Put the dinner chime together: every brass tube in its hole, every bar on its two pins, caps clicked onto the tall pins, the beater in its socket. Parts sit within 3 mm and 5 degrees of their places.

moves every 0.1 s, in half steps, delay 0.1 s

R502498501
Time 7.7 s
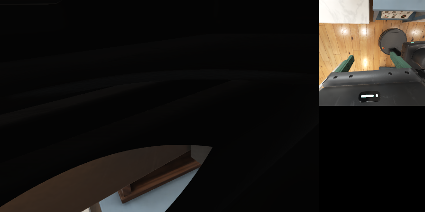C524 R496529254500600500581500558110e584445270

B505499500
B517498500
B530497500
R497502509 B535496500
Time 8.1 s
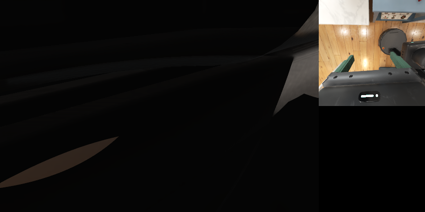C524 R493528259500600501581500558110e580445276

B528497500
hold
hold
hold
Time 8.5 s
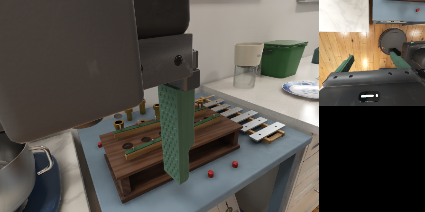C524 R489529266500600500581500558110e577445282

hold
hold
hold
hold
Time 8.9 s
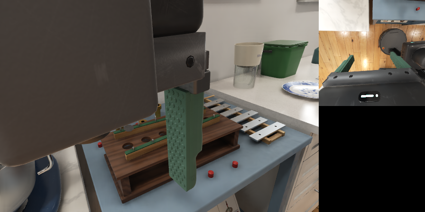C524 R489529266500600500581500558110e577445282

R501500504
R503502516
R503504532500502500493
R503508553
R501512568500502500488
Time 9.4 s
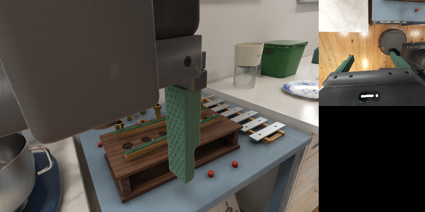C524 R489529269500600500582500558110e577445283

R501514581500504500500
R503514589500504500483
R504516593500504500500
R504516593501504502495
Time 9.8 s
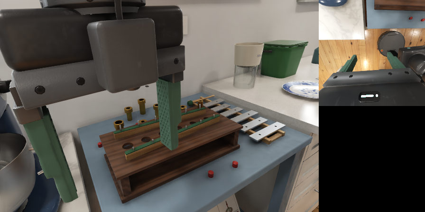C524 R489533288501600500583500556092e577445287

R504516593502504499500
R504516593502504499494
R504516591500504500500
R504516591500504500495
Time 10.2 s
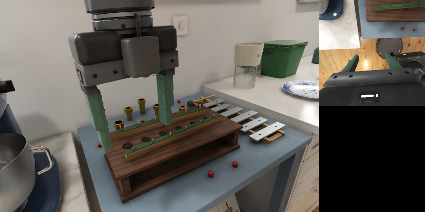C524 R489536308501600500585500553081e574445292

R504514591502504501500
R504514591502504501494
R504516591500504500500
R504516591500504500495
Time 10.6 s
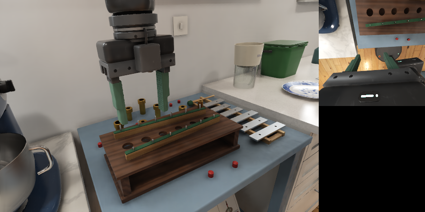C524 R490540327500600500586500551070e569447297

R503516587502504499500
R505512580502504499497
R503510568
R504508555500502500500
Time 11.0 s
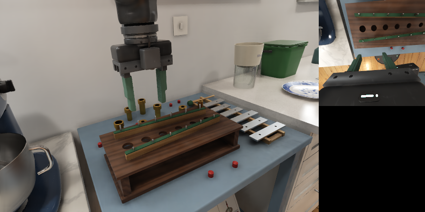C524 R490543343501600499587500549062e564449302

R504506541502502501500
R504506528502502501500
R502502514
R501500504500500500503
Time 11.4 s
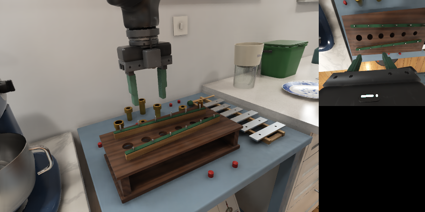C524 R490545353500600500588500547062e561450306

hold
hold
hold
R502498499500500500495
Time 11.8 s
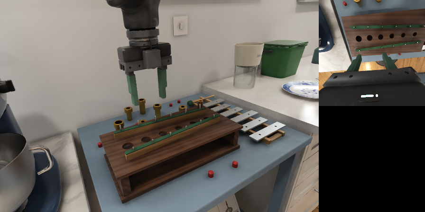C524 R490545354501600500588500547065e561450306

hold
hold
R504498499
hold
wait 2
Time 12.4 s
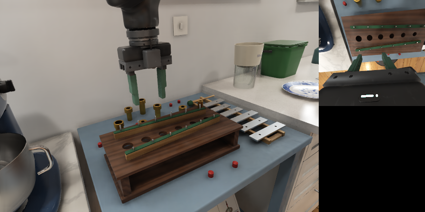C524 R490545354501600500588499547060e561450306

R504498499
hold
R504496499
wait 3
R493508510
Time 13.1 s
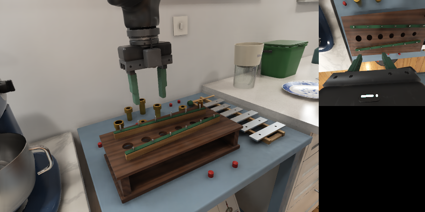C524 R490545354501600500588500547060e561450306

R481516527
R467526543
R457530552
R452534558
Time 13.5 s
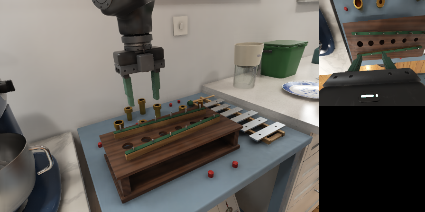C524 R483550362501600500588499547060e552455312

R450536558501502502500
R457532552
R464524542
R476516530502500501500
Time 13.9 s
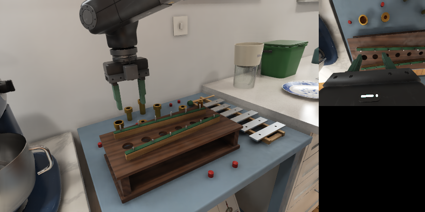C524 R473557373501600499588500547060e541464320

R483512522
R493506512
hold
R502498499
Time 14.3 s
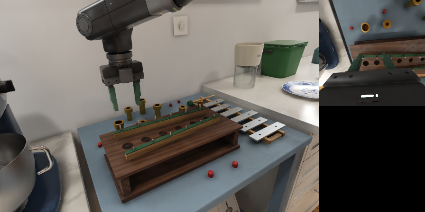C524 R471559376500600500588500547060e539466322

hold
R500500500500500500503
R493506510
R483514522500500500494
R471522536
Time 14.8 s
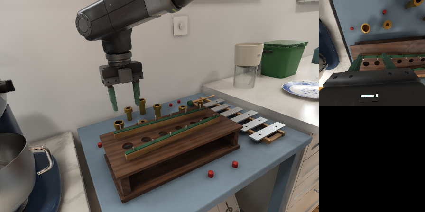C524 R469560378500600500588500547062e536469324

R464528546500500500487
R464538548
R467544545
R474542533
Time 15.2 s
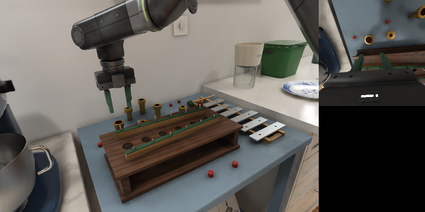C524 R461567387501600500588499547050e527480331

R481538522
R491532513
R498526509
R501512504
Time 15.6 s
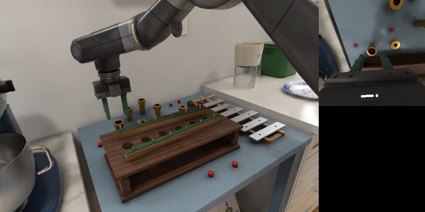C524 R457575392501600500588499547050e523486334

hold
R502498499
hold
R502500499
R502508499
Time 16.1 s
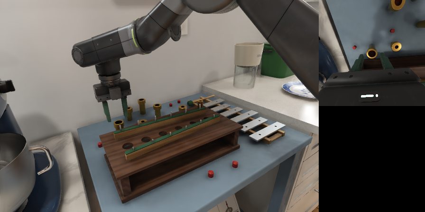C524 R457576392501600500588499547050e523487335

R504516499
R504524499
R502524499
R502520499
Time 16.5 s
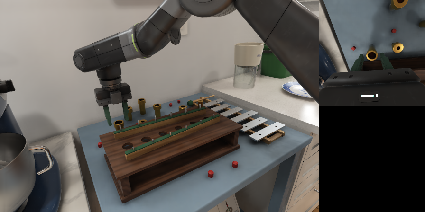C524 R457581392501600500588499547050e522488335

R502514499
R504508499
hold
hold
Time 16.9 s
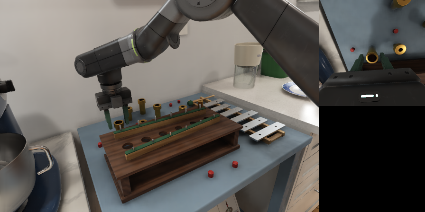C524 R457584392501600500588499547050e522489335

R502496499501500502479
hold
hold
hold
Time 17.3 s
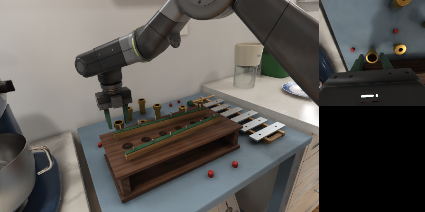C524 R457584392500600501588500547035e522489335

hold
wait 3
R504482499
R504464499
R504442499
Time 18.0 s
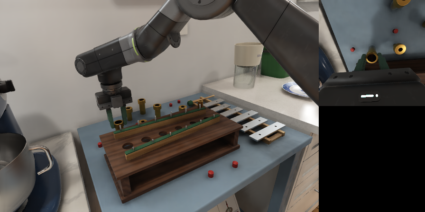C524 R457581392500600501588500547035e523487335

R502426499
R502412499
R504404499
R505402496
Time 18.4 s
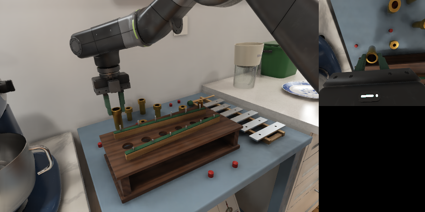C524 R457568392500600501588500547035e525484333

R506408492
R512426476
R518448455
R526472434
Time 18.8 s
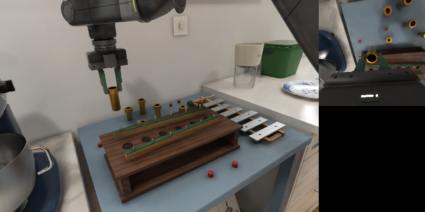C524 R458548388500600501589500547035e531475328

R533488420
R537496412
R538498410
R537502414498498499500
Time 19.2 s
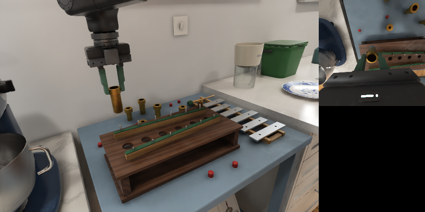C524 R464546373500600501588500547035e538466320

R533506421
R526522438
R519536457
R512546478
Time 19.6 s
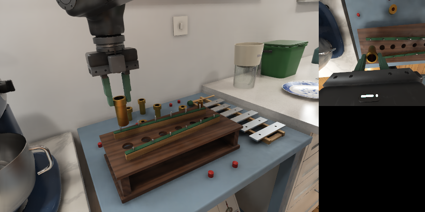C524 R470548357500600500588500547035e545459311

R506546492
R503540497
R504528499
R504514499
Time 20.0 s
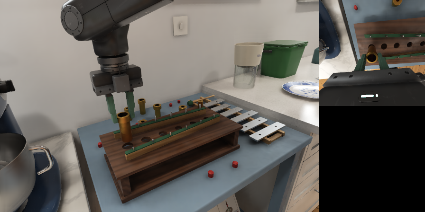C524 R472559354500600500588500547035e543460311

hold
hold
hold
R502498499501500502500
R501502498
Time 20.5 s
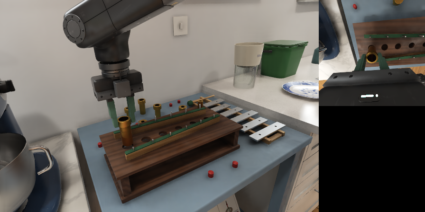C524 R472560354500600500588500547035e543460311

R501506498499500502500
R503508497
R504508499
R504508499
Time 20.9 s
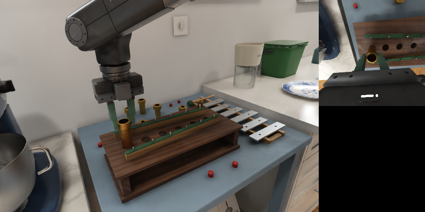C524 R472562354499600499588501547035e543460311

R502510499
R502510499
R504508499
R504508499
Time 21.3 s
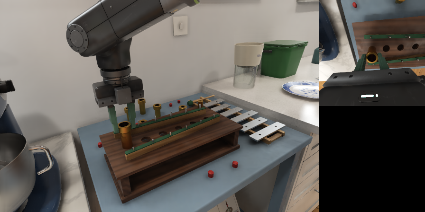C524 R471565354499600499588501547035e542461312

R504508499
R502508499
R502508499
R504508499
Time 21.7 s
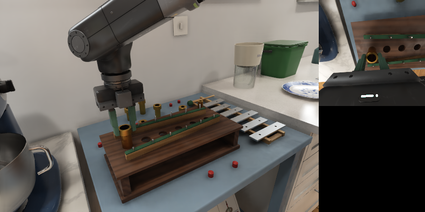C524 R471567354499600499588501547035e541462312

R504508499
R504510499
R502510501
R502510501
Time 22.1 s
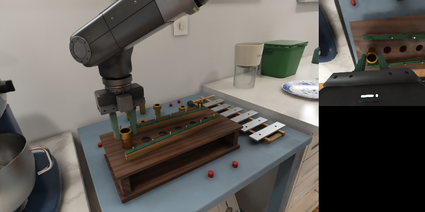C524 R472570354499600499588501547035e540462312

R502508499
R504508499
R504508499
R504510499
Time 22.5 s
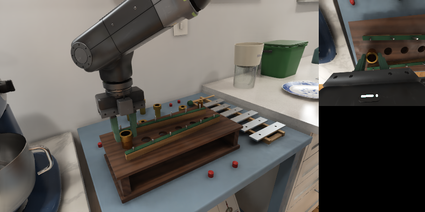C524 R472572354499600499588501547035e539463313

R504510499
R504508499
R502508499
R502508499
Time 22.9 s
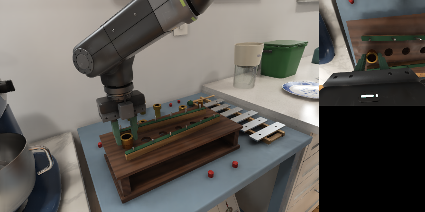C524 R472574354499600499588501547035e538464313

R502508499
R504508499
R502508499
R502508499
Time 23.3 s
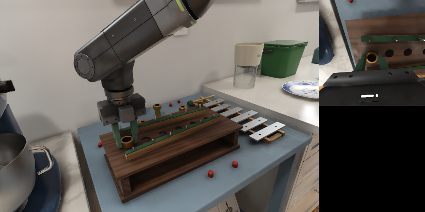C524 R472576354499600499588501547035e537465313

R502506499
hold
R504500499
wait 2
R504500499500500500514
R504500499500500500511
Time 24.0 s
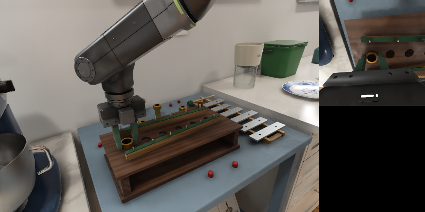C524 R471578354499600500588501547035e536465313

hold
hold
hold
hold
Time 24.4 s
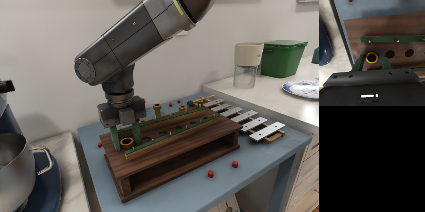C524 R471578353499600499588501547046e536465313

R502498499
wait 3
R504484499
R504466501
R502448501
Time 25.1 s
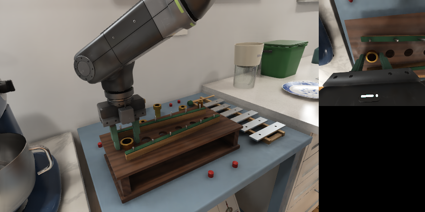C524 R472575353499600499588501547046e538464313

R502438506
R503442524502500501500
R505458546505500503500
R505476567505502503500
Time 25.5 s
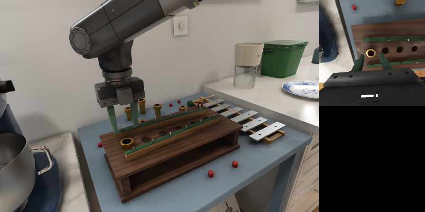C524 R472564357498600501588501547046e541461312

R505490582505502503500
R507498588507500504500
R509500589507500504505
R509500589507500504500
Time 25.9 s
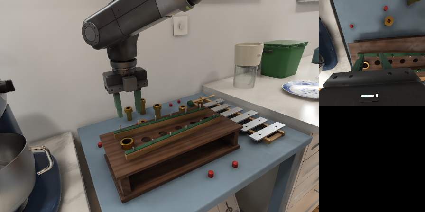C524 R472563377496600506588501547046e541464321

R508500590509500503500
R508500590509500503497
R508500591507500504500
R508500591507500504500
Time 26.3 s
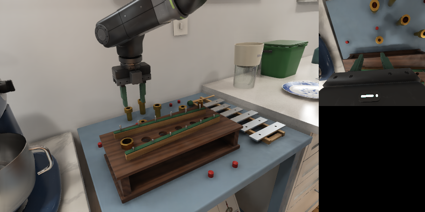C524 R473563394494599510588501547051e539468328

R508500590509500503508
R508500590509500503500
R508500590507500504500
R508500590507500504500
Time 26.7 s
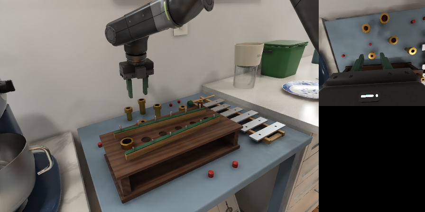C524 R475563417491598516588501547049e537476340

R507500588509500503500
R507504588509500503500
R506510584507500504500
R499524567
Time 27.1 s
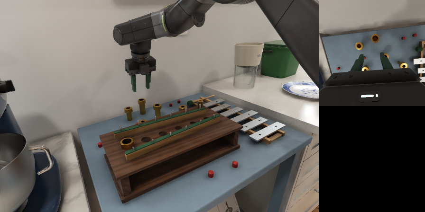C524 R475564433489597521588500547049e536483348

R496538549502502501504
R493546531
R494542523502500501500
R496532514
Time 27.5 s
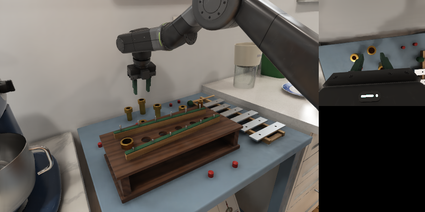C524 R474573444488597522589500546049e533494356

R497524509502500499504
R497512505500500500497
hold
hold
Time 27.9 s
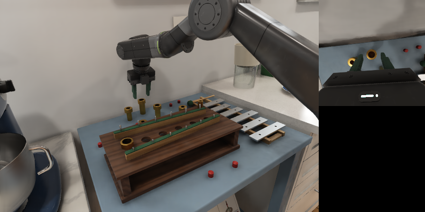C524 R473578446488597523588500547050e532499358

hold
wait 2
R501506498
R499516498
R498526501
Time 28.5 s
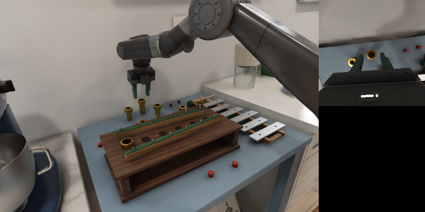C524 R473578446488597523588500547050e531499358

R500528500
R502522499
R501516498
hold
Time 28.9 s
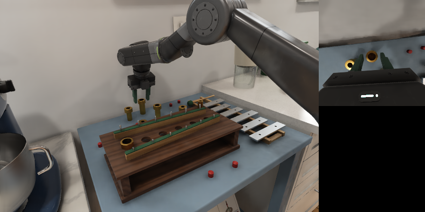C524 R472584446488597523588500547050e530502359

hold
R502498499
R502498499502500499479
hold
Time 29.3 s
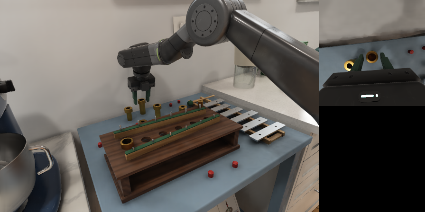C524 R472585446488597523588500547050e530502359

hold
hold
hold
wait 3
R501482498
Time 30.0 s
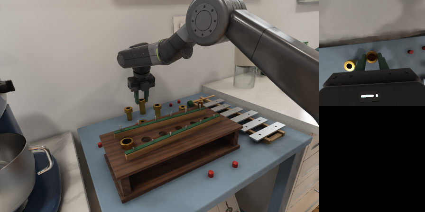C524 R472585446488597523588499547034e530502359

R501464498
R501442498
R503430495
R504420484
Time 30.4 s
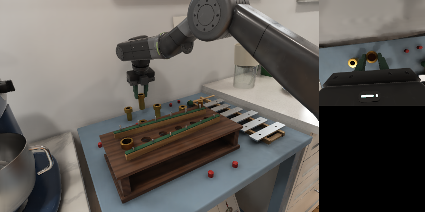C524 R472576445488597523588499547034e531499358

R507422467
R509432445
R511444430
R512450421
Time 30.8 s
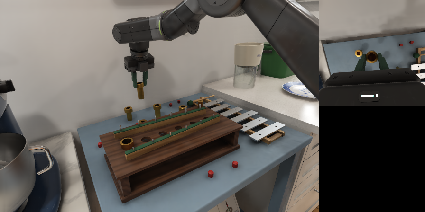C524 R473561437488596524588500547034e534488352

R514450419498500501500
R513454417
R513460417
R512472413
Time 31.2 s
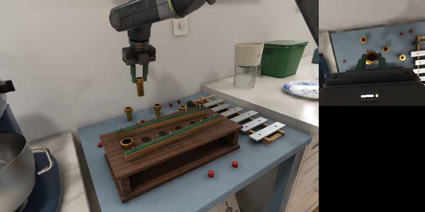C524 R476551420488596523588500547034e541473339

R515482408
R514492406
R514496406
R515498404
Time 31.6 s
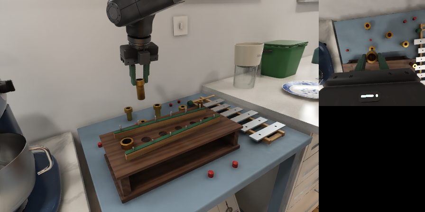C524 R479548400488596523588500547034e547462326

R515498404
R514498404
R512500405
R512500407
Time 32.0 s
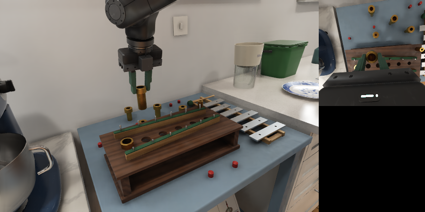C524 R481548380488596523588500547034e554455315

R514502413
R513516430
R509532452
R505544474
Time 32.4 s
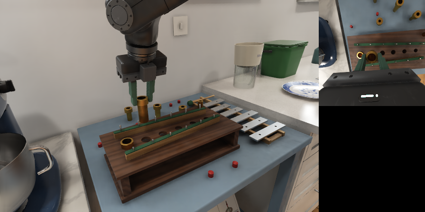C524 R484552362488597523588500547034e559451306

R503546489
R503540497
R504528499
R504514501
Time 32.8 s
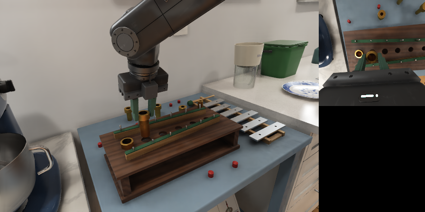C524 R484560360488597523588500547034e557452306

hold
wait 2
R502500499
R502504499
R500508500
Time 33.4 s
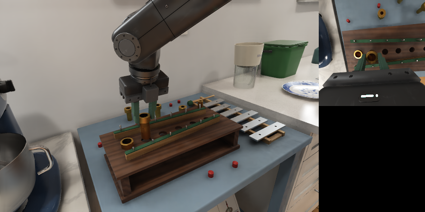C524 R484562361488597523588500547034e555453307

R500508500
R502508499
R504508499
R504508499
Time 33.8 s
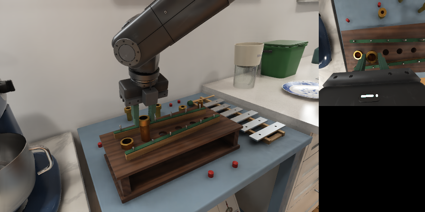C524 R484564361488597523588500547034e554453307

R502510499
R502510499
R502510499
R504508499
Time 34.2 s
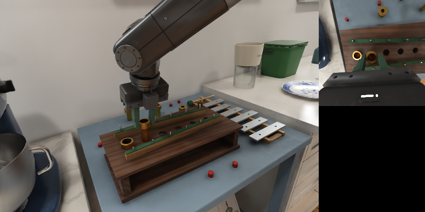C524 R484566361488597523588500547034e553454308

R504508499
R502508499
R502510499
R502508499
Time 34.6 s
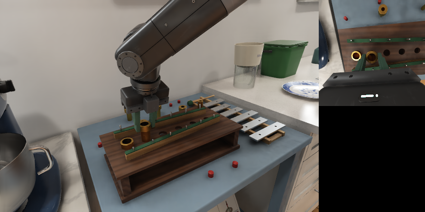C524 R484568361488597523588500547034e552455308

R502508499500500500500
R504508499
R504510499
R502510499
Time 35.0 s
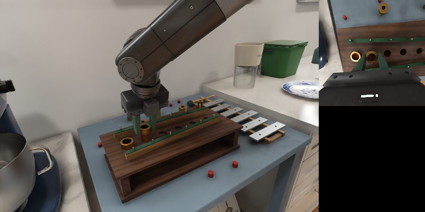C524 R484571361488597523588500547034e550455309

R502510499
R502508499
R502508499
R502508499
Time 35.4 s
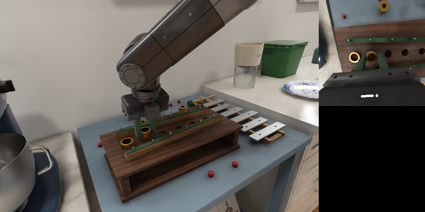C524 R484573361488597523588500547034e549456309

R502508499
R502508499
R502510499
R502510501
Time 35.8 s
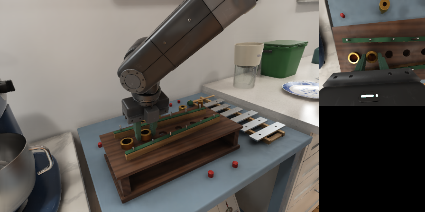C524 R484576361488597523588500547034e547457310

R502510501
R502506499
R502498499
hold
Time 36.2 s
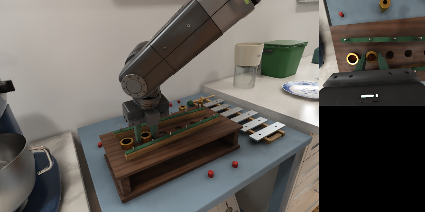C524 R484577361488597523588500547034e547458310

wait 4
R502498499500500500514
R502498499500500500511
hold
hold
hold
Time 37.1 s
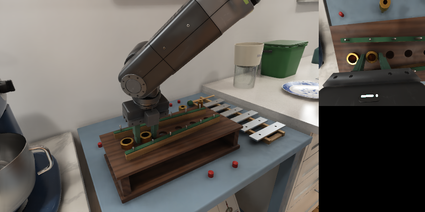C524 R484577361488597523588500547045e547458310

hold
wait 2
R502484499
R502466501
R504448501
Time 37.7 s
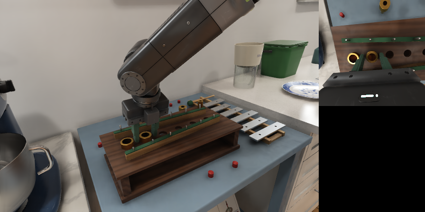C524 R484575361488597523588500547045e547457310

R505438503
R506442519498500499500
R508456541495500497500
R510478564493500496500
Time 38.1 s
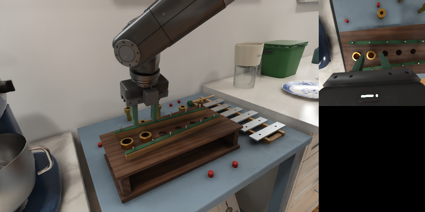C524 R484563364489597522588500547045e553454308

R511494578493500496505
R511502586493500496500
R511504586491500497500
R511502586491500497500
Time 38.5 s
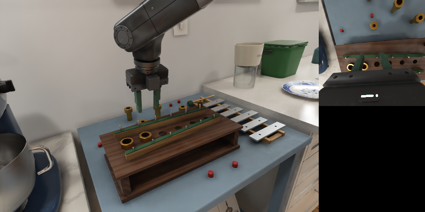C524 R486562381492598516588500547050e551457317

R511500586493500496500
R511500586493500496500
R512502584492500494500
R513504586492500494500
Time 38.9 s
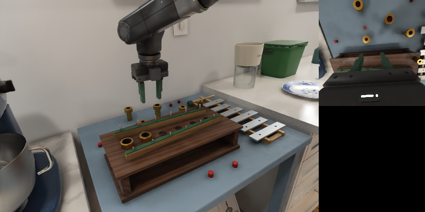C524 R488563402496600508588500547050e546466333

R510504585493500496500
R510504585493500496500
R511508580493500496500
R510526570495502497500
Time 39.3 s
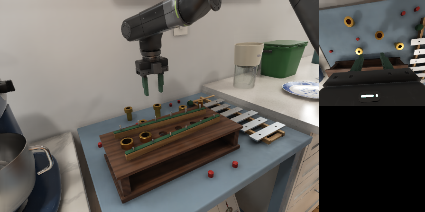C524 R490564420499600502588500547050e541478347

R507546558498500499500
R506560540
R504566526500500500500
R504562513
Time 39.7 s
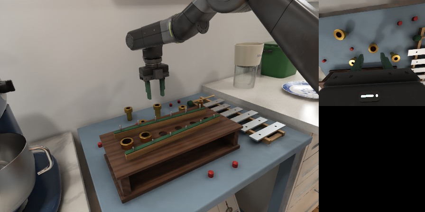C524 R491575429500600500588500547050e539487354

R502552506
R502538499
R501526498
R501514498
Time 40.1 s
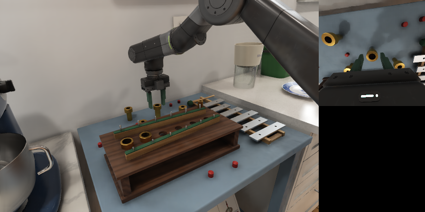C524 R491585431500600500588500547050e537492357

hold
hold
R501498498500500500479
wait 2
R502498499
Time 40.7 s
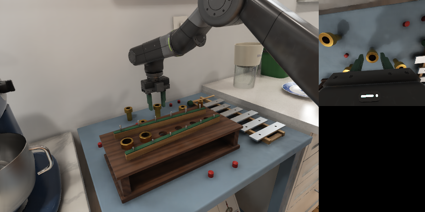C524 R491587431500600500588500547044e536493358

hold
hold
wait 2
R502484499
R502468499
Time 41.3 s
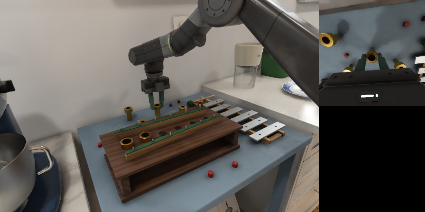C524 R491586431500600500588500547034e536493358

R501446498
R503432497
R503422491
R505420482
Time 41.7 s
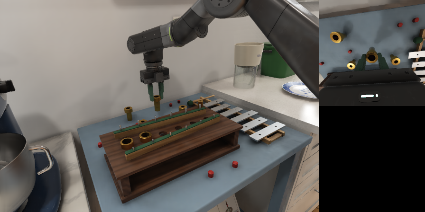C524 R491574431500600500588500547034e538489356

R504422465
R505426453
R506432444
R507440440
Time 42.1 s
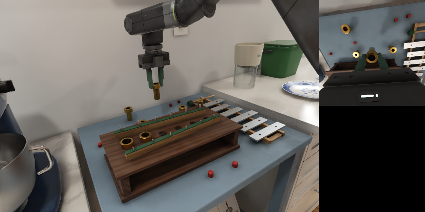C524 R492557421500600500588500547034e543476346

R507456431
R507472425
R507486417
R508492412
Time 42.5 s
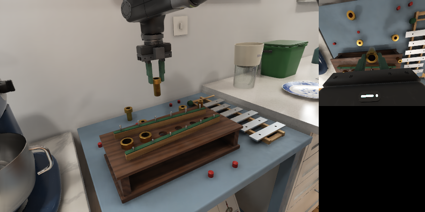C524 R493550408500600500588500547034e547468338

R508496408
R509498410
R509498410
R509498412
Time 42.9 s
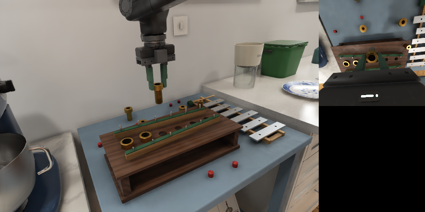C524 R495550386500600500588500547034e554457323

R510500414
R510506420
R507520438
R507534458
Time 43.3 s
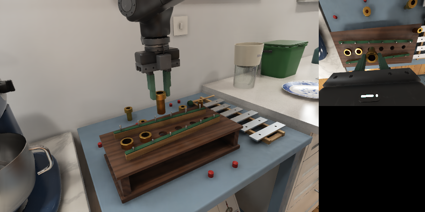C524 R496551371500600500588499547034e558453315

R504544478
R502544493
R501536498
R504526499
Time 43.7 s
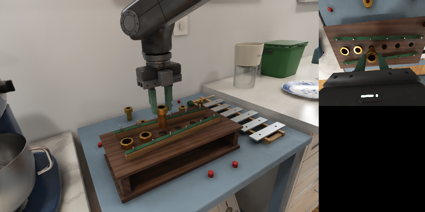C524 R497561367501600500588500547034e556454315

R504514499
hold
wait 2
R501500498
R501504496499500502500
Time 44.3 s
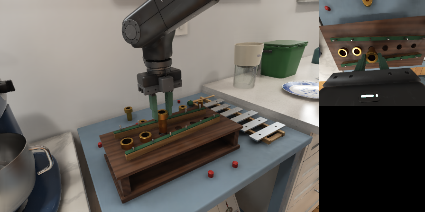C524 R497563367500600500588500547034e555455315

R501506498
R502508499
R502508499
R502508499
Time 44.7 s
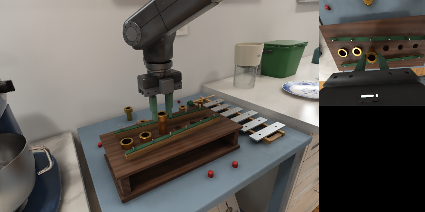C524 R496565367499600499588501547034e554455316

R502508499
R502508499
R502508499
R501508498
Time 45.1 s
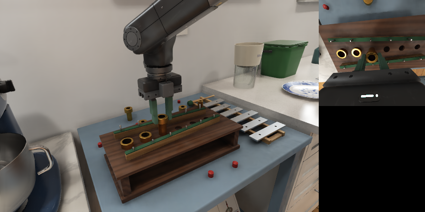C524 R496567367499600499588501547034e553456316

R501508498
R504508499
R504510499
R502510499
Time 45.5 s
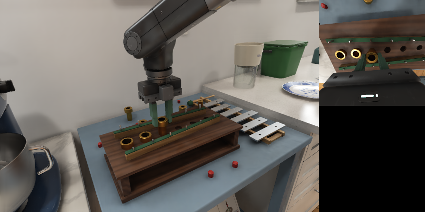C524 R496569366499600499588501547034e553456317

R502508499
R502508499
R504508499
R504508499
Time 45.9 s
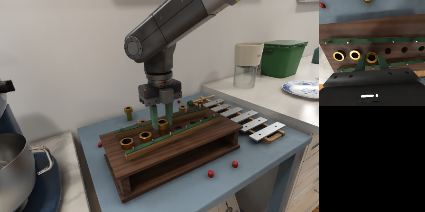C524 R496572367499600499588501547034e551457318

R504508499
R502510499
R502510499
R501508498
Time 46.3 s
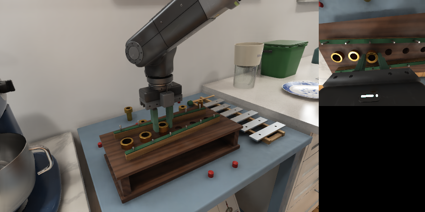C524 R497574367500600499588501547034e551458318

R501508498
R502508499
R502508499
R504508499
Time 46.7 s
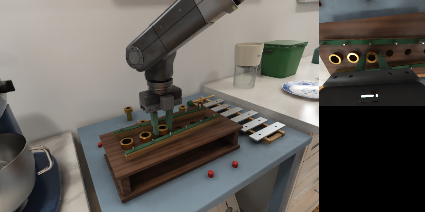C524 R496577367499600499588501547034e549459319

R504506499
R502502499
hold
hold
R502498499
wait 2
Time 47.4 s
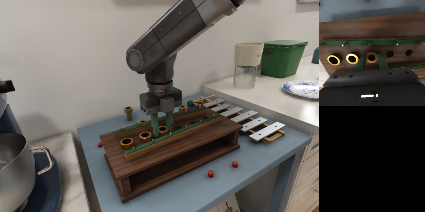C524 R496578367499600499588501547034e549459319

hold
R502498499500500500514
R502498499500500500511
hold
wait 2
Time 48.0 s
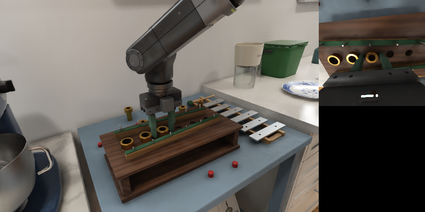C524 R496578367500600499588501547045e549459319

hold
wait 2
R501486498
R502468499
R502448499
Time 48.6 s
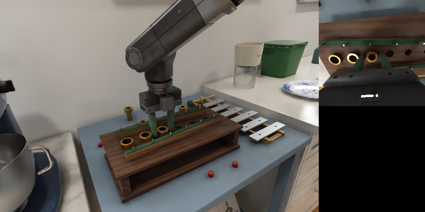C524 R496576367500600499588501547045e549458319

R501436504
R493440519502500501500
R482454539505500503500
R469478559505500503500
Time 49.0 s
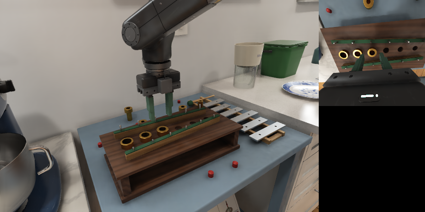C524 R495564369499600501588501547045e554455316

R461496572507500504505
R455502580509500503500
R455502580509500503500
R455502580510500505500
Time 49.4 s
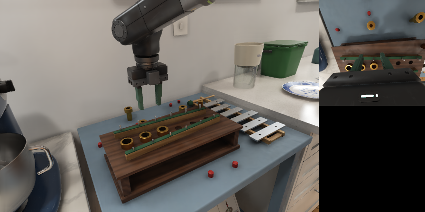C524 R484563387496600507588500547050e546463325

R455502580510500505500
R455500580510500505500
R455500580510500505500
R457500579510500505503
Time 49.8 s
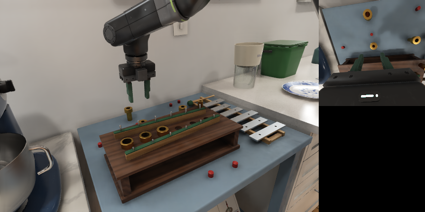C524 R475563403493599512588500547050e540470332

R457502579510500505500
R457504579510500505500
R459510574510500505497
R468528562507500504500
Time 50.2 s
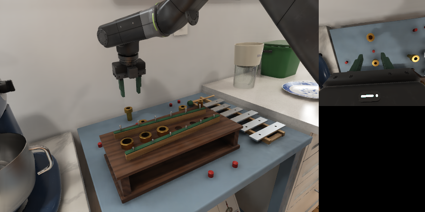C524 R465564420490598519588500547053e532481341

R476548547505500503500
R482564532
R488568522
R493560512
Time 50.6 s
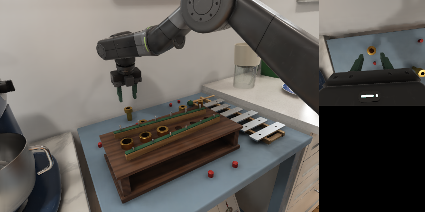C524 R460577430489597521588500547050e525497350

R498552507
R501540502
R502528501
R502512499
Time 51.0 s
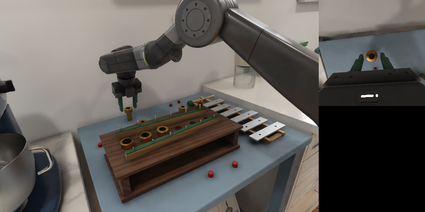C524 R459587431489597522588500547050e523502351

hold
hold
R502498499500500500479
hold
hold
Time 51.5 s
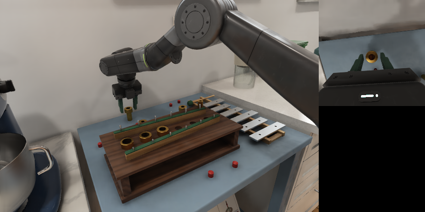C524 R459587431489597522588500547050e523502351

hold
hold
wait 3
R504482499
R504462499
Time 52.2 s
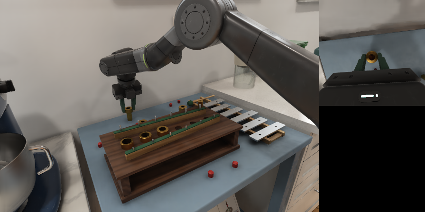C524 R459587431489597522588500547035e523502351

R504440499
R503428497
R511420486
R521422473
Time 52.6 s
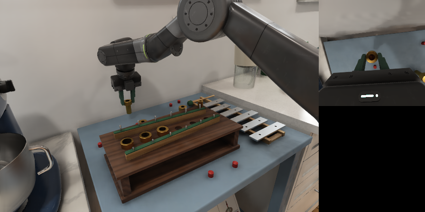C524 R459574431489597522588500547035e526495349

R536428458
R545438447
R551442441
R553444439
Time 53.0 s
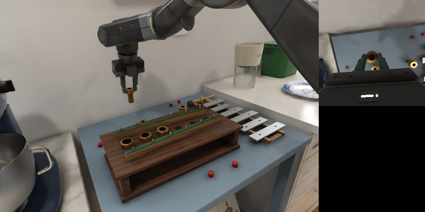C524 R466561423489597522588500547035e532483343

R555454438
R558466435
R561482432
R564492427
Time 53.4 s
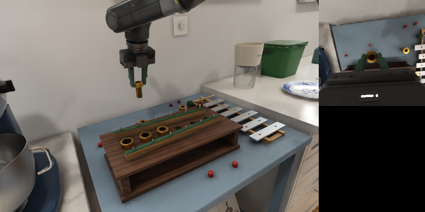C524 R479551408489597522588500547035e547464329

R565496424
R565496424
R566498426
R564498427
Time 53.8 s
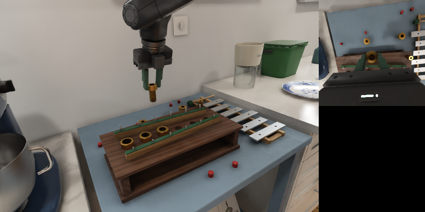C524 R493551392489597522588500547035e559453318

R562498428
R561502432
R549518446
R534534461
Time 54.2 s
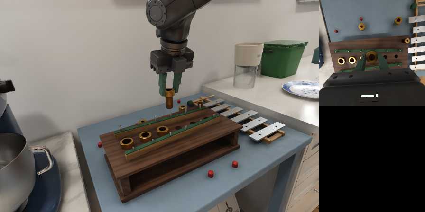C524 R506552377489597522588500547035e570448309

R519544478
R507546490
R501542498
R502530499
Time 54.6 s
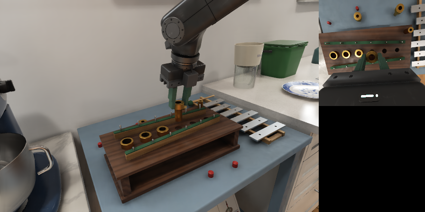C524 R509561373489597522588500547035e568449310

R502514499
R502502499
hold
hold
R502500499
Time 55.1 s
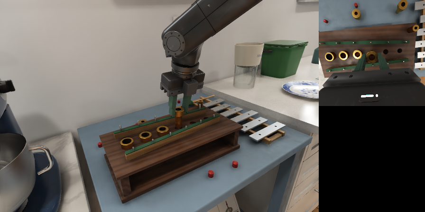C524 R509564373489597522588500547035e567449310

R500502500
R500506500
R502508499
R502510499
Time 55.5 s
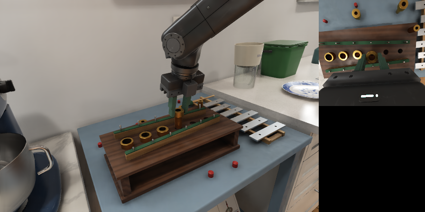C524 R509566374489597522588500547035e566449311

R502510499
R502510499
R502510499
R502510499
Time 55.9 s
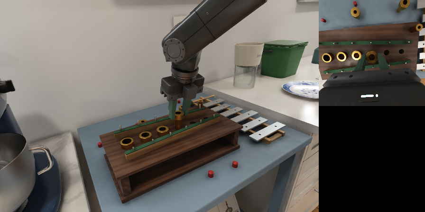C524 R509568374489597522588500547035e565450312

R501508498
R501508498
R501510498
R502510499
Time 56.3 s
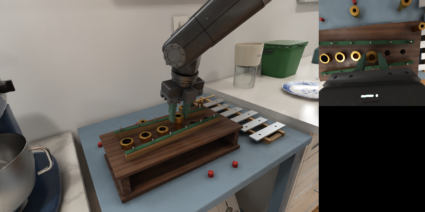C524 R509570373489597522588500547035e563451313

R502510499
R502510499
R502510499
R502510499
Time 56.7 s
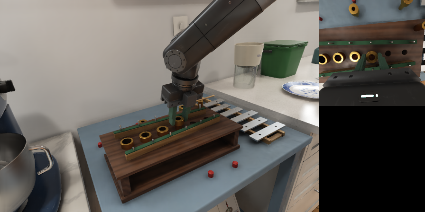C524 R509573373489597522588500547035e562452314

R502508499
R502508499
R502510499
R502510499
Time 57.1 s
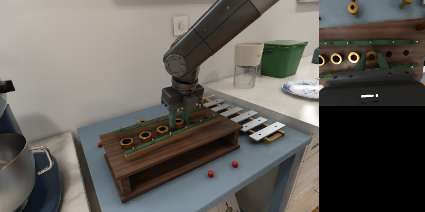C524 R509575374489597522588500547035e560452315

R501510498
R501508498
hold
R502500499
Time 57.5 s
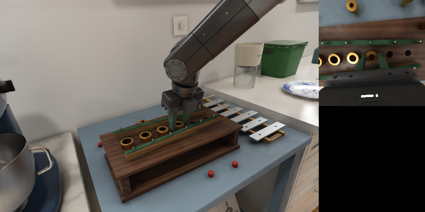C524 R509577373489597522588500547035e559453315

hold
hold
R502500499500500500515
R502500499500500500510
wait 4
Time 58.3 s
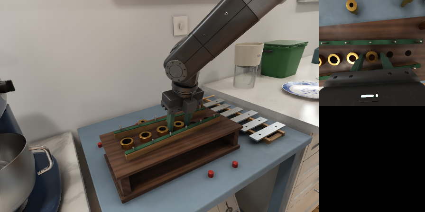C524 R509577373489597522588500547045e559453315

hold
hold
R502484499
R501468498
R502448499
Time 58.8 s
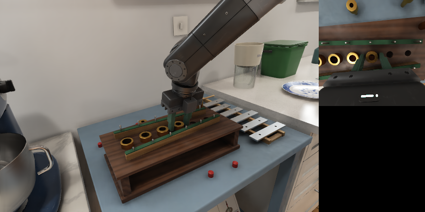C524 R508576373489597522588500547045e560453315

R503438503
R506444521498500499500
R510458541495502497505
R512480563493502496500
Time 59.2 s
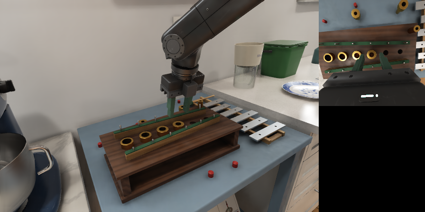C524 R509563376490597521588500547045e566450313

R516496577490500495500
R516504583488500495500
R518504582490500495500
R519502584490500495500
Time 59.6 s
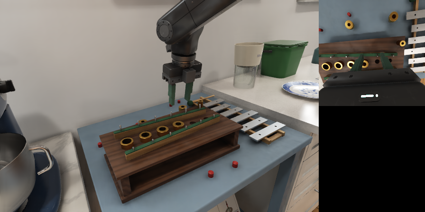C524 R512562391493599514589500546050e563453321

R519502584490500495500
R519502584490500495500
R518502582492500494500
R517508578493500496500
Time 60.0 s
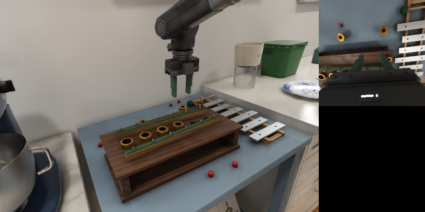C524 R515563411497600505589500547050e558463339

R515520573493500496500
R513542557495500497500
R507562540
R505568524
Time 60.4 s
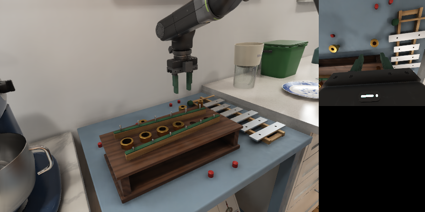C524 R518568425500600500589500546050e555470349

R505568515
R504562507
R503552503
R502538499
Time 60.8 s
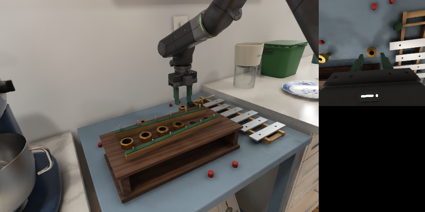C524 R519584429500600500589500547050e551479356

R501526498500500500500
R499512498
hold
hold
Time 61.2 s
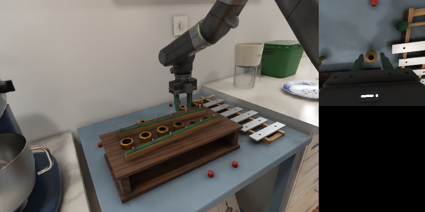C524 R519589429500600500589500547050e551480358

R501498498500500500479
hold
hold
hold
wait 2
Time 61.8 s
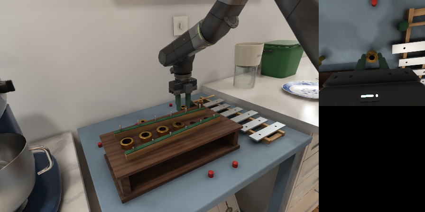C524 R519589429500600500589500547035e551480358

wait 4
R499498498
hold
hold
hold
R501484498
R501466496
R500446494
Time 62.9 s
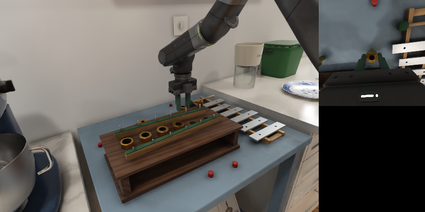C524 R519587429500600500589500547035e551479356

R500432492
R500418492
R500412492
R501410489
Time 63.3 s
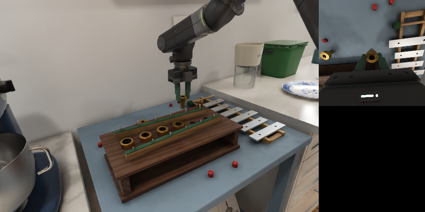C524 R518572428500600500589500547035e555472351

R502412487
R505426476
R505446459
R505468438
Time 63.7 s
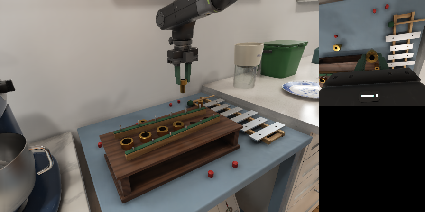C524 R519557425500600500589500546035e558467346

R505486419
R505496411
R504498409
R504498409
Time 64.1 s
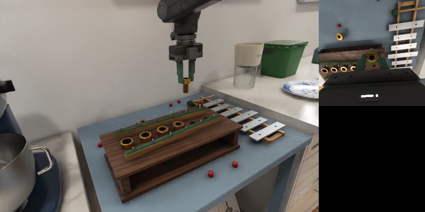C524 R520553407500600501589500546035e563457331

R504498409
R505500411
R507506417
R506520436
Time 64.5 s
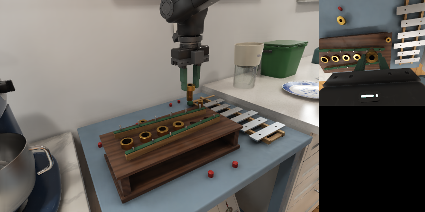C524 R521553390500600501589500547035e567452321

R503534455
R501544477
R501546489
R501538498
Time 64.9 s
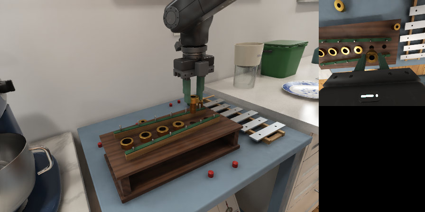C524 R521561380500600500588500547035e567451318

R501526498
R501514498
hold
hold
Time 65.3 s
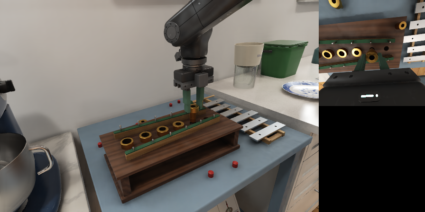C524 R521566379500600500589500547035e565452320

hold
R502498499
R502502501501500498500
R502506501
R502508499
R501510498
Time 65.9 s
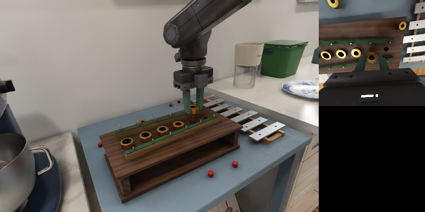C524 R521567380501600501589499546035e565452320

R501510498
R502510499
R502508499
R502508499
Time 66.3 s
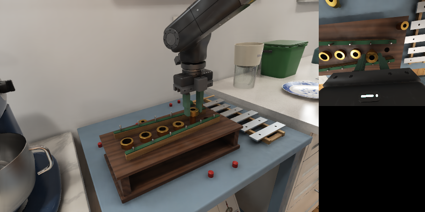C524 R521570380501600501589499547035e563453321

R502510499
R502510499
R502510499
R502510499
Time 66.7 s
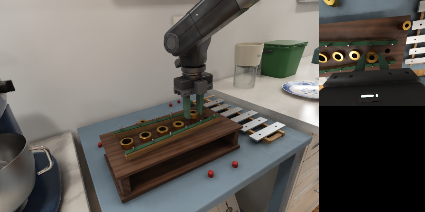C524 R521572380501600501589499547035e563453322

R502510499
R499510498
R501510498
R502508499
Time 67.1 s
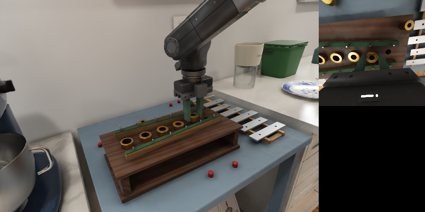C524 R521574380501600501589499546035e561454323

R502508499
R502508499
R502510499
R502508499
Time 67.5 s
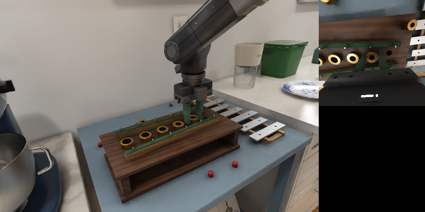C524 R521577380501600501589499547035e560455324

hold
hold
R500500500500500500514
R500500500500500500510
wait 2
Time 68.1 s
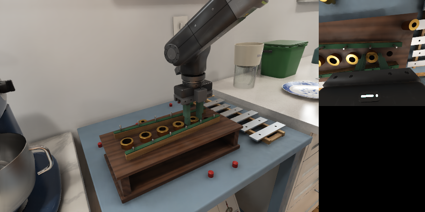C524 R521577380501600501589499546039e560455324

hold
hold
R503498497
hold
hold
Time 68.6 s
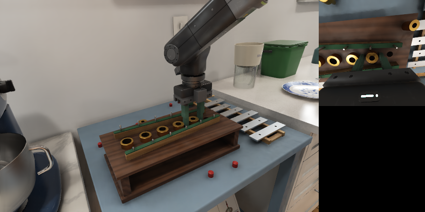C524 R521578380501600501589499547045e560455324

hold
R501484498
R499466498
R500446500
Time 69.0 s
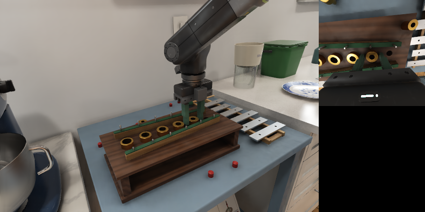C524 R521574380501600501589499547045e561454323

R499436502
R483442511502500501500
R461458522505500503505
R441480532506500505500
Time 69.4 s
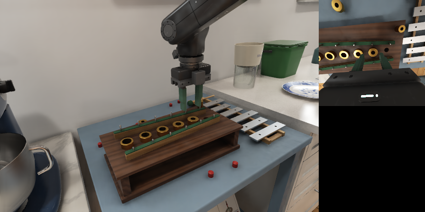C524 R518563381500600502589499547045e565452320

R426496540508500506503
R419504545508500506500
R419504545510500505500
R419504545510500505500
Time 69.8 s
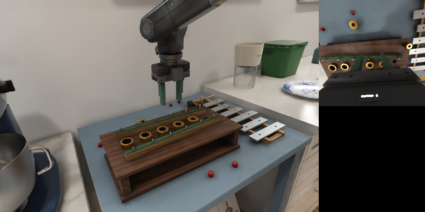C524 R500563392497600508589499546048e554458325

R421504542510500505500
R426508540508500506500
R432518539508500506500
R448542530
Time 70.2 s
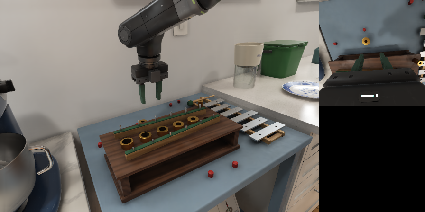C524 R483565401493599514589499546048e544466331

R464564519503500503505
R479574513
R488572508
R495564504
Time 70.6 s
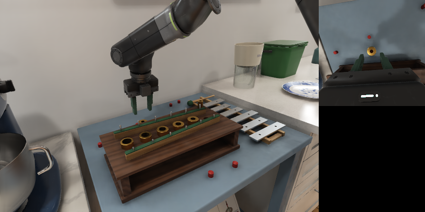C524 R477578404492599515589500546048e537473335

R498552501500500500497
R502540499
R502528499
R502514499
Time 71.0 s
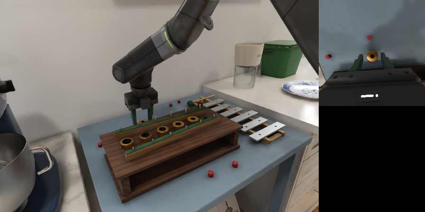C524 R477590404492599515589500546050e532479338

hold
hold
R502496499501500502479
hold
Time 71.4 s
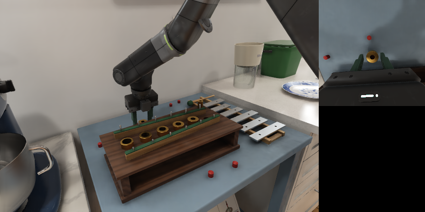C524 R476590404492598515589500546036e532480339

hold
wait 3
R502482499
R502464499
R502444499
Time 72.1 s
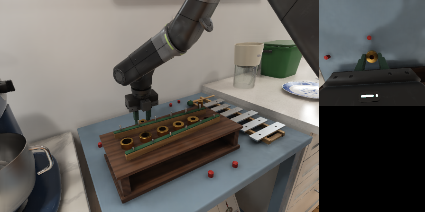C524 R476589404492598515589500546035e533479338

R504430499
R502416499
R502410499
R502408501
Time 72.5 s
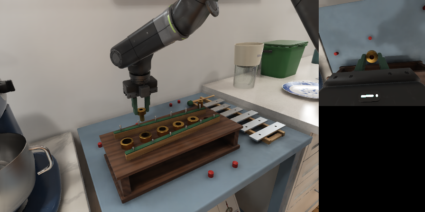C524 R477573404492598515589500546035e539472334

R508412498
R525428493
R544448487
R567472478
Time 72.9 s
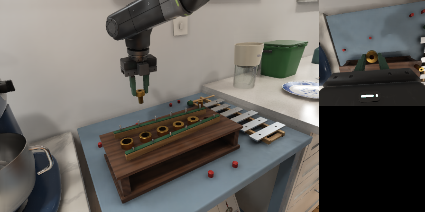C524 R478557404492598515589500546035e543467331

R581490472
R589498470
R590498472
R589498470
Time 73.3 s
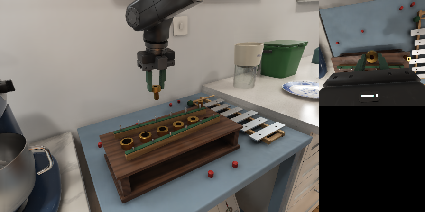C524 R497554398491598516589501546035e558456324

R587498470
R587498470
R590498472
R590500472
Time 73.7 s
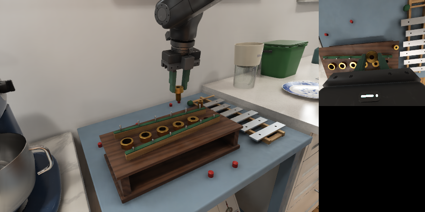C524 R513554393491598516589500546035e567451319

R583504471
R564518477
R544534485501500498500
R522544491
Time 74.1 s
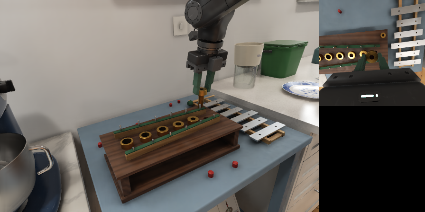C524 R530555387491598516589501546035e577447313

R509546495
R504538499
R504528499
R503514497
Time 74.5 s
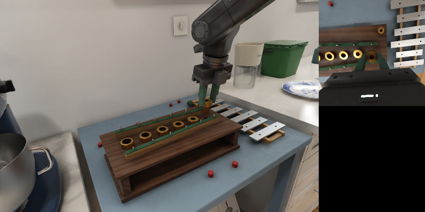C524 R533566387492598516589499546035e574448317

R501504498
hold
hold
R500500500498500501500
R500504500497500503500
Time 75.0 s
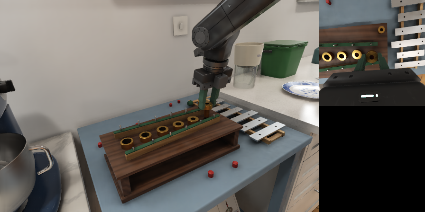C524 R533567386492598516589499546035e573449317

R500506500
R502508499
R501508498
R501508498
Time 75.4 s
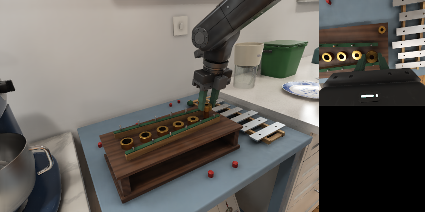C524 R533569387491599514589501546035e573449318

R501508498
R502508499
R502510499
R502510499
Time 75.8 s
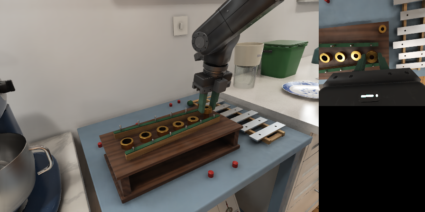C524 R533571386491599514589501546035e572450319

R501510498
R501508498
R501510498
R502510499
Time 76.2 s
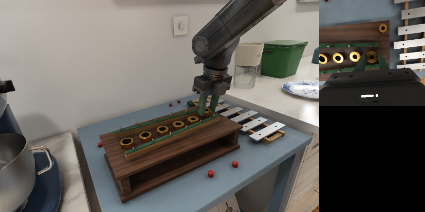C524 R533573386491599514589501546035e571450321

R502510499
R502508499
R502508499
R500508500
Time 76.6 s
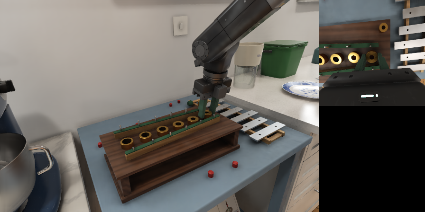C524 R533575386491599514589501546035e570451322

R499508498
hold
hold
R502498499
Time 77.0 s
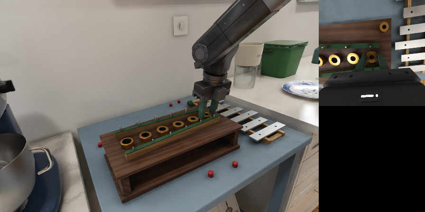C524 R534577386491599514589501546035e569451322

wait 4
R499498498500500500514
R500498500500500500510
hold
R502500499
hold
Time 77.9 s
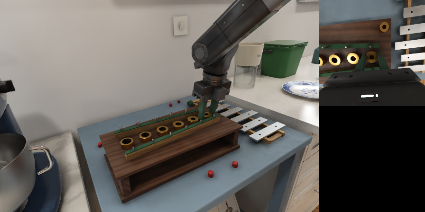C524 R533577386491599514589501546041e569451322

hold
hold
hold
R501482498
R502464499
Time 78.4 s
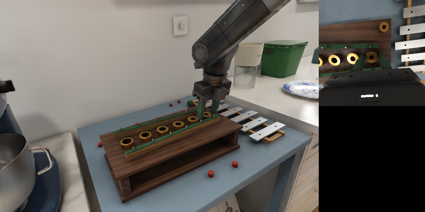C524 R533577386491599514589501546045e570451322

R502446499
R507440502500504500500
R517450508498514501500
R525468515496522501500
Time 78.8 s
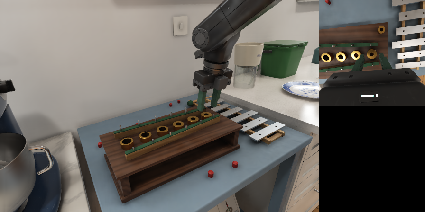C524 R534567387491599515589501545045e574449317

R533484521496530499500
R538494524496536499500
R540500524496536501500
R540500524496536501500
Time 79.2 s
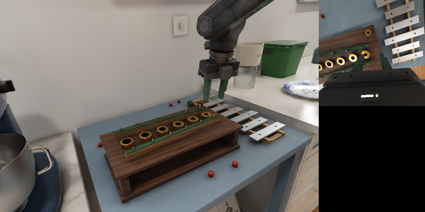C524 R542563392494599513597503522045e577448318

R540498524496536501500
R540498524496536501500
R540500524496536501500
R540500524496538499500
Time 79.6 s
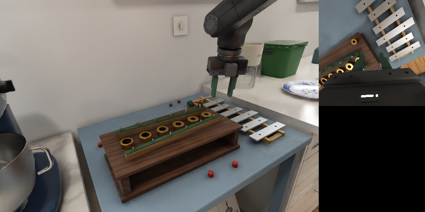C524 R549562397496599511600504499045e578449321

R538504522496538499500
R537510520496536501500
R535518519496536501500
R532524518496536501500
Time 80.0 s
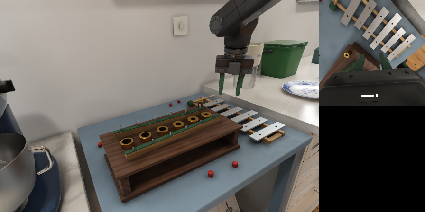C524 R558564403499600508595504468045e579451327

R527528515496536501500
R529530514496536501500
R529530514496536499500
R530530516496536499500
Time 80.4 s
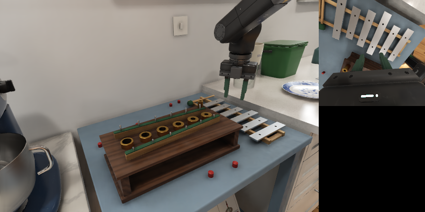C524 R565571407500600505582503443045e579454334

R528528517496536501500
R527528515496536501500
R527530513498536501500
R525536514498534501500
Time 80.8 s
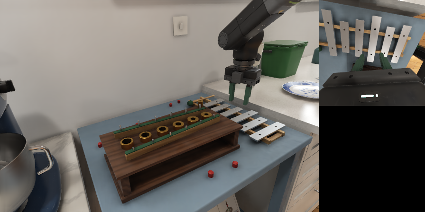C524 R570576410500600502566501425045e579456340

R519546509498524501500
R512554505498514501500
R504556499
R501552498500502500500
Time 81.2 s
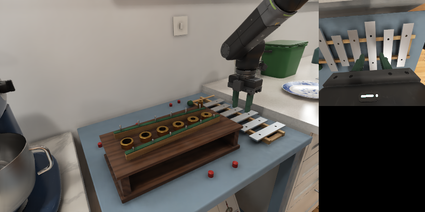C524 R574588413500600500551500414045e578462350

R501542498
R499530498
R499514498
hold
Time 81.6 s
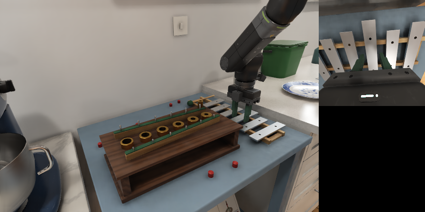C524 R574596413500600499550500413045e577465354

hold
R499498498500500500480
hold
hold
hold
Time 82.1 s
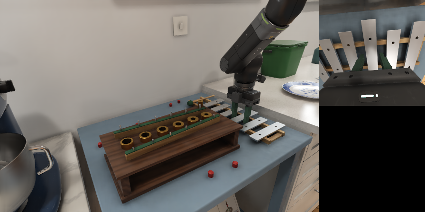C524 R574597413500600499550499414045e577466354

hold
hold
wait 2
R501482498
R501464498
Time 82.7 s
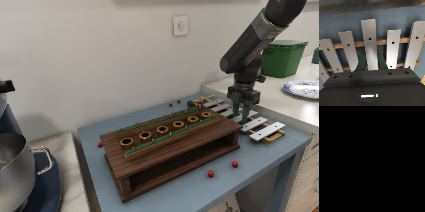C524 R574595413500600499550499414031e577465354

R501442498
R499428498
R499412498
R499406498
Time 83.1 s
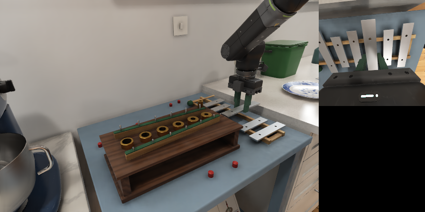C524 R574583413500600500550500414031e579461348

R495406497500498500500
R490418493500494500500
R477444486500484500500
R464472477500476500500
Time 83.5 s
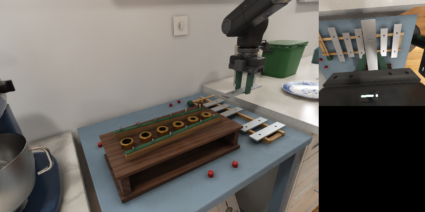C524 R572564411500600500555500417031e582453335

R455490474500470500500
R452496470500468500500
R454500470500468500500
R454500470500468500500
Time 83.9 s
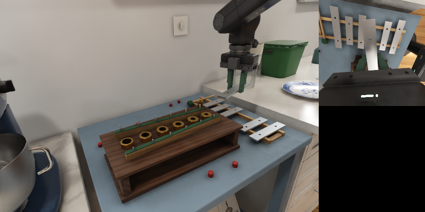C524 R563563406500600500571500429031e580452332

R452498470500466500500
R450498471500466500500
R452498470501468502500
R452498470501468502500
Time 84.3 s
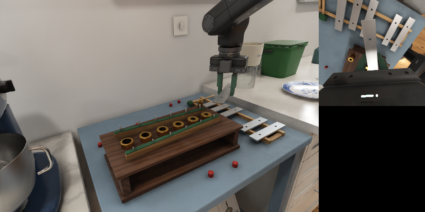C524 R552563400501600500586499449031e577452328

R454498470500468500500
R454498470500468500500
R454498470500466500500
R452498470500466500500
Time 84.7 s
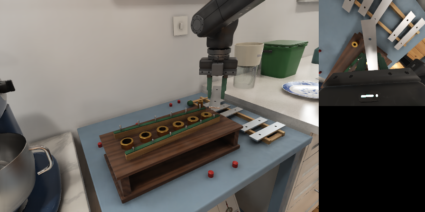C524 R540563393501600500597500475031e573451324

R452498470498468501500
R452498470499468502500
R454498470501468502500
R454498470500466500500
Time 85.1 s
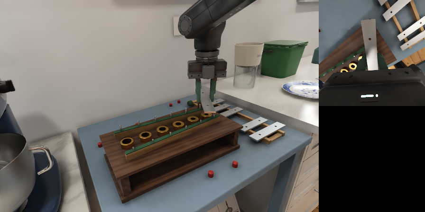C524 R530563387500600500600500499031e569451322

R452498470500466500500
R452500470500468500500
R452498470500468500500
R452498470501468502500
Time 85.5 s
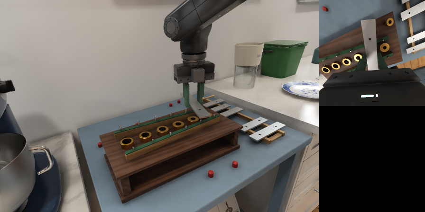C524 R520563382501600500598499521031e566452320

R452498472501468502500
R452498470500470500500
R442498465500476500500
R434500459500486500500
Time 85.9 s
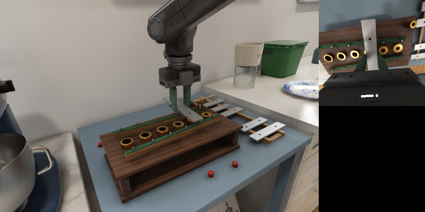C524 R509563375501600501590499543031e562453318

R424500454498494501500
R419500451
R419500451
R421500452501500502500
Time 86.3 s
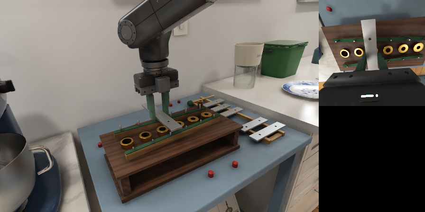C524 R490564364501600500588499547031e552456315

R426500455
R431502458
R444504466
R459508474
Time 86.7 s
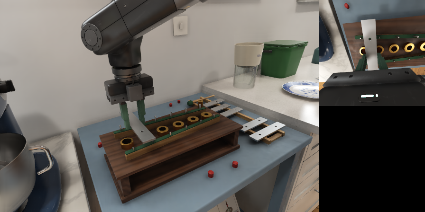C524 R475565355501600500588499547031e543460312

R477512486
R491516492
R499510498
hold
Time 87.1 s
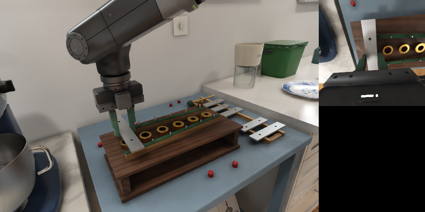C524 R471568353500600500588500547031e540462312

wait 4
R504496501
hold
R504498501
hold
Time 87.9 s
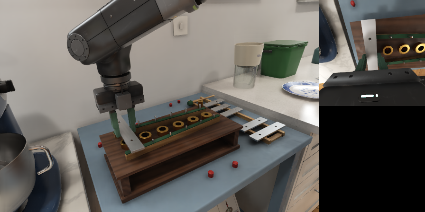C524 R472568354500600500588500547031e540462312

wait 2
R502500499
R502502501
R502504501
R502506499
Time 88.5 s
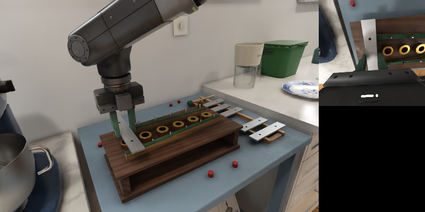C524 R472568354500600500588500547031e540462312

R504506499
R504506499
R504506499
R502508499
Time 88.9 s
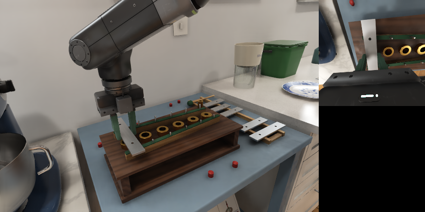C524 R472570354500600500588500547031e539463312

R502508499
R502506499
R504504499
R504506499
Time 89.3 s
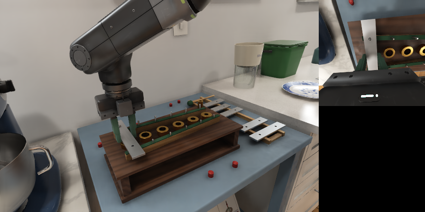C524 R472572354500600500588500547031e538463312

R504506499
R502504499
hold
hold
R502500501500500500514
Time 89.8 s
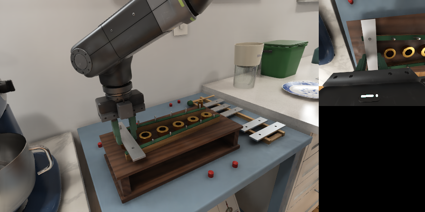C524 R472574354500600500588500547031e538464313

R502500501500500500512
hold
R504500499
hold
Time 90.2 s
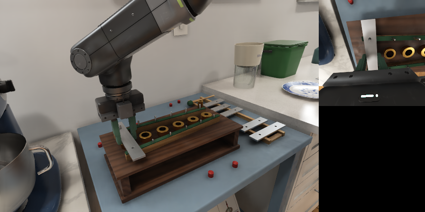C524 R471574354501600500588500547037e537464313

hold
hold
hold
R502480499
R504464501
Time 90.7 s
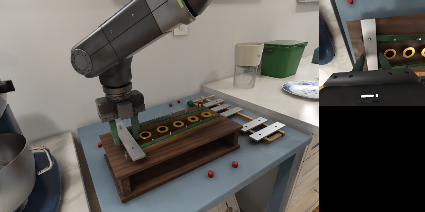C524 R471573354501600500588500547043e538464313

R510452507501502502500
R518450518501506502500
R534462538500514500500
R550480556500522500500
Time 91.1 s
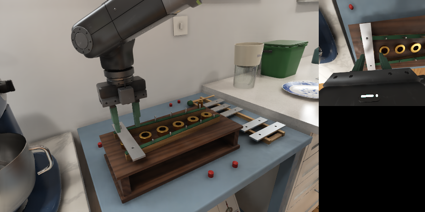C524 R474564356500600500590500544043e542461312

R562494567500526500500
R563496571500528500500
R565498571500528500500
R565498571500528500500
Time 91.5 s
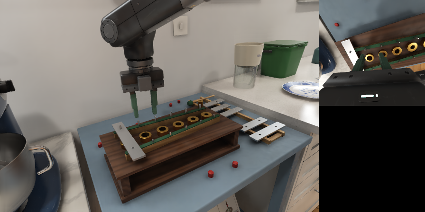C524 R488563373500600500597500523043e549459319

R565498571502528499500
R563498571502528499500
R563498571500528500500
R563500571499530498500
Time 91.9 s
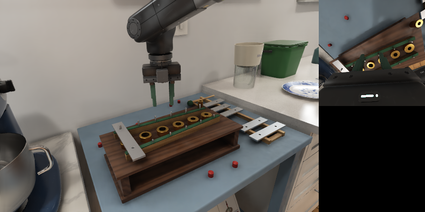C524 R501562389500600500600500502043e554459327

R563500571499530498500
R563500571502528499500
R565498571502528499500
R565498571500528500500
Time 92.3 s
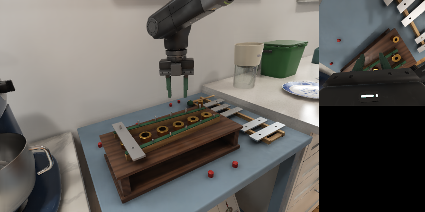C524 R514563405500600500598500480043e557461335

R563498571500528500500
R563498571502528499500
R563498571502528499500
R562500569500528500500
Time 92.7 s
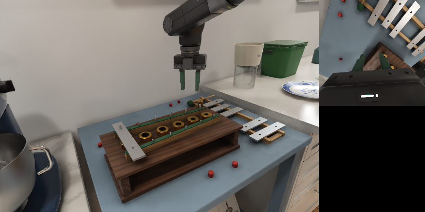C524 R528563421500600500592500460043e561464344

R559508566500530500500
R555518561502530499500
R552530556502532499500
R546538551500536500500
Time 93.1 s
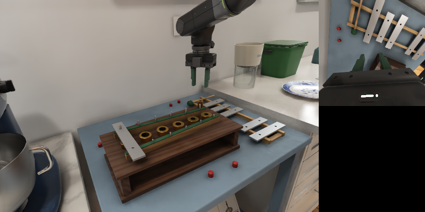C524 R540566435500600500580500440043e565469354

R543544548500536500500
R543546546502536499500
R540546544502536499500
R537548541500532500500
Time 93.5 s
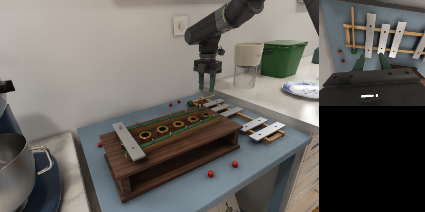C524 R549577445500600500560500420043e567477364

R528556531500522500500
R518562518502514499500
R506560505
R501552498
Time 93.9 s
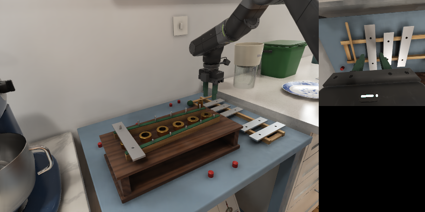C524 R553588450500600499551499414043e567484370

R499540498
R499528498
R499514498
hold
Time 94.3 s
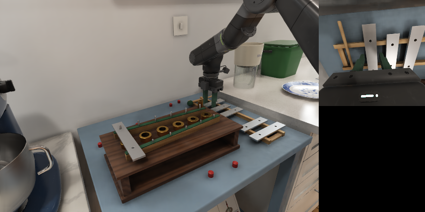C524 R553596450500600500551500414043e566488373

R499498498
R499498498500500500482
hold
hold
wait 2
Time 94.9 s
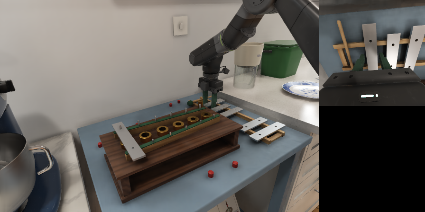C524 R553597450500600500551500414032e566488373

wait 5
R499498496
hold
R499498496
R499498496
hold
R499496498
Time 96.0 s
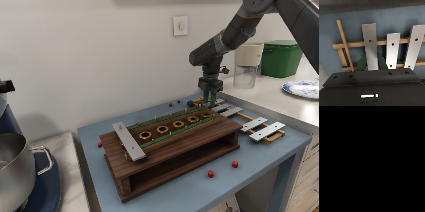C524 R552597450500600500551500414031e566488373

R499482498
R499464498
R501442498
R501428498
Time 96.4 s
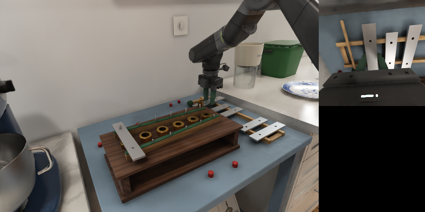C524 R552590450500600500551500414031e567485370

R500414500
R500408500
R499410496
R497418490500496500500
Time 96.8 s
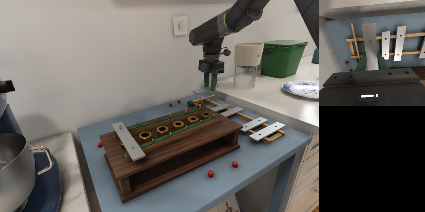C524 R552573450500600500551500414031e568480367

R487444479500486500500
R476470467500478500500
R467488460500472500500
R466494454500468500500
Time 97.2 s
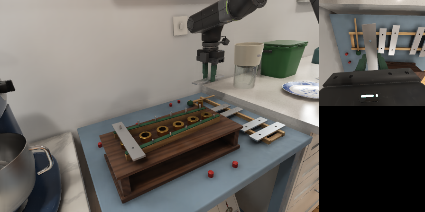C524 R548563445500600500563500422031e568473359

R467498451500468500500
R467496453500468500500
R466496456500468500500
R466498454498468501500
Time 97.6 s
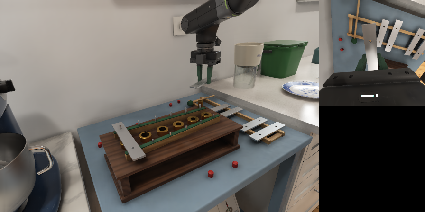C524 R542563436500600500578500437031e566469354

R466498454498468501500
R468498455500468500500
R467498453500468500500
R467498453500468500500
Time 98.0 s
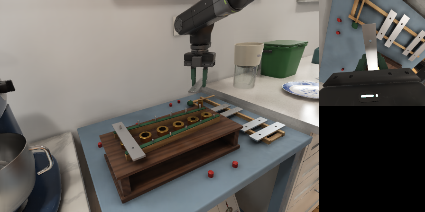C524 R533563425500600500592500461031e563465347

R466498456500468500500
R467498458500468500500
R466496456501468502500
R467496453501468502500
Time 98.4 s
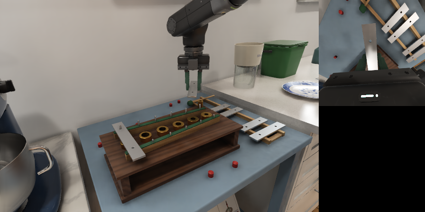C524 R527563417500600500598500481031e562463342

R469498453500468500500
R468498455500468500500
R468498455500468500500
R468498455498468501500
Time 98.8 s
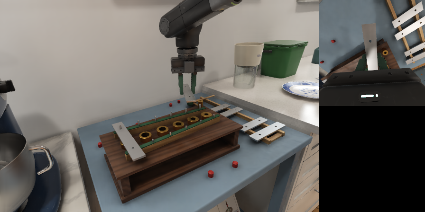C524 R519563406500600500600500508031e560460335

R468498455498468501500
R468498455500468500500
R467498453500468500500
R465498452500470500500
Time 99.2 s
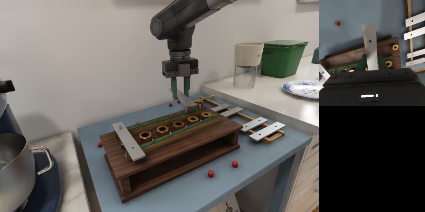C524 R511563396500600500595500532031e558459330

R464498450500474500500
R461498445500478500500
R454500434
R447500426501496502500
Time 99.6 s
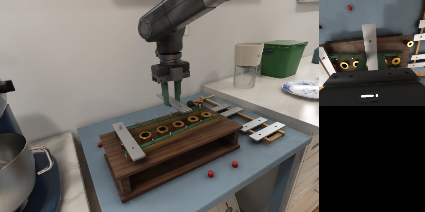C524 R502563384500600500589499546031e555457324

R446500424
R447500426
R448502430498500501500
R452502437
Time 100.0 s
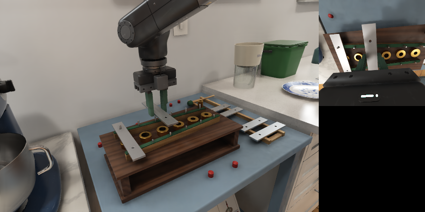C524 R491564368500600501588500547031e551457317

R462506449
R474510462
R487516479
R498518492
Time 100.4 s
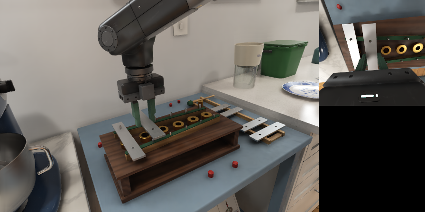C524 R484566360500600500588500547031e547458314

hold
R502502499
hold
hold
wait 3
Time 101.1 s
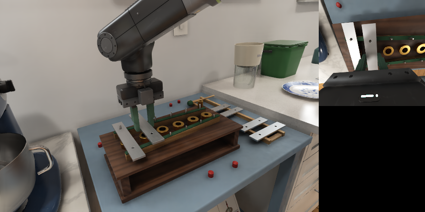C524 R484568360500600500588500547031e547459314

R504498501
R506498500
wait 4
R500496500
R500498500
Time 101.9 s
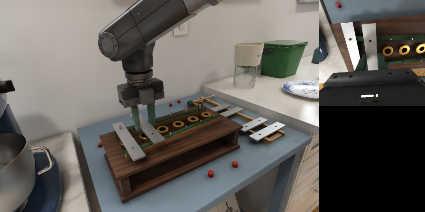C524 R484568360500600500588500547031e547458314

R502502499
R504506499
R504506499
R502506499
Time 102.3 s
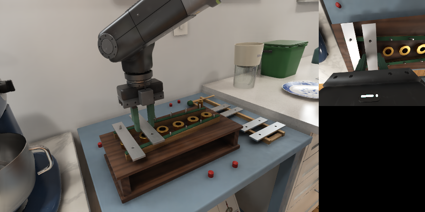C524 R484569360500600500588500547031e546459314

R501506498
R501506498
R504506499
R504506499
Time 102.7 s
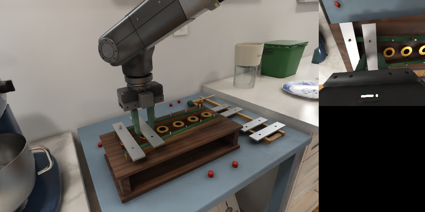C524 R484571360500600500588500547031e545459315

R502506499
R502506499
R504504499
R504502499
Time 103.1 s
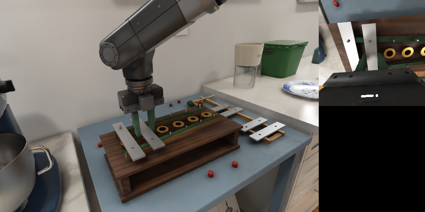C524 R484573360500600500588500547031e545460315

hold
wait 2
R501500498500500500515
R501500498500500500512
hold
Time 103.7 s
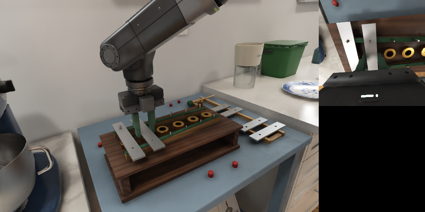C524 R484573360500600500588500547031e544460315

R504498499
hold
hold
R502498499
hold
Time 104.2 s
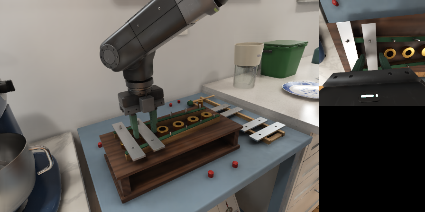C524 R484573360500600500588500547043e544460315

hold
R502482499
R504466499
R513454500500502500500
R524452505500506500500
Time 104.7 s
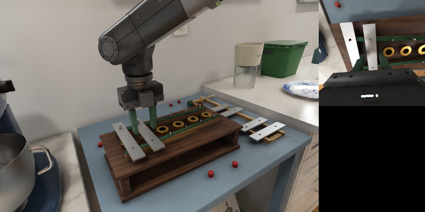C524 R484569360500600500588500547043e546459314

R550464513500516500500
R573482516500526500500
R585492521500530500500
R590496522500532500500
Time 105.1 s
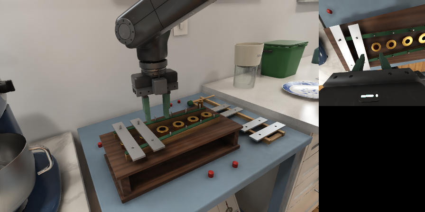C524 R498563364500600500595500531043e557453313

R592498521500532500500
R592498521500532500500
R592498521499532498500
R592498521501532498500
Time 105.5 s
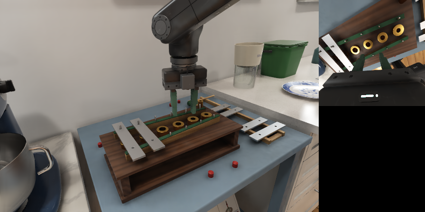C524 R517563369500600500600500507043e568449313

R592500521502532499500
R590500522500532500500
R590500522500532500500
R592500521499532498500
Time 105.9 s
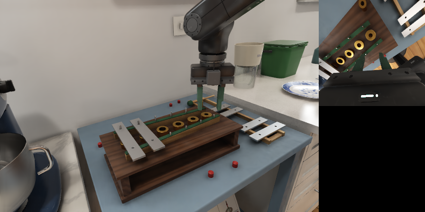C524 R537563374499600500599501483043e577447312

R592498521499532498500
R590498523502532499500
R590498523502532499500
R590500522499532498500
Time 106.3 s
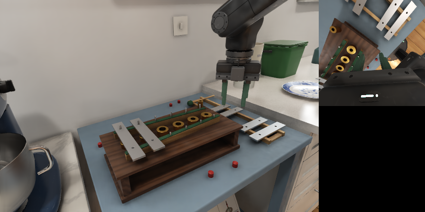C524 R556562379499600500592501460043e584446312

R583510519499532498500
R574520518501534498500
R563532515501534498500
R556542513500534500500
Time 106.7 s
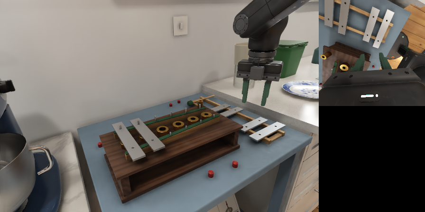C524 R572567383500600500579500438043e587446316

R554546513500536500500
R552546514500536500500
R550546513500534500500
R547548509501530498500
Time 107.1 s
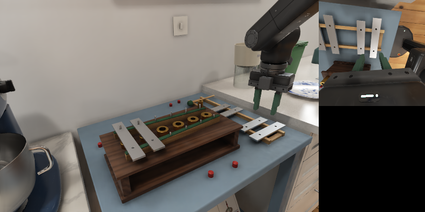C524 R584577387499600499560500420043e587449325

R533556507501522498500
R520562503500512500500
R508560500500506500500
R501552498
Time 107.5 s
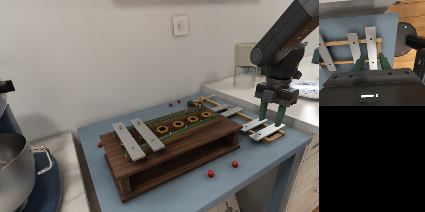C524 R589588388500600499550500414043e587452334

R499540498
R499528498
R499514498
hold
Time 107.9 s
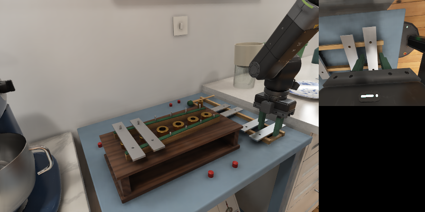C524 R589596388500600500550500413043e584457342

hold
R499498498500500500482
hold
hold
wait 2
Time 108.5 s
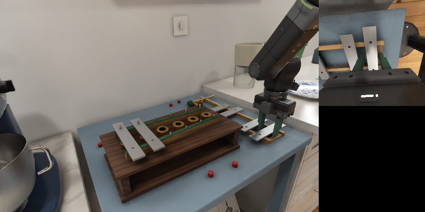C524 R589597388500600500550500413033e584457343

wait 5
R499500496
hold
hold
hold
R499484498
R499464498
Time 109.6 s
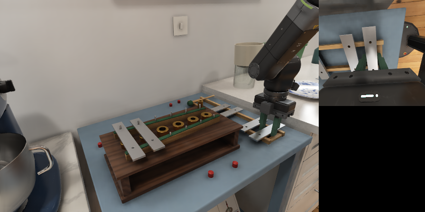C524 R589596387500600499550499413031e584456342

R499442498
R499428498
R500414500
R498406501
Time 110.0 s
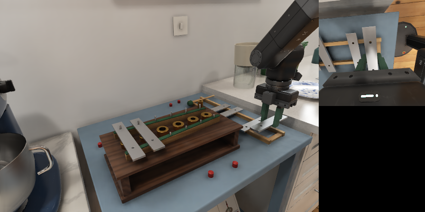C524 R588586388500600500550500413031e587452333

R495408497500498500500
R491418497500494500500
R477446492500486500500
R462474490500478500500
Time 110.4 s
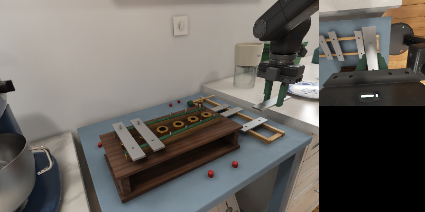C524 R587565387500600500553500415031e591446316

R451492489500470500500
R446498487500468500500
R444498485500468500500
R444498487500468500500
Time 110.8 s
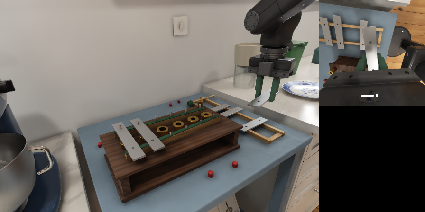C524 R576563385501600500570500429031e588445314

R446498487501468502500
R446498487501468502500
R447498489500468500500
R447498489498468501500
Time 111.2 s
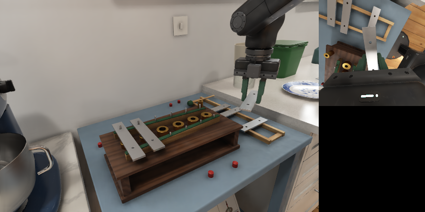C524 R564563382500600501585500448031e585446313

R446500487498466501500
R448500486500466500500
R448500486501468502500
R446498487501468502500
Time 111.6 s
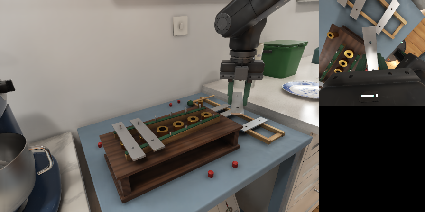C524 R554563380501600500595499468031e582446313

R447498489500468500500
R447500489500468500500
R449500488501468502500
R448498486501468502500
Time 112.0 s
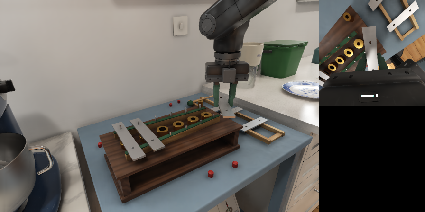C524 R541563377501600500600499494031e577447314

R448498486500468500500
R446498487500468500500
R446498487500468500500
R449498488500468500500
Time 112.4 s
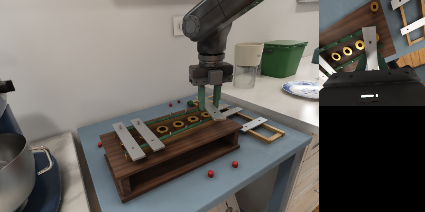C524 R529563374500600501598499518031e571448314

R449500488498468501500
R447500489499468502500
R439498485501474502500
R430500483500482500500
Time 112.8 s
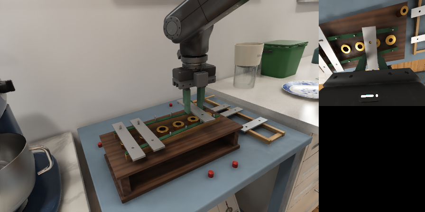C524 R517563372500600500591500541031e565450315

R425502480500490500500
R426504482
R439506485
R455510490
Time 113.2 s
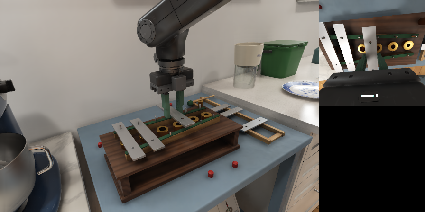C524 R503564368501600500588499547031e558453315

R476514495
R491516497
R499510498
hold
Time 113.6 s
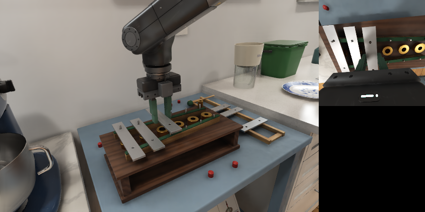C524 R496567367500600500588500547031e553456316

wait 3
R504498499
hold
R504496501
hold
hold
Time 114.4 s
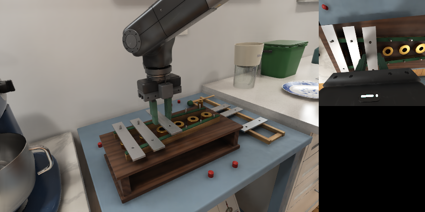C524 R496568367500600500588500547031e553456316

hold
R501500498
R501504498
R502506499
R502506499
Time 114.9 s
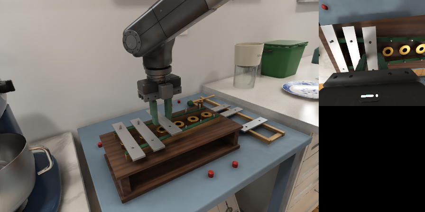C524 R496569367500600500588500547031e553456317

R504504499
R504506499
R504506499
R502506499
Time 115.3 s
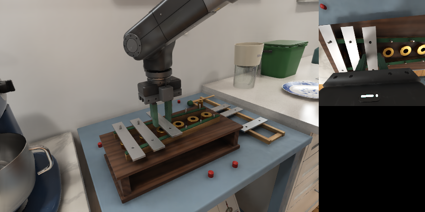C524 R496570367500600500588500547031e552456317

R502506499
R501506498
R501506498
R502508499
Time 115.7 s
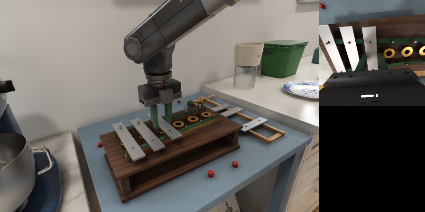C524 R496572367500600500588500547031e551457317

R504508499
R504506499
R502504499
hold
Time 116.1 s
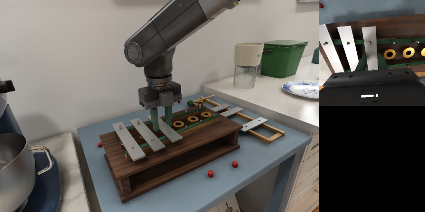C524 R496574367500600500588500547031e550458318

hold
R502498499
hold
hold
hold
R502498499500500500514
R502498499500500500512
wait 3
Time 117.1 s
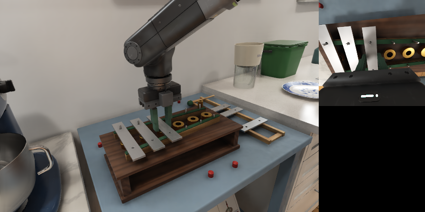C524 R496574367500600500588500547037e550458318

hold
hold
hold
R503484497
R506468498
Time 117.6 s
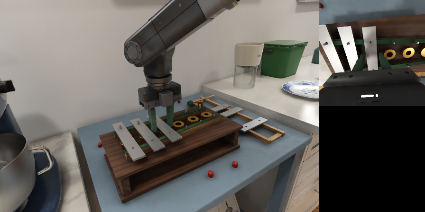C524 R496573367500600500588500547043e550458318

R509454503501502502500
R518450511500508500500
R535462527500518500500
R554480542500528500500
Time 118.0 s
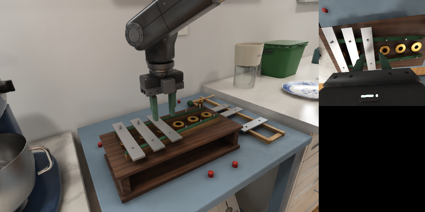C524 R500563370500600500591500541043e557454316

R565494552500534500500
R568498555500536500500
R570500554500536500500
R570498554500536500500
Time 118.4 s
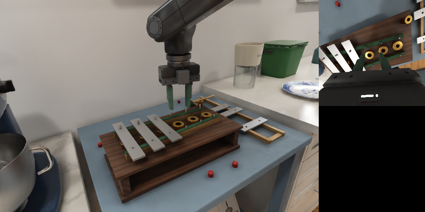C524 R514563382500600500599500516043e562453321

R570498552502536499500
R568498553502536499500
R568498553500536500500
R568498555500536500500
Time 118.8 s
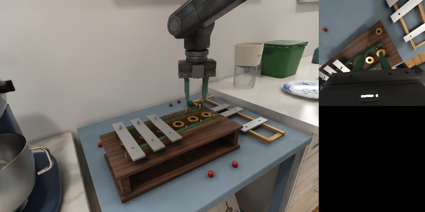C524 R527563392500600500600500492043e566453325

R570500552501536498500
R570500552501534498500
R568500553500534500500
R567504551500536500500
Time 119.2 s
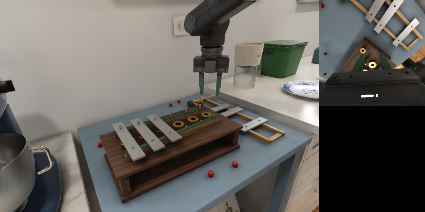C524 R543563406500600500593500463043e571455333

R561512545500536500500
R552522541502536499500
R544532535502536499500
R540538530500536500500
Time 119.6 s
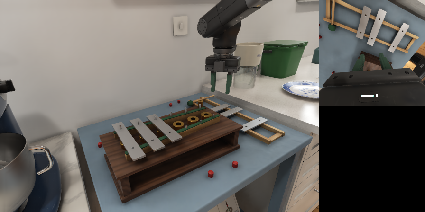C524 R555568415500600500579500439043e574458340

R538540529500536500500
R538540529502536499500
R537542527502534499500
R536546525500532500500
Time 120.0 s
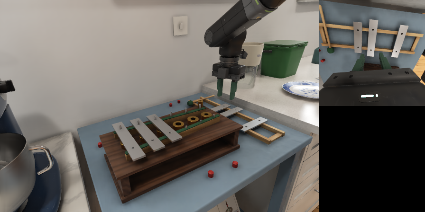C524 R562576421500600500563500422043e575461347

R527554519500522500500
R514562511500514500500
R505560503
R502552499
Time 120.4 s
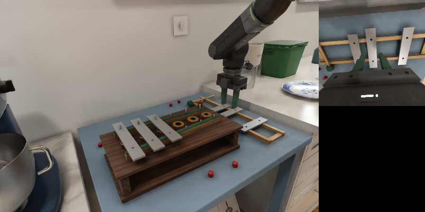C524 R566588425500600499550499414043e575467355

R501540498
R501528498
R501514498502500499500
hold
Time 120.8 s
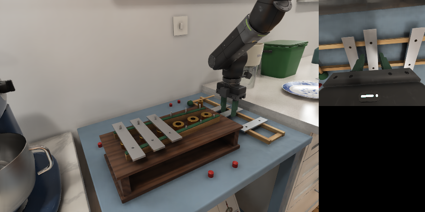C524 R567596425500600500550500414043e573472360

hold
hold
R499498498500500500482
hold
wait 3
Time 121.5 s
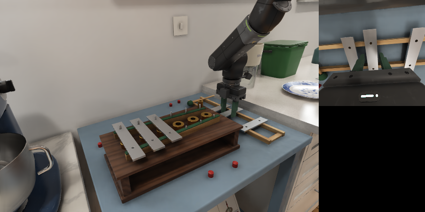C524 R567596425500600500550500414042e573472360

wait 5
R499498496
hold
hold
R499498498
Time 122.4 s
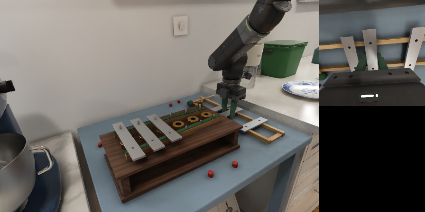C524 R567596425500600500550500414031e573472360

hold
R499496498
R499482498
R502464499
R501442498
R499426498
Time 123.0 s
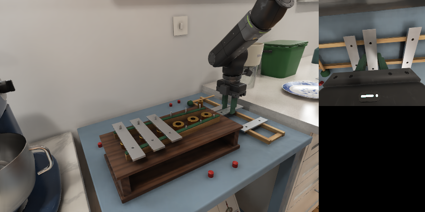C524 R567590425500600500550500414031e574468357

R499412498
R499406498
R499408496500498500500
R495418491500494500500
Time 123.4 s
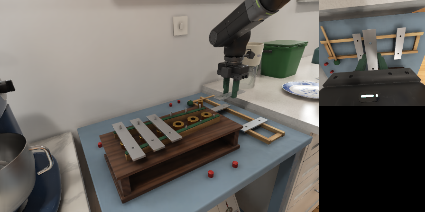C524 R566571425500600500551500414031e578461348

R482446482500484500500
R471474473500476500500
R465492466500470500500
R465496466500468500500
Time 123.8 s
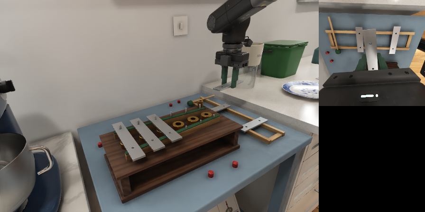C524 R561563420500600500564500423031e577457341

R465498465500468500500
R463498465500468500500
R463498465500466500500
R463498465500466500500
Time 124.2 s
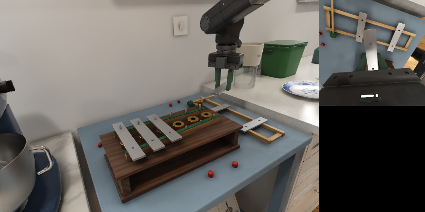C524 R554563414500600500579500439031e575456338

R463498465500468500500
R463498465498468501500
R465498465498466501500
R465498465500466500500
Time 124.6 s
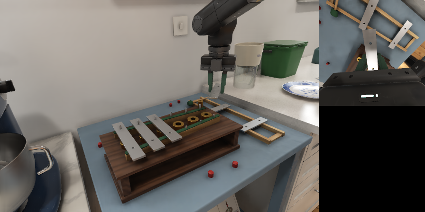C524 R546563407500600500592500460031e573455334

R465498465500468500500
R465498465500468500500
R465498465501468502500
R465498465501466502500
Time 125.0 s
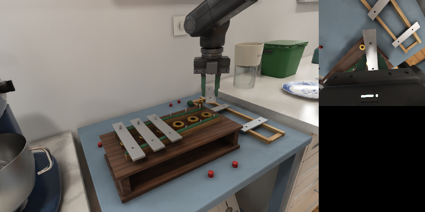C524 R537563398500600500599500487031e570453328

R463498467500466500500
R463500467500468500500
R463500465500468500500
R465498465500468500500
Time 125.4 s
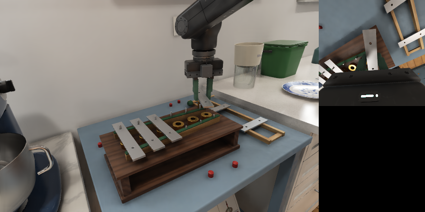C524 R530563392500600500600500509031e568453326

R465498466500468500500
R465498466498466501500
R465498465498466501500
R462498463501470502500
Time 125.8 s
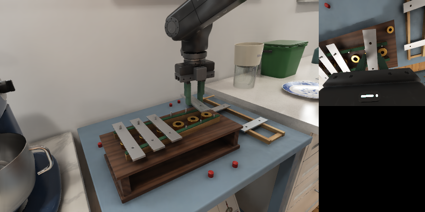C524 R521563384501600500593500536031e565452322

R459500460501478502500
R454502457500486500500
R457506461
R465510466
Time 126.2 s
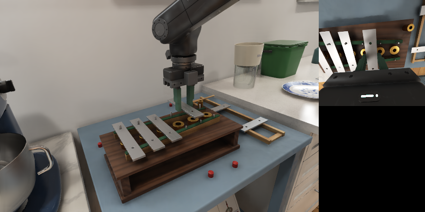C524 R511564376501600500588499547031e562453318

R481516478
R493518492
R499510498
hold
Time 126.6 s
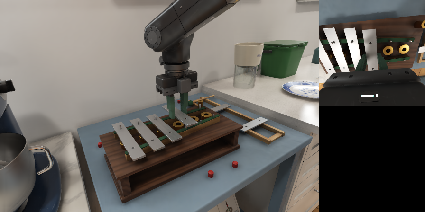C524 R508567373500600500588500547031e559454318

hold
hold
hold
R504500499
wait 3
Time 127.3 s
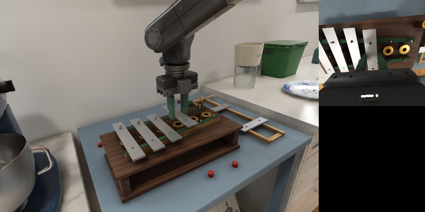C524 R509568373500600500588500547031e559454318

hold
R504502501
R504504501
R502506499
R502506499
R502506499
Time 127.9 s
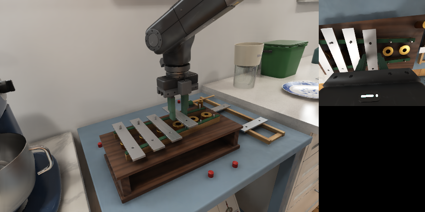C524 R509569373500600500588500547031e559454319

R502506499
R501506498
R501506498
R502506499
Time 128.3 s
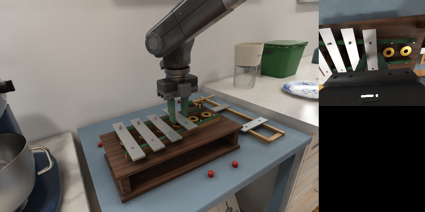C524 R509571373500600500588500547031e558455319

R502506499
R502506499
R502506499
R502506499
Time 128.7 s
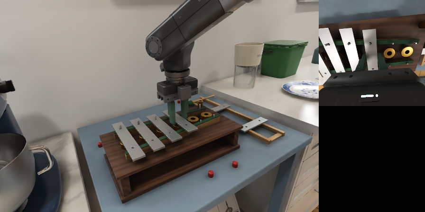C524 R509572373500600500588500547031e557455320

R502504499
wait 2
R503500497500500500515
R503500497500500500512
hold
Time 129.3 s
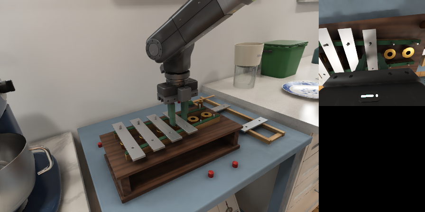C524 R509573373500600500588500547031e556455320

R502500499
hold
hold
hold
hold
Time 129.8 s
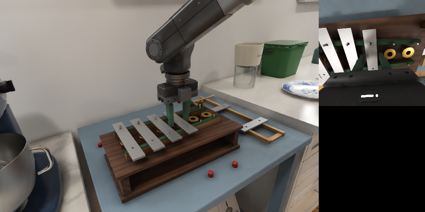C524 R509574373500600500588500547043e556455320

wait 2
R501482498
R501466498
R508452500501502502500
R518452505500508500500
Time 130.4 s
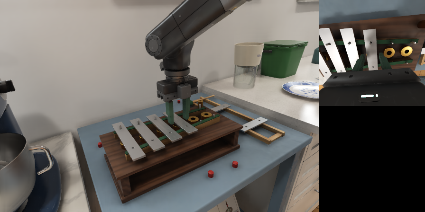C524 R509569373500600500588500547043e560453318

R539464512500518500500
R558482519500528500500
R569492521500534500500
R570496525500536500500
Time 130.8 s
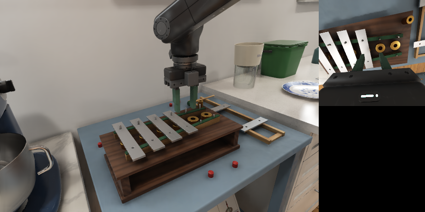C524 R518563376500600500595500532043e567451317

R570498525500536500500
R569498523500536500500
R571500523499536498500
R571500523501536498500
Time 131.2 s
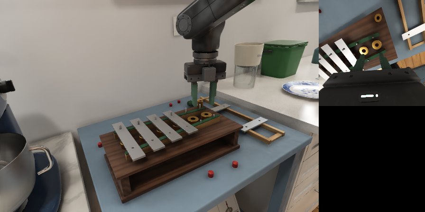C524 R531563381500600500600500509043e572449318

R571498523502536499500
R571498523500536500500
R569498523500536500500
R569500523500534500500
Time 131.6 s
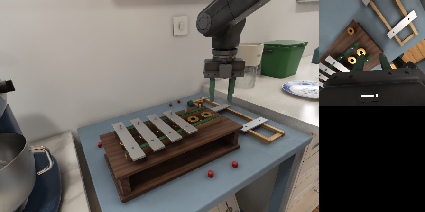C524 R546563387500600500598500482043e577448319

R569500523500534500500
R567504524501536498500
R558514520501536498500
R549526517500536500500
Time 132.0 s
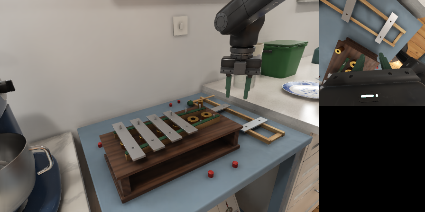C524 R563563393500600500588500453043e582448323

R544536514500536500500
R542540515500536500500
R541542513500536500500
R541542513501536498500
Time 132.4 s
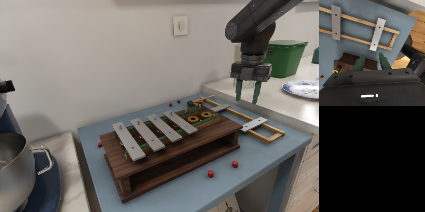C524 R572571397499600499573500431043e583451330

R539542512501534498500
R535544513500532500500
R528552509500522500500
R516558504502512499500
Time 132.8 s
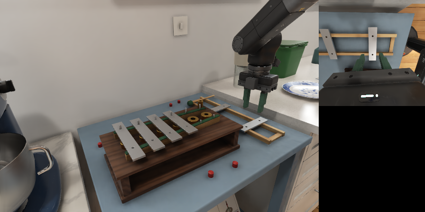C524 R579580400500600499555499417043e583454336

R506558500502506499500
R501554498
R499542498
R499528496
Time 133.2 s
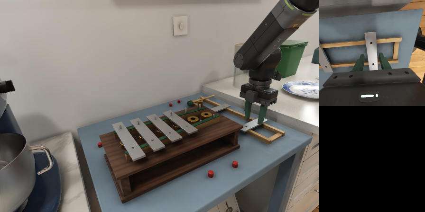C524 R581593400500600500550500413043e581459346

R499512496
hold
hold
R501498498500500500482
hold
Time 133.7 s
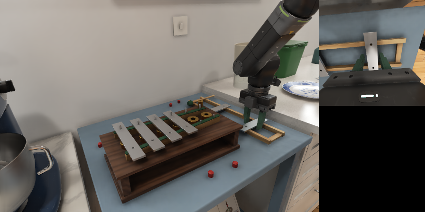C524 R581596400500600500550500414043e580461348

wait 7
R499500498
hold
R498500499
hold
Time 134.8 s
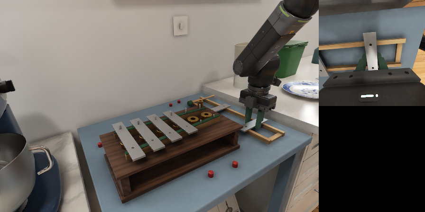C524 R581596400500600500550500414031e580461348

hold
hold
R499484498
R499464498
R501442496
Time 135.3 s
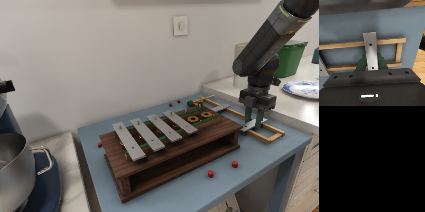C524 R581595400500600500550500414031e581460348

R501428496
R501414498
R499408498
R499410496500498500500
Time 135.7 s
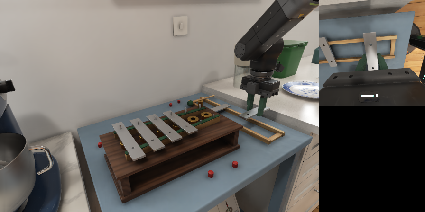C524 R581578400500600500550500414031e585452334

R497418497500494500500
R486444494500486500500
R472472490500478500500
R465492487500472500500
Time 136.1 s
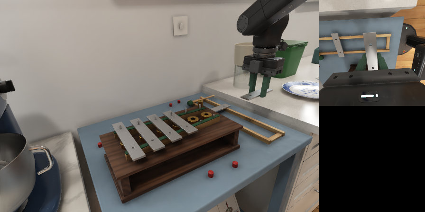C524 R579564399500600500557500418031e586449325

R463498488500468500500
R463498486500466500500
R461498487498466501500
R461498487498468501500
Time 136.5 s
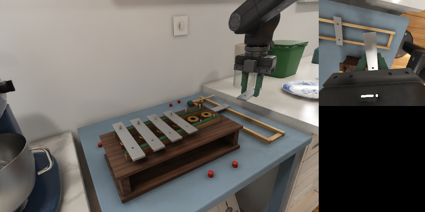C524 R572563397500600500573500431031e585449324

R463500486500468500500
R462498484501468502500
R464498484501468502500
R464498485500468500500
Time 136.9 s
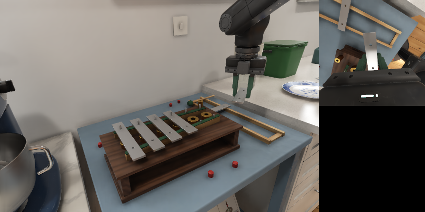C524 R562563394500600500588500453031e582448322

R463498486500468500500
R463498486500468500500
R464500485500468500500
R464500485500466500500
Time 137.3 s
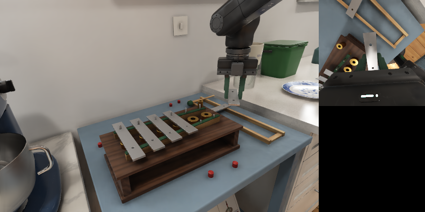C524 R554563391500600500597500476031e579449321

R463498486501466502500
R463498486501468502500
R463498486500468500500
R463498486500468500500
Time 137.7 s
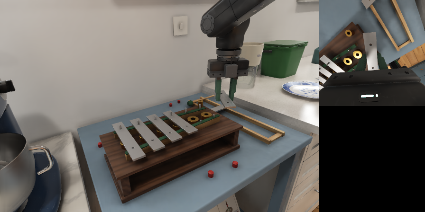C524 R546563388500600500600500501031e576449320

R461498487500468500500
R463498486500468500500
R463498486500468500500
R464498485501468502500
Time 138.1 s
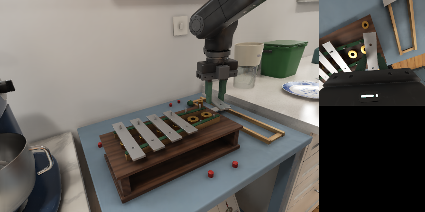C524 R539563386501600500597499522031e574449320

R463498486501468502500
R456500484500474500500
R451504483500484500500
R453508483500492500500
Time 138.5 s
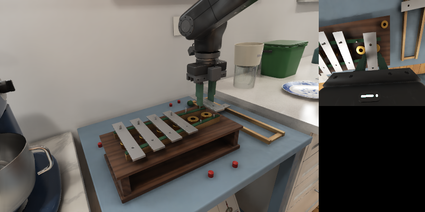C524 R528563382500600500589499545031e569451319

R460512485
R474516491
R491518497
R499512498
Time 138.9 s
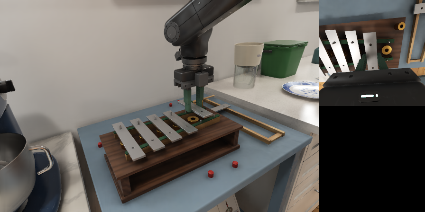C524 R521566380501600500588499547031e565452320

hold
hold
hold
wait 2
R504498501
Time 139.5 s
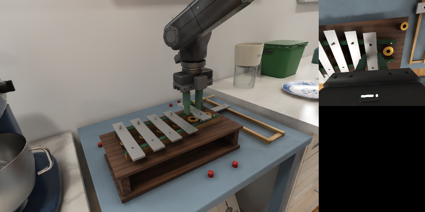C524 R521568380500600500588500547031e564452320

hold
hold
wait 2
R501500498
R501502498
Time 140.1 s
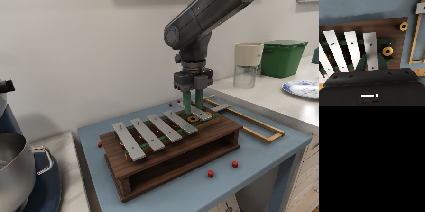C524 R521568380500600500588500547031e564452321

R501504498
R502506499
R502506499
R504506499
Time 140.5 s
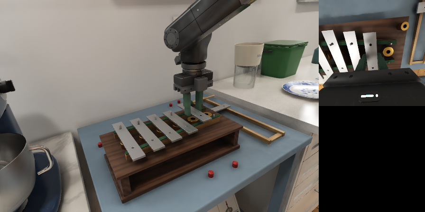C524 R521570380500600500588500547031e564453321

R504506499
R501506498
R501508498
R501508498
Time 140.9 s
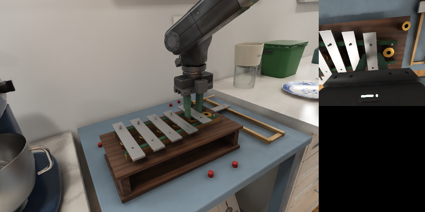C524 R521571380500600500588500547031e563453322

R502506499
R502506499
R502506499
R501504498
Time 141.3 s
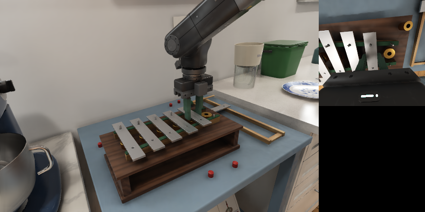C524 R521573380500600500588500547031e562454322

hold
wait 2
R502500499500498500515
R502500499500498500512
R502500499500500500500
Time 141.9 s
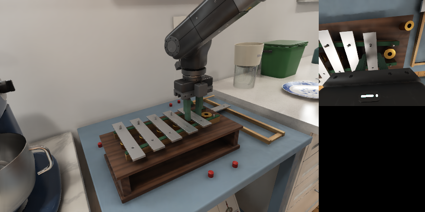C524 R521573380500600500588500547031e562454323

hold
hold
hold
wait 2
R501482498
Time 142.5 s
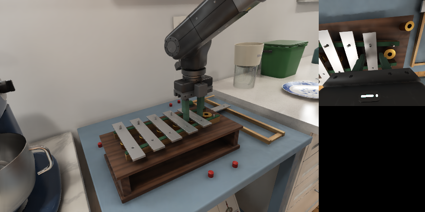C524 R521574380500600500588500547043e562454323

R504466499
R507452504500504500500
R510450512500510500500
R519464528500518500500
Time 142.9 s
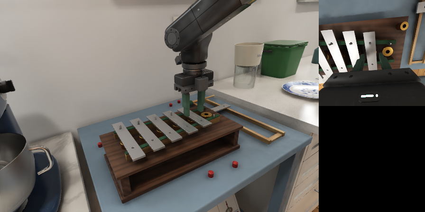C524 R522566381500600500589500545043e566452320

R529482542500526500500
R536494552500534500500
R539498553500536500500
R539500555500536500500
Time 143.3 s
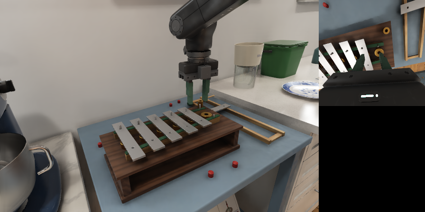C524 R527563389500600500596500529043e567452323

R539500553500536500500
R539498553500536500500
R538498551502536499500
R539500553502536499500
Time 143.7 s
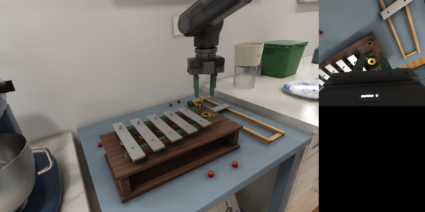C524 R535563401500600499600500502043e569454330

R537498554500536500500
R538500551500536500500
R537504549502534499500
R534512544502534499500
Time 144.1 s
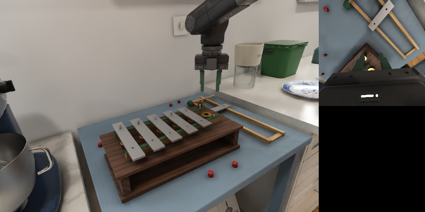C524 R544563414500600500596500472043e570458339

R529520542500536500500
R526526538500536500500
R525530536502536499500
R525532534502536499500
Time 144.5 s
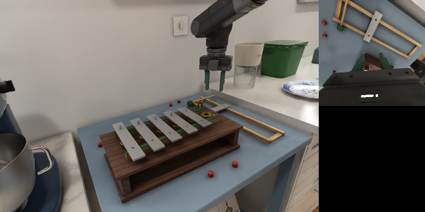C524 R550568424500600499585500448043e571463347

R524530533500536500500
R524530533500536500500
R525532534500534500500
R524534533502534499500
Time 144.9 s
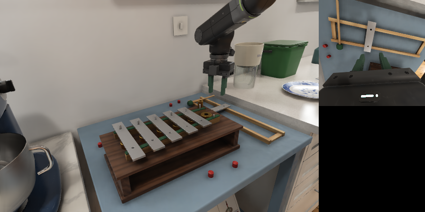C524 R555574430500600499570499429043e571467353

R523538529502532499500
R516548520500524500500
R510556512500514500500
R503558503
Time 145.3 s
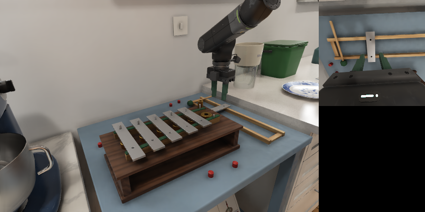C524 R559585437500600499551499414043e571474362

R501552498
R499540498
R499528498
R499514498
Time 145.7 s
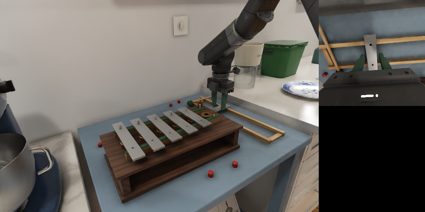C524 R560594438500600499550499414043e570478366

hold
hold
R499498498501500502482
hold
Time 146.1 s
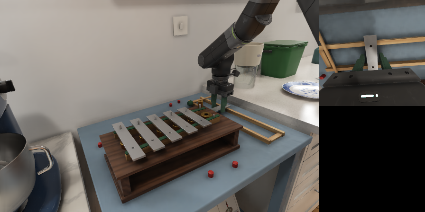C524 R560596438500600499551499414043e570479366

hold
hold
hold
hold
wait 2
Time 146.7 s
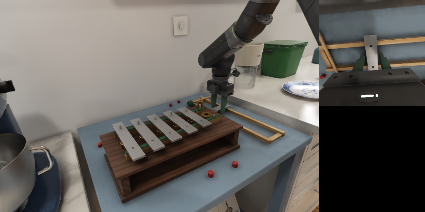C524 R560597438500600499551500414043e570479366

hold
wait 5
R499498496
hold
hold
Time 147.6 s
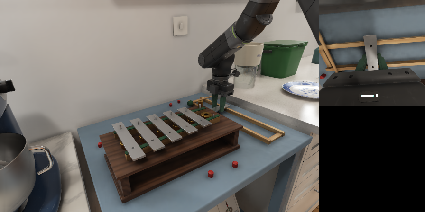C524 R559597438500600499550500414031e570479366

hold
R499482498
R499462498
R499442498
R501428498
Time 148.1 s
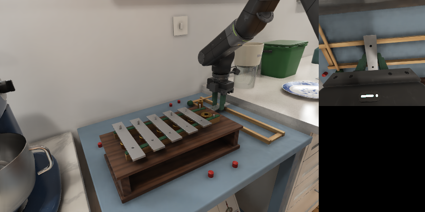C524 R559592438500600499551500414031e571476364

R499414498
R499406498
R499408496499498498500
R498418492499496498500
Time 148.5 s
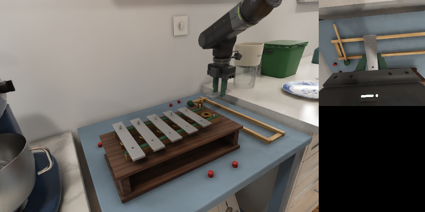C524 R559576438499600500551500414031e573470358

R493444483500486500500
R488470474500478500500
R485490469500472500500
R484496467500468500500
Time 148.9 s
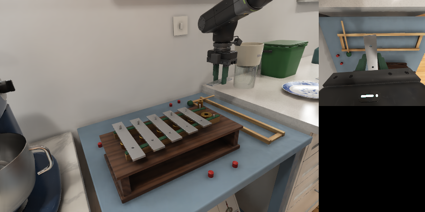C524 R558563435500600500559500419031e574465352

R484498465500466500500
R484498465500468500500
R484498465500468500500
R484498467500468500500
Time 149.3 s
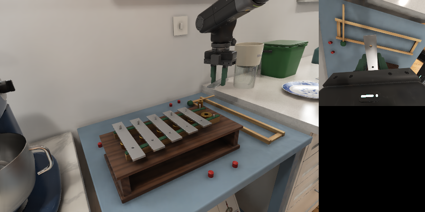C524 R554563428500600500576500435031e573462347

R484498465500468500500
R484498465500468500500
R484498465500468500500
R486498467500468500500
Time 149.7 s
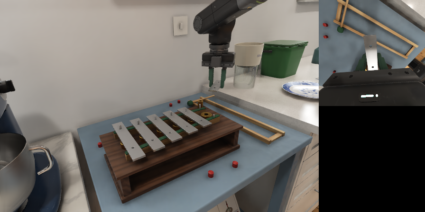C524 R551563421501600500590500456031e572459342

R486498467500468500500
R484498467500468500500
R484498467498468501500
R484498467498468501500
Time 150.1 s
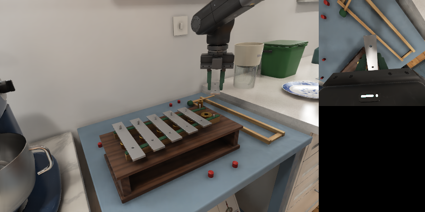C524 R547563414501600500598499479031e572457338

R484498467500468500500
R486498467501468502500
R484500465501466502500
R484500465500468500500
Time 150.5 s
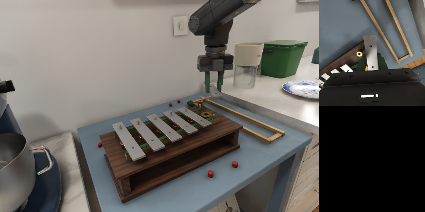C524 R544563407500600500600500503031e571455333

R485498465500468500500
R486496467500468500500
R486498467500468500500
R484498465500468500500
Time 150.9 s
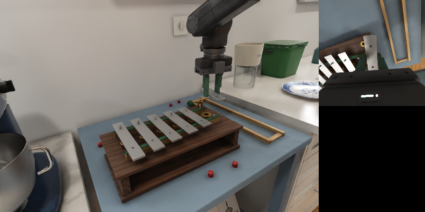C524 R540563399500600500595500530031e571453328

R482500459500474500500
R480502454500482500500
R479506456500490500500
R480512462
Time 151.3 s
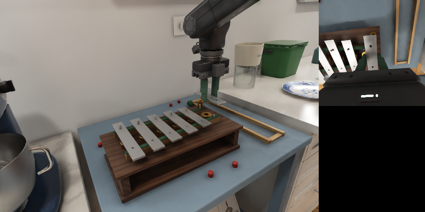C524 R536564390500600500589500546031e571451323

R488518474
R497518488
R501512496
hold
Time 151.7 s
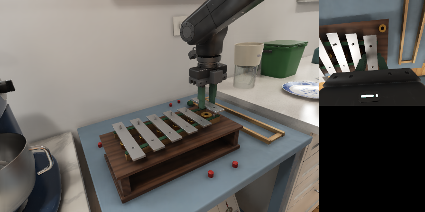C524 R533568386500600500588500547031e569452323

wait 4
R502498499
hold
hold
hold
R502500499
R502502499
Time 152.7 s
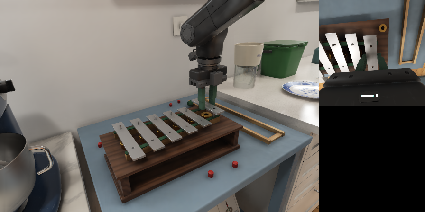C524 R533568386500600500588500547031e569452323

R502504499500498500500
R502506499
R502506499
R502506499
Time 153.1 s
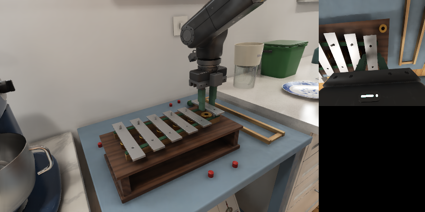C524 R533569386500600500588500548031e569452324

R502506499
R501508498
R501508498
R501506498
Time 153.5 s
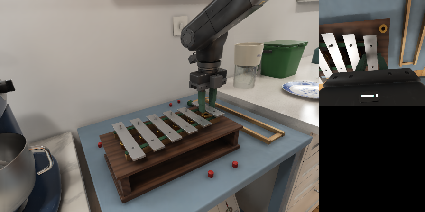C524 R534571386500600500588500547031e568453325

R502506499
R502506499
R501506498
R501506498
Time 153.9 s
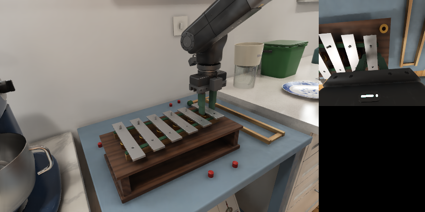C524 R534572387500600500588500547031e567453325

R501504498
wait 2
R502500499500500500514
R502500499500500500512
hold
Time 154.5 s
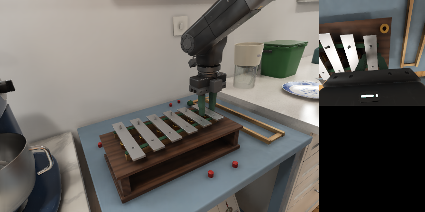C524 R534573386500600500588500547031e567453326

hold
hold
hold
hold
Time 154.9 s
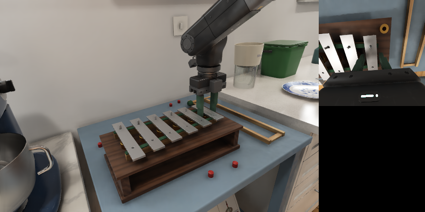C524 R534574387500600500588500547043e567453326

hold
R501484498
R501468496
R503454491
R508452483500500500496
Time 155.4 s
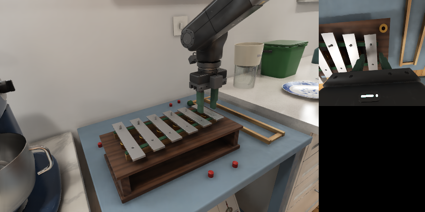C524 R534568386500600500588500547043e569451323

R516462462
R524478439500500500493
R529490423
R532496418500502500497
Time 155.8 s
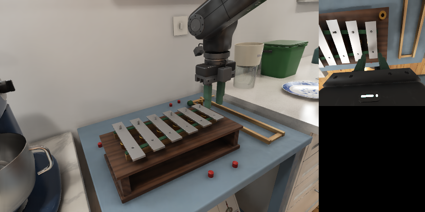C524 R537563377500600500588500547036e575448315

R532498418
R531500420500500500497
R528508425
R525520436
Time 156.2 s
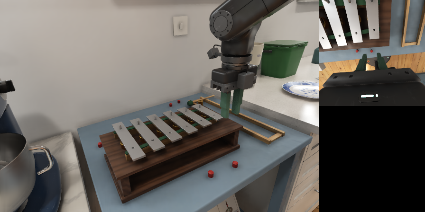C524 R544563359500600501588499547030e584444303

R515544458
R506566479
R502582493
R500584500
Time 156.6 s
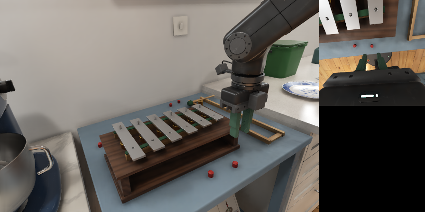C524 R547576351501600500588499547030e580445305

R501580502
R502574501
R504564499
R501552498
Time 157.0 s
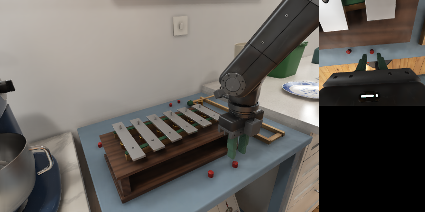C524 R547591352501600500588499547030e569449314

R501538498
R500526500
R502514499
hold
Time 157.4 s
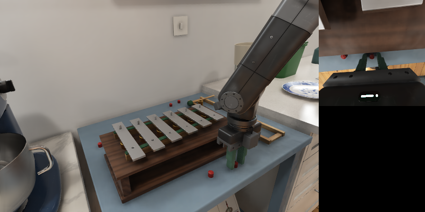C524 R547599352500600500588499547030e560454321

hold
R500498500500500500477
hold
hold
hold
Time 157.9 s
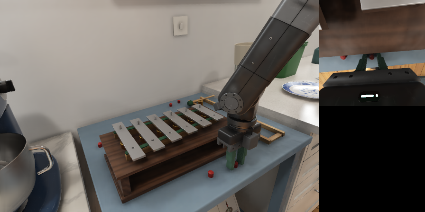C524 R547599352500600500588499547030e560454321

hold
hold
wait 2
R502484499
R502466499
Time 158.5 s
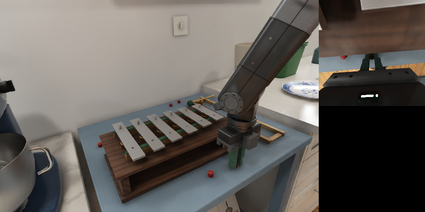C524 R547598352501600500588499547014e561453320

R502448499
R502434499
R502420499
R501412498
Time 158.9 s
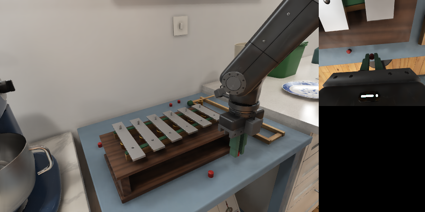C524 R547584352500600500588500547014e574447310

R499410498
R498412501
R490422509
R478436517
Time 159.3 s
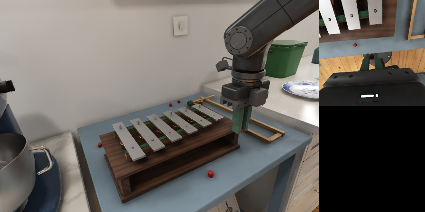C524 R546565352500600501588500547014e588443299

R457462531
R438486545
R428500552
R426502553
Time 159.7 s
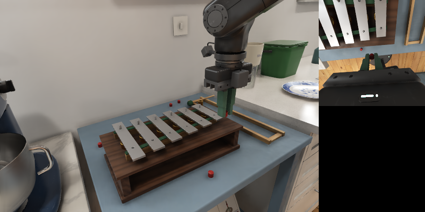C524 R536560359501600500588499547014e584444302

R426500553
R428498552
R430498552
R430500552
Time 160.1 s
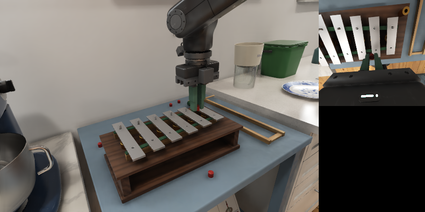C524 R518560372501600500588499547014e568449314

R435502548
R442506542
R455512532
R473518521
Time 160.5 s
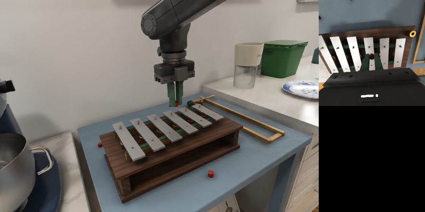C524 R505562382501600500588499547014e558455322

R488520510501500502500
R499520502
R504514499
hold
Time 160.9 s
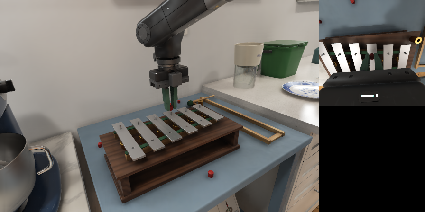C524 R504566383500600500588500547014e555457324

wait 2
R501498498
R501500498
R503502497
R503504497
R501504498
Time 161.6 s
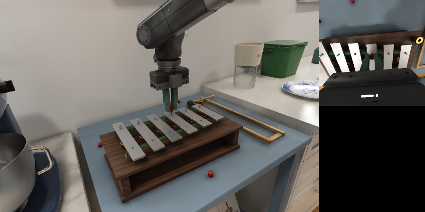C524 R504567383500600500588500547014e555457324

R502504499
R502504499
R502504499
R501504498
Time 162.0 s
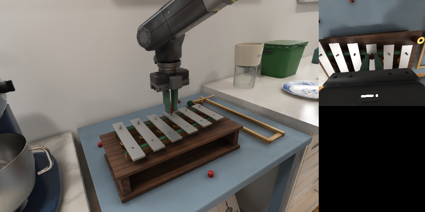C524 R504568383500600500588500547014e554458324

R501504498
R501504498
R502504499
R502504499
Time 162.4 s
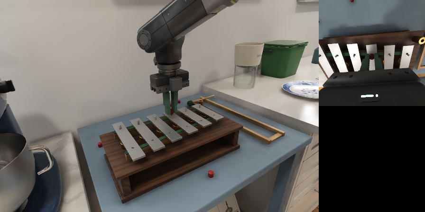C524 R504569382500600500588500547014e554458324

R502504499
hold
R502498499
hold
hold
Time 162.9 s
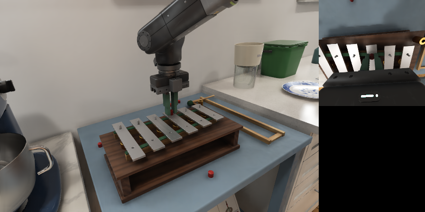C524 R504570383500600500588500547014e554458325

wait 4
R501500498
R501502498
R501504498
R503506497
R503508497
R501510498
R501512498
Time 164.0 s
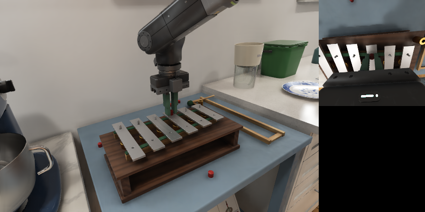C524 R504570383500600500588500547014e554458325

R501512498
R501514498
R501516498
R501518498
R501520498
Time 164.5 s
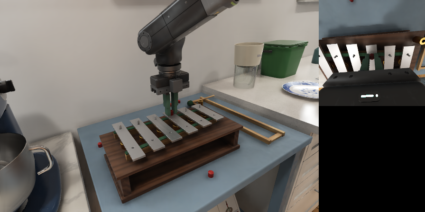C524 R504570383500600501588500547014e553458325

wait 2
R501514498
R501506498
R501502498
R501498498
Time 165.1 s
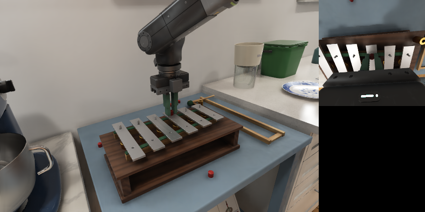C524 R504570383500600500588500547014e554458325

R501496498
hold
hold
hold
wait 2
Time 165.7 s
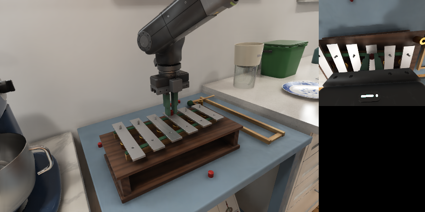C524 R504570383500600500588500547014e554458325

hold
R502498499
hold
hold
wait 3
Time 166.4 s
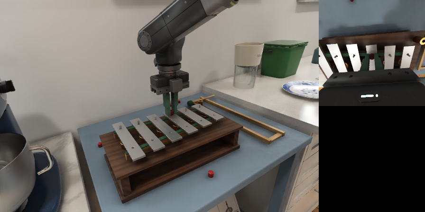C524 R504570383500600500588500547014e554458325

hold
hold
R502498499500500500517
hold
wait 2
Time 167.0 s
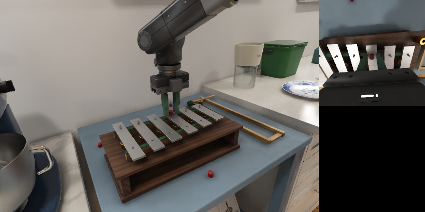C524 R504570383500600500588500547031e554458325

hold
hold
R501484498
R505468494
R513464480502500501500
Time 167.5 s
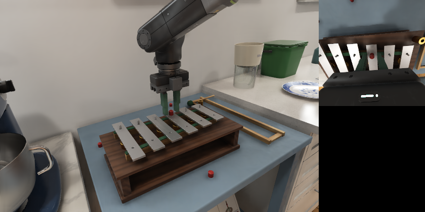C524 R504568382500600500588500547031e554458324

R523472464504500501500
R536482444505500503500
R544492429507500504500
R550498421507500504500
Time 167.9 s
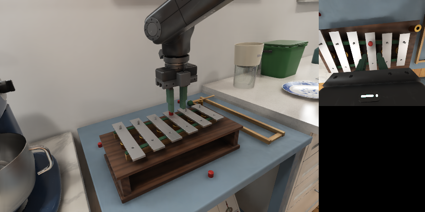C524 R511563371498600504588500547031e564451314

R548498421507500504500
R548498423505500503500
R548500423505500503500
R545506426507500502500
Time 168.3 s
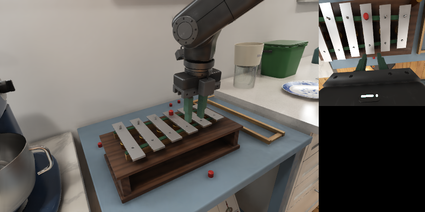C524 R520563357496600508588500547031e574446305

R541514434507500502500
R528536454503500503500
R515560475501500502500
R505580490
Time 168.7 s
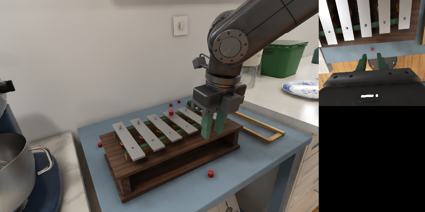C524 R527568345494599513588500547031e582444298

R503588497
R502586501
R502578501
R502566499
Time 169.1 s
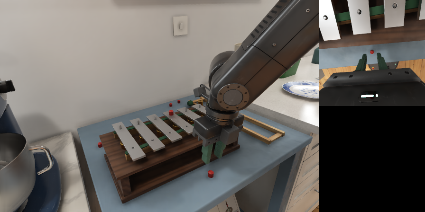C524 R527587344494599512588500547031e567448304

R502556499
R500542500
R502528499
R502514499
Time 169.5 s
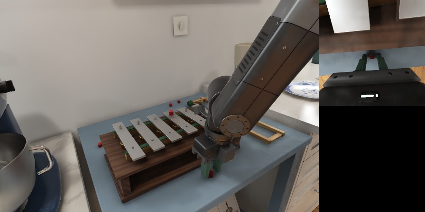C524 R527598344494599512588500547031e552455311

hold
R502498499
R502498499500500500476
hold
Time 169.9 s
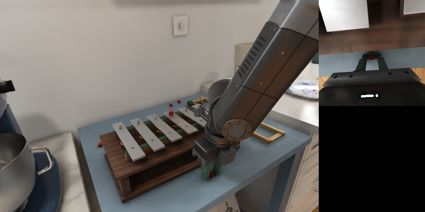C524 R528599344494599512588500547031e552455311

hold
hold
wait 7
R502500501
hold
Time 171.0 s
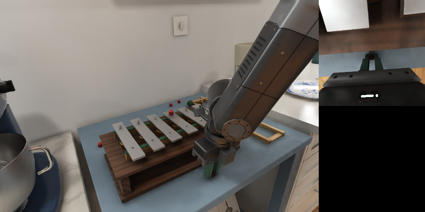C524 R527599344494599512588500547014e552455311

hold
hold
R502484499
R502464499
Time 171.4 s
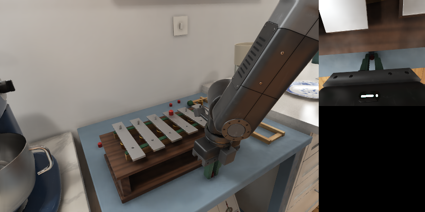C524 R528599344494599512588500547014e552455311

R501442498
R501428498
R501414498
R502406499
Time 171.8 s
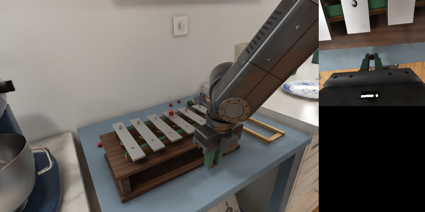C524 R528588344494599512588500547014e564449306

R504404499
R501408502
R486424515
R467446530
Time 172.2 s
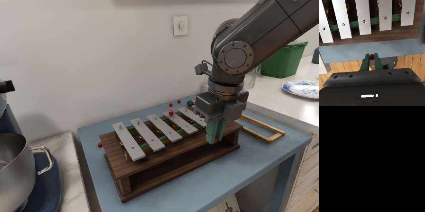C524 R528568344494599512588500547014e583444297

R447474547
R434494559
R428502567
R429500569
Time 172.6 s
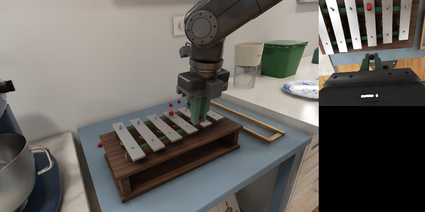C524 R515560355494599512588499547014e574446303

R430498568
R431498564
R435500561
R443502554
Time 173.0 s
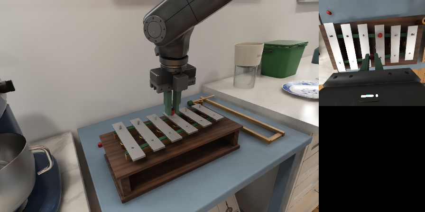C524 R502560367494599512588499547014e563450310

R458508542
R472516527
R487520512
R497522503
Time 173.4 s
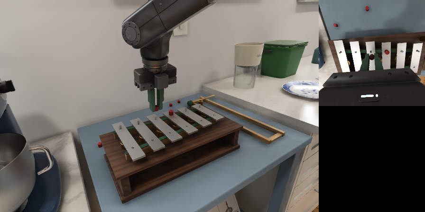C524 R492563377494599512588499547014e554456317

R504514499
hold
hold
hold
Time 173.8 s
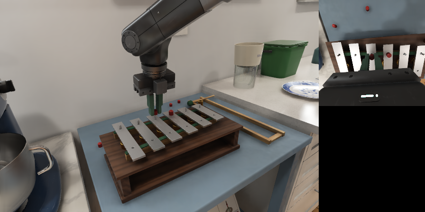C524 R491566377494599512588500547014e552457318

hold
R499502498
R499506498
R501506498
R503506497
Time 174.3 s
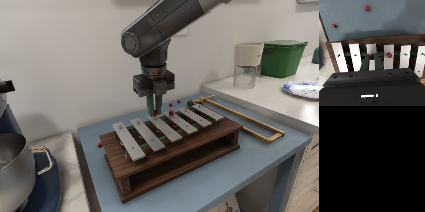C524 R491567377494599512588500547014e551457318

R501504498
R502504499
R502506499
R501506498
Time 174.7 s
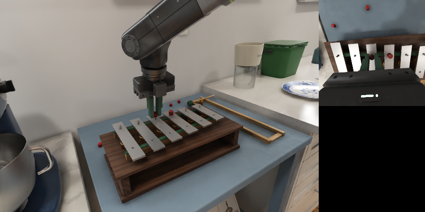C524 R491568377494599512588499547014e551457318

R501504498
R501504498
R502506499
R502506499
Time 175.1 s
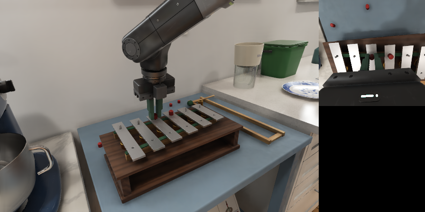C524 R491570377494599512588499547014e550458319

R501506498
R501508498
R501512498
R501514498
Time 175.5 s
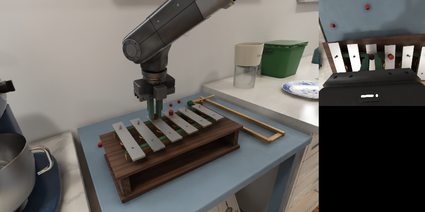C524 R491570377494599513588500547014e550458319

R501516498
R501518498
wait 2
R501512498
R501506498
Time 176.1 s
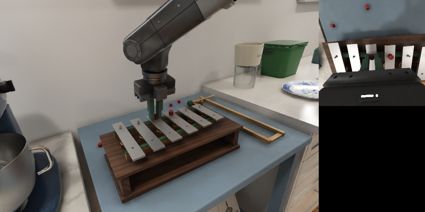C524 R491570377494599513588500547014e550458319

R501502498
R501498498
R501496498
hold
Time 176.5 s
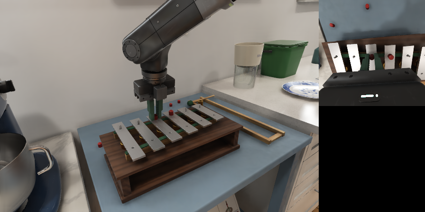C524 R491570377494599512588499547014e550458319

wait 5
R499496498501500502516
hold
hold
hold
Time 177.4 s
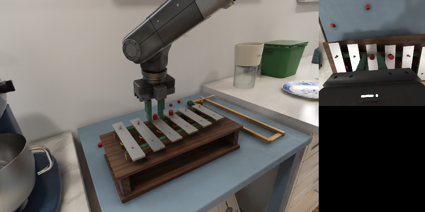C524 R490570377493599513588500547030e550458319

R504498499
hold
hold
hold
R502484499
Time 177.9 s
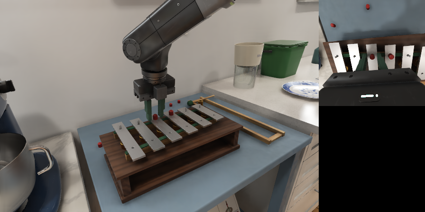C524 R491570377493599513588500547030e550458319

R498470501
R484466501498500499500
R464472504
R440484507497500497500
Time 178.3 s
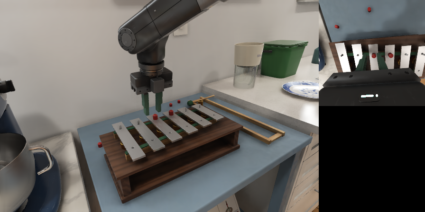C524 R487564378494599511588500547030e550458318

R424494510495500497500
R416500512493500498500
R415498515493500498500
R415498515495500497500
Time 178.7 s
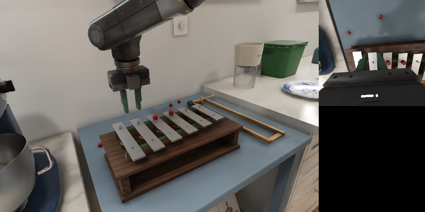C524 R469563380497600507588500547030e537467323

R414498513495500497500
R416500512493500498500
R418500512494500500500
R424506510496500499500
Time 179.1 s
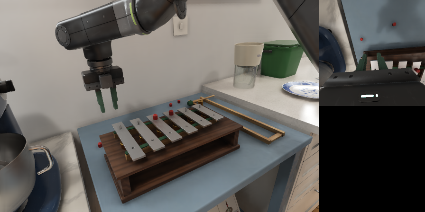C524 R450563383499600502588500547030e523482328

R432514510496500499500
R454540507
R478564504498500501500
R496578499
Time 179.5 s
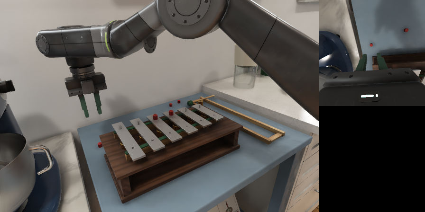C524 R439570384500600500588500547030e515495331

R502584499
R504582499
R502574499
R504562499
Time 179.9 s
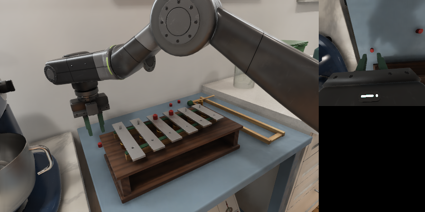C524 R439589384500600500588500547030e511503332

R504552499
R504538499
R502526499
R502512499
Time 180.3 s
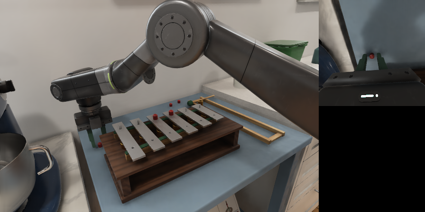C524 R439598384500600500588500547030e509506333

hold
hold
R502498499500500500477
hold
hold
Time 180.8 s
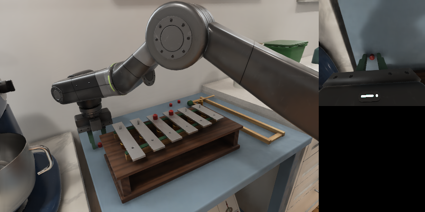C524 R439599384500600500588500547030e509507333

hold
hold
hold
hold
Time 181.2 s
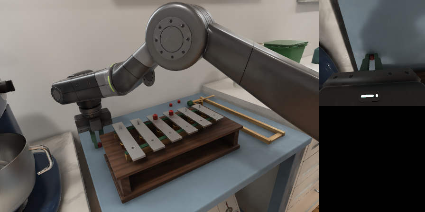C524 R439599384500600500588500547014e509507333

hold
hold
hold
R504496499
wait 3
R504482499
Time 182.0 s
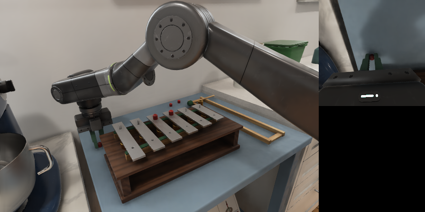C524 R439599384500600500588500547014e509507333

R504464499
R504444499
R504432499
R502420499
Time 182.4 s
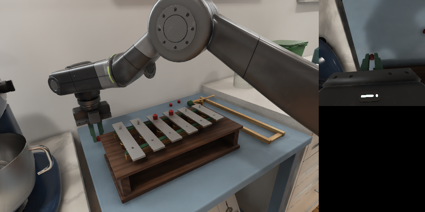C524 R439589384500600500588500547014e511502332

R502412499
R502410499
R504410499
R510422493
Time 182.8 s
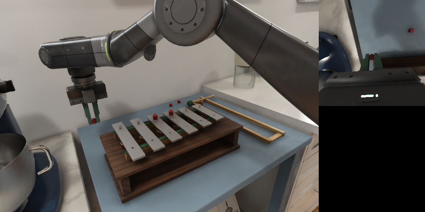C524 R439572384500600500588500547014e513497331

R523434485
R543458469
R562480457
R573494449
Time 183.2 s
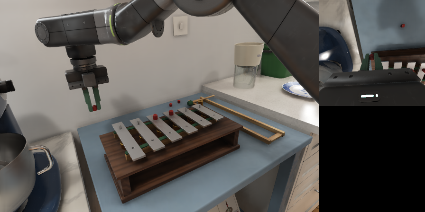C524 R447561378500600500588500547014e522483326

R575498449
R569500452
R562502457
R547510467
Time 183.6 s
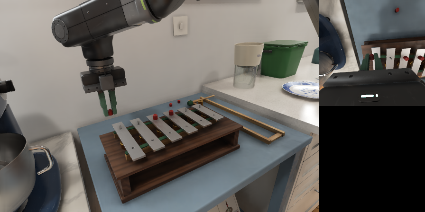C524 R461561368500600500588500547014e533469319

R531516478
R518522491
R508520498
R504512499
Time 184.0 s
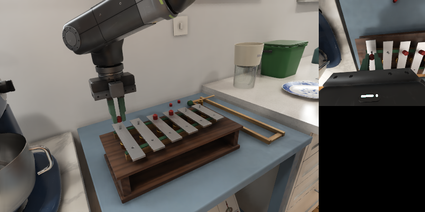C524 R465566365500600500588500547014e535467318

hold
R504498499
hold
hold
R502500499
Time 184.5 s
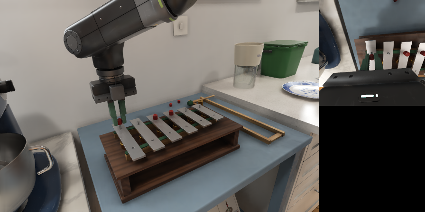C524 R465566365500600500588500547014e535467318

R502502499
R502504499
R502504501
R502504501
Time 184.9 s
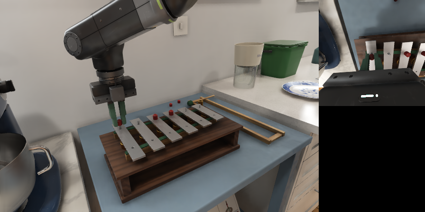C524 R465567365500600500588500547014e534468318

R502504499
R504504499
R504504499
R502504499
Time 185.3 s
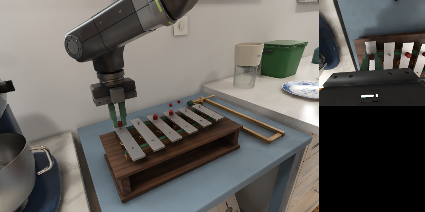C524 R465569365500600500588500547014e534468318

R502506499
R502506499
R504504499
R504504499
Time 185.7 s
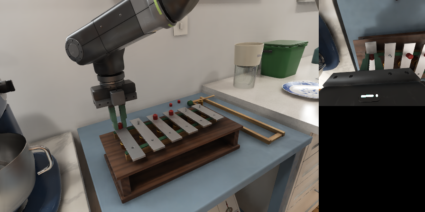C524 R465570365500600500588500547014e534469319

R504506499
R504508499
R504510499
R504514499
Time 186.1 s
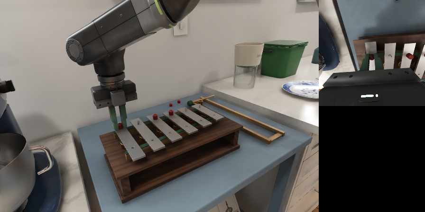C524 R465570366500600500588500547014e533469319

R504514499
R504516499
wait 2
R504510499
R504504499
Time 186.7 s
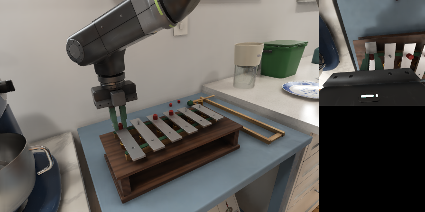C524 R465570366500600500588500547014e533469319

R504498499
R504496499
R504494499
hold
R504492499
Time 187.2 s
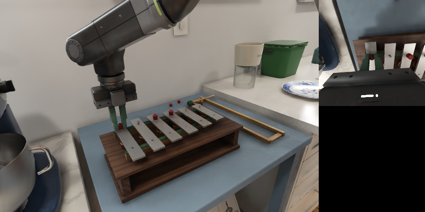C524 R465570366500600500588500547014e534469319

hold
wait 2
R502500499
hold
hold
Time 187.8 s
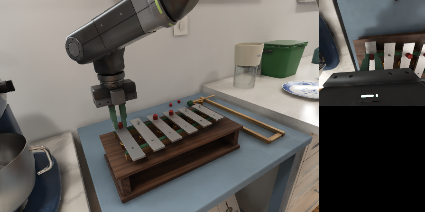C524 R465570365500600500588500547014e534469319

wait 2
R504494499
R504492499
R504492499
R504492499
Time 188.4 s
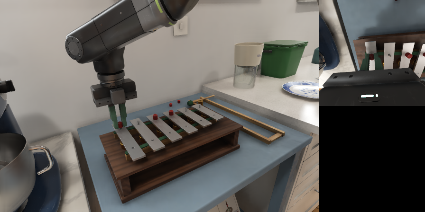C524 R465569365500600500588500547014e534468318

hold
R504498499
R502502499
R502506499
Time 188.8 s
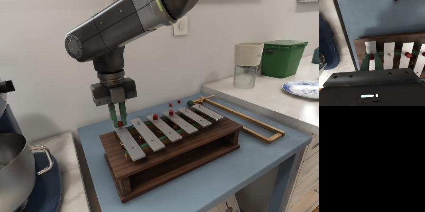C524 R465569365500600500588500547014e534468318

R502506499
R504506499
R504506499
R504506499
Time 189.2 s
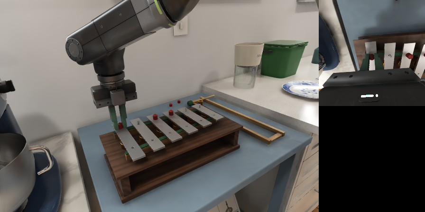C524 R465570365500600500588500547014e534469319

R502506499
R502510499
R502512499
R504514499
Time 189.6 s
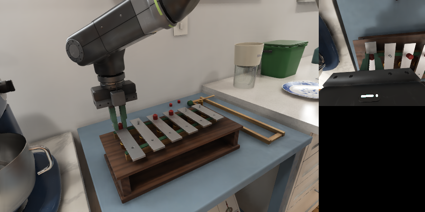C524 R465570366500600500588500547014e533469319

R504516499
R504518499
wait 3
R504512499
R504506499
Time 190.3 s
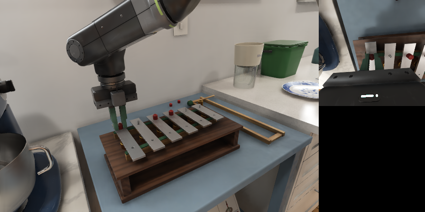C524 R465570366500600500588500547014e533469319

R504502499
R504500499
R504498499
R504496499
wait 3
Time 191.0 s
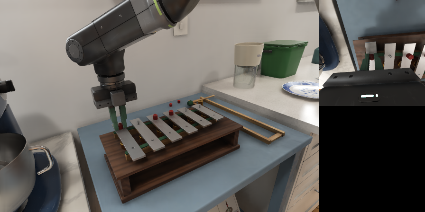C524 R465570366500600500588500547014e534469319

hold
hold
R504496499500500500516
hold
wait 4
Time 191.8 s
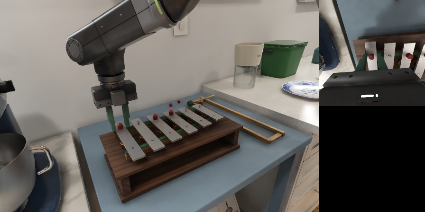C524 R466570365500600500588500547030e534468319

hold
R502498499
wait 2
R504484499
R505468503
R505462515
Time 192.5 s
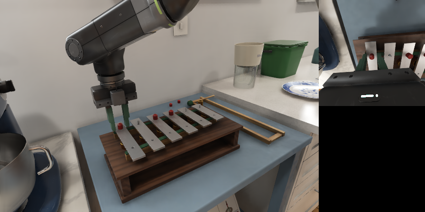C524 R465569365500600500588500547030e534468318

R505466532
R506478555
R509488572
R510494585
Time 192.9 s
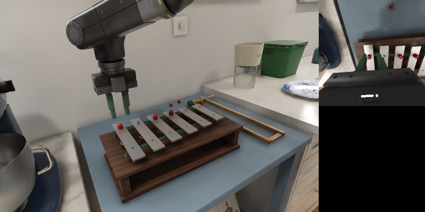C524 R466562374500600500588500547030e535470324

R511498586
R511500586
R510504583
R509518574
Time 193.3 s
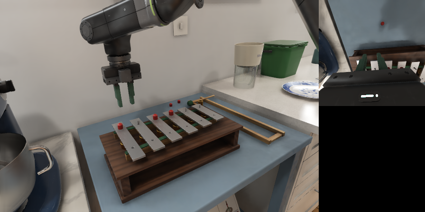C524 R468562393500600500588500547030e532477334

R509536566
R508554556
R506566550
R505572546
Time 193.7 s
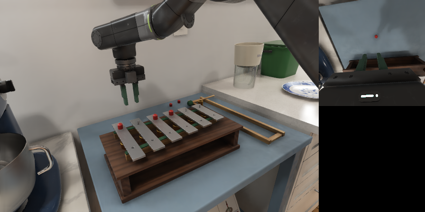C524 R469570406500600500588500547030e530484341

R506574542
R505570530
R503566518
R500558508
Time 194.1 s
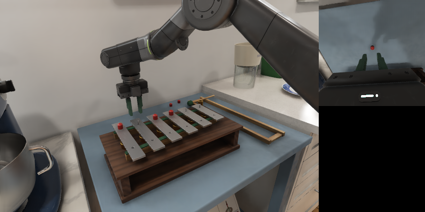C524 R469587415500600500588500547030e526496349

R501552502
R502538499
R502526499
R502512499
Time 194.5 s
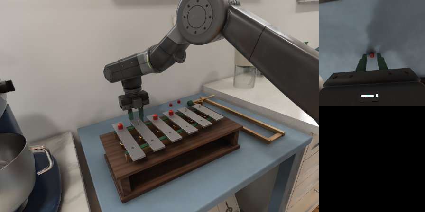C524 R469598416500600500588500547030e524501351

hold
hold
R501498498500500500477
hold
R502498499
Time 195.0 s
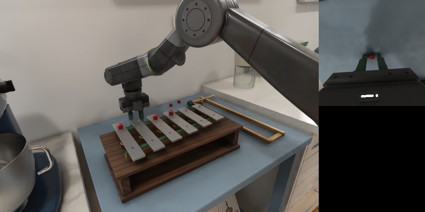C524 R469599416500600500588500547030e524501351

hold
hold
hold
hold
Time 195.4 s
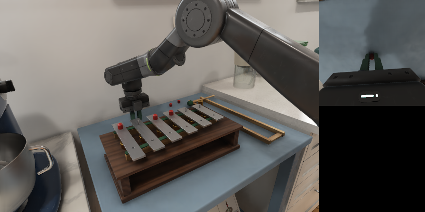C524 R469599416500600500588500547014e524501351

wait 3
R504482499
R504462499
R504442499
R503426497
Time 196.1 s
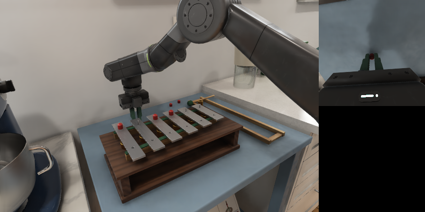C524 R469592416500600500588500547014e525498350

R503414489
R505408480
R507406473
R509410468
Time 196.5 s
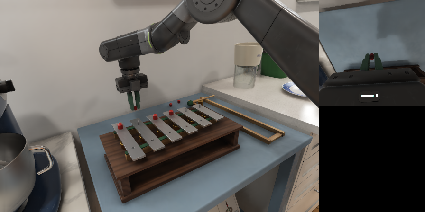C524 R470575413500600500588500547014e528491347

R510424457
R513444444
R516468427
R520488411
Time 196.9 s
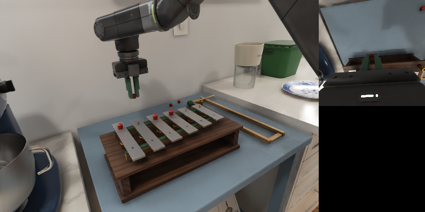C524 R472561403500600500588500547014e533479339

R520498406
R520498406
R518500411
R518502420
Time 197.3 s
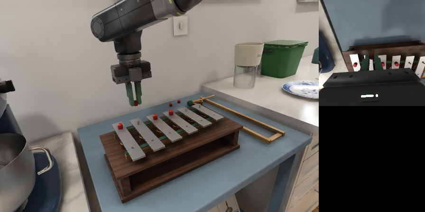C524 R476561381500600500588500547014e541465324

R514510440
R511516459
R507522481
R504522493
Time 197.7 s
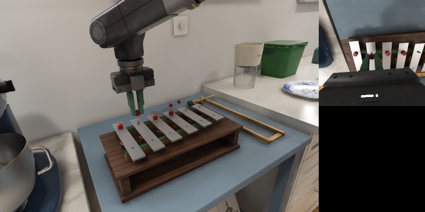C524 R478564371500600500588500547014e543463320

R501514498
hold
hold
hold
hold
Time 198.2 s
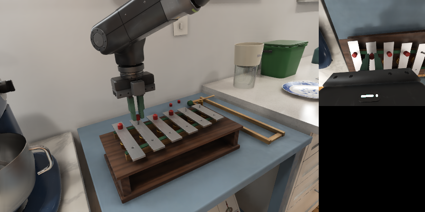C524 R478566371500600500588500547014e542463320

R504498501
R504500501
R504504499
R502506499
R502506499
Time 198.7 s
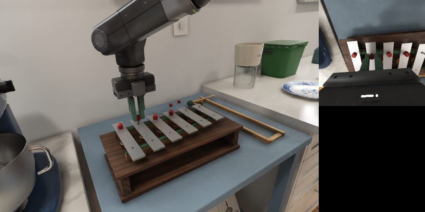C524 R478567371500600500588500547014e542463320

R502504499
R504504499
R504504499
R502504499
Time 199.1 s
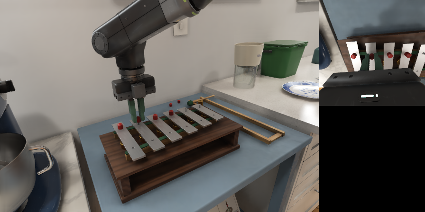C524 R478568371500600500588500547014e541464320

R502506499
R502506499
R504504499
R504506499
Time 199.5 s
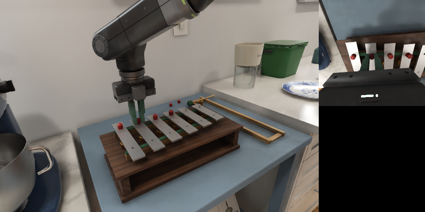C524 R478570371500600500588500547014e541464321

R504508499
R502512499
R504514499
R504516499
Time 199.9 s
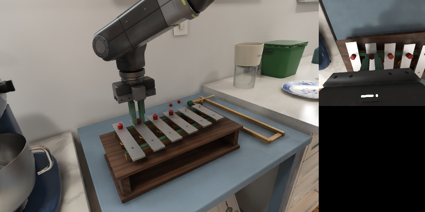C524 R478570371500600500588500547014e541464321

hold
hold
R504512499
R504506499
R504502499
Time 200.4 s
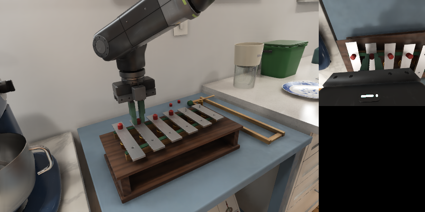C524 R478570371500600500588500547014e541464321

R504500499
R504498499
R504496499
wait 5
R504496499500500500517
hold
hold
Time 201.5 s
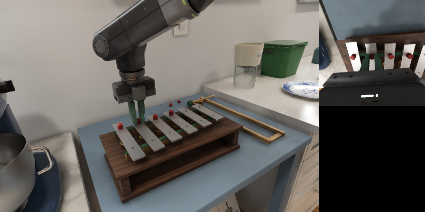C524 R478570371500600500588500547014e541464321

hold
hold
hold
hold
hold
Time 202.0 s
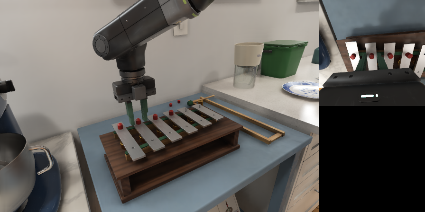C524 R478569371500600500588500547031e541464321

R502482499
R503466503
R509462518502500501500
R518470539504500501500
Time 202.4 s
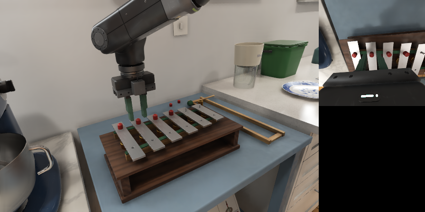C524 R479564373500600501588500547031e543463320

R524482566507500502500
R529494585507500504500
R533498590507500504500
R533498590510500505500
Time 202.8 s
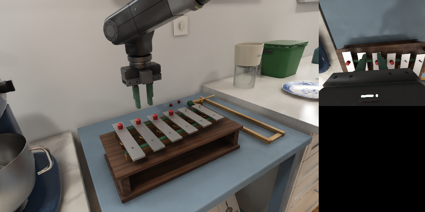C524 R484562389498600505588500547031e545464327

R533496590510500505500
R531496591509500503500
R529498592509500503500
R529498592510500505500
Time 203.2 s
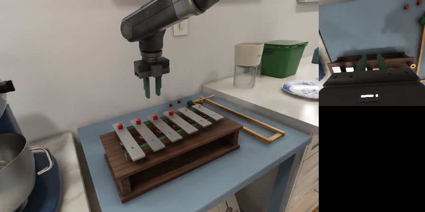C524 R489562407495599511588500547031e546466333

R531498591510500505500
R531498591509500503500
R530504589507500504500
R530512587507500504500
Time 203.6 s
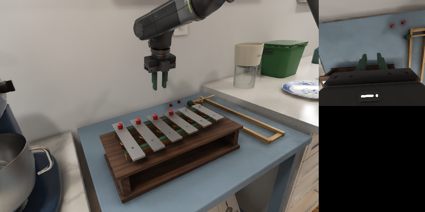C524 R495562427491598517588499547031e548470343

R528530579
R524546574
R523556570
R523558570
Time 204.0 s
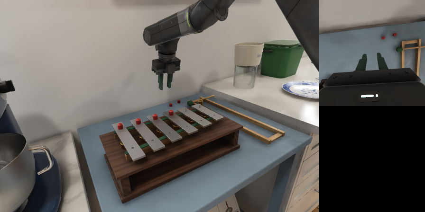C524 R501571446490598519588500547031e547482357

R524558568502500501500
R522558562
R519560549
R513562531
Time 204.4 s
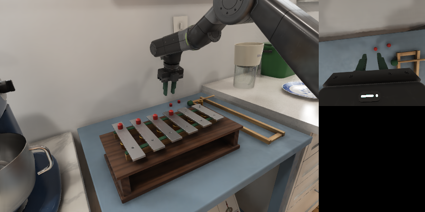C524 R505583459490597520588500547031e547492366

R508560514
R502554501
R501540498
R501528498
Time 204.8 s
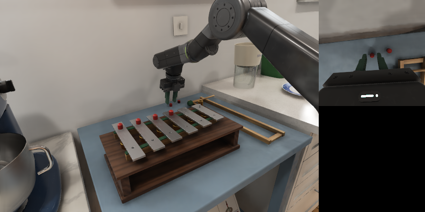C524 R507595462490597520588500547031e546501371

R501514498
hold
hold
R499498498500500500476
hold
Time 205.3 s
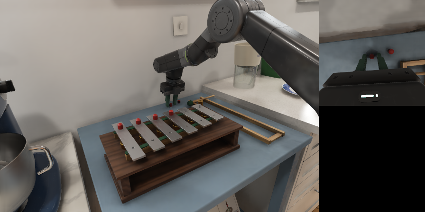C524 R507598462490597520588500547031e545503372

hold
hold
R501498498
hold
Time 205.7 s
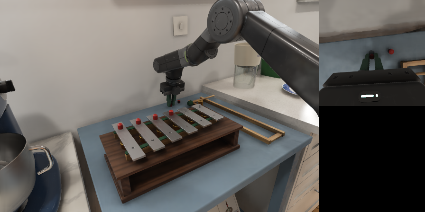C524 R507598462490597520588500547014e545503372

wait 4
R499498498
hold
hold
hold
R501482498
R501464496
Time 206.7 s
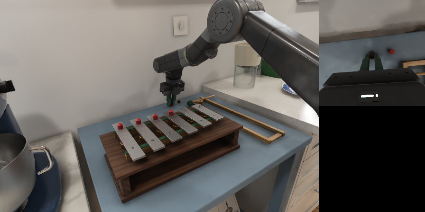C524 R506598462490597520588500547014e545503372

R501442496
R502430493
R501424477
R504426457
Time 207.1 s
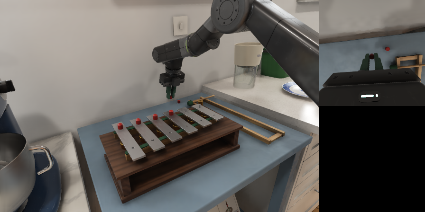C524 R507584460490597520588500547014e547494367

R507428440
R511430432
R510432428
R510436426
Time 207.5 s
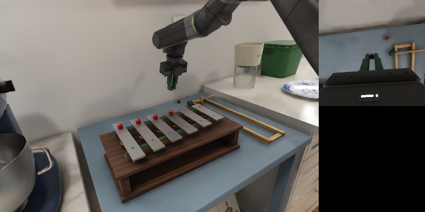C524 R508570448489597521588500547014e550482359

R512446421
R513460417
R511478411
R512492407
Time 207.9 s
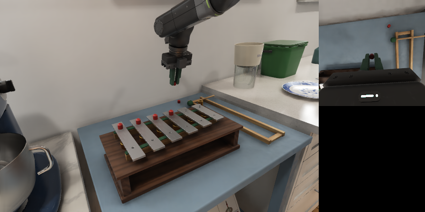C524 R511560428490597521588500547014e557465342

R514498404
R513498402
R513500402
R514500404
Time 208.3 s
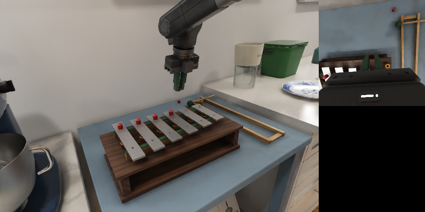C524 R513560410490597521588500547014e561458332

R515500408
R513502417
R509508439
R507516460
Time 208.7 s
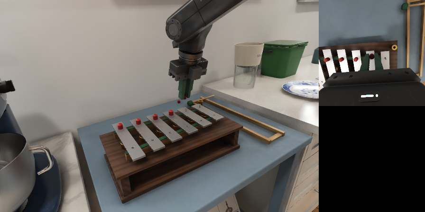C524 R516561391490597521588499547014e567451318

R505522480
R502522493
R501514498
hold
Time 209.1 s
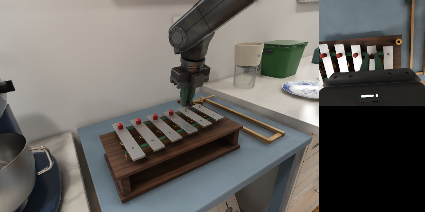C524 R516566388490597520588500547014e566451318

hold
hold
R500500500
R502502499
R502504499
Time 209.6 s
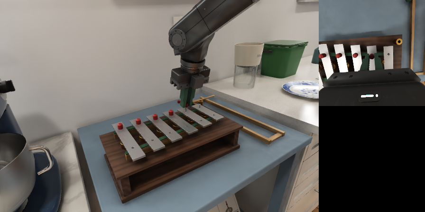C524 R516566388490597520588500547014e566451319

R502506499
R502506499
R502506499
R502506499
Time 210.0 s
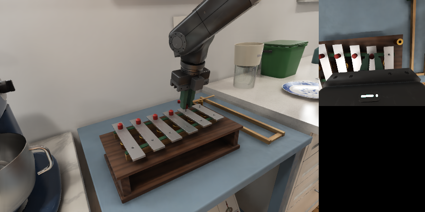C524 R517567388490597520588500547014e565452319

R502506499
R502506499
R502506499
R502504499
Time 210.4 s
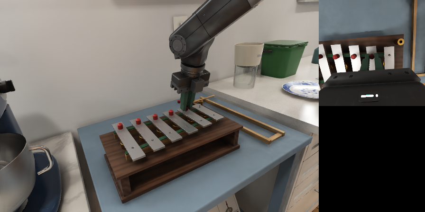C524 R517569388490597520588500547014e565452320

R501504498
R501508498
R502510499
R502512499
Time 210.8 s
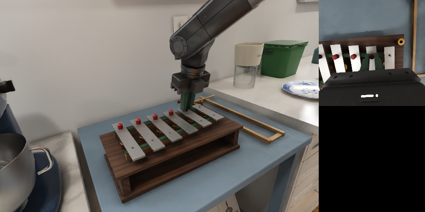C524 R517569388489597521588500547014e564452320

R502514499
R502516499
R502520499
hold
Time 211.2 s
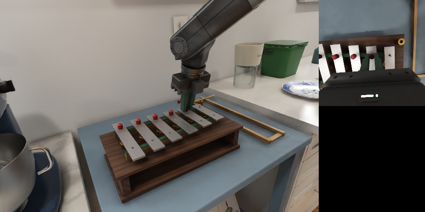C524 R517569388489597521588500547014e564452320

hold
R502514499
R502508499
R502504499
R502502499
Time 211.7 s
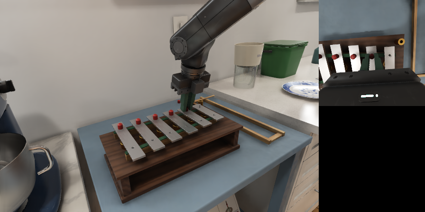C524 R517569388489597521588500547014e564452320

R502500499
R502498499
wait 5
R502498499500500500516
hold
hold
hold
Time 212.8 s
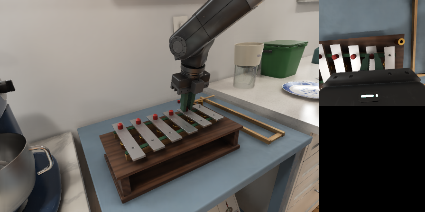C524 R517569388490597520588500547014e564452320

hold
hold
R501498498
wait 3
R502484499
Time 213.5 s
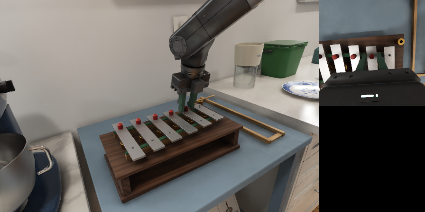C524 R517569388490597520588500547030e564452320

R501468502
R503462518
R503468539
R503482566
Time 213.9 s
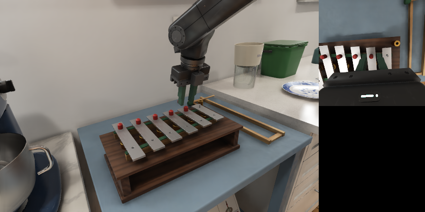C524 R517563391490597520588500547030e567451319

R503494587502500501500
R503500595
R502500593
R502498593502502501500
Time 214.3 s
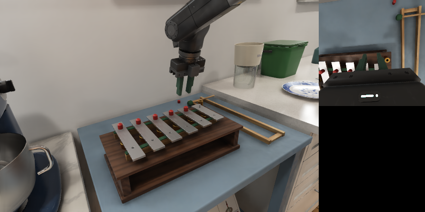C524 R517562410489597521588500547030e564455328

R504498593
R504498593502500501500
R502500593
R502500593502500501500
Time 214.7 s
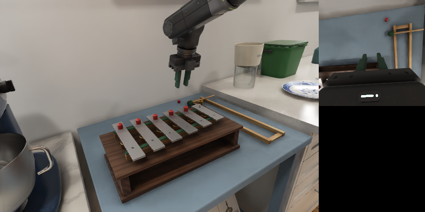C524 R517562430489597522588500547030e560463341

R504506591
R503522582502500501500
R504542576
R502554570
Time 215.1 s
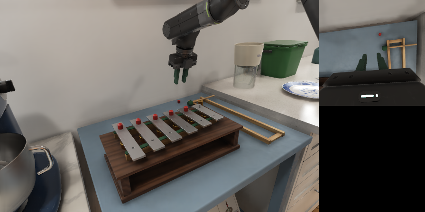C524 R517567451488597522588500547030e556477358

R501560568502500499500
R501560566
R502562562
R503564547
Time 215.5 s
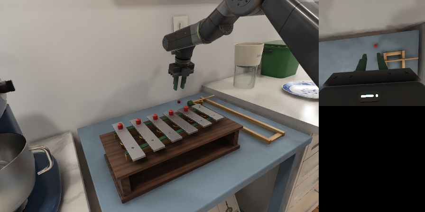C524 R517579465488597522588500547030e554489367

R501566531
R500560515
R501554502
R501542498
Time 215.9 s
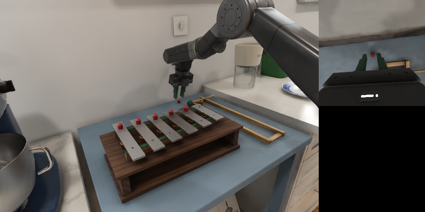C524 R517594471488597523588500547030e552502375

R501530498
R501514498
hold
hold
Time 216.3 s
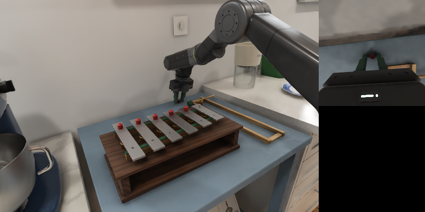C524 R518598471488597523588500547030e551504376

R499498498500500500477
hold
hold
hold
hold
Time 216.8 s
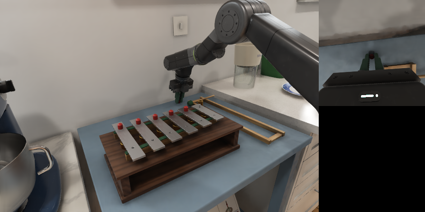C524 R518598471488597523588500547014e551504376

hold
R501482498
R501466498
R501446498
R503434495
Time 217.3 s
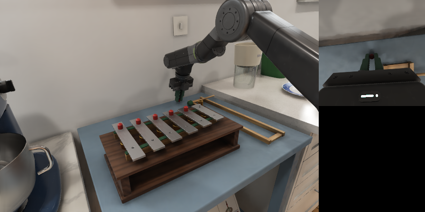C524 R518595470488597523588500547014e552503375

R505426480
R508428462
R509432445
R510438435
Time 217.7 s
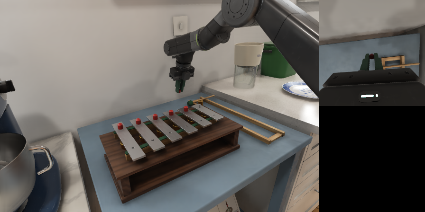C524 R519581467488597523588500547014e554492370

R509440431
R508440429
R510444428
R510450428
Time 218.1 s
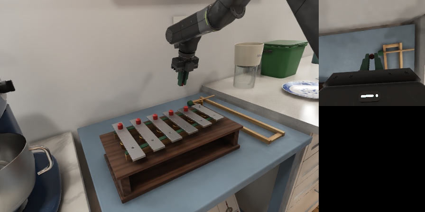C524 R521568453488597523588500547014e558476358

R512466421
R514482414
R513492411
R511496411
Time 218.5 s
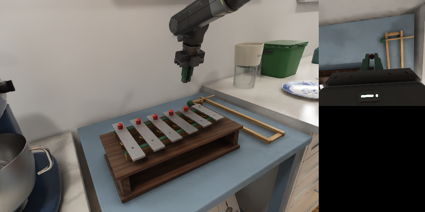C524 R524560434488597523588500547014e564462341

R513498409
R515498408
R515498408
R511500409
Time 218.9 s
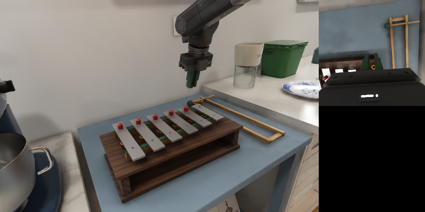C524 R526560414488597523588500547014e569454328

R511502416
R511504426
R511510445
R508516464
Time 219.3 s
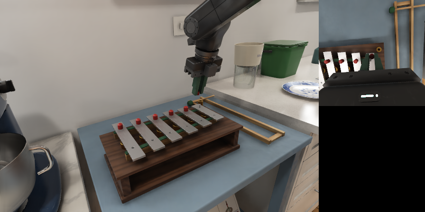C524 R529561397488597523588500547014e573449319

R503522482
R500522494
R501514498
hold
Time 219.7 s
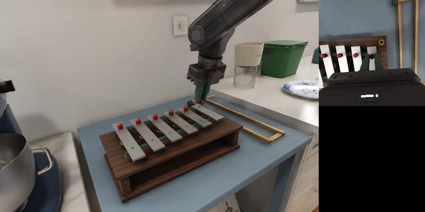C524 R529565394488597523588500547014e572450319

R502500499
hold
hold
hold
hold
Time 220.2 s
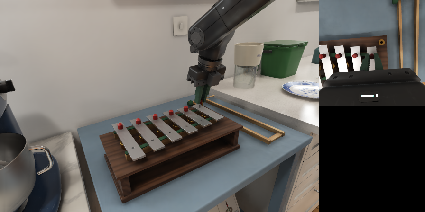C524 R529566394488597523588500547014e572450319

R501500498
R501502498
R501504498
R502506499
R502506499
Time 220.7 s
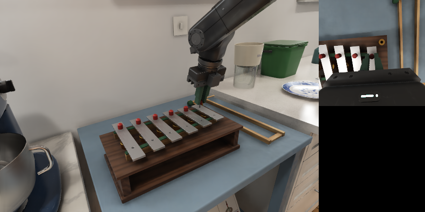C524 R529567394488597523588500547014e572450320

R501506498
R501504498
R501504498
R502506499
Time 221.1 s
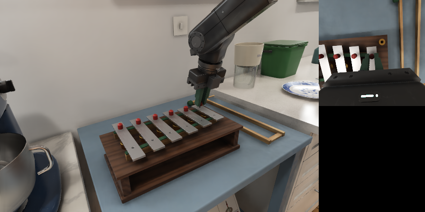C524 R529568394488597523588500547014e571450320

R502506499
R501506498
R501504498
R501506498
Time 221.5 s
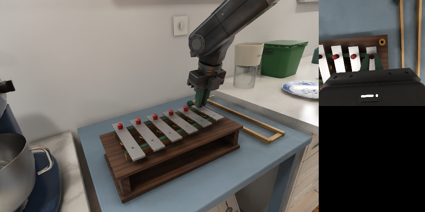C524 R529569394488597523588500547014e570451321

R499510498
R501512498
R501514498
R501516498
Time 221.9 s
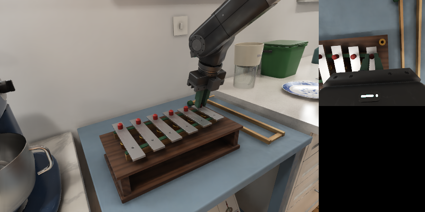C524 R529569394488596524588500547014e570451321

R501518498
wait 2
R501512498
R501508498
R501504498
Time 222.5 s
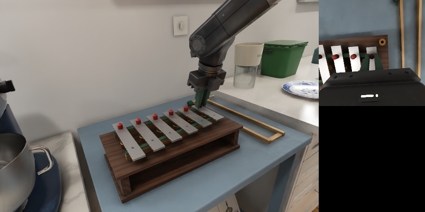C524 R529569394488596523588500547014e570451321

R501500498
R501498498
R501496498
hold
hold
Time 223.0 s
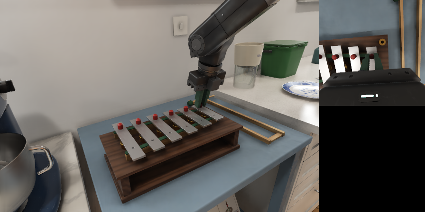C524 R529569394488597523588500547014e570451321

hold
hold
hold
R501496498500500500516
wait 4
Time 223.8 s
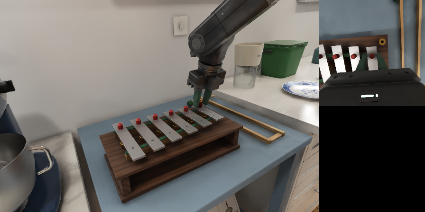C524 R529569394488597523588500547030e570451321

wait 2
R501484498
R502468499
R501458504499496498500
R503458510498492494500
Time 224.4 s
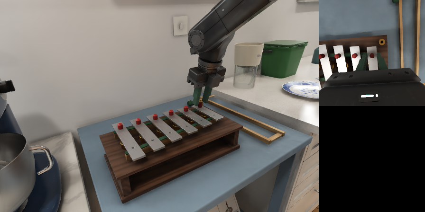C524 R529566394488597523588500547030e572450319

R504472522497486488500
R505490532495480485503
R505500538494476481500
R507502538494474481500
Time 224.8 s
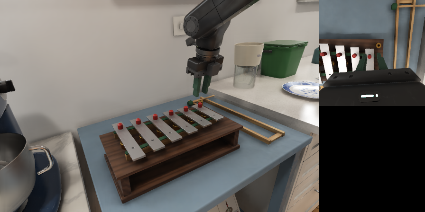C524 R530560398493598520583494555030e572450321

R507500538494474481500
R507500538496474480497
R507500538496474480500
R507500538494474481500
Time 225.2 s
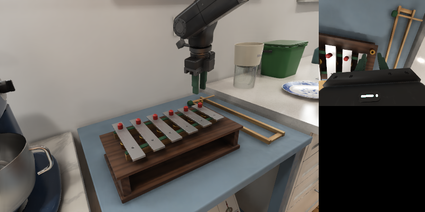C524 R531560407505599516569486571033e566455329

R507500540494476481500
R507500540494476481500
R507498540496474480500
R507498538496474480500
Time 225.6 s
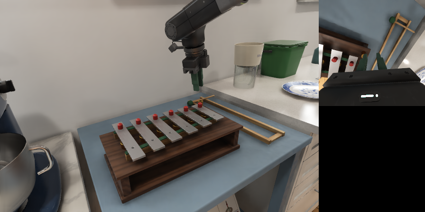C524 R532561417518598513550480585027e560461338

R507498538494474479500
R506500540494474479497
R506502540496476480507
R505502538497476482500
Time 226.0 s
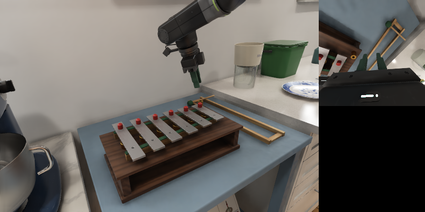C524 R533561425529595513531478592027e556466343

R507510540494474481500
R507518540494474481505
R506524540496474480500
R506522540496474480500
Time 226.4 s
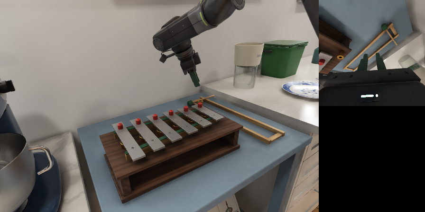C524 R535563433539591516510479597024e552473350

R507524540494474481500
R507524540494474481500
R507524538496474480500
R507524538496474480500
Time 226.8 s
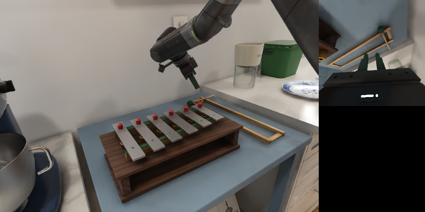C524 R536569443550584521485484598022e546484358

R507524540494476481500
R506524540494476481497
R506524540496474480500
R505524538496474480506
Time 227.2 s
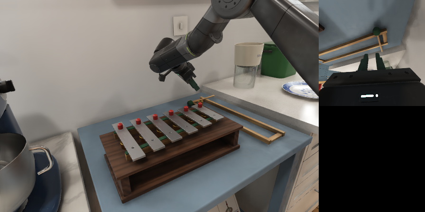C524 R537575452557577528466492594022e543493363

R507532538495476483500
R510540535496480487500
R516552527500488492500
R522558517501494496500
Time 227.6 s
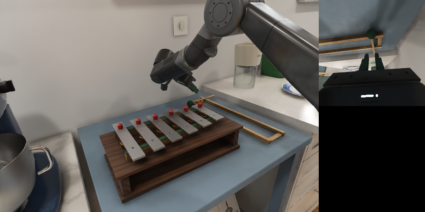C524 R538581460561572534451499587018e542499367

R525556514
R524544512
R522532510
R517520508
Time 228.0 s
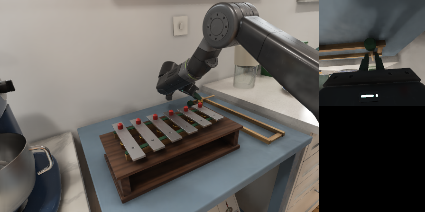C524 R543593463561570536449500586018e542506372

R511510503
hold
hold
R499498498500500500482
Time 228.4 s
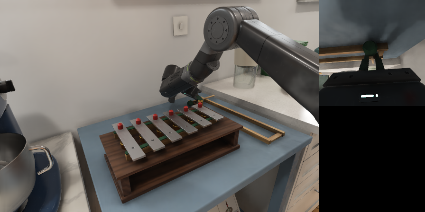C524 R545596465561570536449500586018e543508373

hold
hold
hold
hold
hold
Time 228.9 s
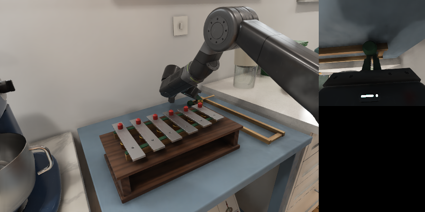C524 R545596465561570536449500586006e543508373

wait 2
R501482498
R501462498
R501442498
R501430498499500502500
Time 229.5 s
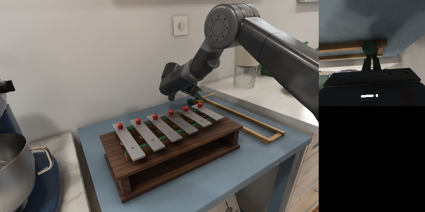C524 R545592465561571536449500586006e544506372

R499428490496500507500
R497434482492502515500
R494444473488502522500
R493452469485500527500
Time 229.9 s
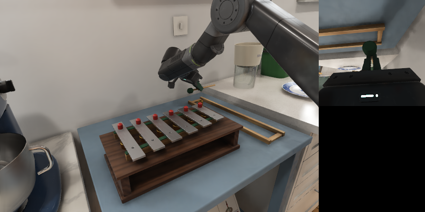C524 R545578463557575534449500586006e547496368

R492458465483500528500
R492460465483500528500
R492460467483500528500
R494458464483500528500
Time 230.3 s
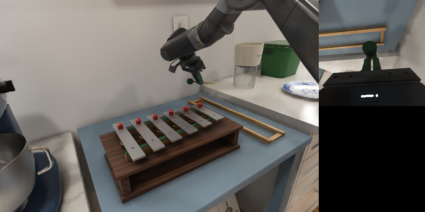C524 R543568455538590523449500586006e554482362

R492458465483500528500
R491456463484500530500
R492456465484500530500
R492454465483500528500
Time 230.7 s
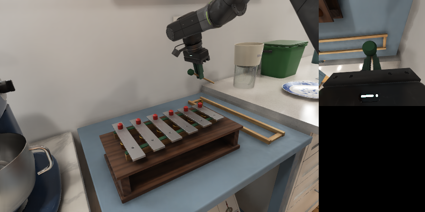C524 R541560449521597513449499586006e559476359

R491456463481500528500
R491462461484500530500
R491470455484500530500
R489478447483500528500
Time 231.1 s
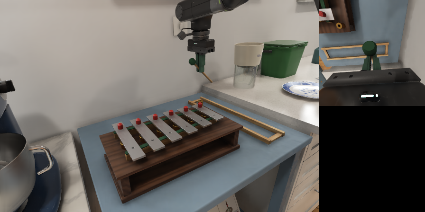C524 R539551440497600499449499586006e567469354

R488482445483500528500
R488484445483500528500
R491482447483500528500
R491482447483500528500
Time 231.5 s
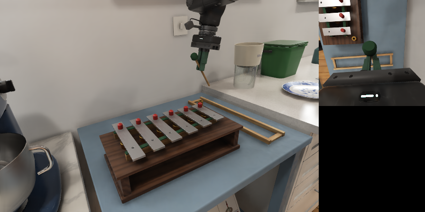C524 R536547429476596487450499586006e573463349

R491482447484500530500
R491482447482500530500
R489480447483500528500
R489482447483500528500
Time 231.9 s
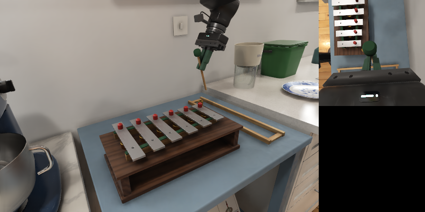C524 R534543418456586475450499587006e578460346

R489482449485500527500
R493486456486500525500
R494498466489500518500
R496512478493500510500
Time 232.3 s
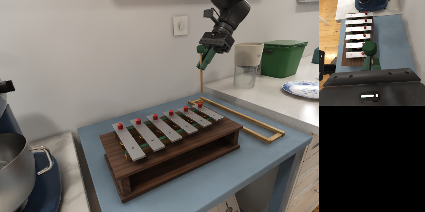C524 R532541408441574467450499587006e581458344

R499524488
R500524494
R501514496
R501504498
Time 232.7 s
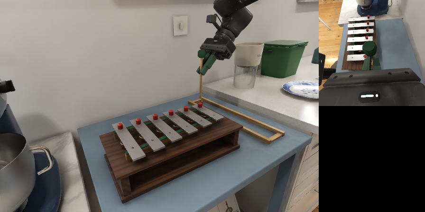C524 R532545406439571465450499587006e581459345

hold
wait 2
R499500498
R499502498
R499504498
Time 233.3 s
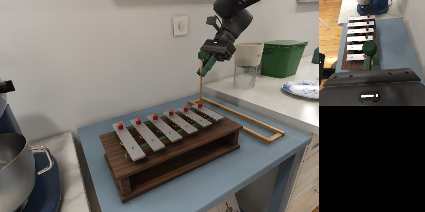C524 R532546406439571465450499587006e581459345

R501504498
R501506498
R501506498
R499508496
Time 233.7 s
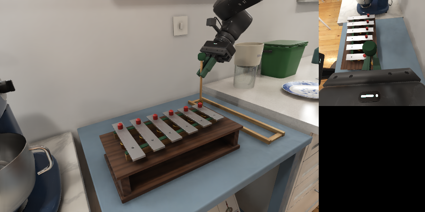C524 R532547406439571465450500587006e581459346

R499508498
R499508498
R501508498
R501508498
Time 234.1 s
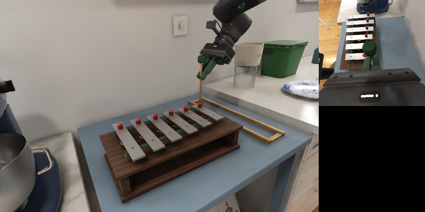C524 R532549406439571465450500587006e581460346

R501508498
R499508498
R499508498
R499510498
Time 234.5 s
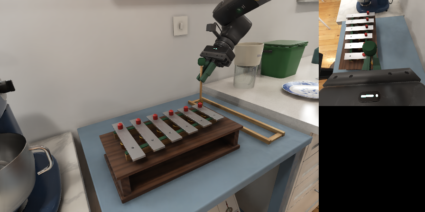C524 R532551406439571465450499587006e580460347

R501510496
R501508496
R501508498
R500508500
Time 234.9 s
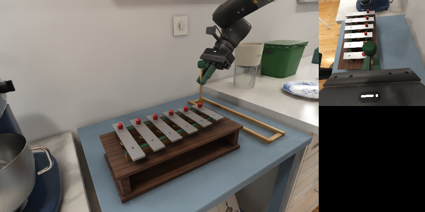C524 R532553406439571465450500587006e580461348

R499508498
R499506498
R499498498
hold
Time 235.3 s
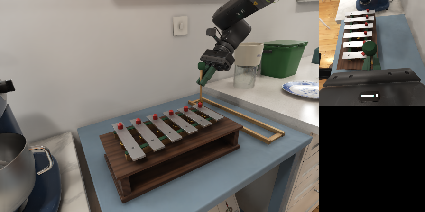C524 R532554406439571465450499587006e580461349

hold
hold
hold
hold
R501498498500500500524
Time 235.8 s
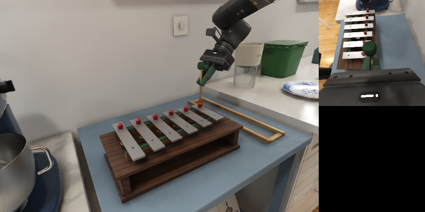C524 R532554406439571465450500587006e580461349

hold
hold
hold
hold
hold
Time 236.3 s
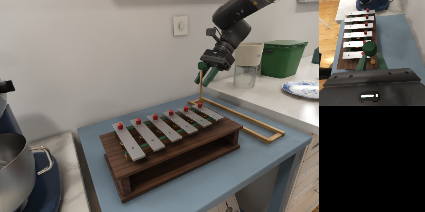C524 R532554406439571465450500587030e580461349

hold
hold
R501498498501498502506
R509488503
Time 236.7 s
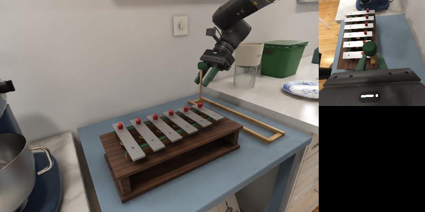C524 R532554406439571465450499586030e580461349

R522474510500500500519
R536456515
R546446516500500500517
R557444510
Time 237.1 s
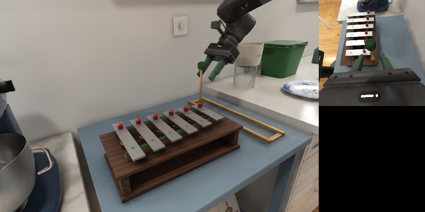C524 R537547409439571465450499586059e582460348

R561446501500500500507
R557454494
R548464492500500500503
R536474494
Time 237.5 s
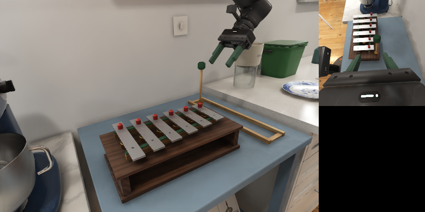C524 R551536410439571465450499587070e589457344

R525480493
R513488494
hold
hold
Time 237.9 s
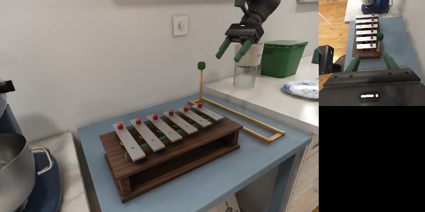C524 R554534409439571465450499587070e591456343

hold
hold
hold
hold
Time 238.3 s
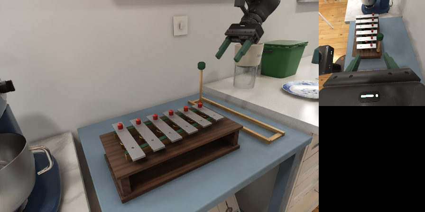C524 R554534409439571465450499586070e591456343

hold
hold
hold
hold
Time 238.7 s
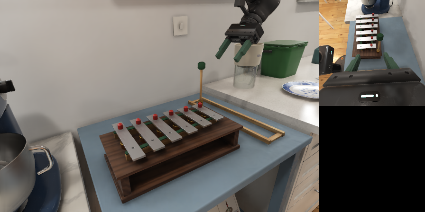C524 R554534409439571465450499586070e591456343

done
